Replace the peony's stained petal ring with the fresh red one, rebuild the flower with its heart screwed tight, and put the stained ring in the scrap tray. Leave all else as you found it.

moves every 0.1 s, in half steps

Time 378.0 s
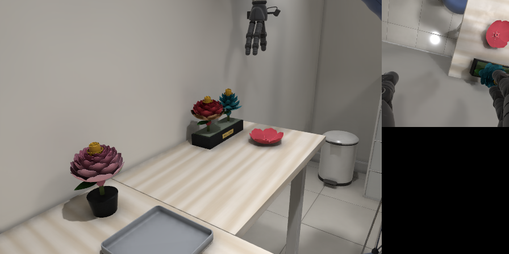C519 R568527574500600500452500412152t500408677i515590678m485590678e671440612

R502498496
B499504505
B497514518
R498496494 B493527534
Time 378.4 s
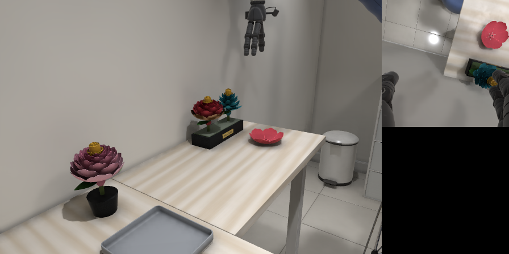C519 R563528567499600499455499410152t500408677i515590678m485590678e666440609

B489539549
B487548560
B486553567
B485553568
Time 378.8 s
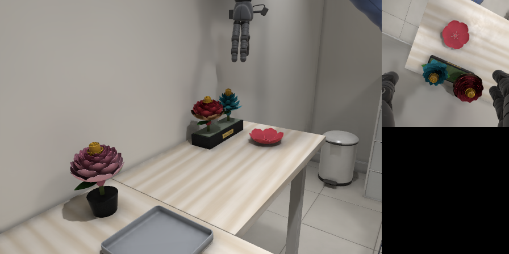C519 R541527518500600500472500404152t500408677i515590678m485590678e637440581

B486549563
B489541553
B492530538
B496517521
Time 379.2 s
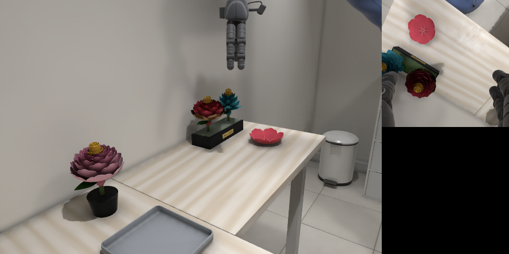C519 R531527480500600501486501401152t500408677i515590678m485590678e615440553

hold
hold
hold
hold
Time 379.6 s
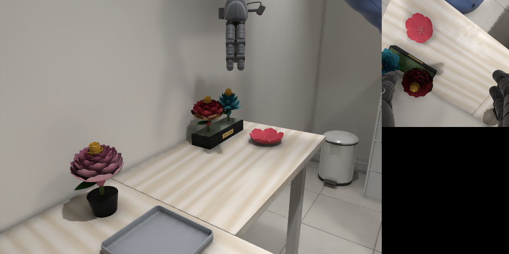C519 R530528480500600500486500401152t500408677i515590678m485590678e613440551

R501496492 B500500500
E490501
R503498499 E464502
E431505
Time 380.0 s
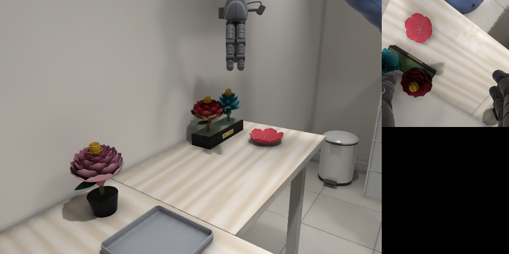C519 R530528479500600500486500401152t500408677i515590678m485590678e613440550

E403507
E391508
E400507
E428505
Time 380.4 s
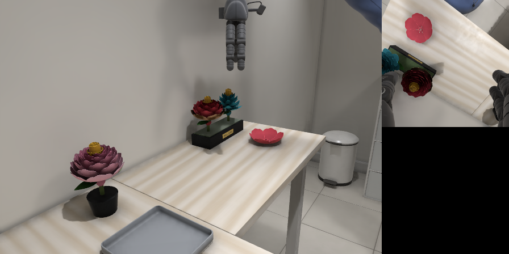C519 R530527479500600500486500401152t500408677i515590678m485590678e613440551

hold
hold
hold
hold
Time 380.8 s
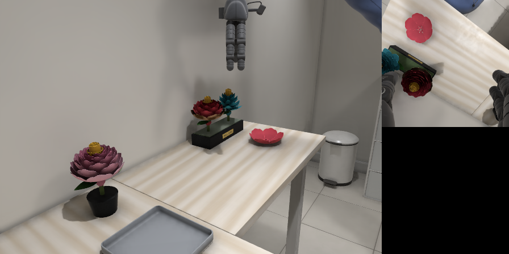C519 R530527479500600500486500401152t500408677i515590678m485590678e613440551

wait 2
R500500500500502500500t500501500i500499500m500499500
R494508510500508500500t500505500i500495500m500495500e504496501
R488516524500518500500t500509500i500491500m500491500e512488497
R482522534500528500500t500511500i500489500m500489500e517482495
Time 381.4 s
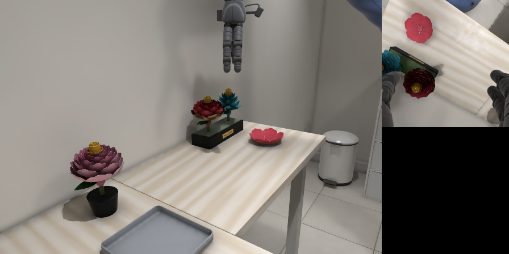C519 R529530482500600500480500402149t500413677i515585679m485585679e615439550

R477526539501538502500t500504501i500499500m500499500e517482493
R476526542501546502500t500513503i500491502m500491502e516482491
R476528542501550502500t500502499i500495499m500495499e506496498
R475528540501552502500t500507498i500490499m500490499e491518513
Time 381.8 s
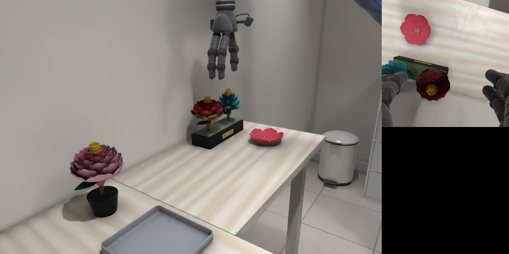C519 R524536491500600500449500414128t500425679i515576680m485576680e618435548

R475530538501554502500t500504498i500492499m500492499e481532524
R476530542501556502500t500507499i500489499m500489499e480536526
R478528541501556502500t500507500i500488500m500488500e482534526
R479528539501554502500t500507500i500488500m500488500e483534523
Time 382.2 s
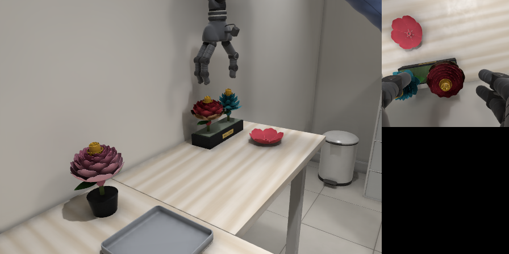C519 R518543501500600500419500441110t500431677i515564678m485564678e615442553

R479528539502552501500t500507500i500487500m500487500e480534520
R478528541502548499500t500507500i500488500m500488500e482532519
R479526539500542500500t500508500i500488500m500488500e486530518
R481524536501532502500t500509500i500488500m500488500
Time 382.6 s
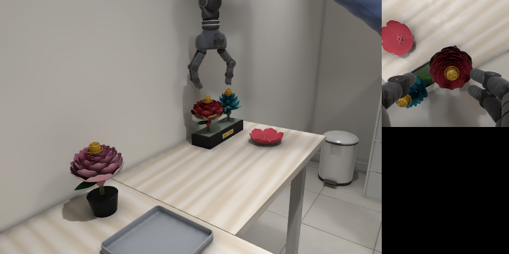C519 R513549509501600500404501474088t500439677i515550678m485550678e611448557

R485520531501524502500t500509500i500488500m500488500
R492510517t500509500i500488500m500488500
Rt500511500i500488500m500488500
R501494496502500501500t500512500i500495500m500495500
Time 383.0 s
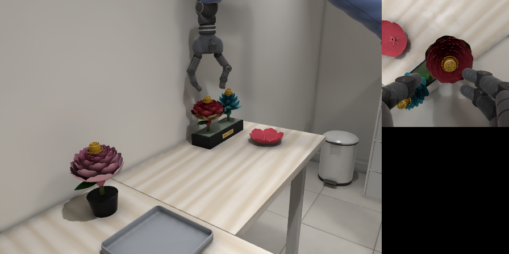C519 R511553514500600500401500484063t500450677i515536678m485536678e611451559

Rt500512500i500495500m500495500
Rt500512500i500496500m500496500
Rt500506500i500498500m500498500
Rt500510498i500490498m500490498
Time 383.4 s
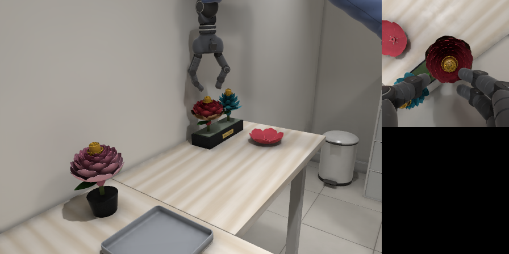C519 R511552514500600501401500484044t500464677i515530678m485530678e611450559

R503496497t500503500i500499500m500499500
R505494495t500508498i500495499m500495499
Rt500517495i500490497m500490497
R501496498t500501501i500503501m500503501
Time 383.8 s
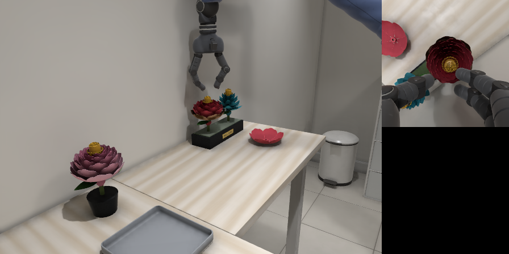C519 R511552513500600501401500484028t500473675i515524677m485524677e611450559

Rt500496502
Ri500508502m500508502
R502500491500504500500
R500504484500508500500
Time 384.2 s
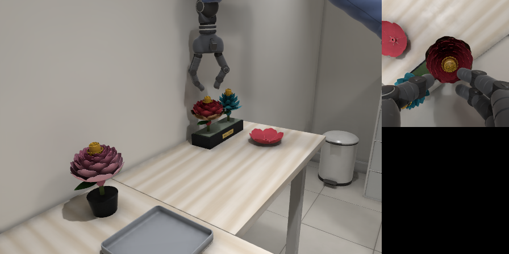C519 R511552513500600501401500485037t500470677i515529678m485529678e610450559

R498506478500512500500t500497500i500503500m500503500
R498506476500514500500t500497500
R499504480500510500500
hold
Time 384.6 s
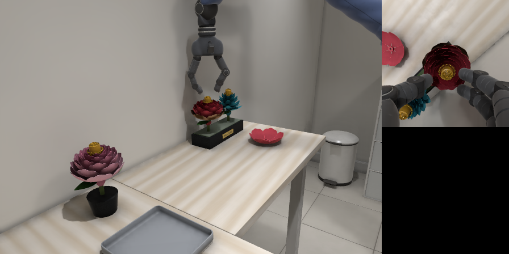C519 R510554509500600501400500494042t500467677i515532678m485532678e608452557

R501498498500502500500
hold
hold
R502508499t500501500i500499500m500499500
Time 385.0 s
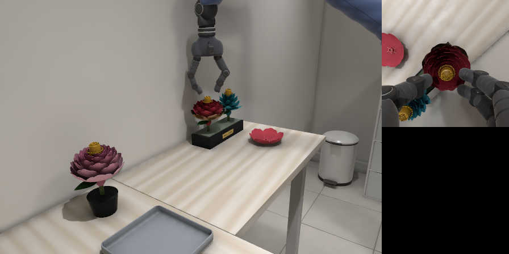C519 R510554509500600501400500495042t500467677i515532678m485532678e608452557

R500520500t500505499i500496499m500496499
R500526500t500503500i500497500m500497500e491516506
R501524498498500501500e493514506
R503516497t500506499i500495499m500495499
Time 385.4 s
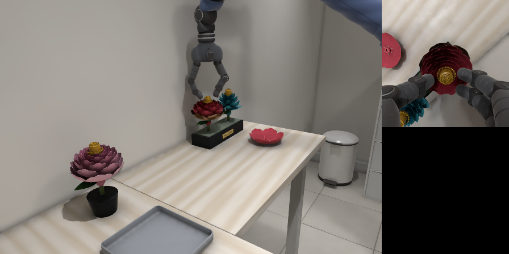C519 R510560509500600500400500495037t500470676i515529678m485529678e607454558

R501506498t500504500i500495500m500495500
Rt500504500
Rt500503501i500497501m500497501
R501498498t500504500i500496500m500496500
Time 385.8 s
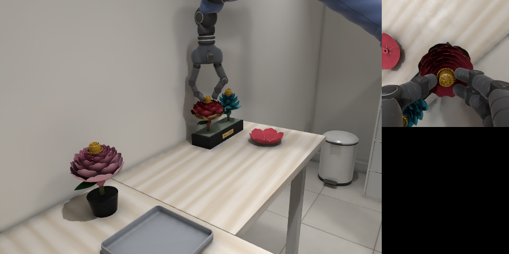C519 R510561509500600500400500495026t500475677i515524678m485524678e606455559

Rt500504500i500495500m500495500
Rt500505500i500495500m500495500
Rt500504500i500495500m500495500
Rt500501500i500495500m500495500
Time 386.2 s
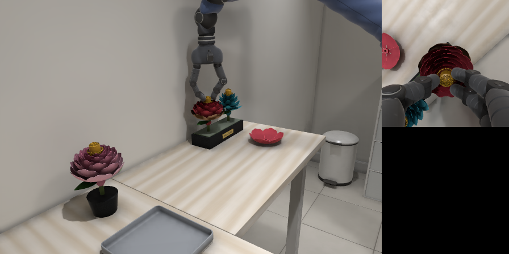C519 R510561509500600500400500495016t500479677i515519678m485518678e606455559

R501498498500498500500t500499500i500495500m500495500
R501498498500468500500i500499500m500495500e500482485
R502498499502428499500t500506498i500497499m500498499
R504496499502406501500t500512496i500494497m500496498e505474480
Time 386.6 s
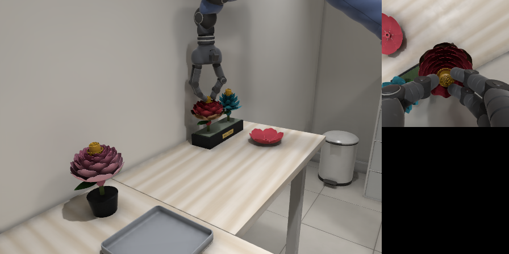C519 R510561510500600501408501461015t500479677i515517678m485515678e607451556

R504496501500400500500t500516494i500490496m500493496
R500494500500400500500i500490496m500492497e506478482
R498494499500398500500i500489496
R499494498500398500500t500512496e504476476
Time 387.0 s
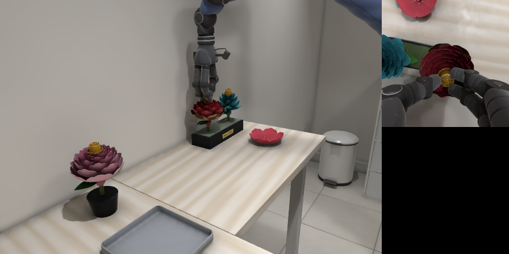C519 R509561510500600500459500409012t500482676i515517678m485515678e608446552

R498496499500398500500m500492497
R499496496501398502500e503474472
R499496496498398501500
R499496496500398500500e503476472
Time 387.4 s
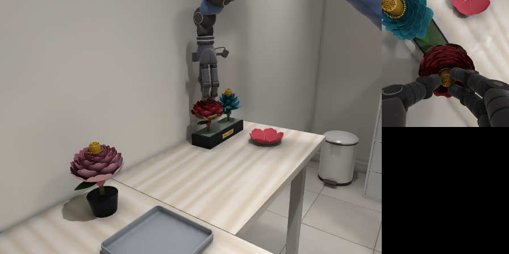C519 R509561510500600500533500406012t500482676i515517678m485515678e610440546

R499496496500400500500
R501496496500402500500e499494488
R501496496500402500500e496504501
R501496496499402502500e495506505
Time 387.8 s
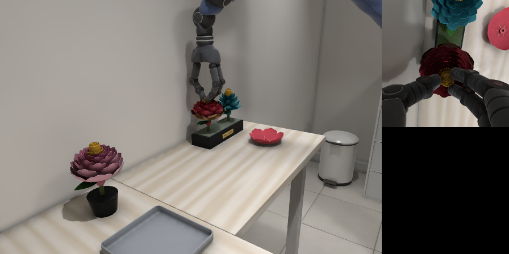C519 R508561510500600500588500452012t500482676i515517678m485515678e610437543

R501496496500402500500e494504502
R501496496500404500500e494506500
R500498494500406500500t500510496i500490496m500493497e494506500
R501496496500436500500t500504499i500496499m500497499e495508505
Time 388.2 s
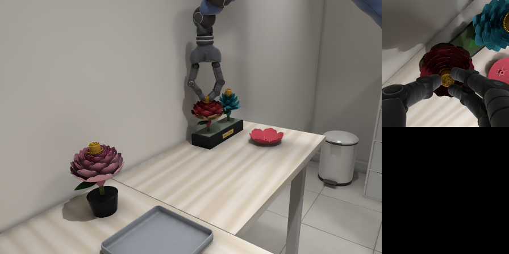C519 R508561509500600500598500518012t500482676i515518678m485516678e610437542

R501494498500474500500t500499500i500501500m500501500e493514512
Rt500498500i500502500m500502500
Rt500497500i500503500m500503500
Rt500496500i500503500m500504500
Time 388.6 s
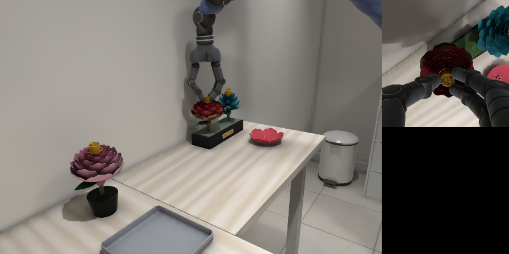C519 R508561509500600499597500523017t500479676i515521679m485519678e610438544

Rt500492500i500508500m500509500
Ri500506500
hold
R501496498500502500500m500502500
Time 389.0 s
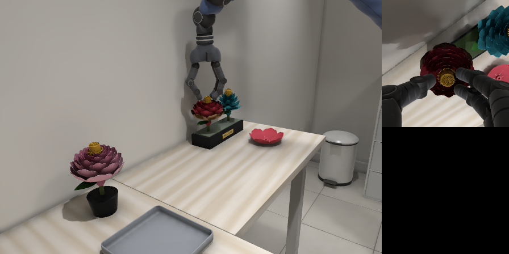C519 R508561509500600499597500523032t500472677i515527679m485527678e610438544

R501496498500532500500e490526525
R504496499501572502500
R505498503500596500500
R502496501500602500500e488532524
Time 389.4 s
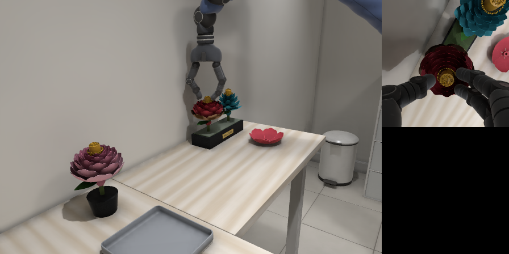C519 R508560509499600499595500470032t500472677i515527679m485527678e609443550

R502496499500600500500
R501494498500600500500
R504496499499602498500e488530518
R504498501499602498500
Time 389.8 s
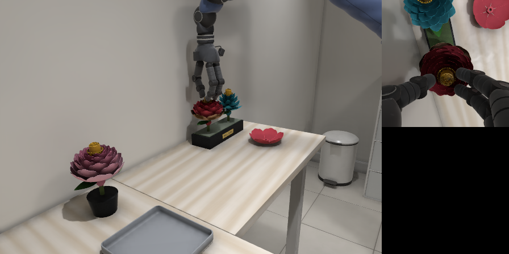C519 R509560510499600499549500413032t500472677i515527679m485527678e608449555

R504498499502600499500
R504498499502600499500e488526516
R505498497500600500500
R505496497500600500500e492524515
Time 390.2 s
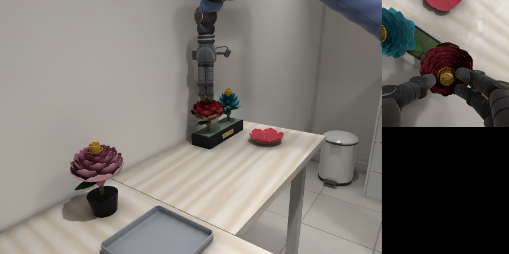C519 R509560510499600500477500403032t500472677i515527679m485527678e607454559

R505498497500598500500
R505498497500596500500e491524513
R503498497500596500500
R503500497500596500500e490524511
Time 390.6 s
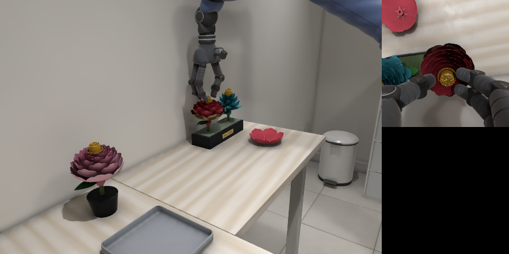C519 R510560510500600501419500442032t500472677i515527679m485527678e605459562

R503500495500596500500
R502498493500596500500e490522509
R500500494500574500500t500508500i500490499m500492500e493514504
R501500496500538500500t500512500i500487499m500488500e498500499
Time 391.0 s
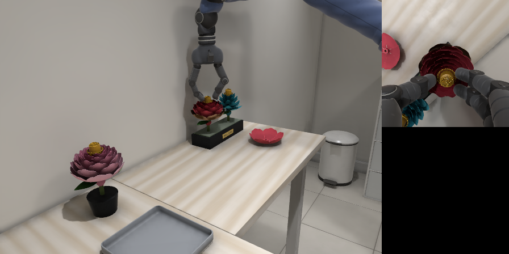C519 R510561509500600501400500498025t500476677i515523678m485524678e604462563

R503498497t500512500m500488500
Rt500503499i500497499m500497499
Rt500505497i500497498m500496498
Rt500509495i500493497m500492496
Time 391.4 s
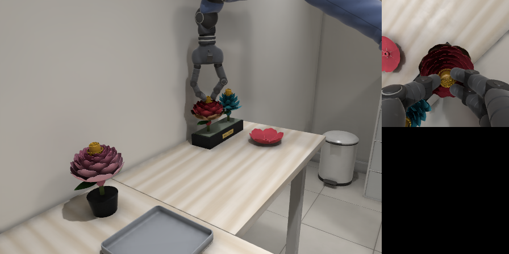C519 R510561509500600501400500500014t500481676i515517677m485519678e604461563

R501498498
R501498498500478500500t500510497i500492498m500491497e507476486
R502496499500440500500t500510497e512458474
R502496501500412500500
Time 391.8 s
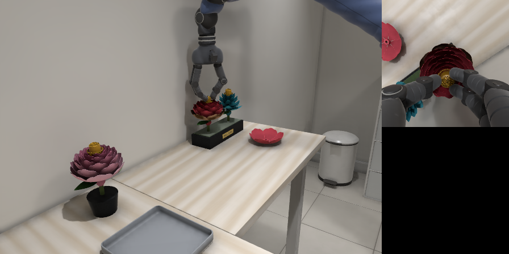C519 R510561509500600501404500471012t500482676i515516677m485518678e606456560

R501498502500402500500e507478486
R498498501500402500500
R500496500501406502500e498494494
R499496498501410502500
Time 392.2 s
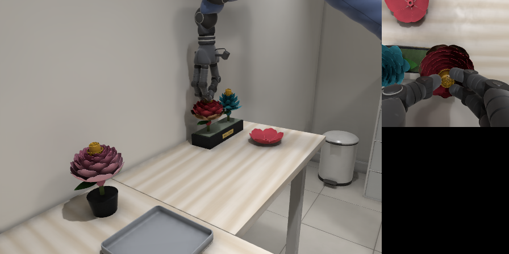C519 R510561510500600500446500416012t500482676i515516678m485518678e607452557

R498498499500406500500e501488487
R498496499500402500500
R497496497500400500500e501480479
R497496497501400502500
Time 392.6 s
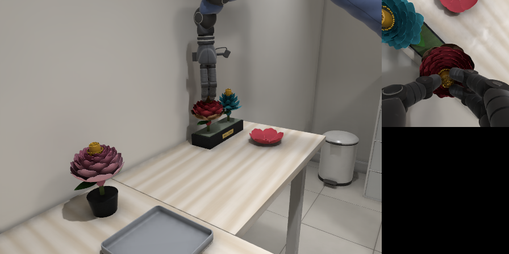C519 R509561510500600500515500401012t500482676i515516678m485518678e608448554

R497496497501398502500e502476477
R497498497500398500500
R498496494500398500500e503474472
R498496494501400502500
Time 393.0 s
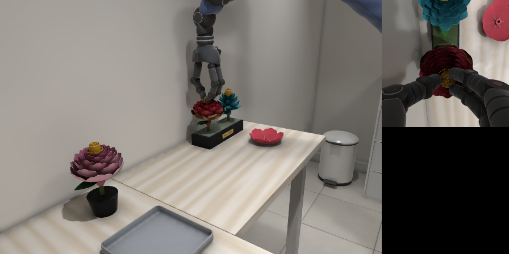C519 R508561510500600500579500439012t500482676i515516678m485518678e609442549

R498498494501400502500
R500498494500400500500e502476470
R500498494500400500500e500484477
R500496494500410500500t500507497i500495498m500494498e498496492
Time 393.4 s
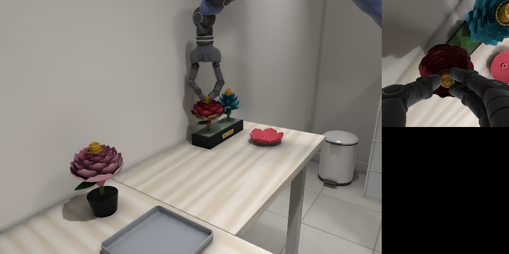C519 R508561509500600500600500507012t500482676i515516678m485518678e610437543

R501496496498444501500t500502499i500498499m500498499e496510509
Rt500499500i500501500m500501500e494516516
R503496497501496502500t500498500i500502500m500502500
Rt500497500i500503500m500503500
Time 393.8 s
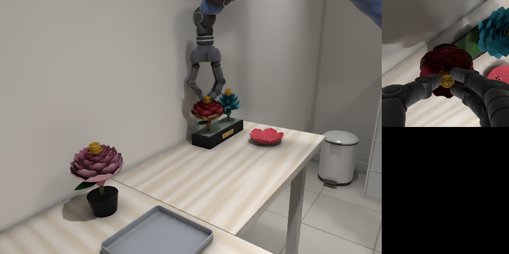C519 R508561509500600499597500524016t500480676i515518678m485520678e610438544

Rt500496500i500504500m500504500
R501496496t500492500i500509500m500507500
Ri500510500m500505500
Ri500506500
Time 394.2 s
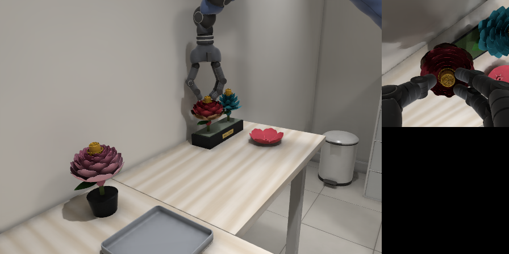C519 R508561509500600500597501524031t500473676i515527678m485526678e610438544

R502496499500504500500i500502500
R502496499500534500500i500499500e488528524
R502496499500574500500
R502498501499596498500
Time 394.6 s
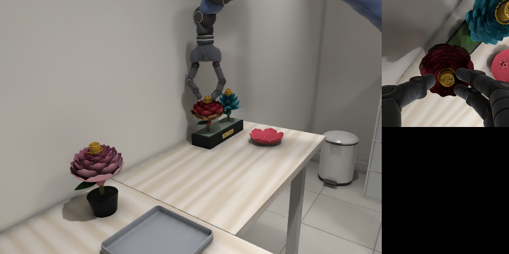C519 R508560509499600499599500488032t500472676i515527678m485526678e609442548

R502496499500600500500
R504496499500600500500e489528522
R504496501500602500500
R504496501499602498500
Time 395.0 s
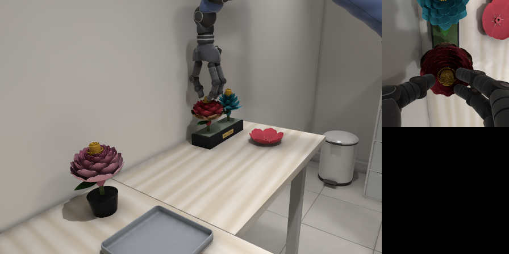C519 R508560510499600499565500424032t500472676i515527678m485526678e608448554

R504498501499602498500e488530518
R503498497502600499500
R505498495502600499500
R505498497500598500500e490528517
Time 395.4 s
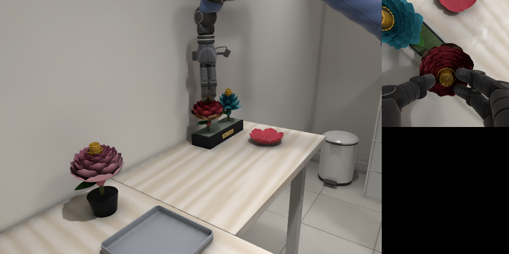C519 R509560510500600500496500400032t500472676i515527678m485526678e607453558

R506496498500598500500
R505496495500596500500e491524513
R505498495500596500500
R503498495500596500500e490522511
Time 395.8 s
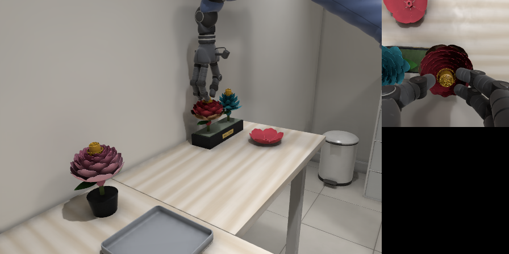C519 R510560510499600501431500427032t500472676i515527678m485526678e606458561

R503500497499596498500
R503498495500596500500e490522509
R503500495500596500500
R501498496500578500500t500507500i500493500m500492500e493516506
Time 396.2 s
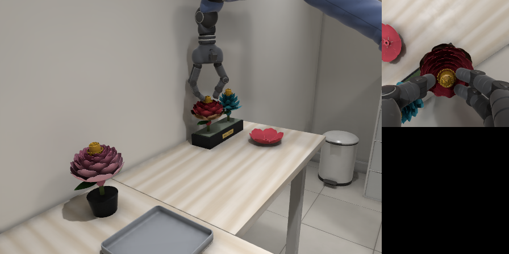C519 R510561509500600500401500489032t500472676i515526678m485526678e604462563

R501500498500542500500t500511500i500489500m500488500e498500499
R501498498t500511500i500488500m500488500
Rt500502500i500498500m500498500
Rt500503498i500498499m500496498
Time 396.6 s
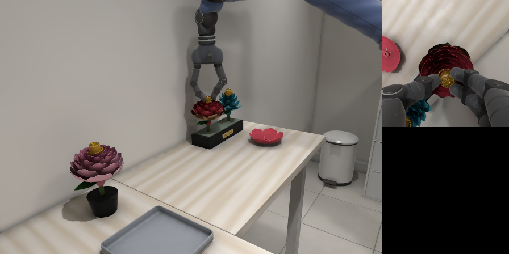C519 R510561509500600500400500500016t500480677i515518678m485519679e604461563

Rt500508496i500496497m500493496
Rt500506497i500496498m500494497
R501496498500482500500t500507498i500495499m500493498e505478486
R502496499500444500500i500496499e510458475
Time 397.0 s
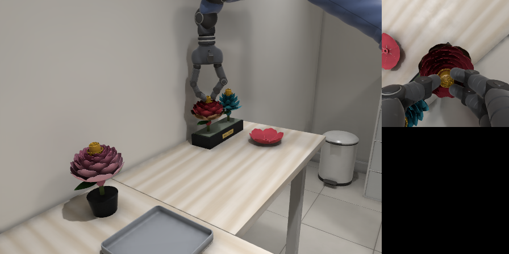C519 R510561509500600500401500489014t500481676i515517677m485517678e605459562

R502496499500414500500t500508498
R501498502500402500500t500509497i500495498m500492497e507478486
R501498502500402500500t500510496i500494498
R500498500501406502500i500493498m500491497e500496494
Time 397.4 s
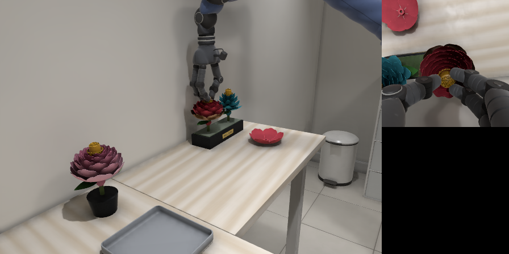C519 R510561510500600500432500427013t500482676i515517677m485517678e607452557

R500498500501410502500
R498498501500406500500i500494498
R498498499500402500500e499480482
R498498499500400500500
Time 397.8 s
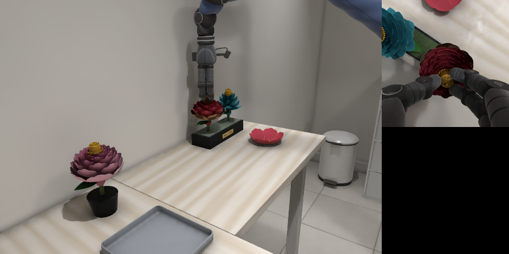C519 R509561510500600500495500400013t500482676i515517677m485517678e608450555

R498498499501400502500e502476477
R497498497501400502500
R497498497501400502500
R497498497500398500500e501476473
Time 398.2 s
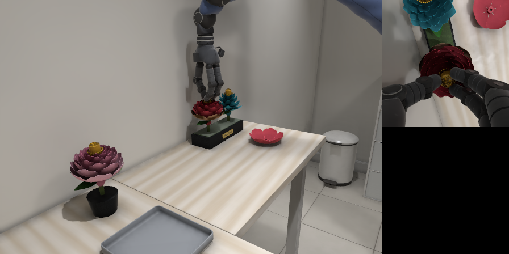C519 R508561510500600499564500423013t500482676i515517677m485517678e609444551

R498498494500398500500
R498498494501400502500
R499496496501400502500e503476472
R501496496501402502500
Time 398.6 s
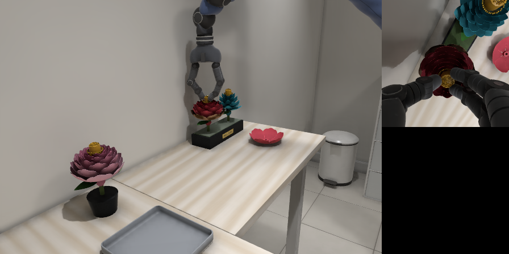C519 R508561509500600499599500488013t500482675i515517678m485518678e610438544

R500496494500408500500t500507497i500494498m500492497e497494490
R501496496500440500500t500503499i500498499m500497499e494512508
R501494498500476500500t500499500i500501500m500501500
Rt500498500i500502500m500502500e495512512
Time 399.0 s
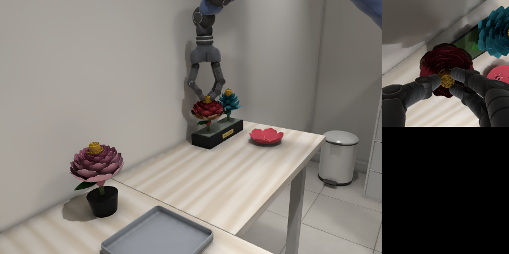C519 R508561509501600499597500524015t500481676i515518678m485519678e610437543

R501494498501500502500t500497500i500503500m500503500
R501496498t500496500i500504500m500504500
Rt500494500i500507500m500507499
Rt500494500
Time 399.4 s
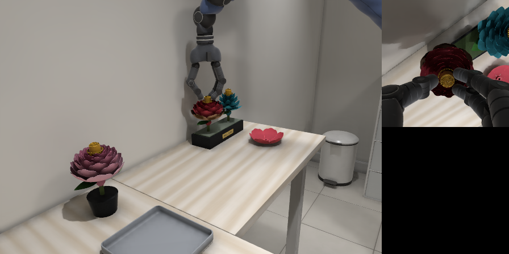C519 R508560509500600500597500524025t500476676i515524678m485524678e610438544

Rt500496501m500504500
R501498498500502500500
R501496498500530500500t500499500e489524520
R502496499500570500500t500499500
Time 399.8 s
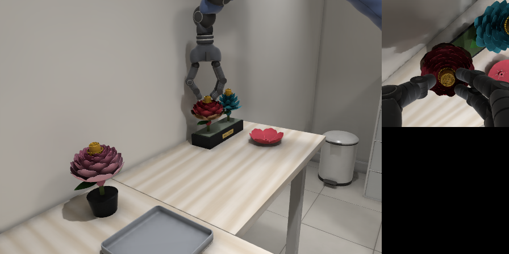C519 R508560509500600499600500508031t500473676i515526678m485527678e610439546

R502496501500594500500
R502496501500600500500e488532524
R504496499500600500500
R504496499500600500500
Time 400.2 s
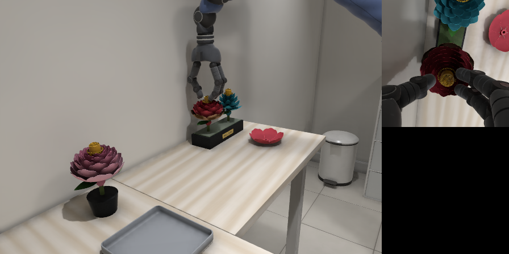C519 R508560510499600500579501439032t500472676i515526678m485527678e608446553

R504496499499600498500e486530518
R504498499499600498500
R503498497502600499500e488528516
R506498498502602499500
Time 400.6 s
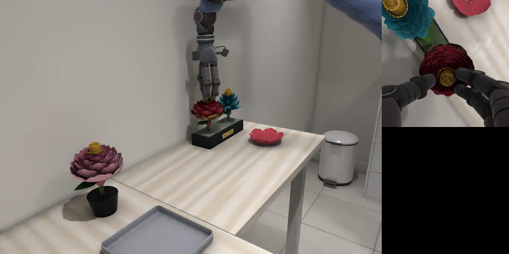C519 R509560510499600500517500401032t500472676i515526678m485527678e607452557

R506498498500600500500e492524515
R503498497500600500500
R505498495500600500500
R505498495500598500500e491524513
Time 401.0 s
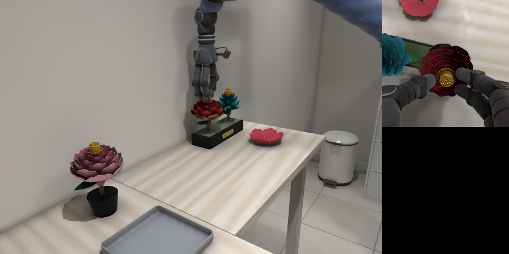C519 R510560510499600500445500416032t500472676i515526678m485527678e606457560

R503498497500596500500
R505498497500596500500
R503500495500594500500e490524511
R503500495500594500500
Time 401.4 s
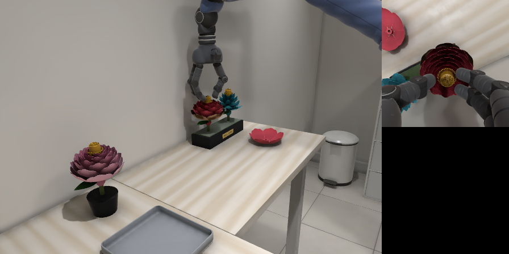C519 R510561509500600501404500472032t500472676i515526678m485527678e605461563

R503500495500578500500t500507500i500493500m500492500e493514504
R503500497500542500500t500511500i500489500m500488500e498502499
Rt500512500i500489500m500488500
Rt500502499i500499499m500498499
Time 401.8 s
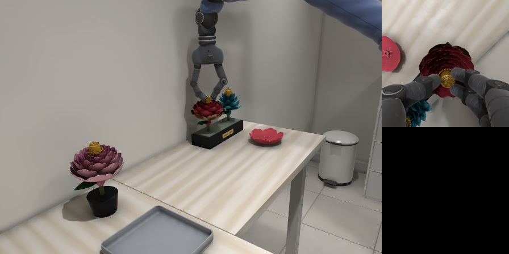C519 R510561509500600501400500499015t500481677i515518678m485519679e604462563

R501498498t500503498i500498499m500496498
Rt500507496i500495497m500493496
R501498498500500500500t500510496i500493498m500491497
R501496498500482500500t500510496i500493498e505476486
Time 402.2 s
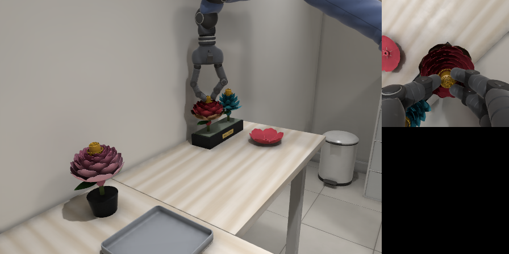C519 R510561509500600500400500497013t500482675i515517677m485518677e604462563

R502496499500446500500e512456474
R502494499500414500500
R500496500500402500500e506478484
R498496501500402500500
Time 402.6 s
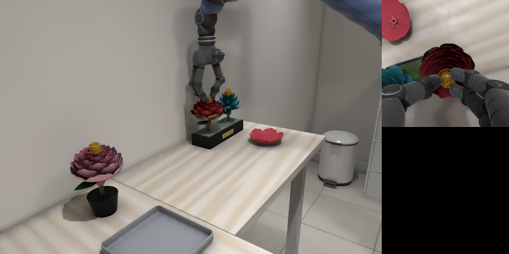C519 R510561510500600500420500440013t500482675i515517677m485517678e607454558

R498496499500406500500
R498496499500410500500
R499496498501406502500
R499496498501402502500
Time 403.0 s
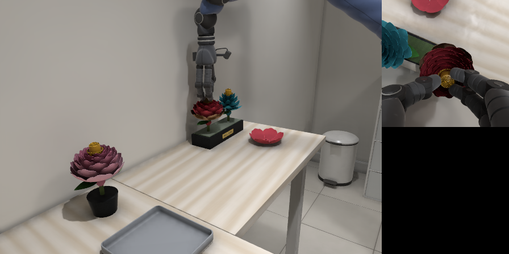C519 R509561510500600500477500403013t500481675i515517677m485517678e607450556

R499496496500400500500e500482484
R497496497500400500500
R497496497500398500500e502478477
R499496496500398500500
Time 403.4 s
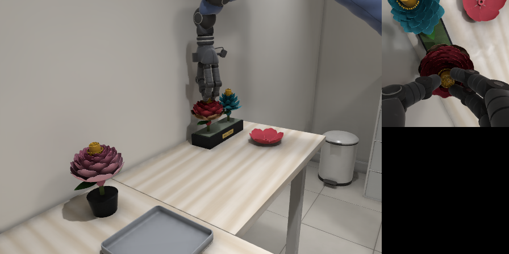C519 R509561510500600500550500413013t500481675i515517677m485517678e608445552

R498496494500400500500e503476472
R498496494500400500500
R500496494501398502500e503474472
R500496494499400502500
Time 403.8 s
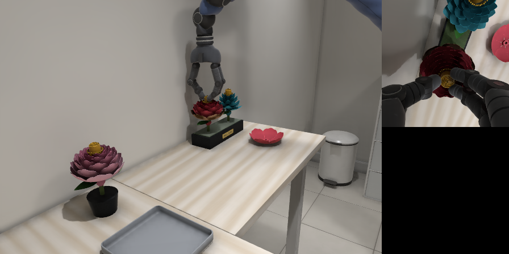C519 R508561509500600500595500470013t500482675i515517677m485517678e609439545

R502496493498402501500
R503496495500408500500t500508498i500494498m500495498e497496490
R501496496501440502500t500503499i500498499m500498499e495508505
R501494496t500499500i500501500m500501500e494516516
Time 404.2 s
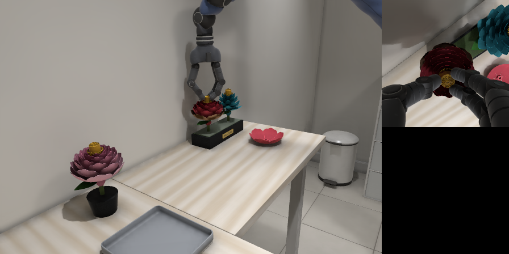C519 R508561509500600500597500523014t500482676i515519678m485518678e610437543

R503494497500496500500t500497500i500502500m500502500e493514512
Rt500496500i500503500m500503500
Rt500496500i500504500m500504500
Rt500495500i500506500m500507500
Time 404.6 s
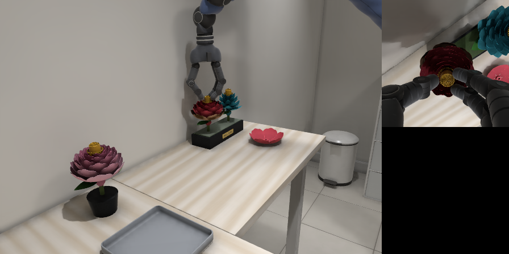C519 R508561509500600500597500524022t500477676i515522678m485521678e610438544

Rt500495500
hold
R501498498500504500500t500497501
R502496499500534500500e489526522
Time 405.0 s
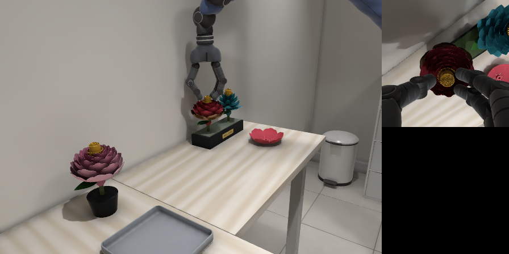C519 R508561509500600500598500520031t500473676i515526678m485526678e610438544

R502496499500574500500
R501496502500596500500
R501494502500600500500e488532526
R504494499500600500500
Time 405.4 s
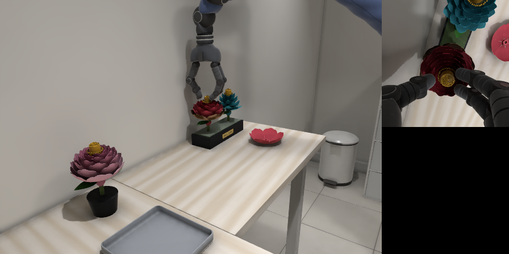C519 R508560510500600499588500453032t500472677i515526678m485526678e608445551

R506496498502600499500e491528521
R504498501502600499500
R504498499500602500500e489530520
R504498499500602500500
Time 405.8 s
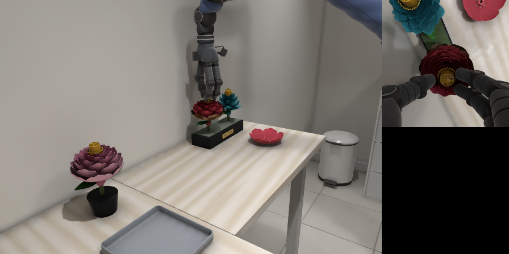C519 R509560510499600500532500405032t500472677i515526678m485526678e607450556

R505498497500600500500e490526517
R505498497499600498500
R505496497500600500500e490526515
R503498497500600500500
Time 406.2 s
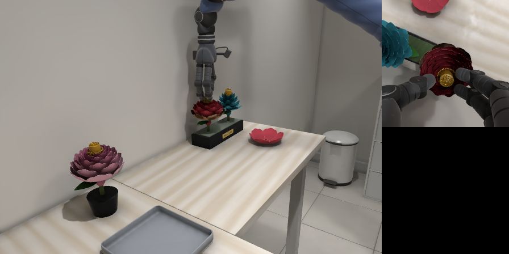C519 R510560510499600500460500408032t500472677i515526678m485526678e606455560

R503498497500598500500e491526513
R503500497500596500500
R505500495500596500500e490524509
R503500495500596500500
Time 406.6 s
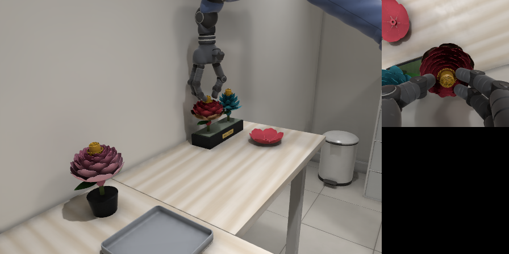C519 R510561509500600500409500458032t500472677i515526678m485526678e605460562

R503498495500596500500e489520507
R501500496500574500500t500509500i500492500m500492500
R501500496500536500500t500512500i500489500m500489500e498500499
R503498497500510500500t500512500i500489500m500489500
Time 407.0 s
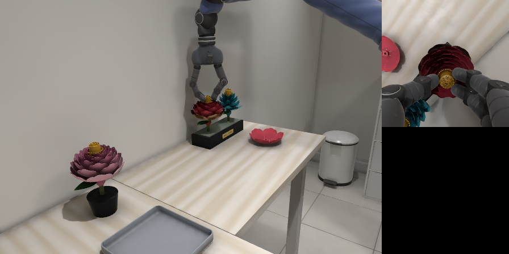C519 R510561509500600500400500499016t500480677i515519678m485519678e604462563

R503496497t500503499i500498500m500498500
Rt500505497i500498498m500497498
Rt500509495i500495497m500493496
Rt500510495i500493497m500491496
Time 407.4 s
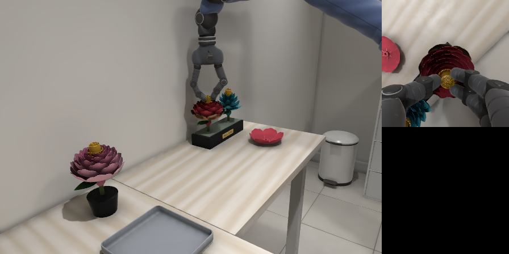C519 R510561509500600500400500499013t500482676i515517677m485518677e604462563

R501496498500478500500t500510496i500493498m500491497e506474484
R502494499500440500500e512456474
R502494499500412500500
R501494502500402500500e507478486
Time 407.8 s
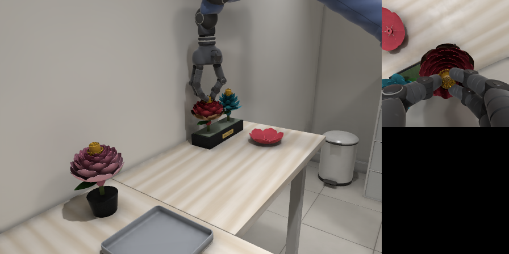C519 R510561510500600500411500454011t500483675i515515677m485517677e606455559

R500494500500402500500t500509497
R500494500500406500500
R498494499500410500500
R498494499501406502500
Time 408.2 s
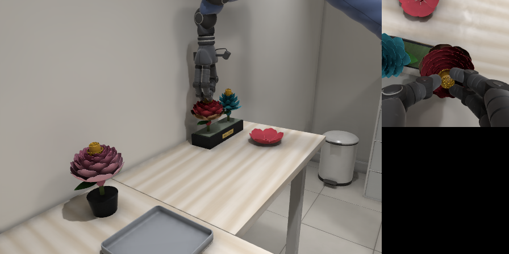C519 R510561510500600500461500408012t500482676i515516677m485517677e607451556

R497496497501402502500
R497496497500400500500e499482482
R497496497500398500500
R497496497500400500500e502478477
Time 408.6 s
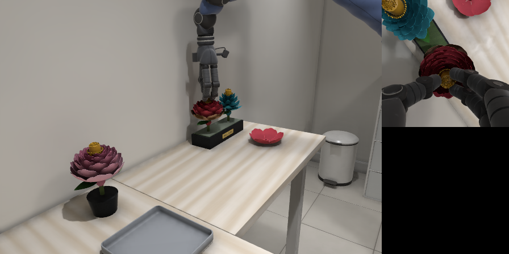C519 R509561510500600500534500406012t500482676i515516677m485517677e608447553

R499496496500400500500
R498496494501398502500e503474472
R498496494501398502500
R500496494500400500500
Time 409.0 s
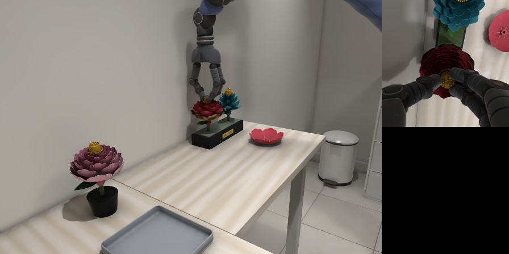C519 R508561510500600500589500454012t500482676i515516677m485518677e609441547

R500496494500400500500e503478472
R500496494498402501500
R502496493500410500500t500507497i500496499m500494498e498496492
R503494495501442502500t500503499i500499499m500498499e494510510
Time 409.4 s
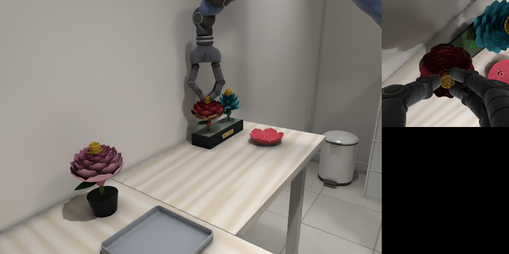C519 R508561509500600500598500520012t500482676i515516677m485518678e610437542

Rt500499500i500501500m500501500
Rt500498500i500502500m500502500e495514512
R503494495t500497500i500503500m500503500
Rt500496500i500504500m500504500
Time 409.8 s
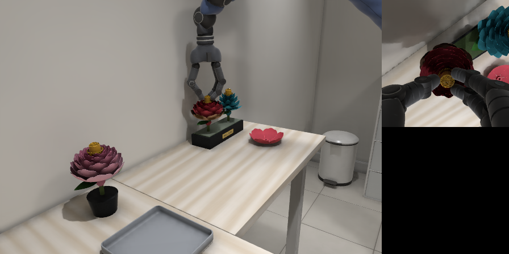C519 R508561509500600500597500523018t500479676i515519678m485521678e610438544

Rt500492500i500508500m500506500
Rt500494500i500509500
Rt500496500i500506500
R501498498500502500500i500502500
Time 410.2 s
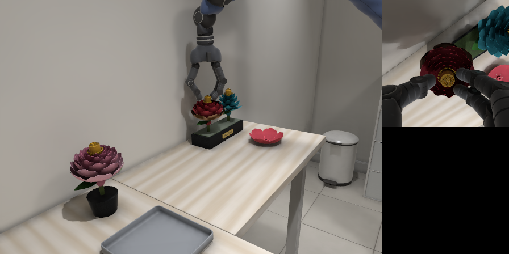C519 R508561509500600500597500523031t500473676i515527678m485526678e610438544

R502496499500532500500e487526522
R502494499500572500500
R503496503500596500500
R502494501500602500500e488532524
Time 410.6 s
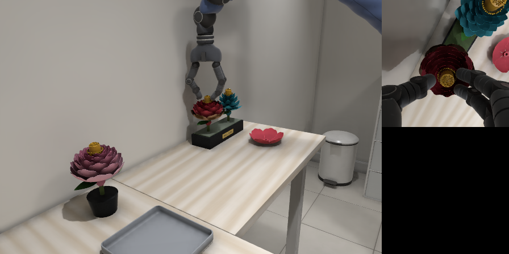C519 R508560509499600499595500470031t500472676i515527678m485526678e609443550

R502494499499600498500
R501496498500600500500
R504498499502600499500e489528520
R506498500499600498500
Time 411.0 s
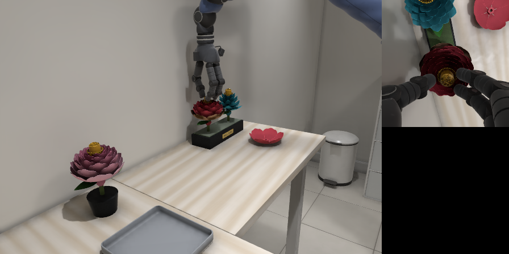C519 R509560510500600500550500414031t500472676i515527678m485526678e608449555

R504496499500600500500e490526517
R504500499500602500500
R506500498500600500500e490526515
R504498499500600500500
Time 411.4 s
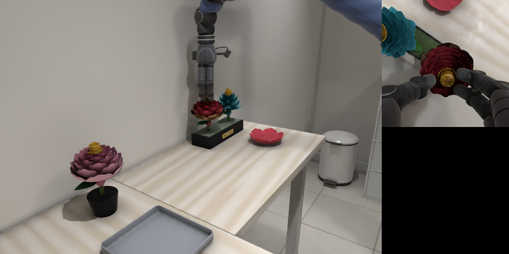C519 R509560510499600500478500402031t500472676i515527678m485526678e607454559

R503496495500600500500
R505498495499598498500e488524509
R505498495499594498500
R503498495500594500500
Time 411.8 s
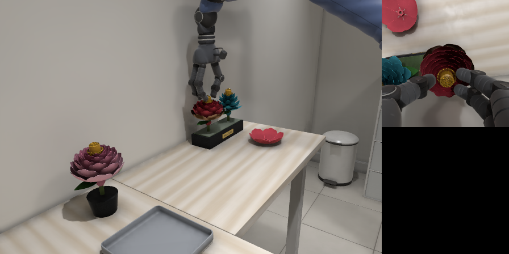C519 R510560510500600500419500441031t500472676i515527678m485526678e605459562

R503500495500596500500e490524511
R503500495500596500500
R503500495502574499500t500508500i500493500m500492500e492512502
R501500498500536500500t500512500i500489500m500489500e497500497
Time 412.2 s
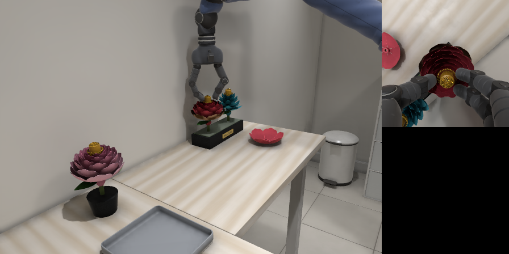C519 R510561509500600500400500497025t500476677i515524678m485523678e604462563

R501498498500510500500t500511500i500489500m500488500
Rt500505500i500495500m500495500
Rt500502499i500501500m500499499
Rt500506498i500498499m500496498
Rt500510496i500494498m500492497
R501498498500478500500t500513495i500491497m500490497e507476486
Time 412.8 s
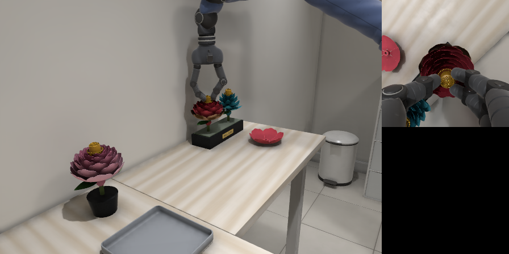C519 R510561509500600500400500498014t500481677i515518678m485518678e604461563

R502496499500440500500e512458476
R502494499500412500500m500491497
R500496500500402500500e506476484
R500496500501402502500
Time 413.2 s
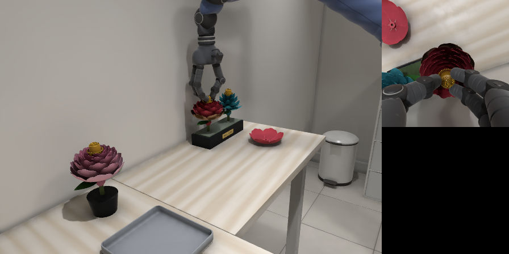C519 R510561510501600500416501445013t500482677i515517677m485517678e606454558

R499494498501408502500e500494494
R498494499500410500500
R498496499500406500500
R499496498500402500500e504480482
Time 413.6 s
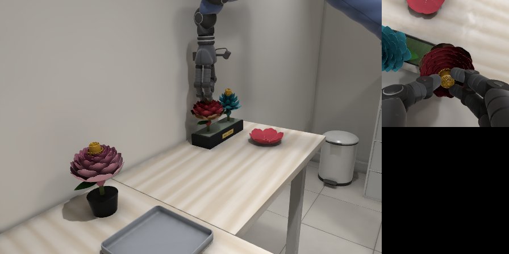C519 R509561510500600500471500404013t500482677i515517677m485517678e607451556

R499496498500400500500
R499494496500400500500e502476477
R499494496500400500500
R499496496501400502500e502476477
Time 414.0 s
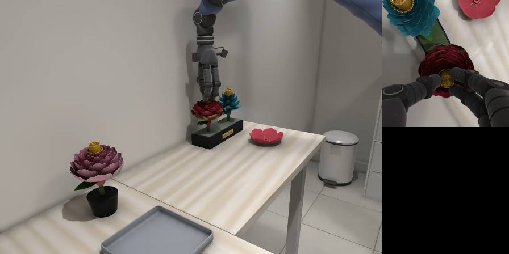C519 R509561510500600500543500410013t500482677i515517677m485517678e608445551

R501496496501400502500
R501496496500398500500e503476474
R501496496500400500500
R500496494500400500500e503476472
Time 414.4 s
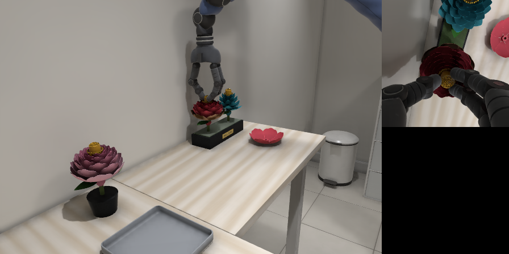C519 R508561510500600500593500463013t500482677i515517677m485517678e609439545

R502496493500402500500
R502496493500410500500t500509496i500495498m500493497e498496492
R503496495499442502500t500503499i500498499m500498499
R502494499t500499500i500501500m500501500e496516518
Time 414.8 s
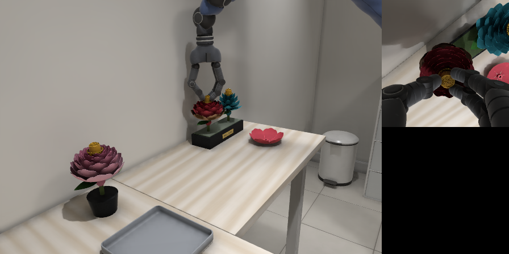C519 R508561509500600499597500522013t500482677i515518677m485518678e610437543

R502494499500498500500t500498500i500502500m500502500e493516512
Rt500497500i500503500m500503500
Rt500496500i500504500m500504500
Rt500492500i500508500m500508500
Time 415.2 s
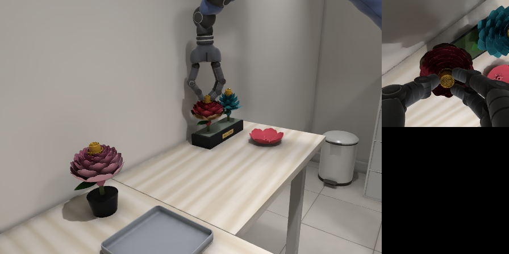C519 R508561509500600499597500523020t500478677i515521678m485521678e610438544

Ri500506501m500506500
Rt500496500
R501496498500502500500
R501496498500532500500e490526523
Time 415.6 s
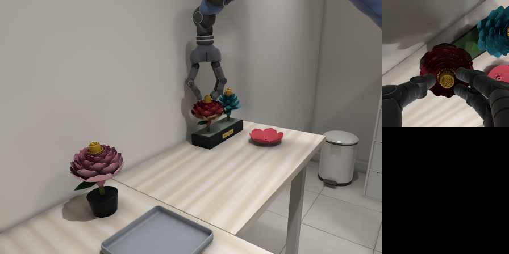C519 R508561509500600499597500523032t500472677i515527678m485527678e610438544

R502496499500572500500
R503498503500596500500
R502496501502600499500e488530524
R504496499502600499500
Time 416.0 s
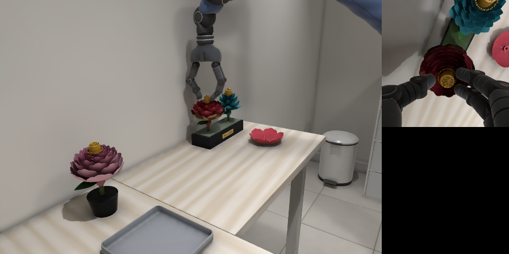C519 R508560510500600499592500462032t500472677i515527679m485527678e609445551

R501496498500598500500e489528520
R504496499500600500500
R504496499500600500500
R504498499500600500500e488528518
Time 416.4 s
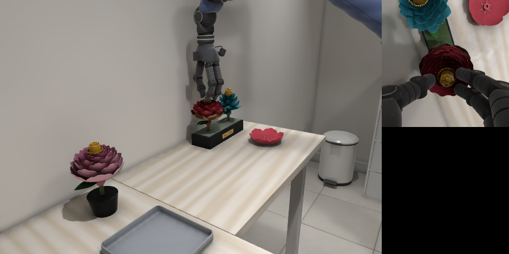C519 R509560510499600500542500409032t500472677i515527679m485527678e607451556

R506498498499598498500
R505496497499600498500
R505496497500600500500e492526515
R505498497502600499500
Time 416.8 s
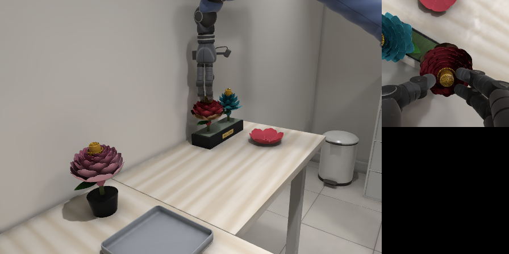C519 R509560510500600500470500405032t500472677i515527679m485527678e606455560

R505498497500598500500e490524511
R503498495500600500500
R503500497500600500500e489524511
R501500496500600500500
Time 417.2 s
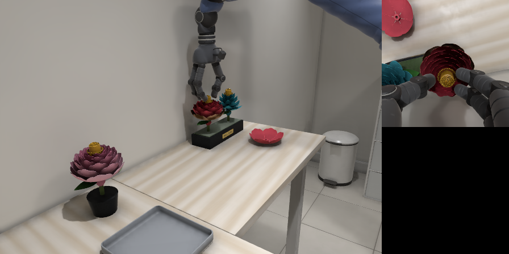C519 R510560510500600500414500450032t500472677i515527679m485527678e605460562

R503498495500596500500t500503500i500496500m500497500e490522509
R503500495500566500500t500512500i500488500m500489500
R501500496500528500500t500513500i500487500m500487500e499498496
R501498498t500503499i500497499m500497499
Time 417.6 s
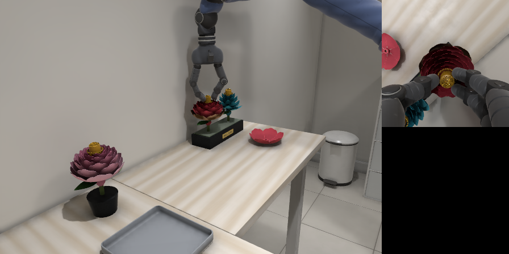C519 R510561509500600500400500496016t500480677i515519679m485519679e604462563

Rt500506497i500495498m500496498
Rt500511495i500492496m500494497
Rt500512495i500491496m500492497
R501496498500496500500i500491497
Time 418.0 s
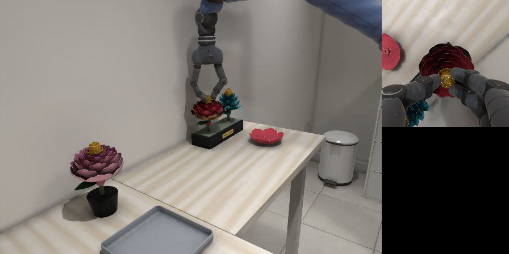C519 R510561509500600500400500495013t500482676i515517678m485517677e605461563

R501496498500466500500m500493498
R499498498500428500500t500510496i500492497m500494498e502488491
R500496500500406500500t500508497i500494498m500496499
R500496500500400500500t500509497i500493498m500495499e503480487
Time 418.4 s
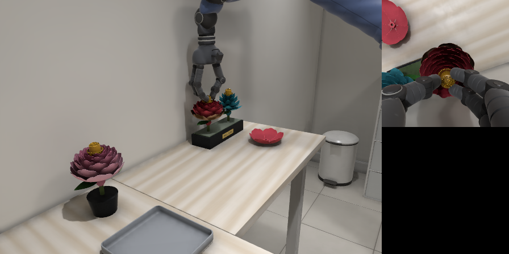C519 R510561510500600500416500445013t500481676i515517678m485517677e605458561

R500496500501400502500t500510496i500492497m500494498
R499496498501400502500t500511496e503482487
R499496498500400500500
R499496498500400500500m500494498e501480481
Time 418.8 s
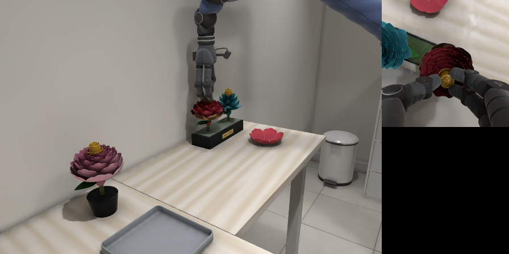C519 R509561510500600500475500403013t500481676i515517678m485517677e606454558

R499498498500402500500
R499496498501400502500e501478481
R499496498501400502500
R499496496500400500500e500478477
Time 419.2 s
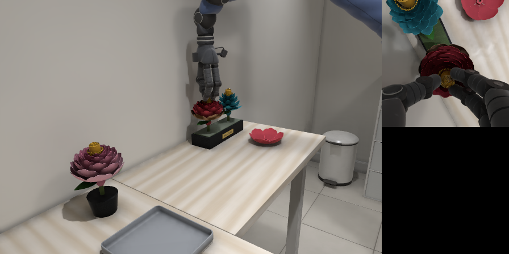C519 R509561510500600500547500412013t500482676i515517678m485517677e608448554

R499496496500400500500
R501496496501400502500e502476475
R501496496501400502500
R501496496500400500500
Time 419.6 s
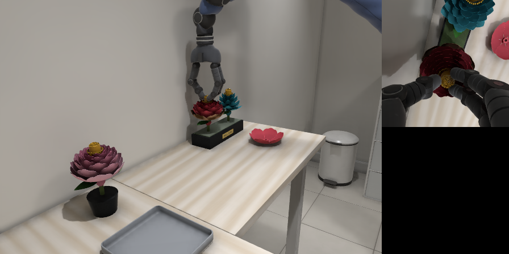C519 R508561510500600499594500467013t500482676i515517678m485517677e609443549

R501496496500400500500e502476470
R503496495501404502500t500509496m500495498
R503496495501434502500t500504499i500497499m500498499
R501494498500472500500t500499500i500501500m500501500e495506503
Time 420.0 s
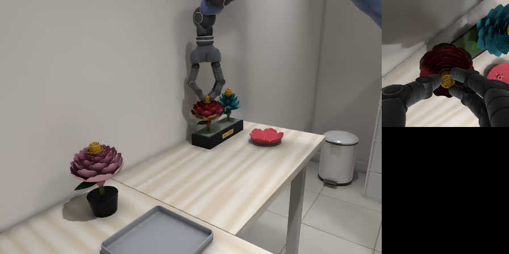C519 R508561509500600500597500523013t500481676i515518678m485517677e610437543

Rt500498500i500502500m500502500
Rt500497500i500503500m500503500
Rt500496500i500504500m500504500
Rt500493500i500507500m500507500
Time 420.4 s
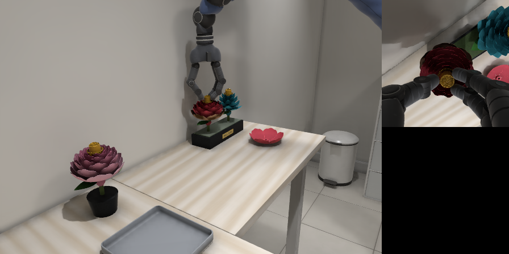C519 R508561509500600499597500523021t500477676i515521678m485521678e610438544

Rm500507500
Rm500505500
Rm500502500
R501496498500530500500e492526523
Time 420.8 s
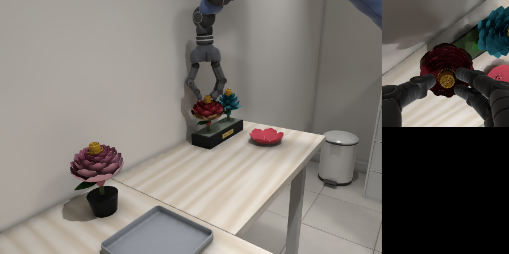C519 R508560509500600499598500521031t500472676i515526678m485527678e610438544

R502494499500570500500
R502496501500594500500
R502496499502602499500
R504496499502602499500e487530522
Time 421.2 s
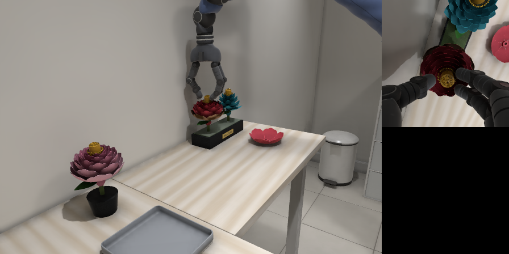C519 R508560510500600500589500454031t500472676i515526678m485527678e608446552

R502496499500602500500
R504496499500602500500e491528521
R504498501500600500500
R504496499500600500500
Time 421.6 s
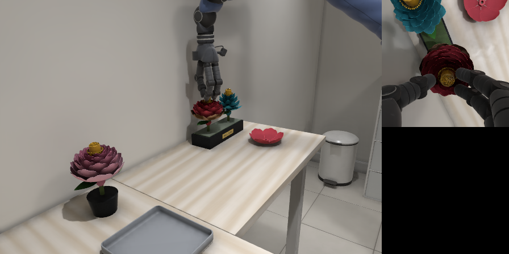C519 R509560510499600500534500406031t500472676i515526678m485527678e607451556

R505498497500600500500e490526515
R505498497500598500500
R505496497500596500500
R505498497499596498500e489526511
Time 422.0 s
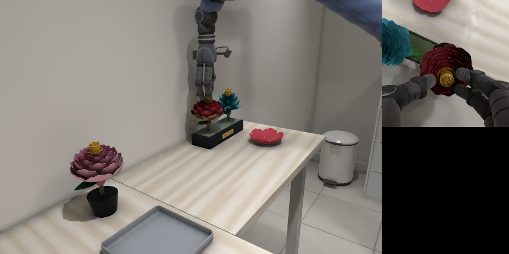C519 R510560510499600500463500407031t500472676i515526678m485527678e606456560

R503500497499598498500
R503498497500598500500e490522509
R503500497500596500500
R505498495500596500500
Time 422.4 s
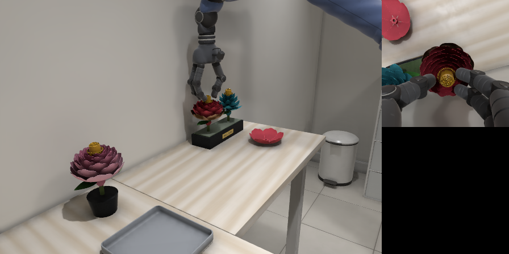C519 R510560510500600500410500455031t500472676i515526678m485527678e605460563

R504500493500596500500t500501500i500499500m500499500e489520507
R503500495500568500500t500510500i500490500m500491500
R501498496500530500500t500512500i500488500m500489500e497496495
R501498498t500511500i500489500m500489500
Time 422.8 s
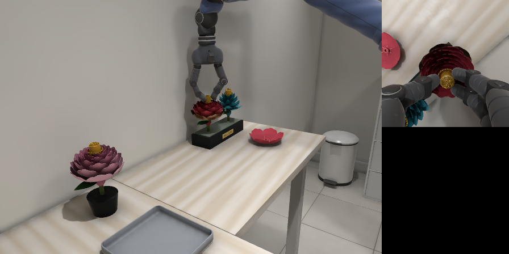C519 R510561509500600500400500494016t500480677i515518678m485519678e604462563

Rt500502499i500498499m500499499
Rt500505497i500498498m500497498
Rt500509495i500495497m500494497
Rt500511495i500493497m500493497
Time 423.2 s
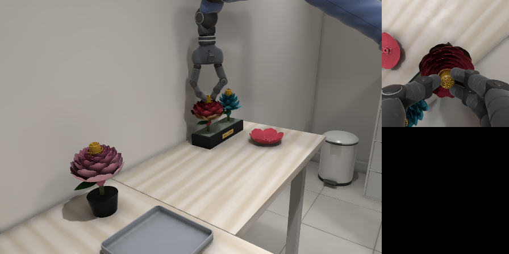C519 R510561509500600500400500494014t500481676i515517677m485518677e604461563

R502496499500472500500i500493498m500492498e503482487
R500496500500432500500t500510496
R500494500500408500500e504476484
R500496500500402500500
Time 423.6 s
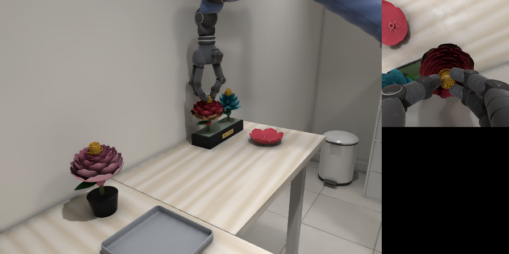C519 R510561510500600500415500447013t500482676i515516677m485518677e606457560

R500496500501402502500e504480484
R500496500501402502500
R499496498500402500500
R498496499502402499500e499478480
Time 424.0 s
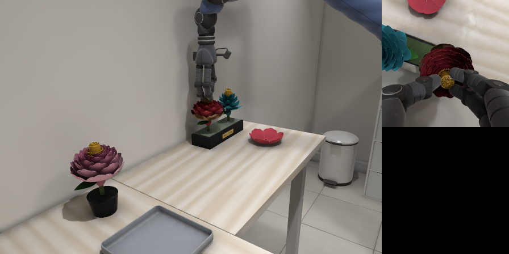C519 R510561510500600500472500404013t500481676i515516677m485517677e607453558

R497496497500400500500
R497496497500400500500e502476477
R497496497501398502500
R499494496501398502500e503474474
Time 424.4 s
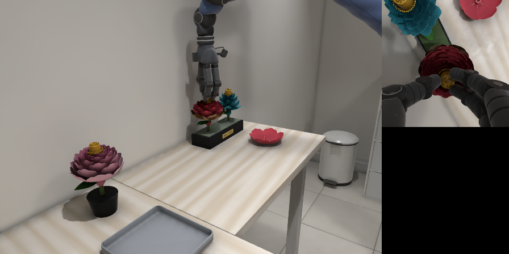C519 R509561510500600500545500411013t500481676i515516677m485517678e608447553

R499494496501398502500
R498492494501398502500
R500492494500400500500e502474470
R500490494500398500500e503470464
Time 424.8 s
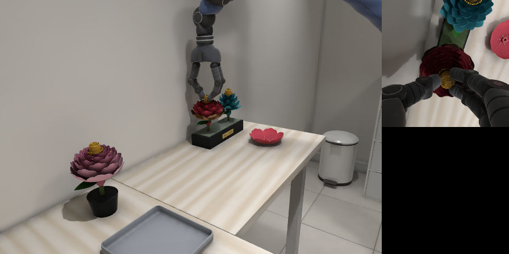C519 R508560510500600499594499465012t500482676i515516677m485518678e609441547

R500488494501400502500e504472468
R501488496501404502500e504484482
R501484496501432502500e499498496
R501482498500470500500e498508507
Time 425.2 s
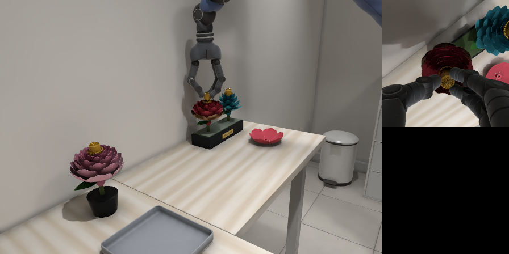C519 R508558509500600500597500523012t500482676i515516677m485518678e611436542

R501484498e496510509
Re495508505
hold
hold
R499484490500506500500e491512506
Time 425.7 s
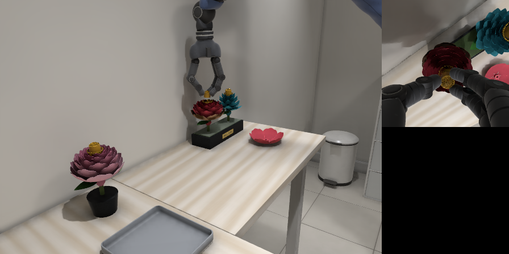C519 R508557509500600500597500523012t500482676i515516677m485518678e611436543

R494472479500512500500e483522513
R479474454500524500500e459540509
R464488429500538500500e438542484
R454518413502554499500
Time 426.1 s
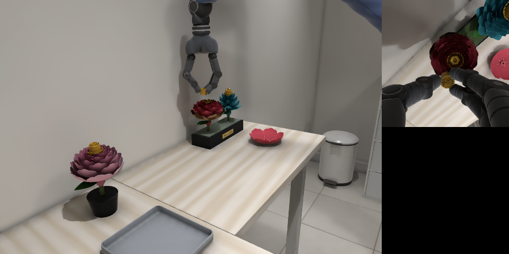C519 R503553500500600499600500506012t500482676i515516677m485518678e604442544

R455542409502566499500m500492497
R463568425500570500500
R472584443499568502500
R475600455499572502500e437578496
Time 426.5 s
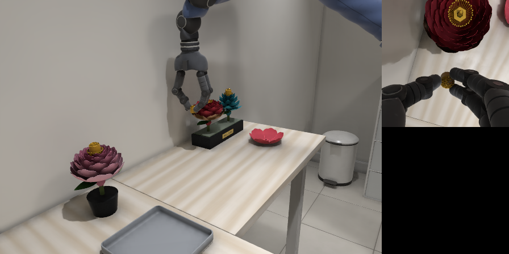C519 R495566485500600500591500458012t500482676i515516677m485518678e589454538

R475608455501574502500e436584492
R477610454500568500500e437586490
R480604458498556501500e447582494
R488588470499538502500
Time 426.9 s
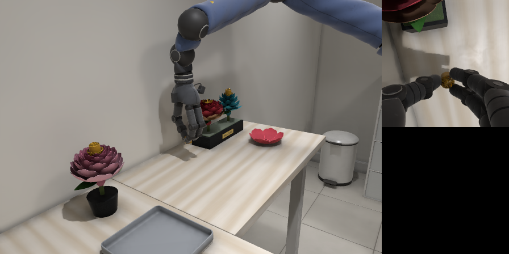C519 R489590476501600500560500420012t500482676i515516677m485518678e576471535

R496570485501522502500
R503546495501510502500
R501526498t500507498i500496499m500494498
R501512498t500502499i500499499m500498499
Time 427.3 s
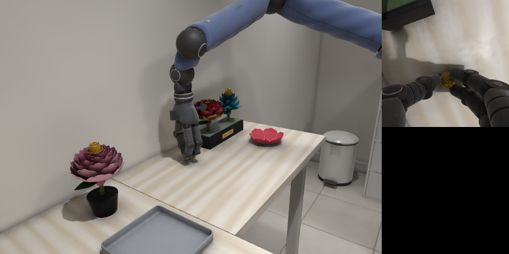C519 R489601474500600500551500414012t500482676i515516677m485518678e572478535

R501504498t500499500i500501500m500501500
Rt500498500i500502500m500502500
Rt500497500i500504500m500504500
Rt500496500i500505500m500504500
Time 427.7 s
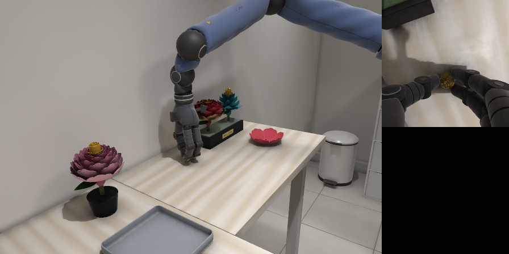C519 R489602474500600500551500414017t500479676i515518678m485520678e572479535

Rt500490500i500512500m500510500
Ri500510500m500508500
hold
hold
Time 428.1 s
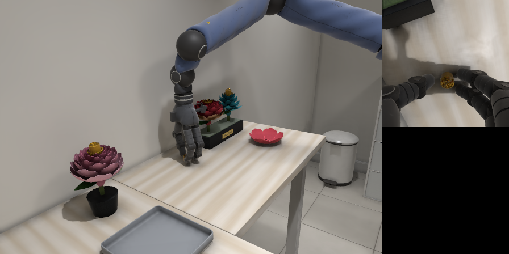C519 R489602474500600500551500414036t500470676i515529677m485529678e572479535

R502484499
R500466500t500496500i500503500m500503500
R503436503500506500500t500494500i500506500m500506500e515472500
R508412506500514500500t500497500i500503500m500503500e521460503
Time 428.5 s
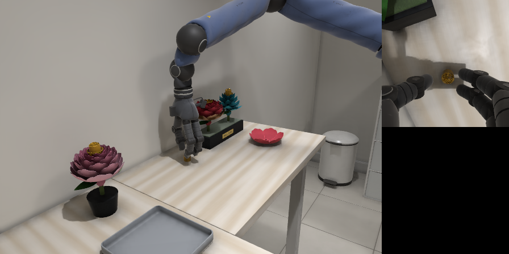C519 R489596474500600500550500413043t500466676i515532678m485532678e574475536

R512392513498522501500t500491500i500510500m500510500e529454509
R514380521498530499500t500497500i500503500m500503500e535452513
R515382527498534499500t500489500i500510500m500511500e535454513
R517390526499536498500t500497500i500503500m500503500e539440500
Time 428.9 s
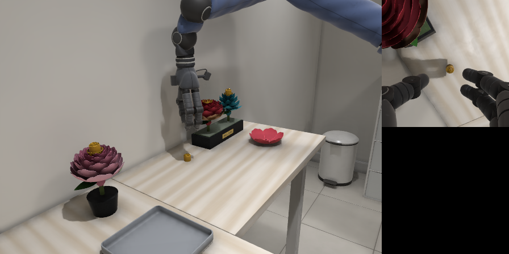C519 R491572479499600498531499405056t500460676i515539678m485538678e583464539

R522404536499538496500t500490500i500510500m500511500e545442505
R530420550498536499500t500498500i500503500m500503500e545460523
R540446572498534499500t500490500i500510500m500510500e559464542
R551466590498534499500t500497500i500503500m500502500e565474557
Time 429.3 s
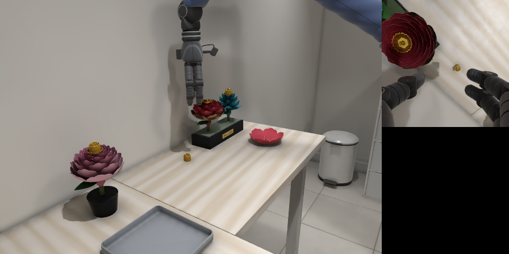C519 R498556490499600497505497400071t500453676i515546678m485546678e595453545

R555484591499532498500t500490500i500510500m500510500e561496566
R552500585499526498500t500498500i500502500m500502500e552514569
R537512561499518498500t500490500i500510500m500510500
R522518536500510500500t500485500i500515500m500515500
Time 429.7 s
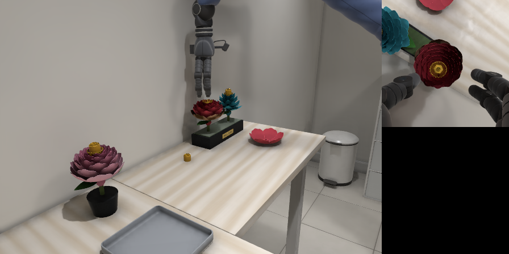C519 R508555508499600495485495401085t500445676i515553678m485553678e607454559

R510516514502504499500t500481500i500520500m500520500
R505506505t500486500
hold
hold
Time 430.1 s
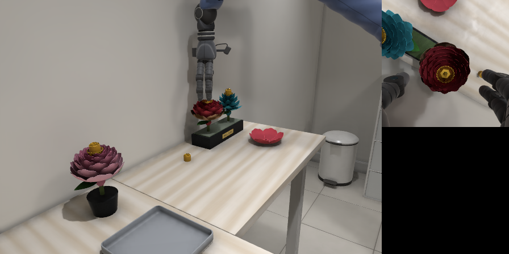C519 R509558510499600496483496402122t500427677i515572678m485572678e608455561

R501496498
hold
hold
R503508497
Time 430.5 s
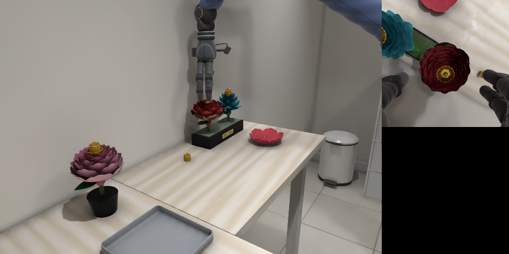C519 R509558510499600496483496402124t500426677i515573678m485573678e608455561

R503524497500498500500
R503540497
R501552498500498500500e486526510
R501548498
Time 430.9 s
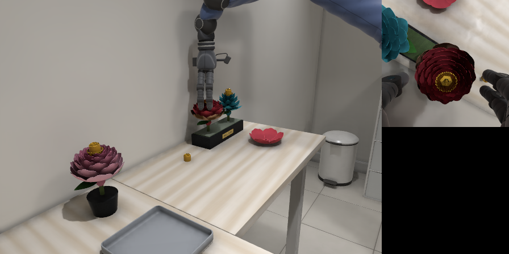C519 R509567510499600496485496401124t500426677i515573678m485573678e606459563

R501536498t500503500i500498500m500499500
R503520497t500505500i500495500m500496500
R503508497t500506500i500494500
R503500497i500494500m500496500
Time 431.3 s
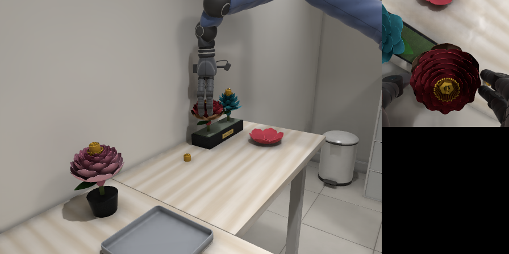C519 R509572510499600496485496401115t500431676i515568678m485569678e605462564

Rt500503500i500494500m500496500
R501500498t500501500i500494500m500496500
Rt500501500m500495500
R502500499t500502500i500499500m500495500
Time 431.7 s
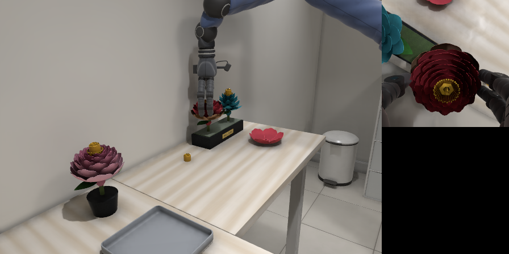C519 R509572510499600496485496401109t500433676i515563678m485565678e605462564

Rt500499500i500498500m500499500
Rt500503501i500496501m500499501
Rt500506501i500493501m500497501
Rt500508501m500495501
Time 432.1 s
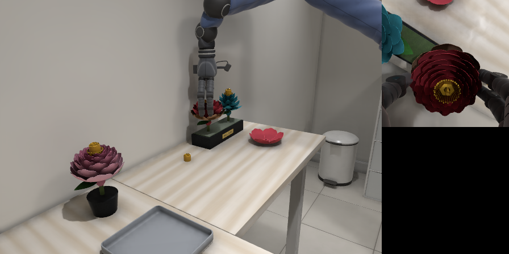C519 R509572510499600496485496401106t500434677i515562678m485563679e605462564

Rm500496500
R501492498t500508500i500492500m500495499
R503482497t500508500
R501470498m500495500
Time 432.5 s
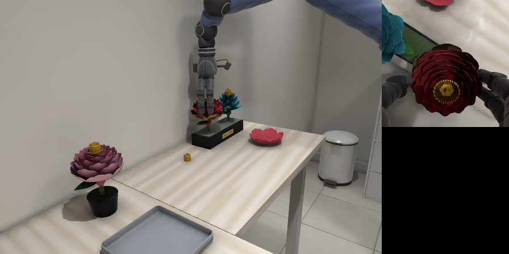C519 R510570510499600496485496401104t500435677i515561678m485562678e605461564

R501460498t500508500
R501452496e505480488
R498448494e507476486
R500448494
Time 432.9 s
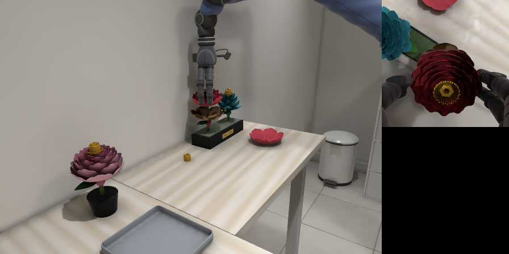C519 R509561510499600496485496401104t500434676i515560678m485562678e607457562

R503448495
R503452495t500507501i500495500m500497500
R501462498
R500474500t500506501
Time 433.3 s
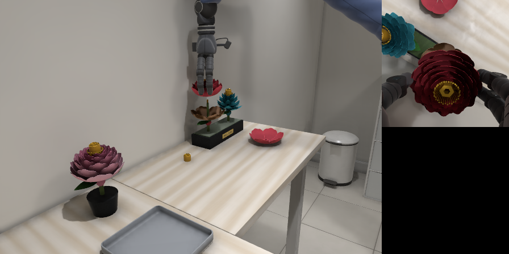C519 R509552509499600496485496401104t500434677i515561678m485562678e609453560

hold
hold
hold
hold
R508496485
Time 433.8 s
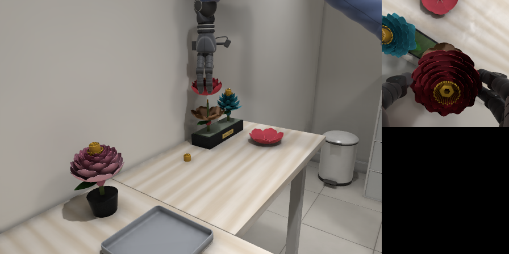C519 R509552510499600496485496401105t500434677i515561678m485562678e609452560

R515498471500498500500
R521498453501496502500e498496492
R527500439501496502500e495492489
R536502424502494501500
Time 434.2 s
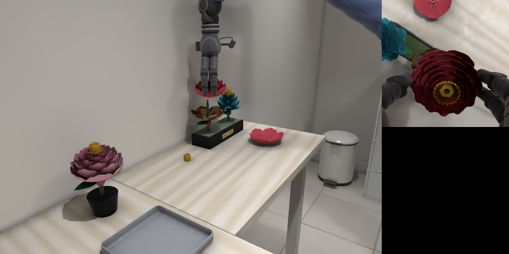C519 R513552501498600496487496401104t500434677i515561678m485562678e609451558

R539508415502490501500
R541520412500488500500
R538532419500490500500e479508485
R533550429501488502500
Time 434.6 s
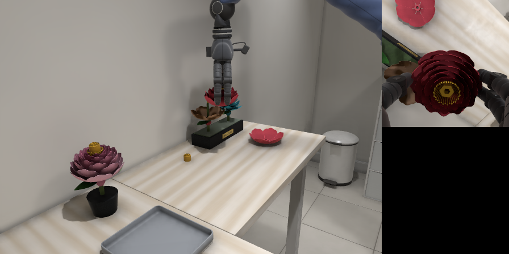C519 R521557483498600498494498400104t500434677i515561678m485562678e606450554

R527566439501488502500
R523580454501488502500
R516590469501488502500e465540499
R511592480501490502500e465542501
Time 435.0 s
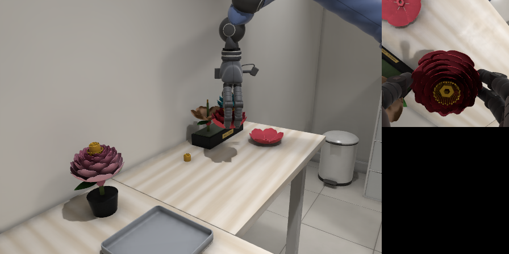C519 R525574473497600499503499400104t500434677i515561678m485562678e598456552

R510588485501492502500e466544503
R509582487501492502500e468546504
R508572490501494502500e472542503
R504556493e478534504
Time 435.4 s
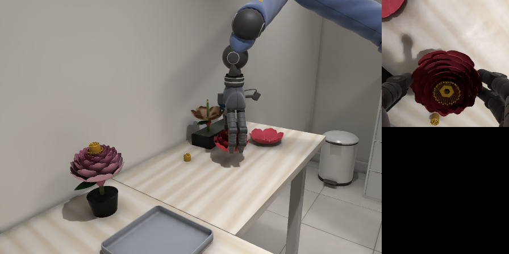C519 R527592471496600500509500400104t500434677i515561678m485562678e591465551

R503540497e485526506
R504524499
R504514499t500505500i500496500m500497500
R501506498t500502500i500499500m500499500
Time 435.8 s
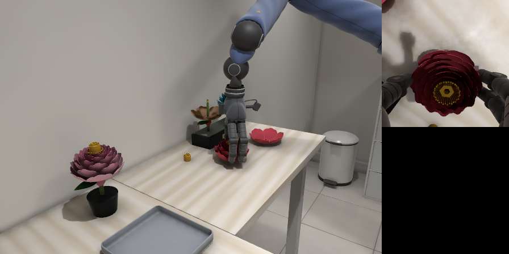C519 R527599471496600500509500400104t500434677i515561678m485562678e589468552

R501502498500498500500t500499500i500501500m500501500
R499498498t500498500i500502500m500502500
R499498498t500496500i500504500m500504500
Rt500495500i500505500m500505500
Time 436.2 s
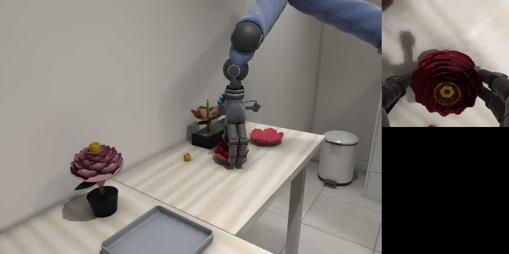C519 R527599471496600500510500400109t500432677i515563678m485564678e588469552

Rt500492500i500511500m500509500
Rt500494500
hold
Rt500499500i500502500
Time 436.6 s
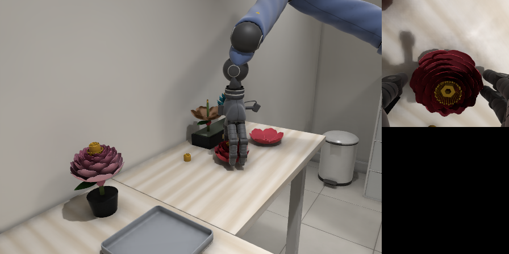C519 R527599471496600500510500400125t500425677i515573678m485573678e588469552

Rm500501500
hold
R501484498
R501464498
R500436500e524470504
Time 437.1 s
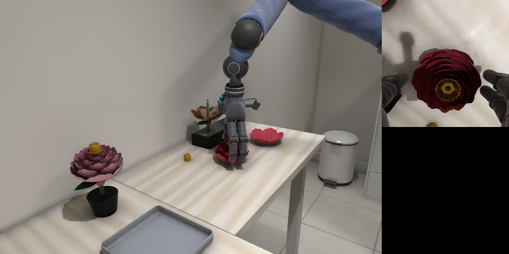C519 R527596471496600500509500400126t500425677i515573678m485573678e589467552

R497412505500498500500t500499500i500502500m500502500e534458503
R490394517499492498500e541452506
R485386531499486498500t500499500e545450507
R477388552501484498500e546454508
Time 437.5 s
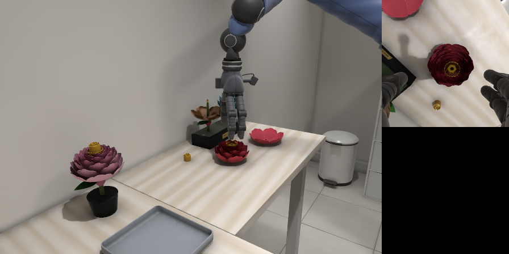C519 R525576475496600498515499401128t500424677i515575678m485575678e599457553

R470396572501482496500t500497500i500503500m500503500e544462509
R458420590501482496500t500495500e536472509
R452444600501482496500e522484506
R453468602501484498500e510494506
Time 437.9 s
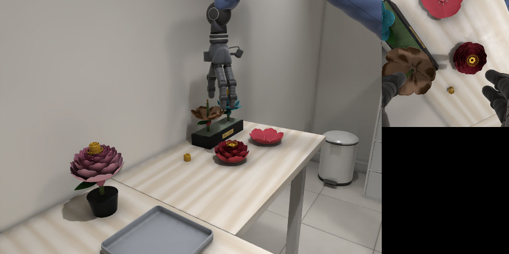C519 R516558493499600497528498404134t500421677i515578678m485577678e607450555

R459486594501488498500e503502505
R472502572504492499500
R483510544
R491506519502498501500
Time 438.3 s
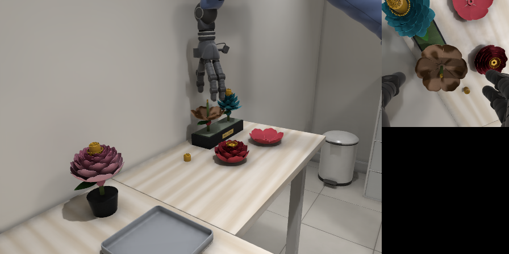C519 R510558509500600498534498406135t500420677i515578678m485577678e608451557

hold
hold
hold
R502516499
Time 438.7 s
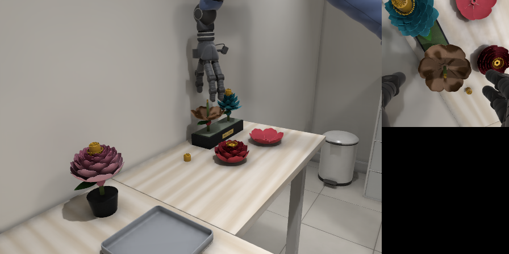C519 R509558510500600498535498406135t500420677i515578678m485577678e608451557

R502536499502498499500
R500556500500496500500
R499560498500496500500
R501554498e484528509
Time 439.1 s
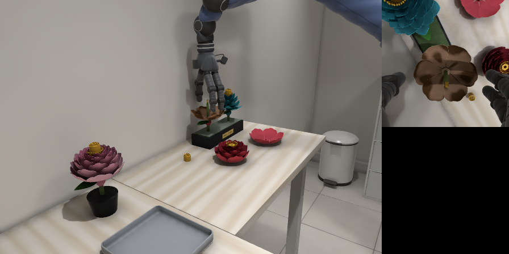C519 R509569510501600498537498407135t500420677i515578678m485577678e605456559

R501540496t500504500i500496500m500497500e486518504
R501520496t500505500i500498500m500498500e491514505
R501508498t500508501i500495501m500496501
Rt500508501i500495501m500495501
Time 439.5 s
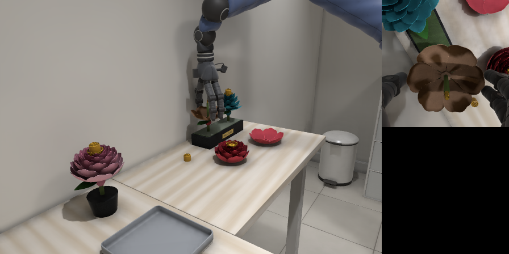C519 R509575510501600498537498407127t500425677i515575678m485575678e603459559

Rt500501500i500495500m500496500
R501498498t500499499
Rt500494499i500502499m500498499
Rt500498500i500501500m500501500
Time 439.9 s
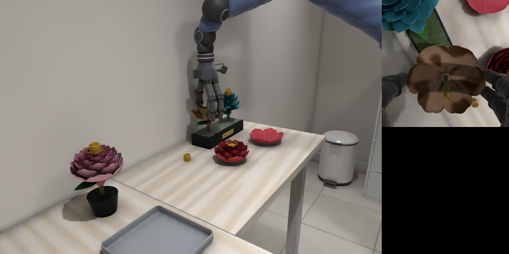C519 R509576510500600498537498407122t500426677i515571678m485571678e603459560

Rt500503500i500497500m500498500
Rt500509501i500493501m500496501
Rt500504500i500497500m500498500
R503496497
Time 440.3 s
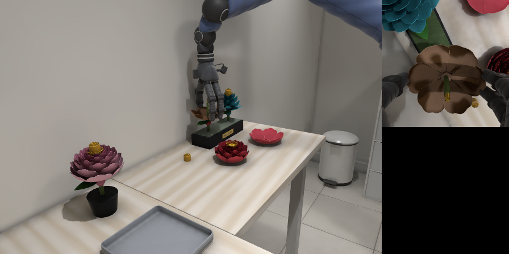C519 R509576510500600498537498407119t500428677i515570678m485570679e603459560

R503488497t500504500i500496500m500497500
R503478497t500508501i500494501m500495501
R501466498
R501456498t500509501i500493501m500494501
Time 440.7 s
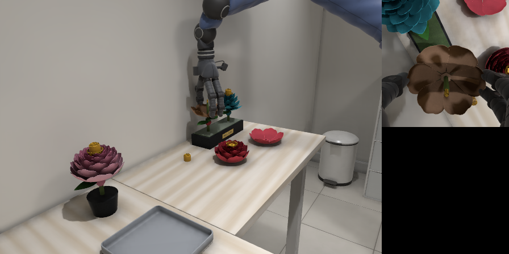C519 R509572510500600498537498407118t500429677i515570678m485569679e604457559

R501446498
R502440499e511474487
R501440498
R501444498
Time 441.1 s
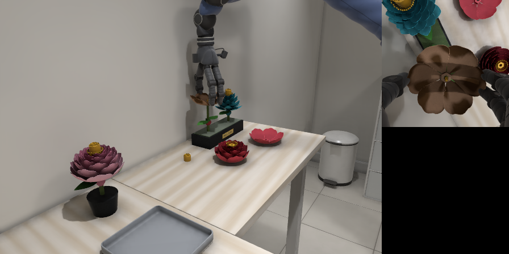C519 R509560510500600498537498407118t500429677i515570678m485569679e607452557

R501454498
R501466498
R503480497
hold
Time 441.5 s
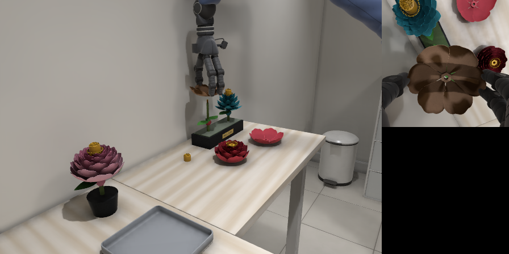C519 R509553510500600498537498407118t500429677i515570678m485569679e609449556

hold
hold
R497496482500496500500
R492494463500494500500
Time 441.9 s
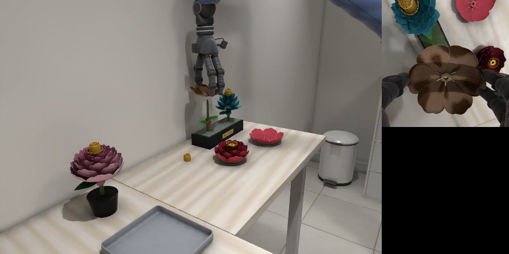C519 R509553508500600498539498408118t500429677i515570678m485569679e608449555

R487494435500490500500e471492462
R483496412500486500500e461492448
R477504390501478502500e449496435
R472514381501472502500e442504429
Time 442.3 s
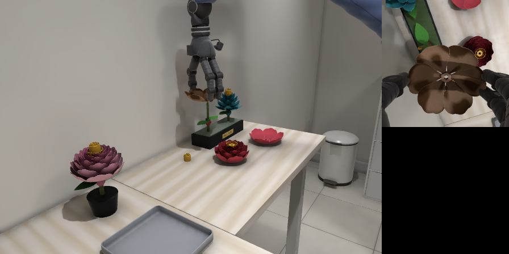C519 R504554488501600499550499413118t500429677i515570678m485569679e601446544

R471524375500468500500e436510422
R470530373498466501500e435514420
R472536373498464501500e438516417
R472534373498462501500e441518412
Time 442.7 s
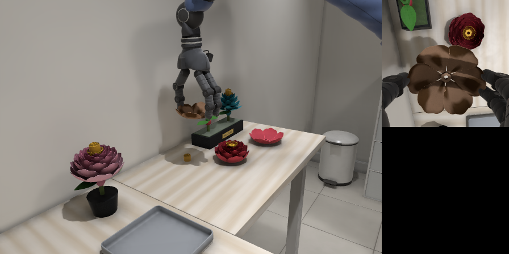C519 R497561462502600499571498429118t500429677i515570678m485569679e587448526

R472532373498460501500e444520407
R471528377499460502500e450520406
R474532379499460502500e453522403
R474534379499458502500
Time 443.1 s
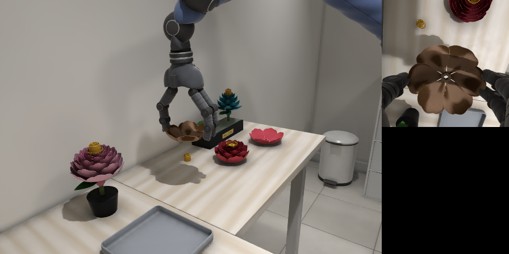C519 R490568436502600499588498453118t500429677i515570678m485569679e576451504

R474534381499458502500
R474534379498460501500
R472536373498462501500e466534381
R473540368499462502500
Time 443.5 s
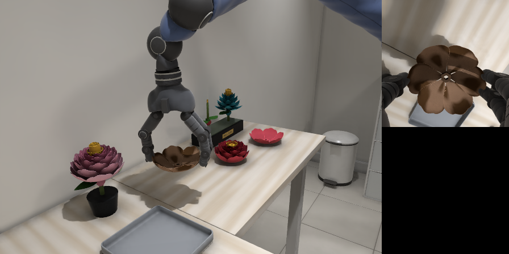C519 R484577409503600499598497481117t500429677i515570678m485569679e569457479

R476538370499464502500
R476536378501468502500e472566387
R473534383499472502500e468584397
R475534391499476502500e471590400
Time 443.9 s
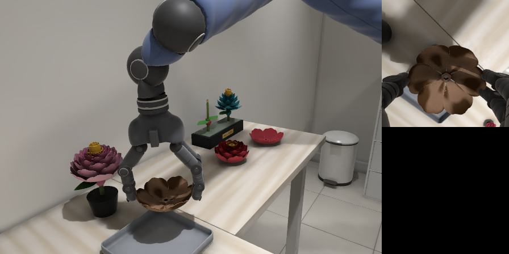C519 R478585383503600500600497504117t500429677i515570678m485569679e563469455

R481536412499482502500e479580414
R487538437501488502500e489564435
R494542469
R499544490
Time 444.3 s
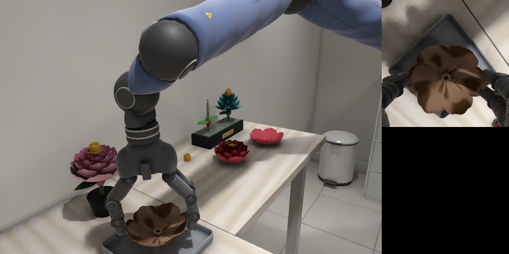C519 R475594372503600500599497512117t500429677i515570678m485569679e560482440

R502538499499500502500
R502528501t500506501i500494501m500496500
R500514500t500502500i500498500m500499500
R502504499t500499500i500501500m500501500
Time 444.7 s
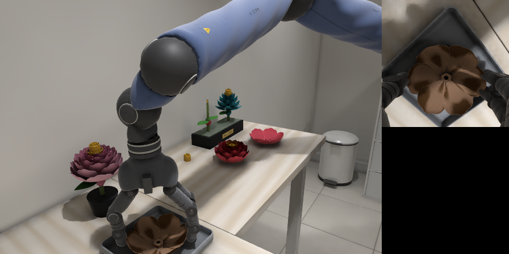C519 R475599371503600500599497512119t500429677i515570678m485570678e558485441

Rt500498500i500502500m500502500
Rt500497500i500503500m500503500
Rt500496500i500504500m500504500
Rt500494500i500506500m500506500
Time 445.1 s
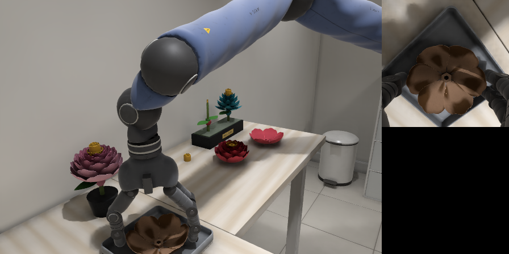C519 R475600372502600500599498512126t500425677i515574678m485573679e558486441

hold
hold
R502498501
R503498503
hold
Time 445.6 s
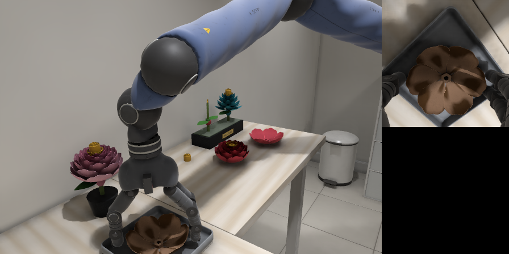C519 R475600372502600500599498512134t500421677i515577678m485577679e558485442

hold
hold
R502480499
R503462503
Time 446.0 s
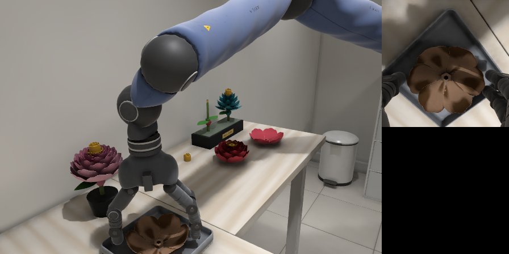C519 R475597372502600500599498512134t500421677i515577678m485577679e558485442

R510454514
R520458528
R537468554
R554478579500502500500
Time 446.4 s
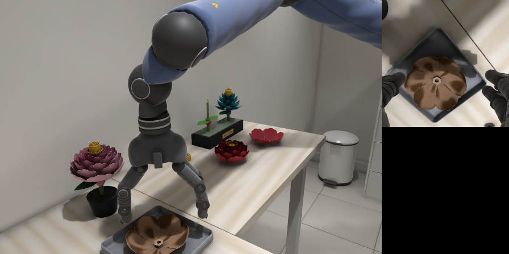C519 R481590380502600500599498512134t500421677i515577678m485577679e560477451

R564482601
R571486611499504498500
R574488615e515466635
R576488612501504498500e523468626
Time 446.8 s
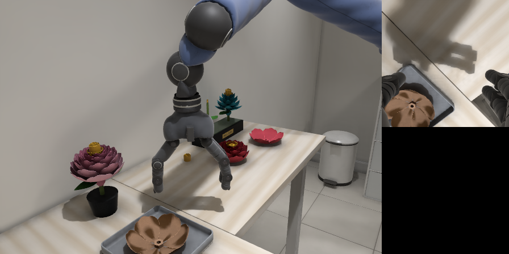C519 R496588403501600499600499509134t500421677i515577678m485577679e562467481

R574490615501504498500e527476625
R573492617501504498500e531482624
R575492619501504496500e537486623
R575492617501504498500t500499500i500502500m500502500e544486619
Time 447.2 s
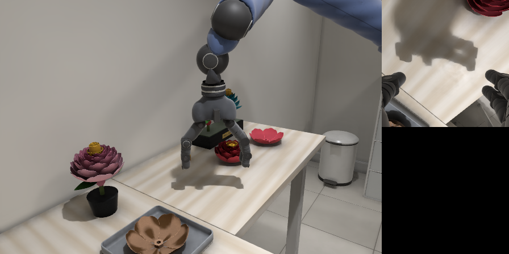C519 R511586428501600499600499506134t500421677i515577678m485577679e570462509

R574490615501504498500e549488615
R574490613501504498500e555492612
R573494611501506498500e558496607
R573498611e561500606
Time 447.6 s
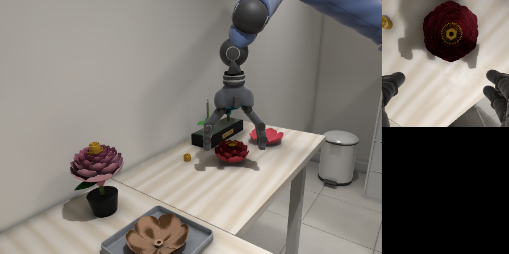C519 R527585452501600499600499503137t500419676i515579678m485579678e583459534

R572498613501504498500e568502606
R575498619501504498500e577506608
R575498619501504498500e582510606
R576498612501504498500e585514601
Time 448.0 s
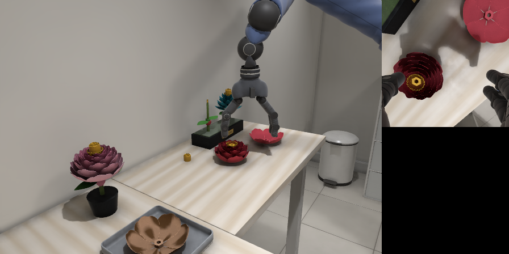C519 R543585477501600499600499500137t500419676i515579678m485579678e600460558

R575502610501504498500e588518597
R573506609501504498500e591526594
R567510602e587530584
R559510590e577532571
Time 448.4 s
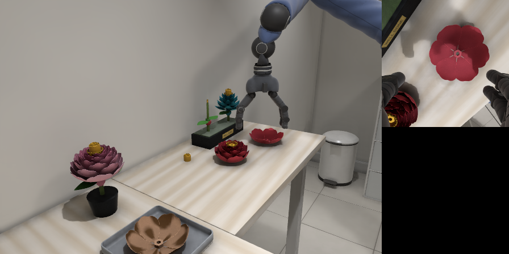C519 R558587500501600498600499498137t500419676i515579678m485579678e621465578

R543508567504502499500e557526551
R528506544e537520531
R513502519e516510514
R505500505e503506505
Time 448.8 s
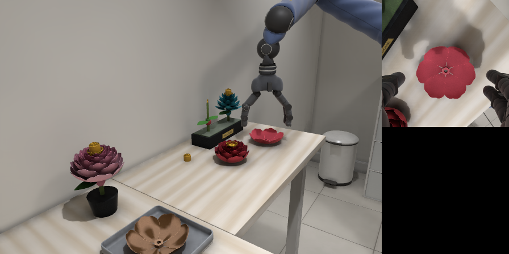C519 R563588508501600499600499497137t500419676i515579678m485579678e630469586

Re499502502
hold
hold
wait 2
R501498496
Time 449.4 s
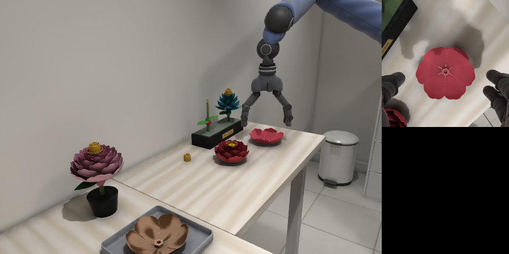C519 R563588508501600500600499497137t500419676i515579678m485579678e630468585

hold
hold
hold
R503508495
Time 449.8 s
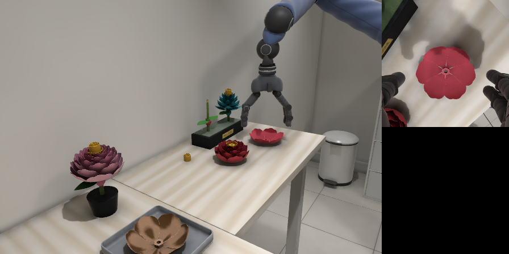C519 R563589508501600500600499497137t500419676i515579678m485579678e629468585

R502520493
R504534491
R502540493
R503536495e489520505
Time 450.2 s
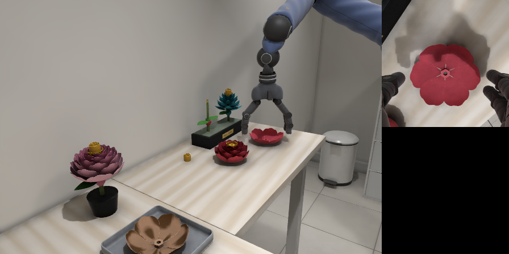C519 R563597507502600500600498497137t500419676i515579678m485579678e626472585

R501526498t500505500i500496500m500497500e493516506
R501512498i500495500m500496500e498512507
R501504498t500505500i500495500e502508506
R499500498t500503500i500495500m500496500e502508506
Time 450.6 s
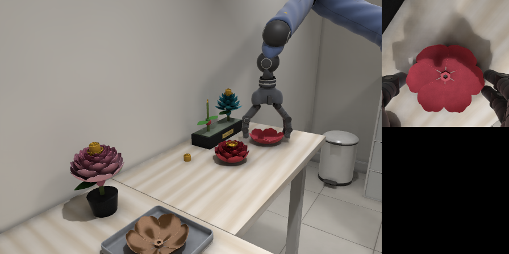C519 R563600507502600500600498497127t500425677i515574678m485575679e624473585

R499500498i500495500m500496500e502506506
Rt500502500i500495500e501504504
Rt500502500m500496500
Rt500503500m500496500
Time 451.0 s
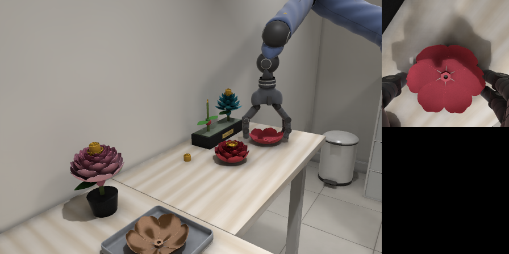C519 R563600507501600500600499497121t500427677i515570678m485571678e624473585

R501498498t500500501m500499500
Rt500503501i500495501m500498500
Rt500507501i500493501m500496501
R501494498
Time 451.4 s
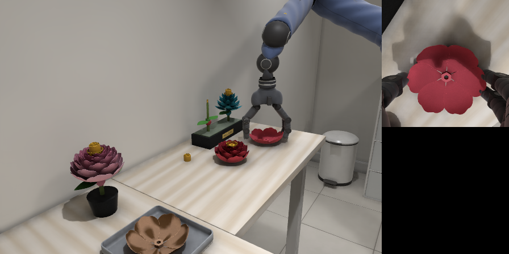C519 R563600507502600500600498497118t500428677i515569678m485569679e624473585

R501484498t500509501i500492501m500494501
R499468498
R493444498500508500500
R487422497499520498500e524468496
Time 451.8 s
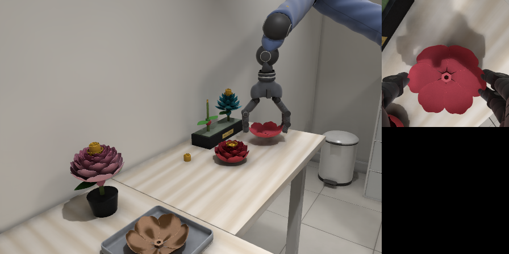C519 R562592507501600500600499493118t500428677i515569678m485569679e626471585

R475402500500532500500e524458489
R465388499500542500500e521456484
R461386500500550500500e513458480
R458392499499554498500e508460477
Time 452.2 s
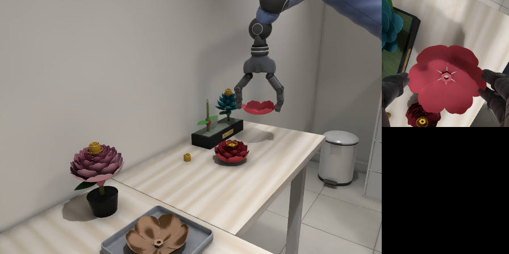C519 R554569507501600499592499461118t500428677i515569678m485569679e631461582

R458408499502550499500e500466475
R456430499502544499500e495456464
R434450501502544499500e481452453
R410462505500548500500e460468451
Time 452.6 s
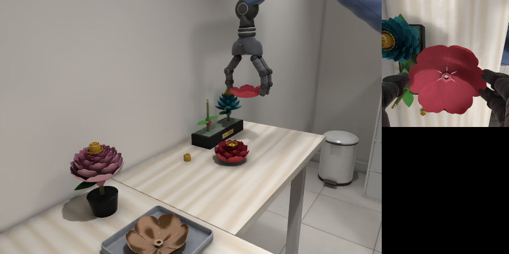C519 R542555508501600498574498432118t500428677i515569678m485569679e630451573

R392478506500552500500e438492453
R381488505501552502500e425504452
R389498503502544501500e425510452
R405502501502534501500e435514457
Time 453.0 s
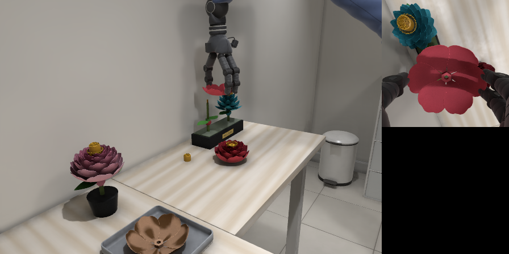C519 R518553510502600498546497411118t500428677i515569678m485569679e615450562

R434508499501524504500e452518474
R461514500501514504500e468518488
R484510500
hold
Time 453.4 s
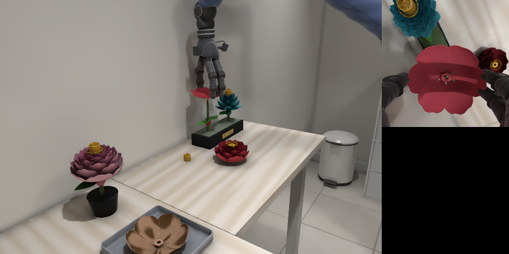C519 R510556510501600498537498407117t500428677i515569678m485569679e608452558

hold
hold
R497496497503500503500
R495496497506502507500
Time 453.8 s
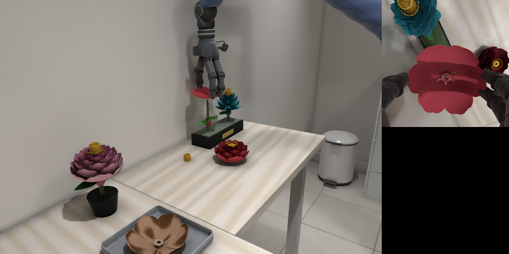C519 R509556510499600500537500407117t500428677i515568678m485569679e608452558

R497498497
R501500498
R501502498
R503502497
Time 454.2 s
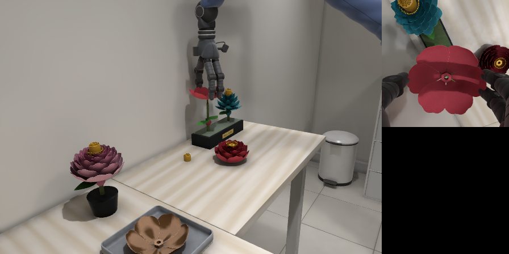C519 R509556510497600501537502407117t500428677i515568678m485569679e608452558

R503504497
R503506497
R503508497
R503508497
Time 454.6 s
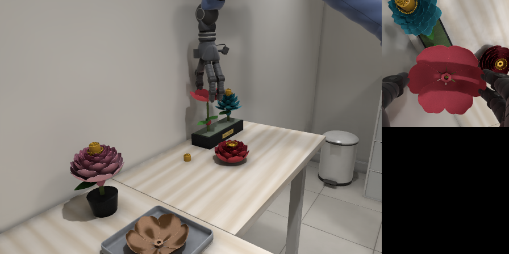C519 R509558510498600501537502407117t500428677i515568678m485569679e608453559

hold
hold
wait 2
R501500498
R499504498
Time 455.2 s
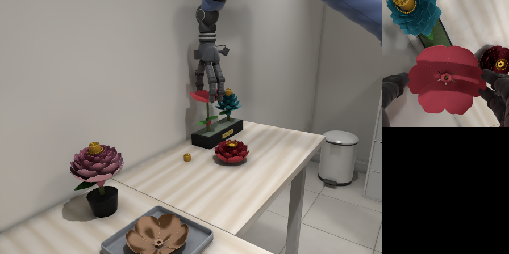C519 R509559510497600501537502407117t500428677i515568678m485569679e607454559

R499504498
R501504498
R504504499
R504504499
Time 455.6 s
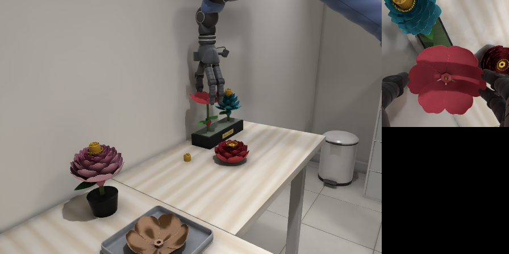C519 R509561510497600501537502407117t500428677i515568678m485569679e607454559

R501502498
R499504498
R499504498
R501508498
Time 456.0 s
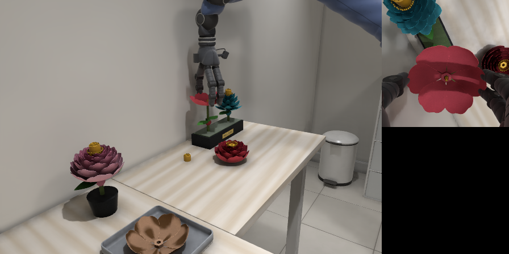C519 R509562510498600501537502407117t500429677i515568678m485569679e607455560

R501522498
R501540498e487520506
R501548498
R501546498
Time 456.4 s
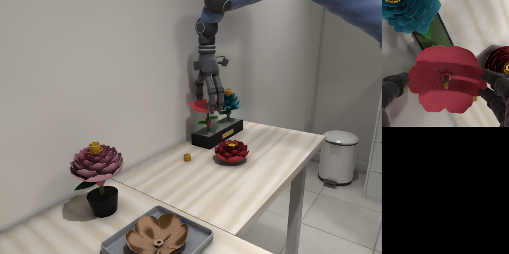C519 R509570510498600501537502407117t500429677i515568678m485569679e604458560

R502536499
R502520499t500506500i500495500m500496500
R501508498t500502500i500498500m500499500
R503504497t500499500i500501500m500501500
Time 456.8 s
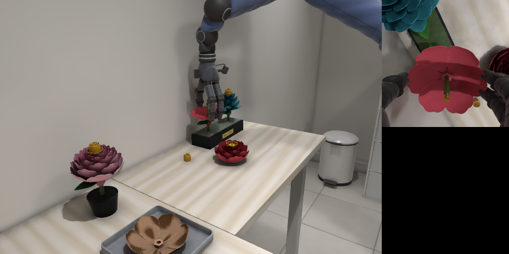C519 R509576510498600501537502407117t500429677i515568678m485569678e603461562

Rt500498500i500502500m500502500
Rt500497500i500504500m500504500
R501496498t500496500i500505500m500505500
Rt500492500i500509500m500507500
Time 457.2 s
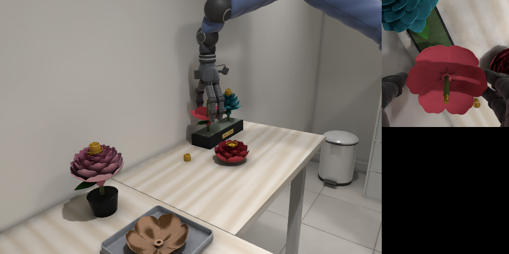C519 R509576510497600501537502407124t500425677i515571678m485572679e603462562

Rt500494500m500506500
hold
Ri500502500
R502492499
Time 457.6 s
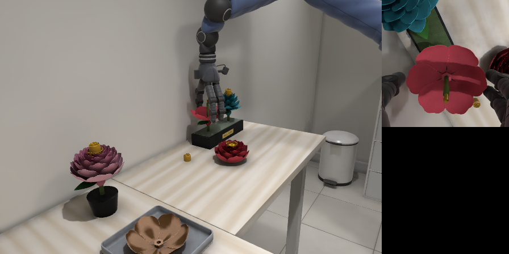C519 R509576510497600501537502407135t500420677i515578678m485578679e603462562

R502476499
R503456497
R503434497m500501499e513470486
R503426495
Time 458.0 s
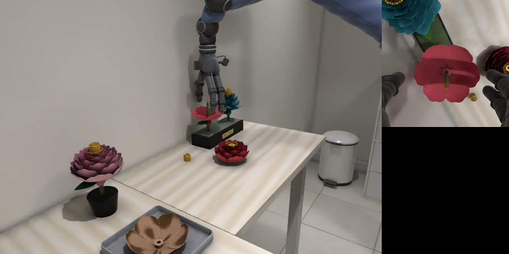C519 R509566510497600501537502407136t500420677i515579678m485578678e606458561

R506436484500502500500
R514460467500504500500
R526484441499508498500
R537500415499512496500t500501500m500499500e485498483
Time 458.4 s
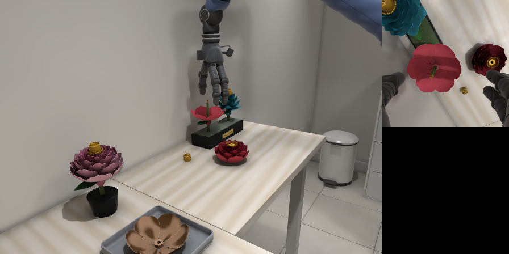C519 R513559501498600500532501405137t500419677i515579678m485579678e607454558

R545516397497518497500t500505501i500498501m500496501e476504481
R549534390495520497500t500501500i500501500m500499500e469516485
R547554398495520497500t500503501i500498501m500497501
R541570414495520497500t500502499i500497499m500497500
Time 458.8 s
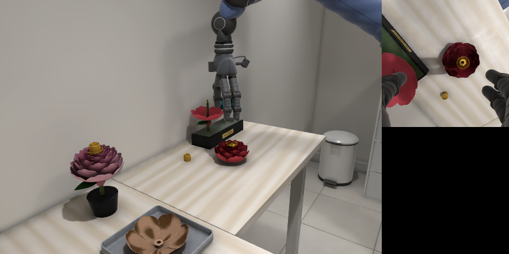C519 R522568479499600499518499402132t500422677i515578679m485576678e601455554

R531582438495518497500
R522582457496514499500i500497499e464552505
R515566471496508499500t500501500i500500501m500498500e475540507
R511542480t500499500i500499500m500501500e485528506
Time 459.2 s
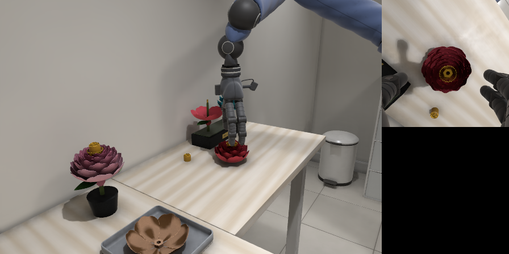C519 R526584471500600497510497401127t500424677i515575678m485573678e593464554

Rt500500501m500501500
R501502498498500501500t500501500m500501500
Rt500501500
hold
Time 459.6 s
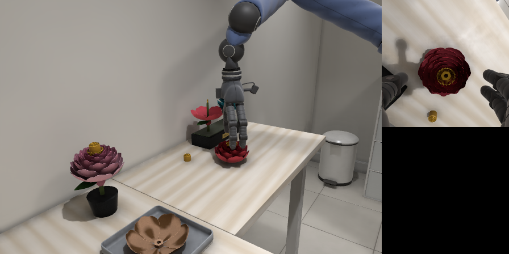C519 R527586470500600496510496401126t500425677i515574678m485574678e593466554

R501502498
R501514496500496500500t500504500i500497500m500498500
R499528496500494500500t500501500i500499500m500501500
R499540498t500503500i500497500m500498500
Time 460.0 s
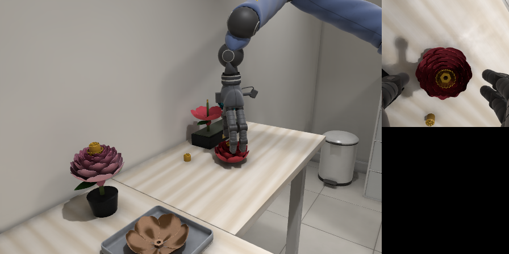C519 R526590470501600496512495401123t500427677i515572678m485574678e591468554

R500544500501498502500t500499500i500499500m500500499
R502538499t500502500i500497500m500497500e488522501
R504528499t500503500i500496500m500496500
R501512498500500500500t500501500i500499500m500498500
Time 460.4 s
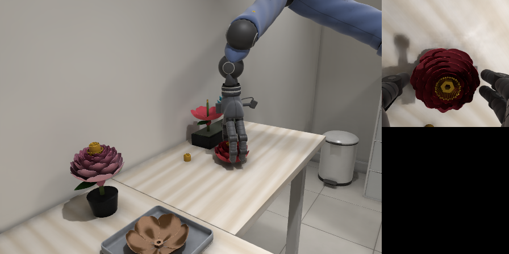C519 R526598470500600496513496401118t500429677i515569678m485571678e589472554

R501502498t500504501i500497501m500496501
R501498498t500503500i500495500m500495500
R502500499t500505500i500495500
Rt500502500i500496500m500496500
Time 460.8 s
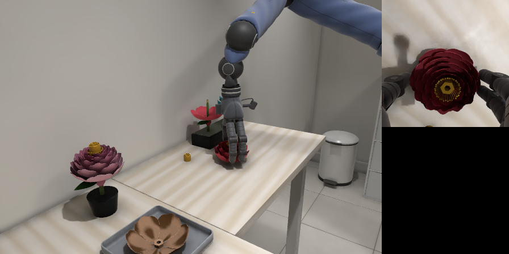C519 R526598471500600496513496401110t500433677i515565678m485566678e588473554

Rt500502500i500496500m500495500
R501498498t500499500i500499500m500499500
Rt500503500i500497500m500497500
Rt500506501i500495501m500496501
Rt500507501m500495501
R503494497t500509500i500492500m500493500
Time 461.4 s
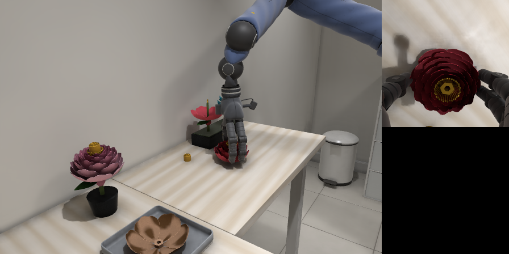C519 R526599471500600496513496401107t500433677i515564678m485563679e588473554

R503484497
R502470499
R501452504500502500500
R500434506500504500500e521470503
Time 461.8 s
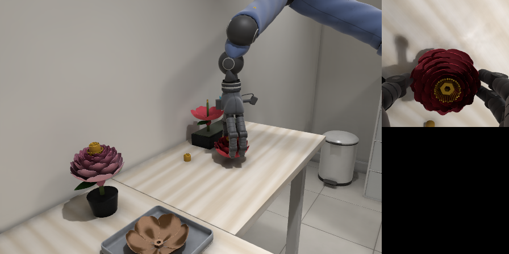C519 R526593471500600496512496401106t500434676i515563678m485562678e590470555

R499416511500506500500e530458502
R493404512500508500500e532456502
R492400515502508499500e531460500
R489402522502510499500e531462500
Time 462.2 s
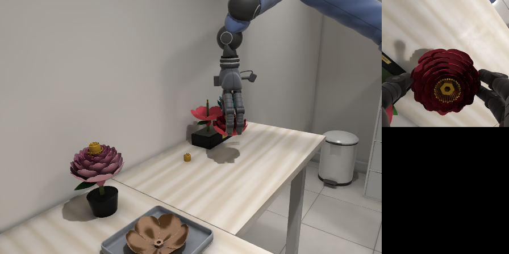C519 R525574474499600495507496400106t500434676i515563678m485562678e598461556

R485406535502510499500e534464503
R478412549500510500500e533468506
R471430564499510498500e527478507
R464450574501510498500e528468497
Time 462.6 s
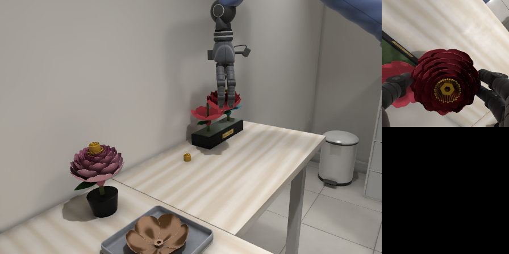C519 R520556485499600495500495400106t500434676i515563678m485562678e605454557

R461468585502510499500e525470493
R461476587502510501500e517486502
R468490581502508501500e507504511
R472500567502506501500e499510511
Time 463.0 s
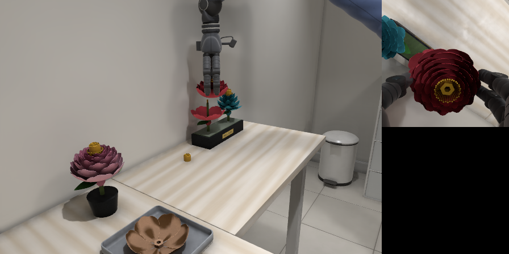C519 R512552503500600495493495400106t500434676i515563678m485562678e610450558

R481510544e496512507
R490510523502502501500
R496506509
hold
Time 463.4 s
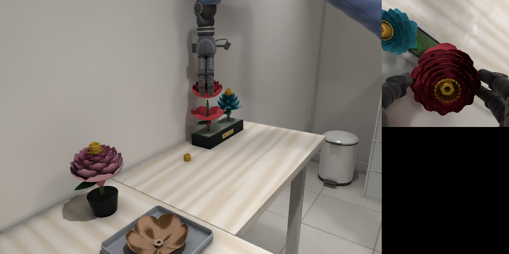C519 R509554510499600496491496401106t500434676i515563678m485562678e610451559

hold
R503498495499502502500
R505498495497502503500
R503500497
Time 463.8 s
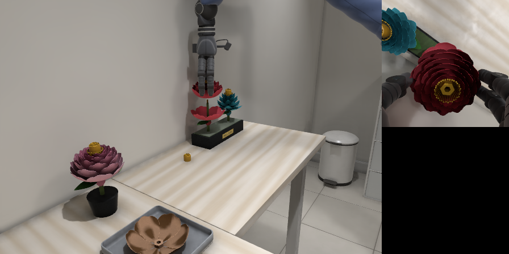C519 R509554510498600495490495401106t500434676i515563678m485562678e611452560

R501502498
R501506498
R503508497
R504508499
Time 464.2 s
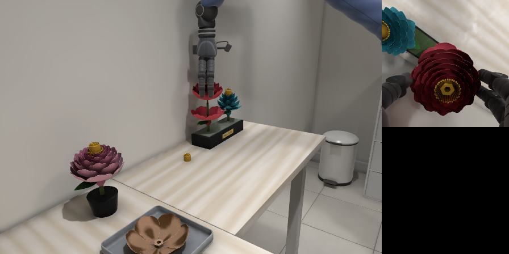C519 R509556510498600494490494401106t500434676i515563678m485562678e610453561

R501508498
hold
hold
R501496498
hold
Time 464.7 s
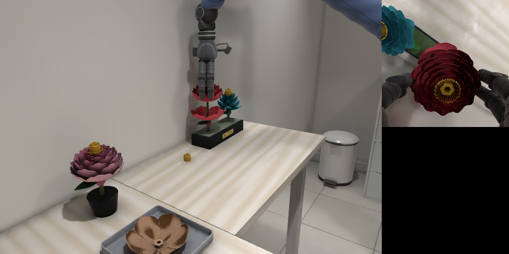C519 R509557510498600494490494401106t500434676i515563678m485562678e610454561

hold
R504500499
R504504499
R503504497
R501504498500502500500
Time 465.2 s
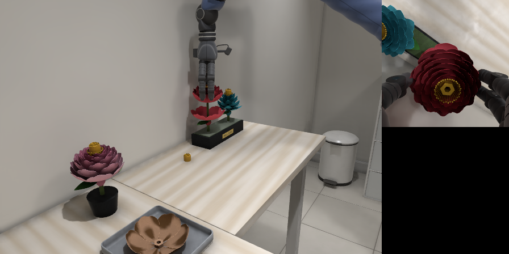C519 R510558510498600494490494401105t500434676i515563678m485562678e610454562

R501502498
R501502498
R503502497
R501504498
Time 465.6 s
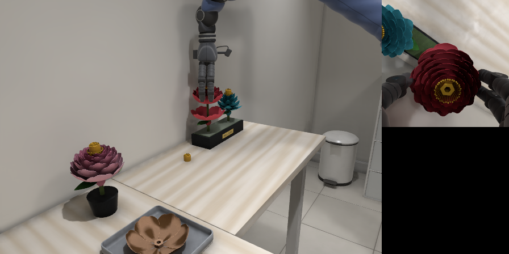C519 R510560510498600494489494401105t500435676i515563678m485562678e610455562

R501506498
R501506496t500508500i500492500m500493500
R501502496
hold
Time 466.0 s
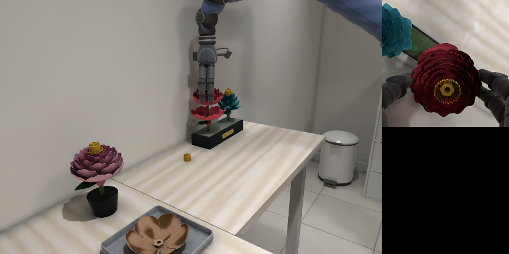C519 R509561510498600494489494401104t500435676i515562678m485561678e609456562

R501498498
hold
Rt500507501i500494500m500495500
R503506497t500506501
R503516497i500495500m500496500
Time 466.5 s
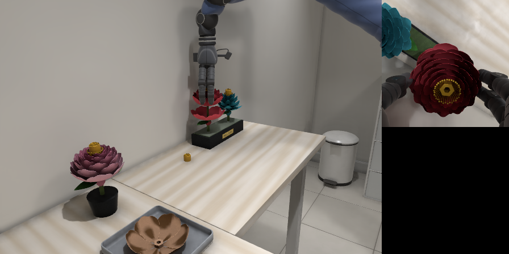C519 R510562510498600494489494401105t500434676i515561678m485561678e609456563

R502520499t500506501
R500520500t500505501i500496501m500497501
R499520498e492510502
R501520498
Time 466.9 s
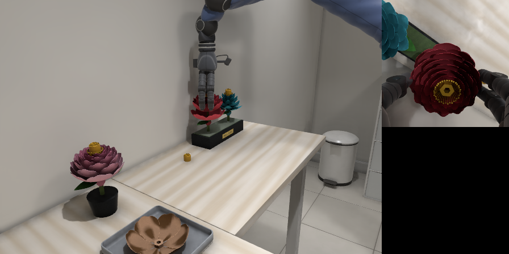C519 R509568510498600494489494401105t500434677i515562678m485562678e608459563

R501518498t500508501i500493500m500494500
R504520499t500509501i500493500m500493500
R504518499
R503514497t500507500i500495500m500495500
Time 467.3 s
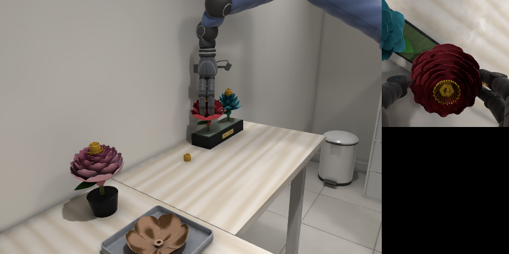C519 R509572510498600494489494401104t500435677i515562678m485561678e607461564

R501506498t500502500i500498500m500498500
R501500498t500499500i500501500m500501500
R501498498t500498500i500502500m500503500
Rt500497500i500504500m500504500
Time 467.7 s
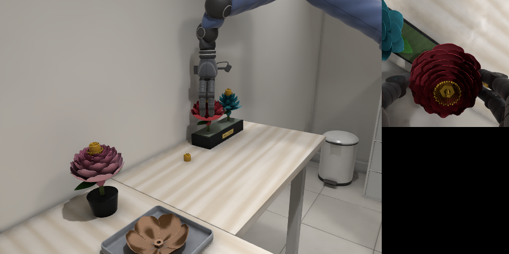C519 R510573510498600494489494401107t500433677i515563678m485563678e606461565

R501500498t500496500i500505500m500505500
Rt500491500i500510500m500510500
Rt500493500
Rt500496500
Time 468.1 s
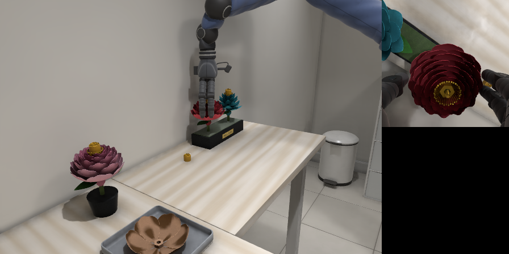C519 R509573510498600494489494401124t500425677i515572678m485572678e606462565

hold
hold
R501478498
R501458498
R503438497e511474489
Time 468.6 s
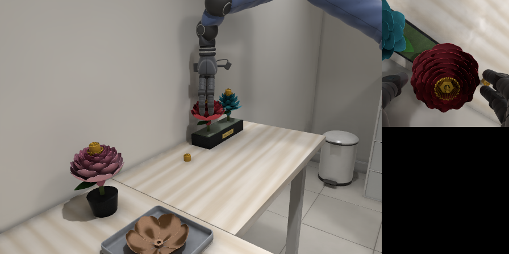C519 R509569510498600494489494401125t500425677i515573678m485573678e607460564

R502432493500498500500t500505500i500496500m500496500e510468483
R494438477502494499500t500504500i500498500m500498500
R480454456502488499500t500507501i500495501m500496501
R462476427502480499500t500506500i500495500m500494500
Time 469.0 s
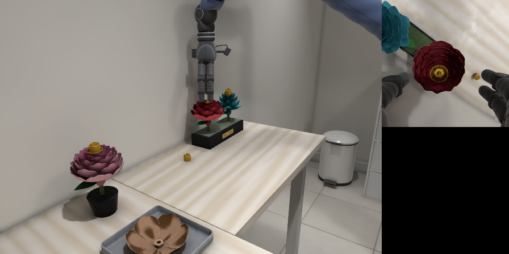C519 R508557505498600494494494400119t500429677i515570678m485571678e607453558

R451494410504472499500t500509500i500491500m500489500e434488416
R447510402504468499500t500508500i500489500m500490500e430492407
R450520408504468501500t500507500i500488500m500489500
R464540429502468501500t500505500i500488500m500489500
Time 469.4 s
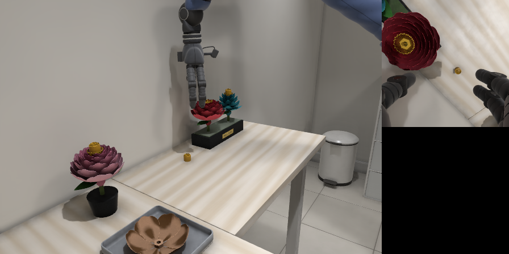C519 R496559487500600497516497401098t500439677i515559678m485559678e593451540

R476564449502470501500t500505500i500488500m500489500
R484588465502468501500t500506500i500488500m500488500
R488602470502466501500t500507500i500488500m500488500e448570498
R490602472501470502500t500508500i500488500m500488500
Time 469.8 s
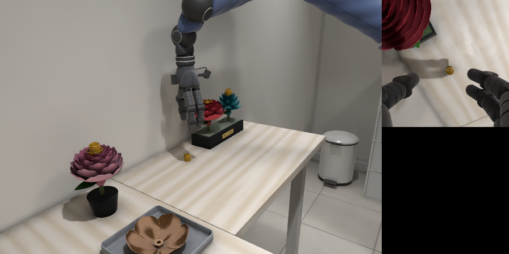C519 R491577478501600499539499408077t500445677i515545678m485546678e582460534

R491594475501478504500t500510500i500488500m500488500
R494570477501484504500t500511500i500495500m500489500
R498544484501490502500t500512500i500495500m500494500e474540495
R500520492t500512500i500496500m500496500e484530502
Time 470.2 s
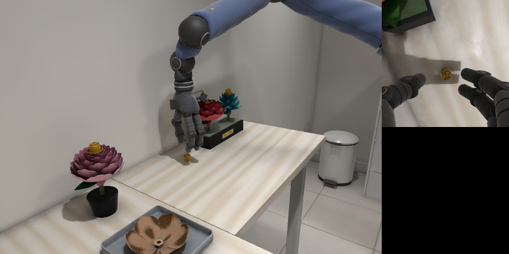C519 R489593473500600500551500414054t500457677i515535678m485533678e575470532

R501506498t500502499m500497499
Rt500504499i500494499m500495499
Ri500499500m500499500
R501500498t500506499i500498499m500498499
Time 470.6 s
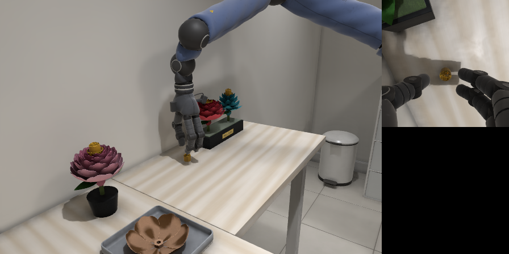C519 R489594473500600500551500414043t500464676i515530678m485529678e575471533

R499512498t500504500i500498500m500499500
R496526499t500504500
R498532499t500503501
R499528498t500500501
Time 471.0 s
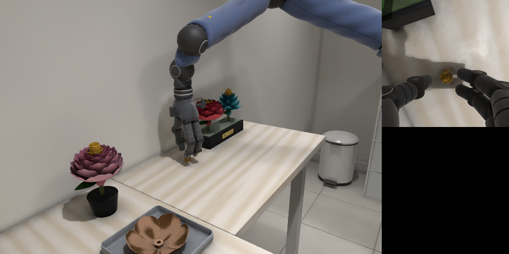C519 R489599473500600500551500414037t500468676i515528678m485529678e573474533

R502516499t500504499i500497499m500496499
R502504499t500505500i500496500m500496500
R502500499
R501500498t500503501i500497501m500497501
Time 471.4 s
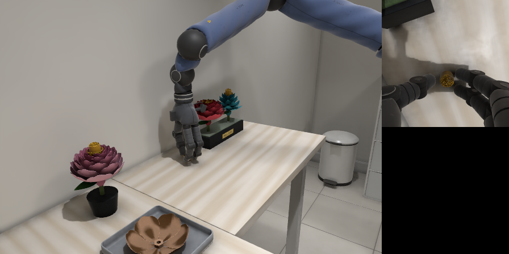C519 R489602474500600500551500414030t500473676i515525678m485525677e573476534

Rt500504500i500496500m500496500
Rt500505500i500496500m500496500
Rt500505500i500495500m500495500
Rt500505500i500496500m500496500
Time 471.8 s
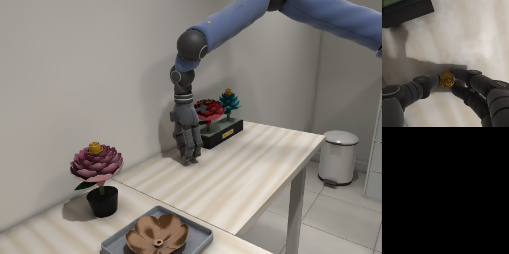C519 R488602473500600500551500414021t500478676i515521678m485521678e573476534

Rt500505500i500496500m500496500
R502496499t500505500i500495500m500495500
R502484499t500501500i500499500m500500501
R502466499500498500500t500504498i500497499m500497499
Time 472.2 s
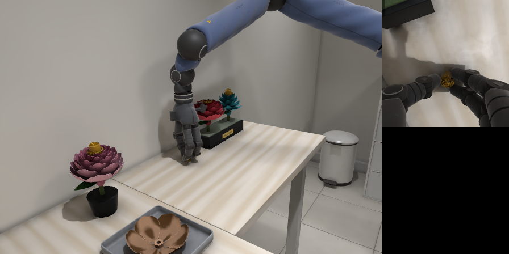C519 R489601474500600500551500414015t500481677i515518679m485519679e573475534

R507442504500488500500t500509496i500494497m500494497
R512422515502474499500t500512495i500491496m500491496e527450499
R518404528502456499500i500492497e540434502
R522392536500442500500i500492498m500491497e551426505
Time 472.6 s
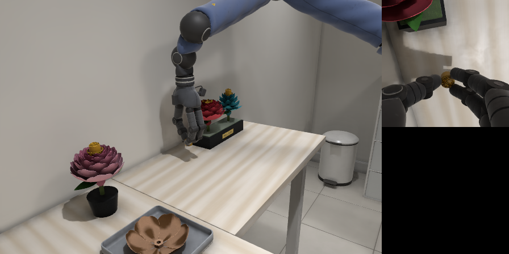C519 R491586477499600500566500425013t500482676i515517677m485518678e579465535

R525388541500432500500e555424506
R526390545500426500500e559426503
R528398550502424499500i500492497e558430501
R531408556501426498500e558442507
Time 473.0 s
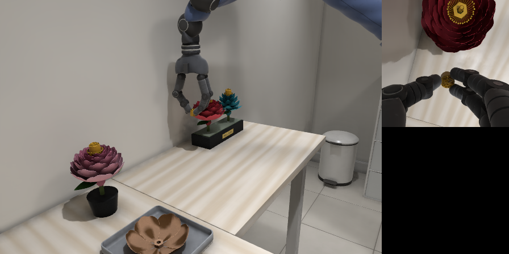C519 R496564487499600499595501469013t500482676i515517678m485518678e594448537

R539426568501430498500e555468535
R545452577502438499500e548498562
R544480579502450499500e540518570
R539500568501462498500
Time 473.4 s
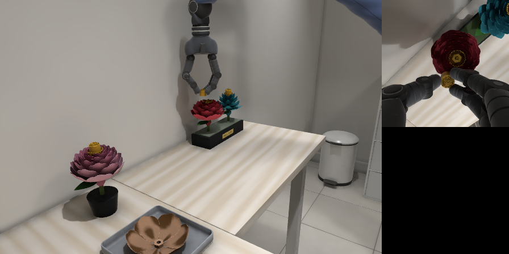C519 R505553503499600499599501515013t500482676i515517678m485518678e606445548

R525520541501474498500
R512526515502484499500
R502516501
R502504499
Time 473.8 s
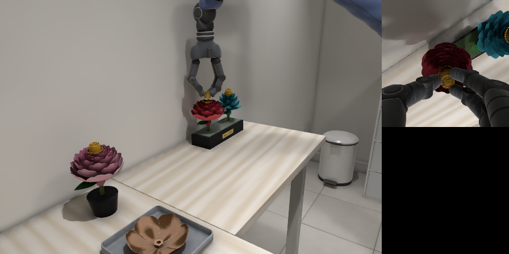C519 R508558509500600500596500528013t500482676i515517678m485518678e608447553

hold
R504498499500500500500
hold
R501500498
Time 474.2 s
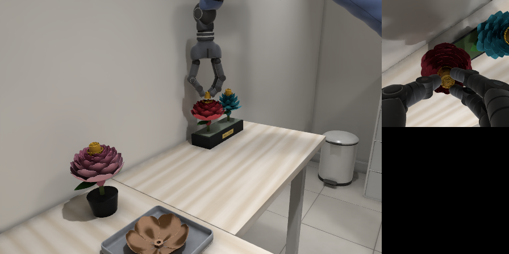C519 R508558509500600500596500528013t500482676i515517678m485518678e608447553

R501504498
R501506498
R501506498
R501506498
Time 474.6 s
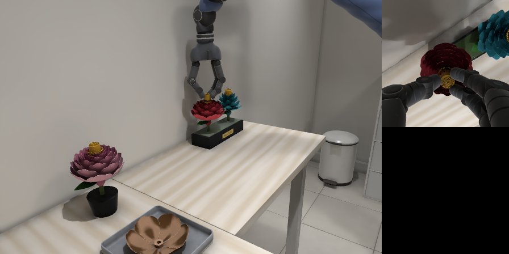C519 R508559509500600500596500528013t500482676i515517678m485518678e608448553

R501506498
R501504498
R501502498
hold
hold
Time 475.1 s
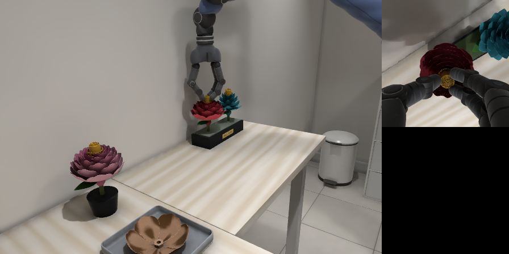C519 R508561509500600500596500528012t500482676i515517677m485517678e607448554

R501500498500542500500
R502500499500582500500e490526517
R502500499500600500500
R504500499500602500500e491528519
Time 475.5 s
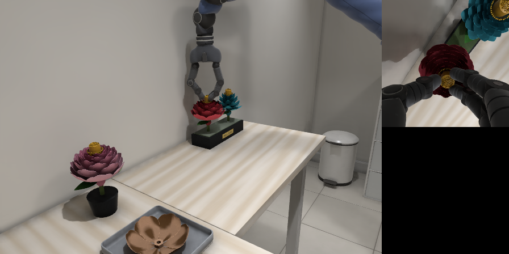C519 R508561509500600500598500481012t500482676i515516677m485517678e606452556

R504500499500602500500
R504498499500604500500
R504498499500604500500e492528517
R504500499500602500500
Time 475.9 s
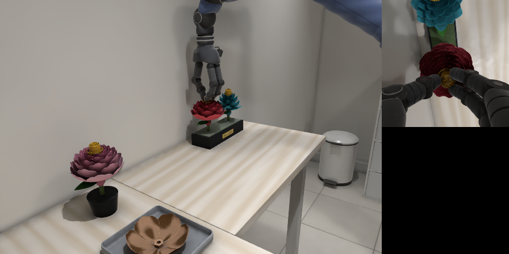C519 R508561510500600500558500419012t500482676i515516677m485517677e605457560

R503498497500600500500
R503498497500598500500e490524511
R505498497500598500500
R505498497502598499500e492520510
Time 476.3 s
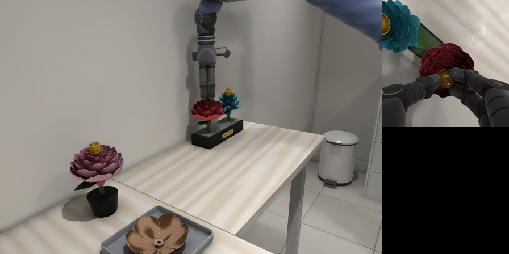C519 R509561510499600500489500401012t500482676i515516677m485517677e604462563

R503498497500596500500
R505498495500596500500e492520508
R505498495500594500500
R503498495500590500500e494508500
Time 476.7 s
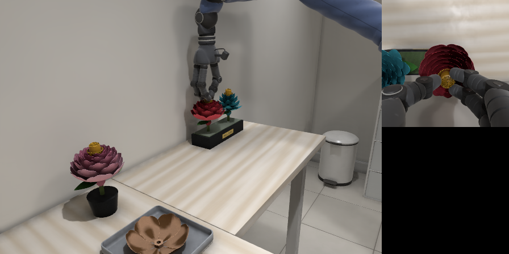C519 R510561510500600500427500432012t500482676i515516677m485517677e603465565

R503500495500590500500e500492494
R505498495500594500500
R503498495500596500500e495512503
R501500496500596500500
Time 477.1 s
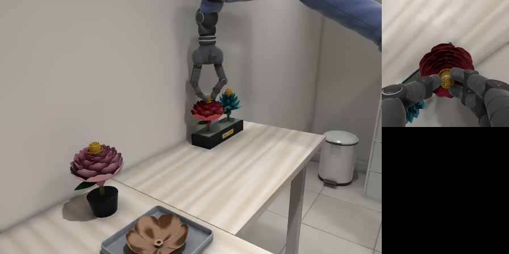C519 R510561509500600500400500494012t500482676i515516677m485517678e604465565

R503498495500584500500t500507498i500496499m500495498e493514504
R501498498500548500500t500502500i500499500m500499500e498502499
R501496498500516500500t500499500i500501500m500501500
Rt500498500i500502500m500502500
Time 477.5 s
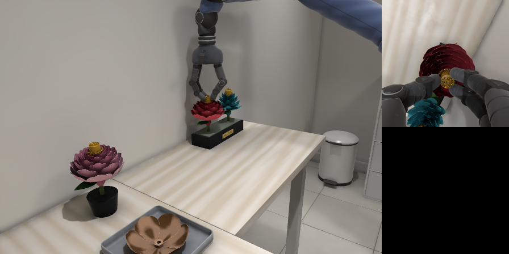C519 R510561509500600501405500533014t500481677i515517678m485518678e603465564

Rt500496500i500504500m500503500
Rt500494500i500506500m500505500
Rt500493500i500509500m500508500
Ri500506500m500506500
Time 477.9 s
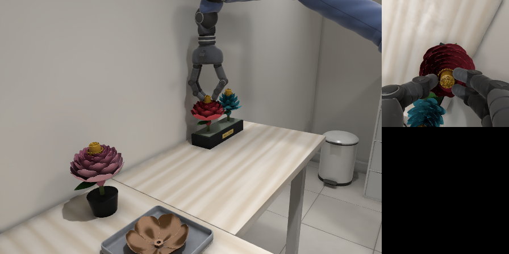C519 R510561509500600500405500533025t500475677i515523678m485523678e603465564

Rm500503500
R501496498500492500500e502486493
R501496498500458500500e511460480
R503492497500424500500
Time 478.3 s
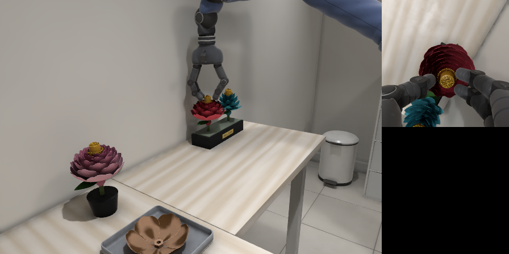C519 R510561509500600500402500520031t500472677i515526678m485526678e604461562

R504492499500408500500e508476485
R502494501500406500500e507480488
R501496502500404500500
R500496500500404500500e503482489
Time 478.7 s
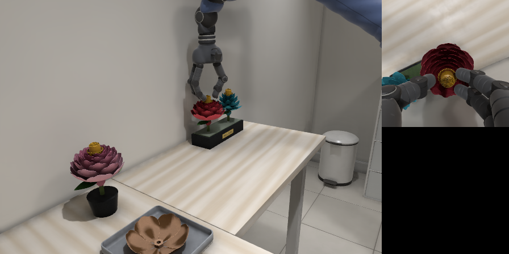C519 R510560510500600500412500453031t500472677i515526678m485526678e606455559

R500498500500408500500
R499496498501410502500
R499498498501410502500
R499496498500404500500
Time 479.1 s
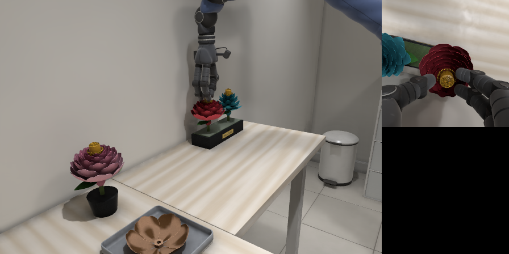C519 R510560510499600500461500408031t500472677i515526678m485526678e607452557

R499496498500400500500
R499496498500400500500
R499498498500400500500e503478479
R499498496500400500500
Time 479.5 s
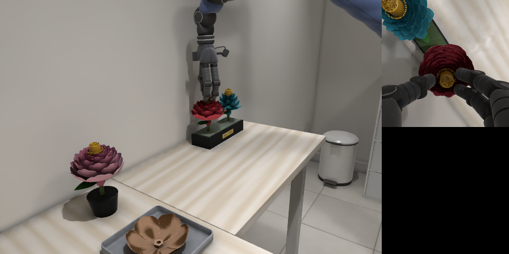C519 R509561510500600500533500406031t500472677i515526678m485526678e608447554

R499496496501398502500
R499498496501398502500e502478477
R499498496500400500500
R501498496500400500500e500476471
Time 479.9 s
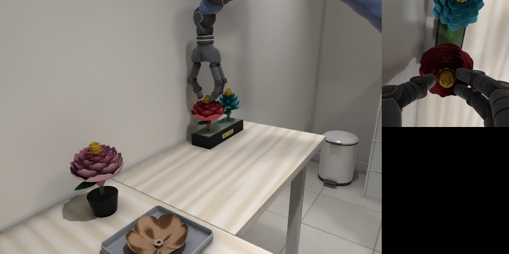C519 R508561509500600499589500454031t500472677i515526678m485526678e609442548

R501498496501418502500t500508500i500493500m500493500
R501496498501456502500t500512500i500489500m500488500e498500499
Rt500512500i500489500m500488500
R502500499t500502499i500499500m500498499
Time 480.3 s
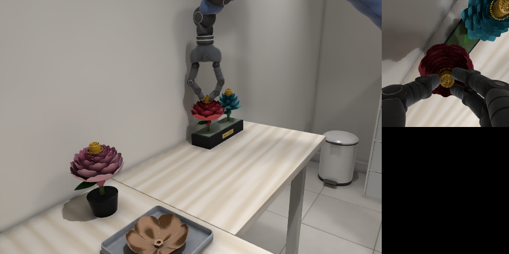C519 R508561509500600500600500490015t500481677i515519678m485518678e610440546

Rt500504497i500498498m500498498
Rt500508495i500495497m500495497
Rt500511495i500493497m500494497
R501496498500520500500t500510496m500494498e491524519
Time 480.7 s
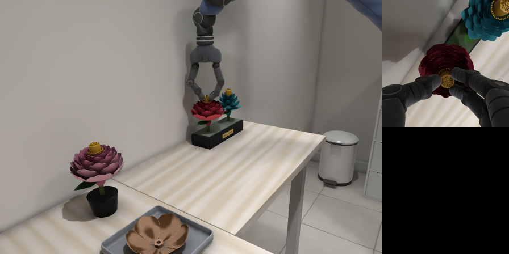C519 R508561509500600500600500490013t500482675i515518677m485517677e610440546

R504496499500558500500
R504498501500588500500
R504498499500600500500
R504496499500602500500e487532522
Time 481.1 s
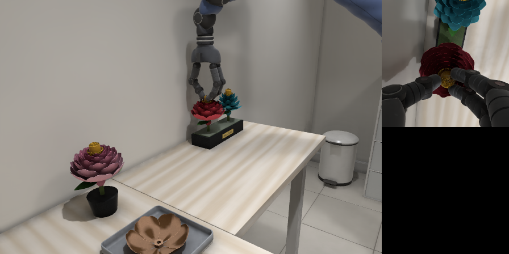C519 R508561510499600500579500439013t500482675i515518677m485517677e608447553

R506496498500602500500
R506496498502602499500
R506496498500602500500e488528516
R505498497500600500500
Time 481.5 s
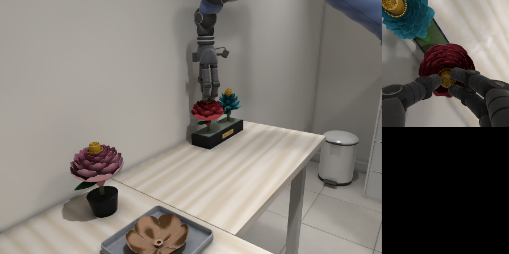C519 R509561510499600500516500401013t500482675i515518677m485517677e607452557

R505496497500600500500e490526515
R505496497500600500500
R505498495500598500500e489526511
R505498495500596500500
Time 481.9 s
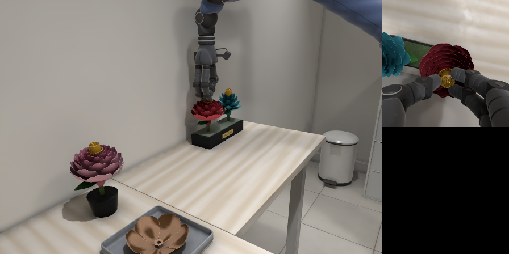C519 R510561510499600501445500416013t500482675i515518677m485517677e606457561

R505496495500596500500e490522511
R505496495499596498500
R503496495500596500500e490522509
R503496495500596500500
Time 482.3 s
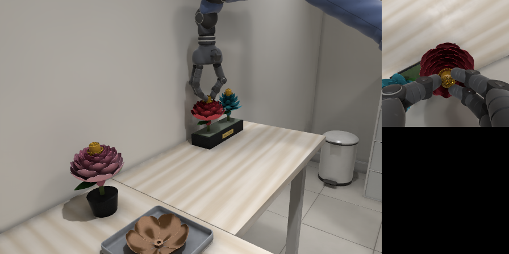C519 R510561510500600501404500473013t500482675i515518677m485517677e604461563

R503496495500596500500e492520508
R503496495500588500500t500507498i500495499m500496499
R503496495500556500500t500502500i500498500m500499500e498504501
R501494496t500499500i500501500m500501500
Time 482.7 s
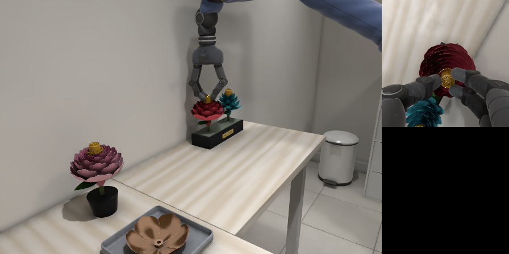C519 R510561509500600501405500531013t500482676i515519677m485517677e604464564

Rt500498500i500502500m500502500e500492494
R501496498500500500500t500496499i500503499m500503499
Rt500496500i500504500m500504500
Rt500494500i500506500m500507500
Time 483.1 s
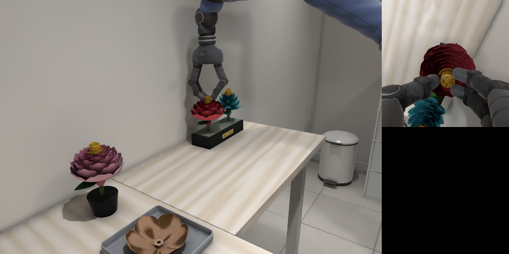C519 R510561509500600500405500533020t500478675i515522677m485521677e604462563

Rt500495501i500504501m500507501
R501496498500494500500t500496501i500503501m500504501
R502496499500460500500
R502494499500424500500t500498500e503490495
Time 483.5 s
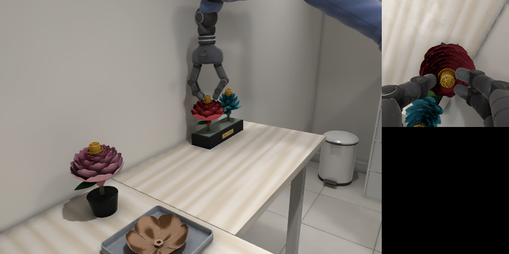C519 R510561509501600500402500521030t500473676i515526678m485526678e604462563

R502494499500408500500
R502494499500404500500t500499500e506482490
R502496499500404500500
R500494500501404502500e505482488
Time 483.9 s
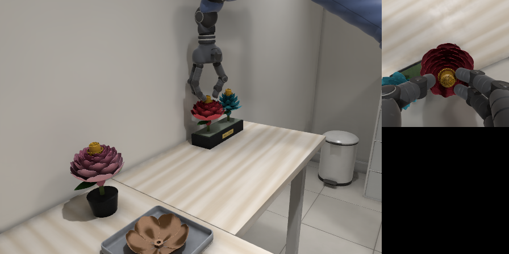C519 R510560510500600500412500453032t500472676i515526678m485526678e606457561

R500496500500402500500
R500496500500400500500e503482487
R500498500500400500500
R499498498501400502500e502480483
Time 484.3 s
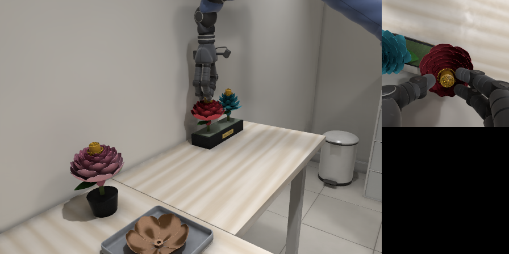C519 R510560510500600500466500406032t500472676i515526678m485526678e607453558

R499498498500400500500
R499494496500400500500e503478479
R497496497500400500500
R499496496501400502500e503478479
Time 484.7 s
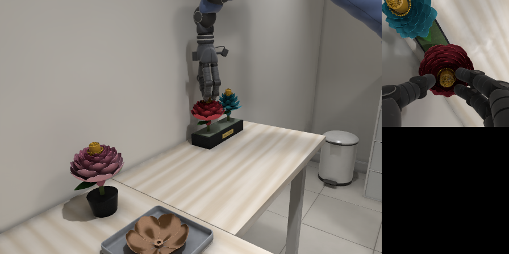C519 R509560510500600500538500408032t500472676i515526678m485526678e608448553

R499498496501398502500
R501498496501398502500
R501498496500400500500e502478475
R501500496500402500500t500501500i500498500m500498500
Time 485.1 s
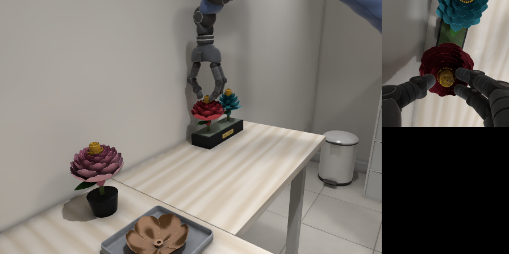C519 R508561510500600500591500459032t500472676i515526678m485526678e609442548

R501498496500430500500t500510500i500490500m500490500
R501498498501468502500t500512500i500488500m500488500e495506503
Rt500511500
Rt500501499i500498499m500499499
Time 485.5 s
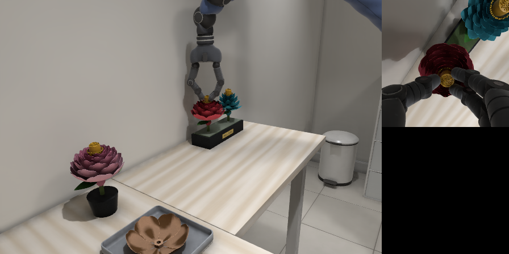C519 R508561509500600500600500490015t500480677i515518679m485517678e609441547

Rt500504497i500496497m500498498
Rt500506496i500494496m500496497
R501498498500502500500i500495497m500496498
R502496499500530500500t500507498i500494498m500495499e489526520
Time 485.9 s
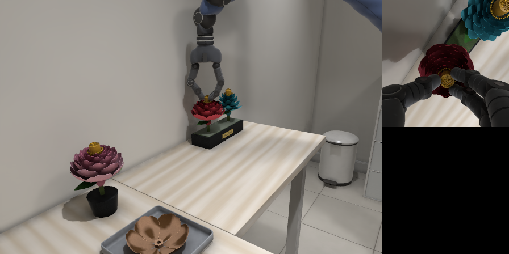C519 R508561509500600500599500489014t500481675i515518677m485517677e609441547

R502496499500570500500
R502496501500594500500
R504496501500600500500t500508497i500493498m500494498e490532523
R504498499500600500500t500509497i500492498m500493498
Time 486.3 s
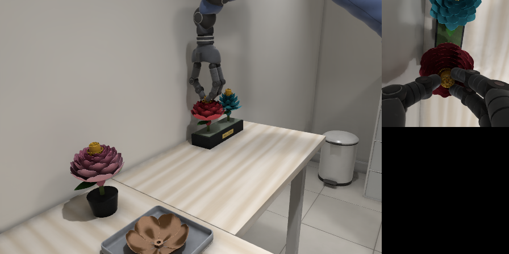C519 R508561510499600500575500434014t500481676i515518677m485517678e608448554

R506498498500602500500t500509496i500491497m500492497
R506496498500602500500e488526518
R506498498499600498500
R506498498499600498500i500492498
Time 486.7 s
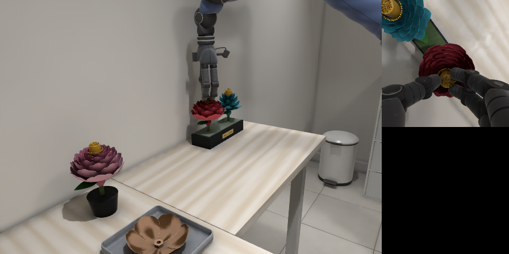C519 R509561510499600500510500401013t500481676i515517677m485517677e607453558

R505498497500600500500e492526515
R507498496500602500500
R507496496502600499500
R505498497500600500500e490524509
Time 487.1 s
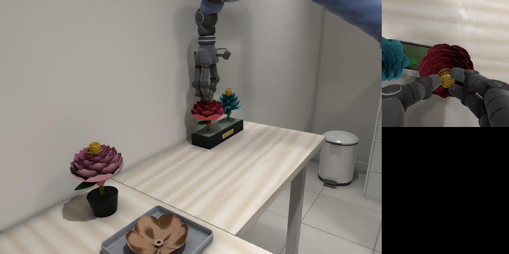C519 R510561510499600500440500420013t500481675i515517678m485517677e605458562

R505498497500596500500
R505496495500596500500
R505496495499596498500e488520507
R503498495500596500500
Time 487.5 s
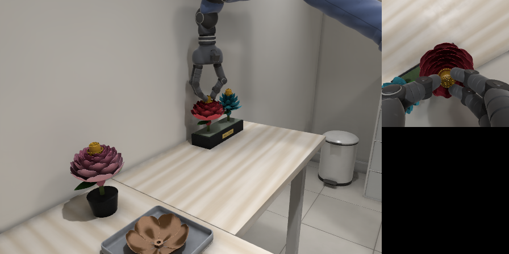C519 R510561509500600500402500479013t500482675i515517678m485517677e604462564

R503496495500596500500e491520506
R503496495500578500500t500505498i500495498m500496498
R503494495500542500500t500501500i500499500m500499500e497498495
Rt500499500i500501500m500501500
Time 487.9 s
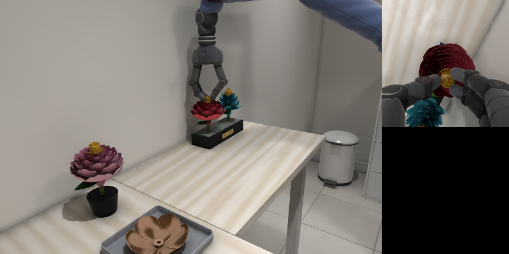C519 R510561509500600500405500532014t500481676i515518678m485517677e604464564

Rt500497500i500503500m500503500
Rt500496500i500503500m500503500
Rt500493500i500507499m500506499
Ri500508500m500507500
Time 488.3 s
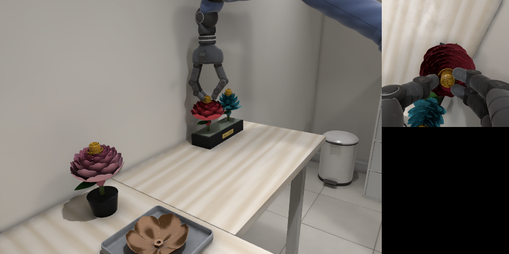C519 R510561509500600500405500533022t500477676i515522678m485522678e604463564

Rt500496501i500505500m500505500
R501496498500488500500t500498501i500502500e504484491
R502496499500454500500e508462477
R502492499500424500500t500499500e510462477
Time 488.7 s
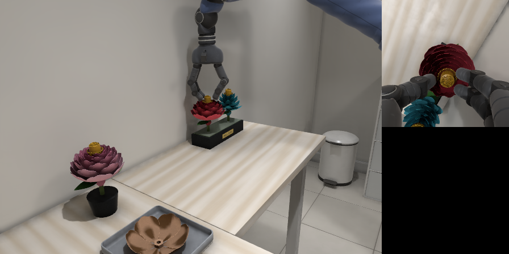C519 R510561509500600500402500519031t500473677i515527678m485526678e605459561

R502494499500408500500e506476484
R501496502500404500500
R501494502500402500500e503482489
R500496500500402500500
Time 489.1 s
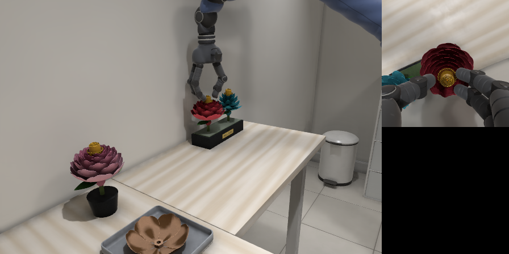C519 R510560510500600500413500451032t500472676i515527678m485526678e607453558

R499496498501404502500
R502496499501410502500
R502496499500408500500
R499498498500404500500
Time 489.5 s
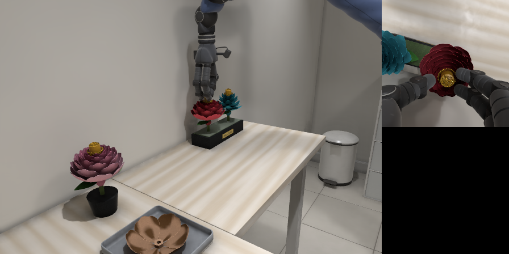C519 R510560510500600500465500406032t500472676i515527678m485526678e608450556

R497498497500402500500e501482479
R499498498500400500500
R499496496501400502500
R499496498501400502500e502476475
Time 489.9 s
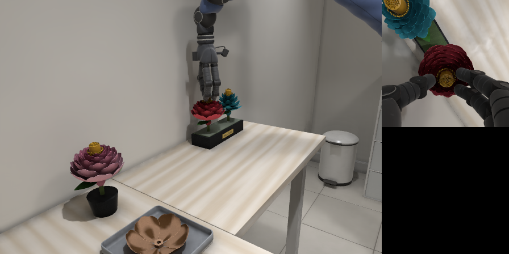C519 R509560510500600500537500407032t500472676i515527678m485526678e609446552

R499498496500400500500
R498498494500398500500
R499498496501398502500e501476473
R501496496501400502500i500499500
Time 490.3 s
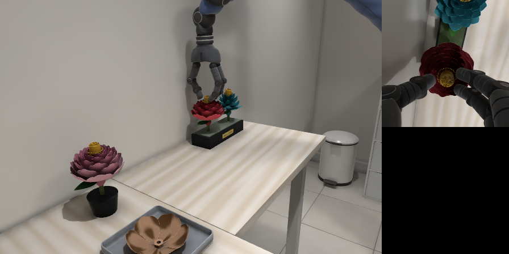C519 R508561510500600500590500457032t500472676i515527678m485526678e610439546

R503498495500426500500t500509500i500491500m500492500
R501500498500466500500t500512500i500488500m500489500e495508503
Rt500512500i500488500m500489500
Rt500502499i500497499m500498499
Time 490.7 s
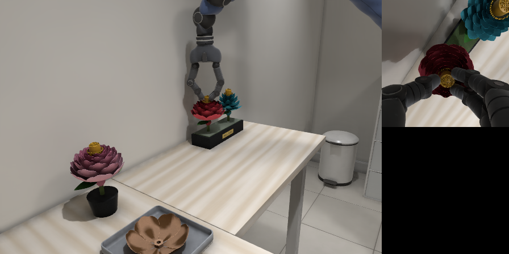C519 R508561509500600499599500489015t500481677i515518679m485518678e610438544

R503498497t500504498i500497498m500498499
Rt500508496i500495497m500495497
Rt500510495i500494497m500494497
R501496498500524500500t500511496i500492498m500492498e491524521
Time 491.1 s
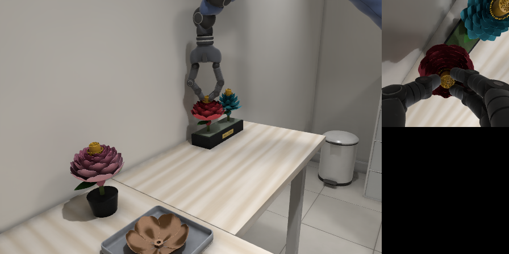C519 R508561509500600500599500489013t500481676i515517677m485518677e610438544

R504496499500566500500
R504496501500592500500
R504496499500602500500t500511496
R504496499500602500500e488530524
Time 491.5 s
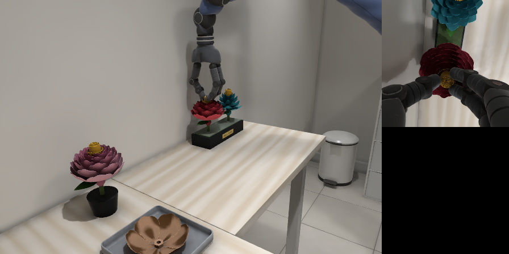C519 R508561510500600499576500436013t500481676i515516678m485517677e609445552

R504496499502600499500
R504496499502600499500
R503496497500602500500e491532521
R505496497500600500500
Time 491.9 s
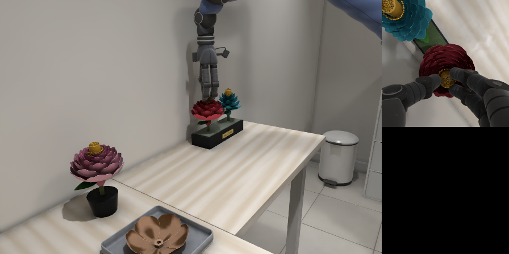C519 R509561510499600500512500401013t500481676i515516678m485517678e607451556

R505498497500600500500e490528517
R503498497500600500500
R505498497500602500500e490526515
R505498495500602500500
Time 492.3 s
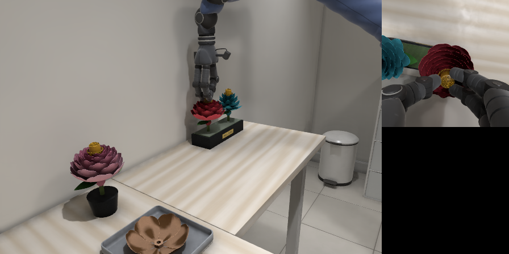C519 R510561510499600500441500419013t500481676i515516678m485517678e606456560

R503496495500600500500e489524511
R503496495500600500500
R503496495500598500500e490522509
R503496495500596500500
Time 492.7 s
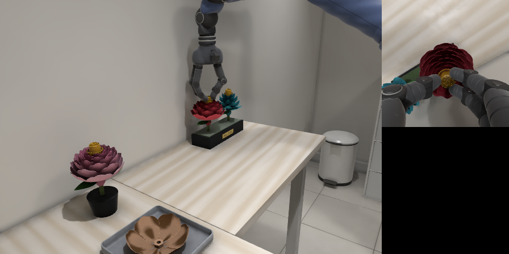C519 R510561509500600500402500479013t500481676i515516678m485517678e605460562

R503496495500596500500e489522507
R501496496500578500500t500506498i500496498m500496498
R501494496500540500500t500501500i500499500m500499500e497498497
R503494497t500498500i500501500m500501500
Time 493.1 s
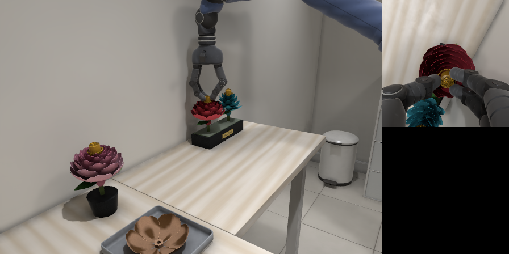C519 R510561509500600500405500532013t500481676i515516678m485518678e604462563

Rt500497500i500503500m500502500
R501496498500500500500t500496499i500503499m500503499
Rt500493500i500508499m500507499
Ri500509500m500508500
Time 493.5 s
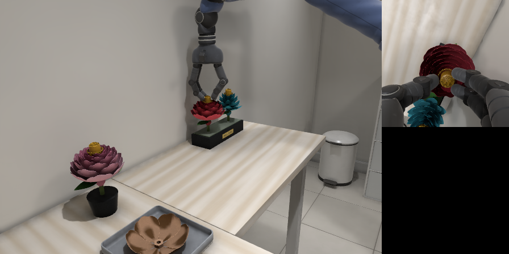C519 R510561509500600500405500532022t500477676i515521678m485522678e604461563

Ri500506500m500505500
R502498499500486500500t500498500e499496496
R502496499500448500500
R504494499500418500500
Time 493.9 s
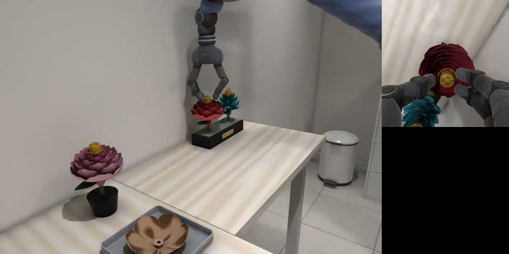C519 R510561509500600500401500516031t500473676i515527678m485527678e605460562

R504494499500406500500e505484488
R501494502500404500500
R500494500500404500500e503482487
R500496500500404500500
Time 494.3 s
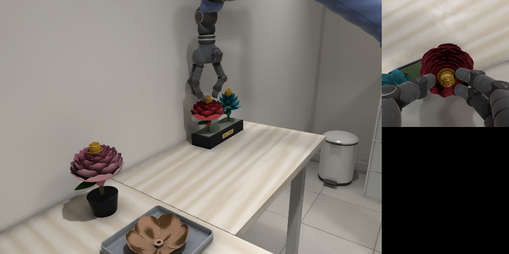C519 R510560510500600500414500448031t500472676i515527678m485527678e606456560

R500496500501402502500e502480485
R500496500501400502500
R499496498500400500500e501480481
R499496498500398500500
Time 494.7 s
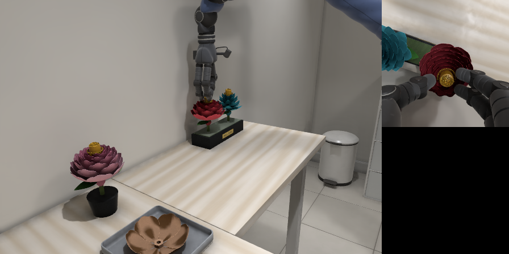C519 R510560510500600500471500404031t500472676i515527678m485527678e608451556

R498498499500400500500e501478479
R498498499501400502500
R499496496501400502500
R501498496500400500500e502478475
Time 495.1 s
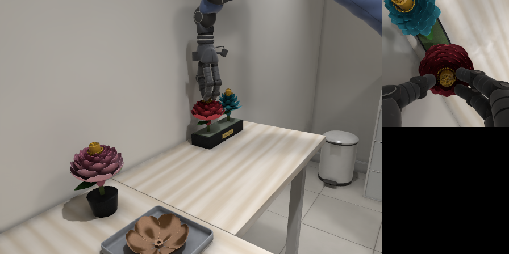C519 R509560510500600500544500410031t500472676i515527678m485527678e609446552

R499498496500398500500
R501496496501398502500
R501498498501400502500e503476472
R501498496500406500500t500503500i500496500m500497500
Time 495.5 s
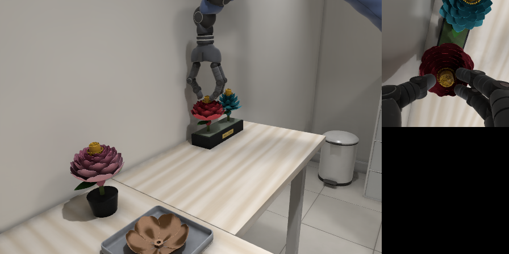C519 R508561510500600499593500464031t500472676i515527678m485527678e610439546

R501500496500442500500t500511500i500488500m500489500
R501500498501478502500e494512510
R502498499t500507500i500494500m500493500
Rt500501499i500499499m500500499
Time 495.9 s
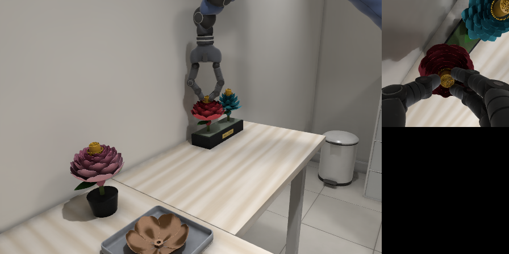C519 R508561509500600500600500491015t500481677i515518679m485518678e610439545

Rt500505497i500496497m500498498
Rt500508496i500493497m500495498
R501498498500508500500m500495498e492514508
R504496499500542500500t500509497i500492498m500494499e488530526
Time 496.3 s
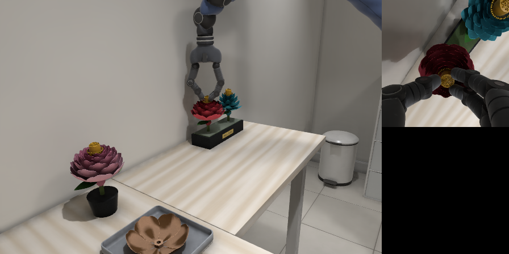C519 R508561509500600500599500488014t500481675i515518677m485517677e610439546

R504496499500580500500
R504496501500598500500t500510497
R504496501500600500500i500492497e488532524
R504496501500600500500t500511496m500495498
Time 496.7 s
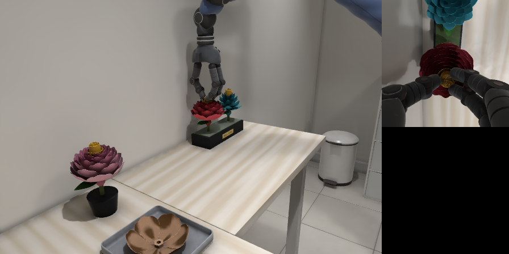C519 R508561510499600500572500430013t500481676i515517678m485517677e608446553

R506498498500600500500e489528520
R506498498499602498500
R506496498499602498500
R504498499500600500500e490528515
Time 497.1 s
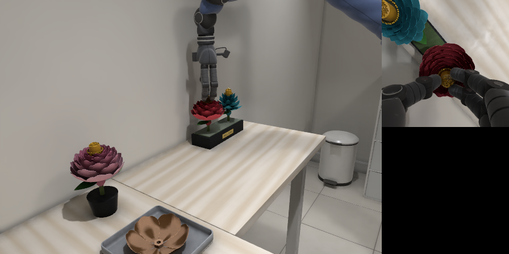C519 R509561510499600500505500400013t500482676i515517678m485517677e607452557

R506496498500600500500
R505496497500598500500
R505498497500598500500e489524511
R505496495500596500500
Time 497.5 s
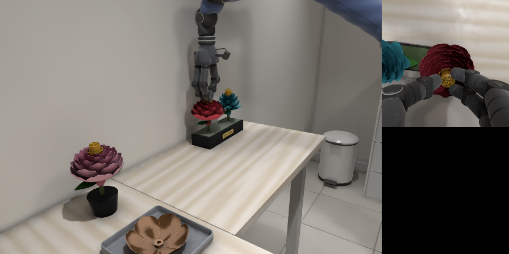C519 R510561510499600500437500423013t500482676i515518678m485517677e606457561

R502496493500596500500
R503498495500596500500e488522509
R502496493500596500500
R500496494500596500500e489520507
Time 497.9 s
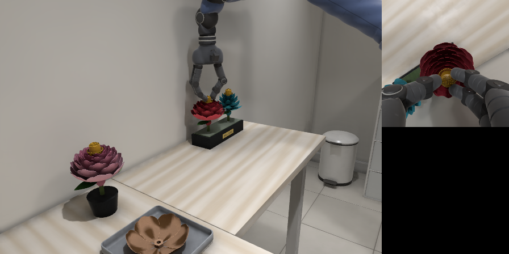C519 R510561509500600501401500483013t500482676i515518678m485517677e605461563

R500498494500596500500t500509497
R501496496500570500500t500504498i500496498m500497499e494512502
R501494496500532500500t500499500i500501500m500501500e501496496
R501494498500508500500t500499500i500502500m500502500
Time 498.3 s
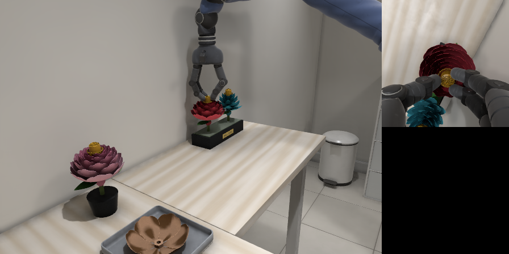C519 R510561509500600501405500532014t500481676i515518678m485517677e604462563

R501494498t500498500i500503500m500503500
Rt500497500i500504500m500504500
Rt500493500i500506500m500507500
Rt500493500
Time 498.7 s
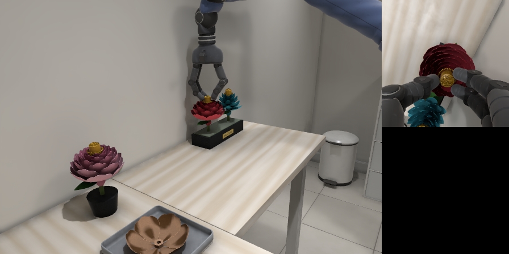C519 R510561509500600500405500532022t500477676i515523678m485522677e604462563

Ri500504500
hold
R501496498500482500500
R502496499500444500500e503488495
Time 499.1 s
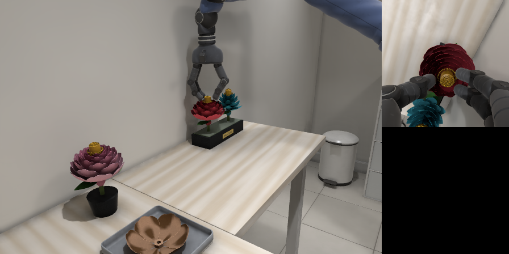C519 R510561509500600500404500528031t500472676i515526678m485526677e604461563

R502496499500416500500m500501500
R502494499500406500500e506482490
R502494499500404500500
R500494500500404500500e505482488
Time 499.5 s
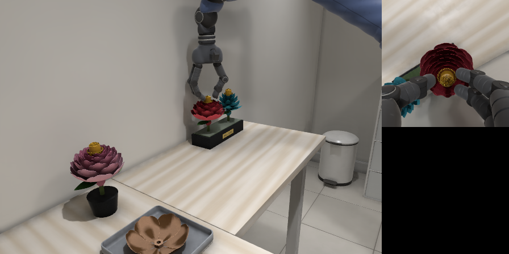C519 R510560509500600500407500463032t500472676i515526678m485527677e606457560

R501496502500404500500
R500496500500402500500e505482486
R500498500500400500500
R499496498501400502500e502480483
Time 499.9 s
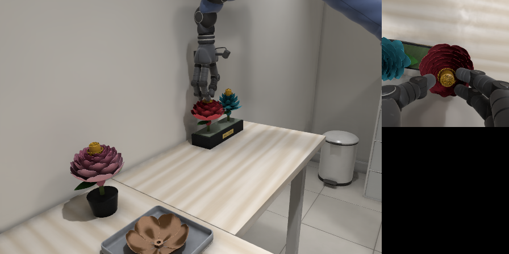C519 R510560510500600500456500410032t500472676i515526678m485527677e607452557

R499496498501400502500
R499496498500400500500e503478481
R499498498500400500500
R499496496500400500500e502476477
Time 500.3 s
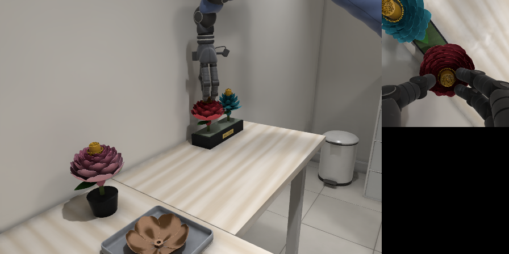C519 R509560510500600500528500404032t500472676i515526678m485527677e608447553

R501498496500400500500
R499496496501400502500
R501498496501400502500e504478476
R501500496500400500500
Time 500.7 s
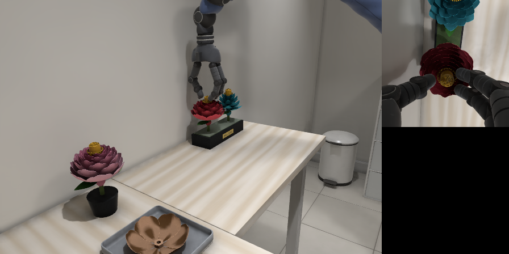C519 R508561510500600500586500448032t500472676i515526678m485527677e609441548

R501498496500408500500t500504500i500496500m500496500
R501498498500444500500t500511500i500489500m500490500
Ri500489500m500490500e496508507
Rt500509500i500494500m500490500
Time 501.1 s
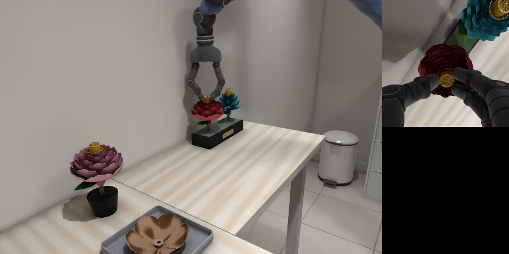C519 R508561509500600500599500490017t500480676i515519678m485520678e610439545

Rt500501499i500500499m500500499
Rt500505497i500497498m500498498
Rt500509495i500494497m500495497
R501498498500510500500t500506498i500497499m500497499e493516512
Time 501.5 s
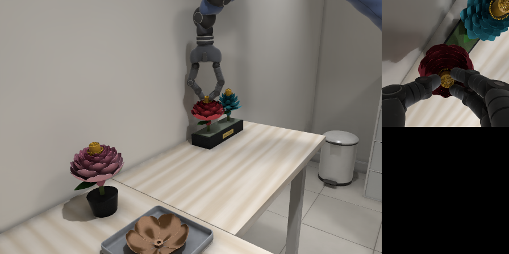C519 R508561509500600500599500488014t500481675i515517677m485518677e610439546

R501496498500544500500t500506498i500496499m500496499e490530525
R504496499500580500500
R504496499500598500500t500507498i500495499
R504498499500602500500t500508497m500495499e488532524
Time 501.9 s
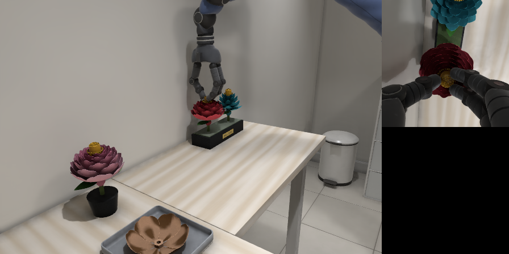C519 R508561510500600499576500435013t500481676i515517677m485518677e609446552

R504498499502602499500t500510496i500494498m500494498
R504498499502600499500
R504498499500600500500t500510496i500493498m500493498e489530522
R504498499500600500500
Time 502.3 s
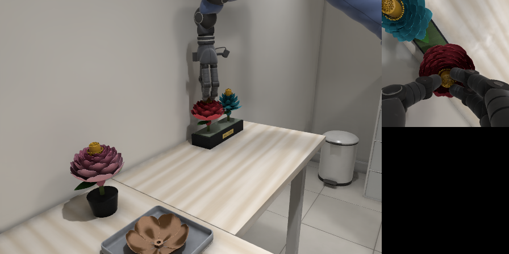C519 R509561510499600500512500401013t500482675i515517677m485518677e607451556

R505498497500600500500e490526517
R503498497500602500500
R503498497500602500500e492526515
R503498497500600500500
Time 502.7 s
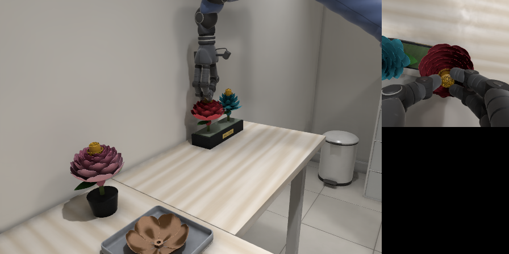C519 R510561510499600500441500419012t500482675i515517678m485518677e606456560

R503498497500598500500
R503498495500596500500e490524511
R503498495500596500500
R503498495500596500500e489520507
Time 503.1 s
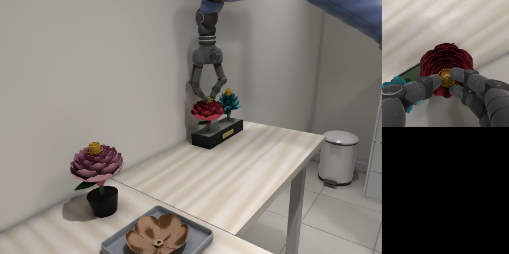C519 R510561509500600500403500478012t500482675i515517678m485518677e605460563

R503498495500596500500
R501498496500594500500t500508497i500494498m500494498e489520507
R501496498500564500500t500503499i500498499m500497499e494508502
R501494498500526500500t500499500i500501500m500501500e500494494
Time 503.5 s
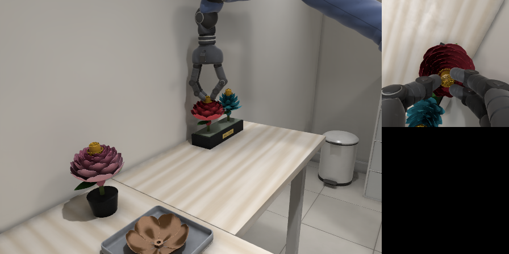C519 R510561509500600500405500532013t500482676i515517678m485518677e604463564

Rt500498500i500502500m500502500
Rt500497500i500503500m500503500
R502496499t500496500i500504500m500504500
Rt500494500i500508500m500506500
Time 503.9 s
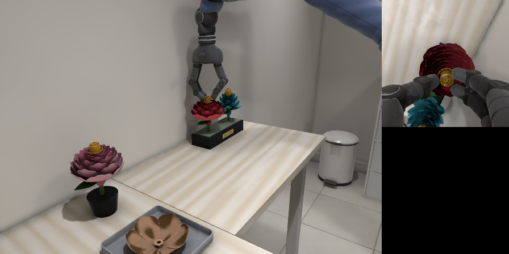C519 R510561509500600500405500532021t500478676i515521678m485522677e604462563

Rt500494500
hold
R501498498500498500500t500498501m500502501
R501496498500468500500t500499501
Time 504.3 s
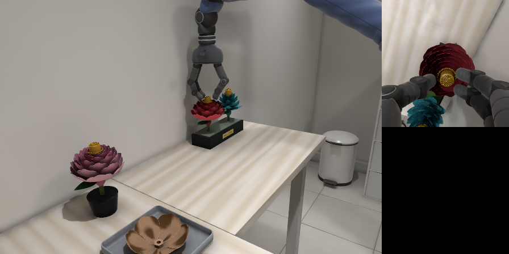C519 R510561509500600500404500529031t500473676i515527678m485526678e604462563

R502496499500430500500e502486493
R502494499500410500500
R502494499500404500500e503482489
R502496499500404500500
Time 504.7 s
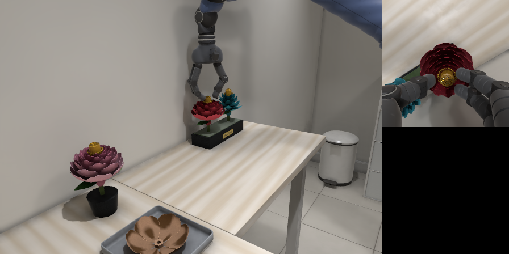C519 R510560510500600500407500464032t500472677i515527678m485526678e605458561

R500496500500402500500e505482488
R501496502500400500500
R502494499501400502500e505480486
R502496499501400502500
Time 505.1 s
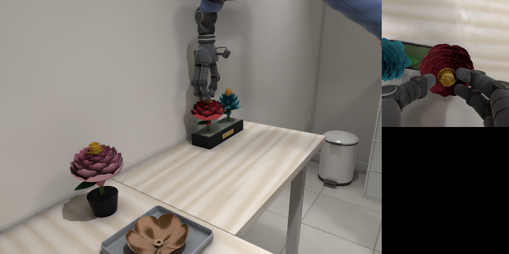C519 R510560510500600500455500411032t500472677i515527678m485526678e607453558

R499496498500400500500e501480481
R499498496500400500500
R499498496500400500500e501478479
R499498498501400502500
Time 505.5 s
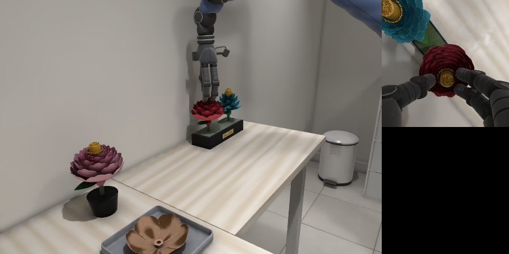C519 R509560510500600500527500404032t500472677i515527678m485526678e608448554

R499496496501400502500
R501498496500400500500e502478475
R499498496500400500500
R499498496501400502500
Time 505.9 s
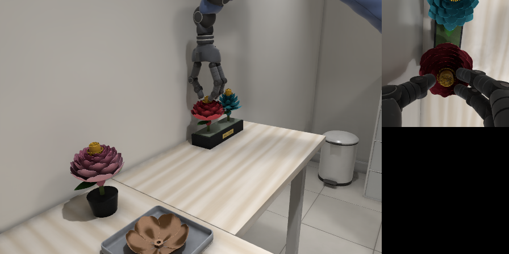C519 R508560510500600499585500448032t500472677i515527678m485526678e609443549

R499498498501400502500t500501500m500499500e502478475
R501498498500426500500t500510500i500491500m500490500
R501498496500464500500t500512500i500489500m500487500e496504499
Rt500511500i500489500
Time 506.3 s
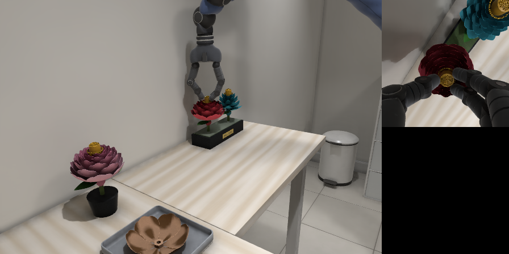C519 R508561509500600499599500489015t500481677i515519678m485518679e610439546

Rt500502500i500495500
Rt500503498i500499499m500496498
Rt500508497i500496498m500493497
Rt500513495i500493497m500490496
R502498499500526500500t500514495i500492497e489526522
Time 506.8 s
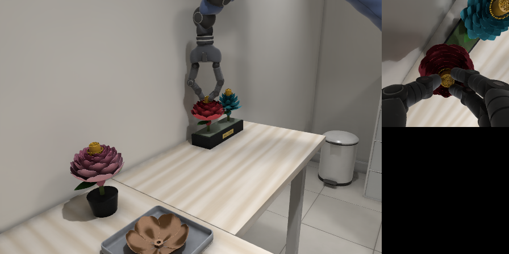C519 R508561509500600499599500487013t500482677i515518678m485517679e610440546

R504498499500566500500m500489496
R504498501500594500500
R504498501502600499500
R504498499502600499500e487530520
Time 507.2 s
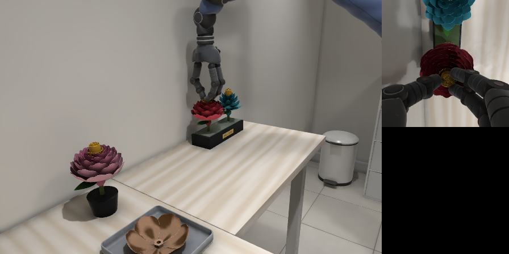C519 R508561510499600500570500429012t500482677i515517678m485517678e608447553

R504498499500600500500
R504498499500602500500e491528519
R506498498500602500500
R505498497500600500500e490526515
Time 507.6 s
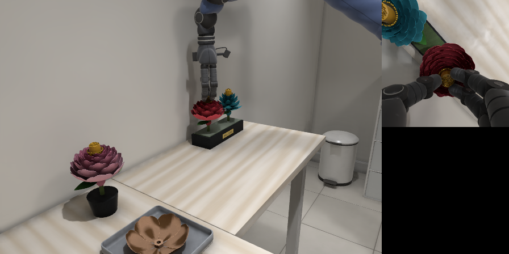C519 R509561510499600500502500400012t500482677i515517678m485517678e607452558

R505498497499600498500
R505498495499600498500
R505498495500600500500e489526513
R505498495500600500500
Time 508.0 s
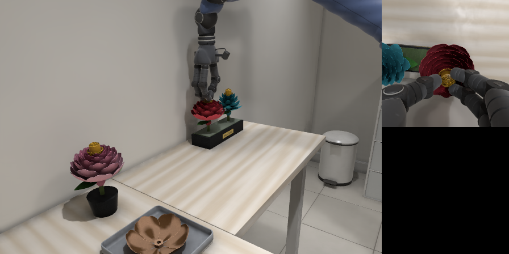C519 R510561510500600500434500425012t500482677i515517678m485517678e606457561

R503498495500600500500e490524511
R503498495500598500500
R502498493500596500500e490522509
R500498494500596500500
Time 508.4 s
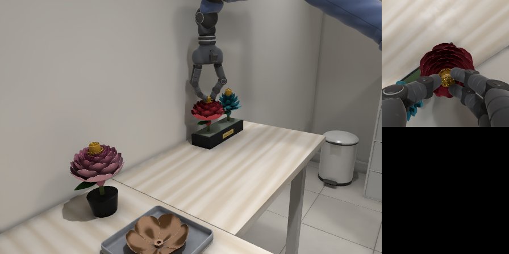C519 R510561509500600500401500488012t500482677i515517678m485517678e604461563

R501498496500596500500e492520508
R501498496500578500500t500507498i500496499m500494498
R501496496500542500500t500501500i500499500m500499500e499500498
Rt500499500i500501500m500501500
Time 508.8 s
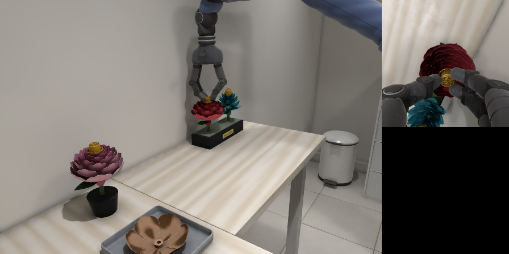C519 R510561509501600500406501533014t500481677i515518678m485518679e604463564

R501496498t500497500i500503500m500503500
Rt500496500i500504500m500504500
Rt500492500i500508500m500508500
Rt500492499i500508500m500508499
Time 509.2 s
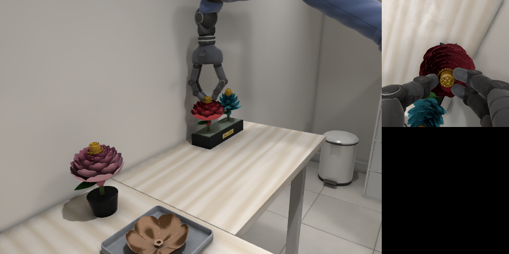C519 R510561509501600500405501532025t500475677i515523678m485523679e604463563

Rt500495499i500505500m500505499
hold
R501496498500482500500e504484491
R502496499500444500500e508472485
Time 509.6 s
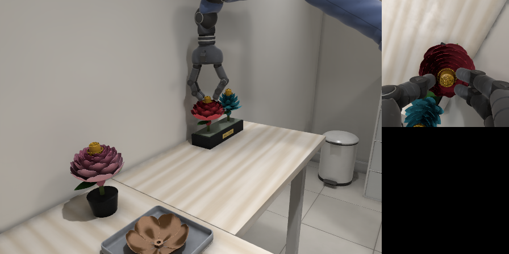C519 R510561509501600500403501522032t500472676i515527678m485527678e604461562

R502492499501414502500
R502494501501404502500e506482490
R502496501500402500500
R502496499500402500500e503482487
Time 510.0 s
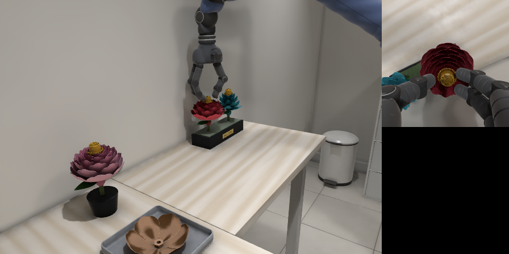C519 R510560510500600500412500453032t500472676i515527678m485527678e606456560

R500494500500404500500
R500496500500404500500e502482483
R499498498500404500500
R499496498500402500500e502480483
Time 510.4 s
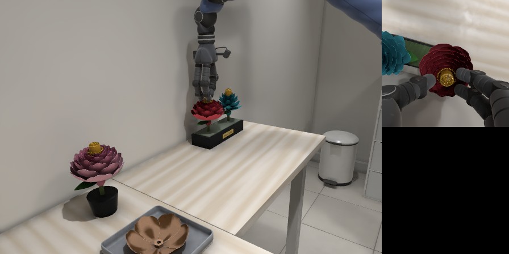C519 R510560510500600500464500407032t500472676i515527678m485527678e608451556

R500498500501400502500
R499496498501398502500e503478479
R499496498500398500500
R499496496500400500500e502476475
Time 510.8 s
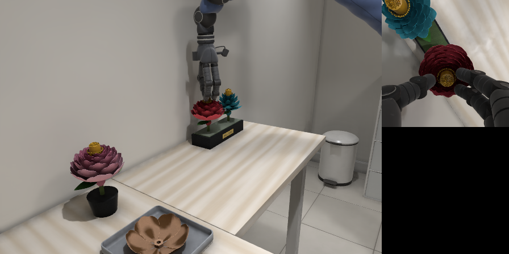C519 R509560510500600500537500407032t500472676i515527678m485527678e609446552

R499498496501400502500
R501498496501398502500
R501498496500398500500e500476471
R499498496500398500500
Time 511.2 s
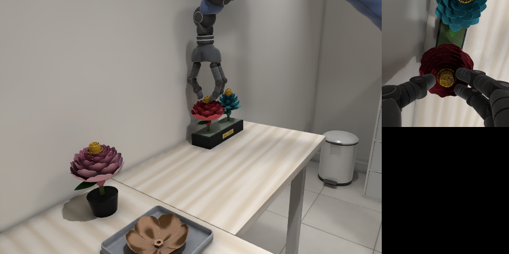C519 R508560510500600500591500458032t500472676i515527678m485527678e610440546

R499498496501418502500t500504500i500496500m500495500
R501500498501458502500e496504499
Rt500504500i500496500
Rt500504500i500495500m500495500
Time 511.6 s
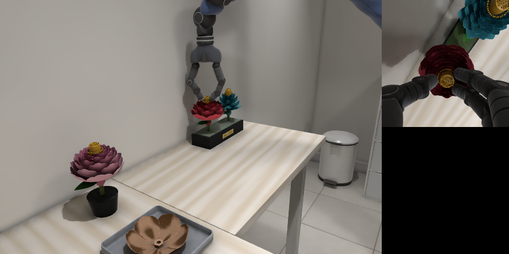C519 R508561510500600500599500485024t500476676i515523678m485522678e610438544

R501496496500500500500t500504500m500495500
Rt500504500i500496500
Rt500504500i500495500m500499500
Rt500504500m500501500
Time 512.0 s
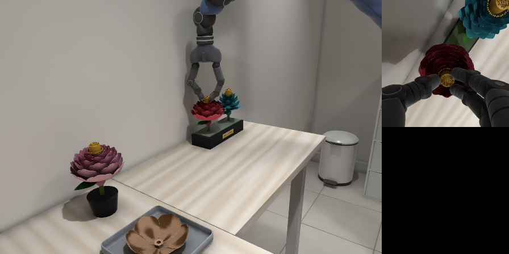C519 R508561509500600500599500485016t500480676i515519678m485519678e610438544

R502498499500506500500t500499500i500499500m500499500e492514510
R502498499500538500500t500503499i500498499m500496499e489532528
R504498499500576500500t500506497i500495498m500493498
R504498499500598500500t500510496i500493497m500492497
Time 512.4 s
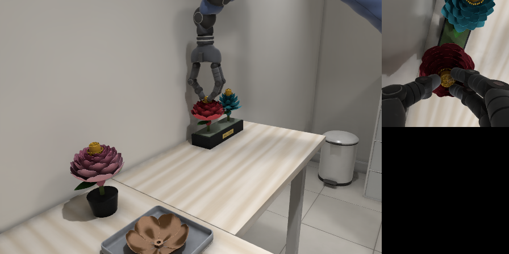C519 R508561510500600499587500450014t500481676i515518678m485517678e609442549

R504496499500602500500e488532526
R504498499500602500500
R504496499502602499500m500494498
R506498498500602500500e489528520
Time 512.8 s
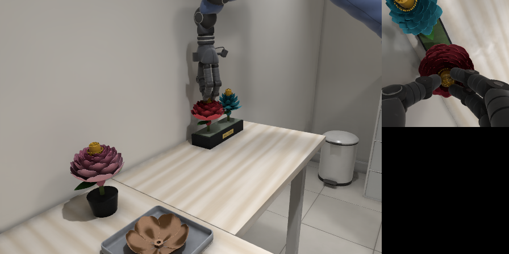C519 R509561510499600500529500404012t500482676i515517677m485517677e608449555

R505498497500602500500
R505496497500600500500
R503498497499600498500e488528516
R503498497500598500500
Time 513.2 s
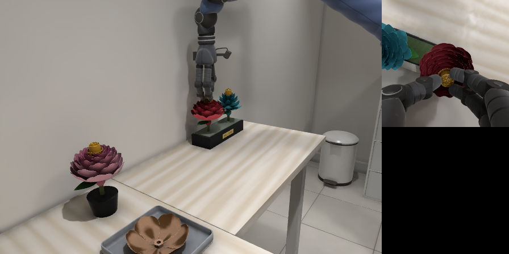C519 R510561510500600500456500410012t500482676i515516677m485517678e607454558

R503498495500598500500e491526513
R503498495500598500500
R503498495500598500500e491526513
R503498495500598500500
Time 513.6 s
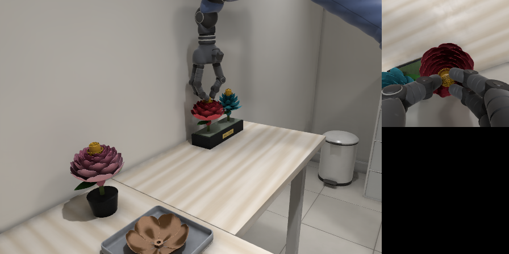C519 R510561509500600501408500461010t500483675i515515676m485517677e605458561

R503500495500598500500t500506498i500499500e491524513
R503502495500598500500t500502500i500502501m500497499
R501502496500592500500i500502501e492520508
R501502498500560500500t500499500i500501500m500499500
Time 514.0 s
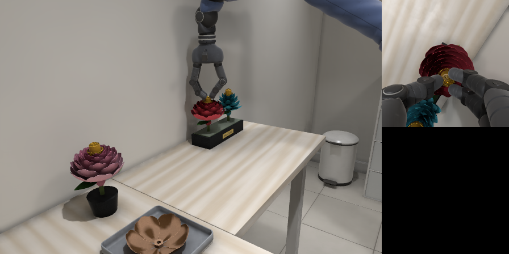C519 R510560509500600501404500528008t500485675i515514676m485516677e604462563

R501502498500524500500t500499500m500501500e499496496
Rt500497500i500502500m500502500
R501500498500500500500t500496500i500504500m500504500
Rt500495500i500505500m500505500
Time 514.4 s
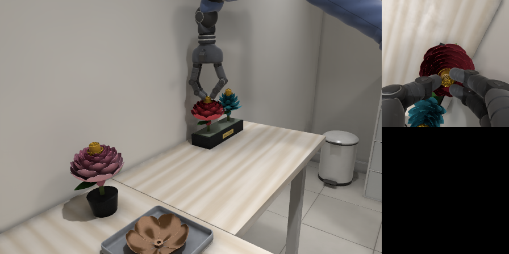C519 R510560509500600500406500533014t500481675i515517676m485519677e604461562

Rt500491501i500510501m500509501
Rt500491502i500508502
R503496497t500494502i500506502
Ri500503501m500502500
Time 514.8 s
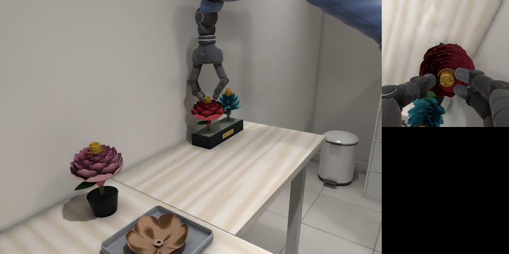C519 R510561509500600500405500533030t500472677i515525678m485526678e604461562

R503482497e506482490
R503462495500498500500t500498500i500503500m500502500e512458476
R507434481500478500500t500493500i500508500m500507500e518444466
R513418465500452500500t500498500i500503500m500502500e525424448
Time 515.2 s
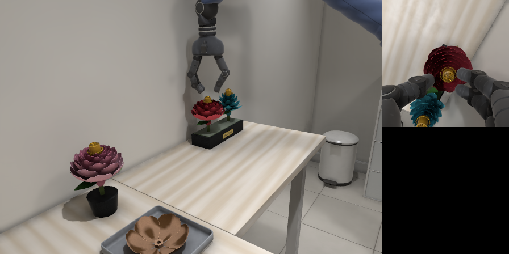C519 R511552506500600500402500522038t500469677i515530678m485530678e607453558

R519416447500428500500t500491500i500509500m500509500e529418438
R526422435500414500500t500498500i500502500m500502500e524430442
R524440442500428500500t500490500i500510500m500510500e514454459
R515458457500456500500t500488500i500512500m500512500e507472471
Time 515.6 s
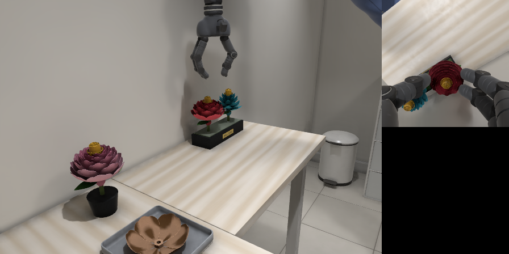C519 R515537495500600500405500469052t500462677i515536678m485536678e613437546

R508476475500480500500
hold
hold
R502498499500500500500
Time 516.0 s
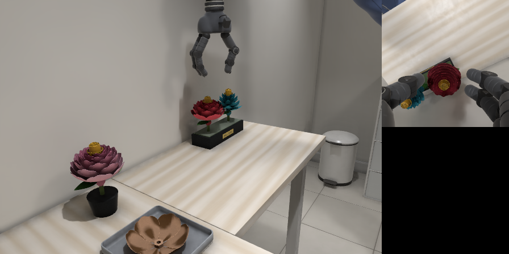C519 R516535493500600500407500464070t500453677i515545678m485545678e614435544

hold
hold
hold
hold
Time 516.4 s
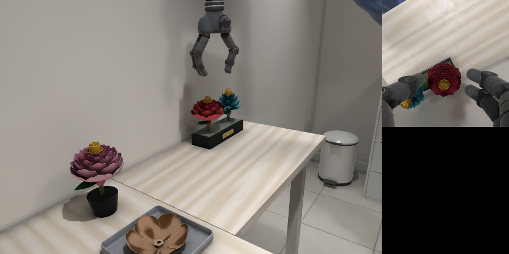C519 R516535493500600501407500464070t500453677i515545678m485545678e614435544

hold
hold
hold
hold
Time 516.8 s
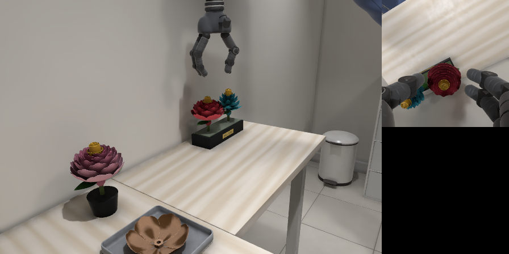C519 R516535493500600501407500464070t500453677i515545678m485545678e614435544

done
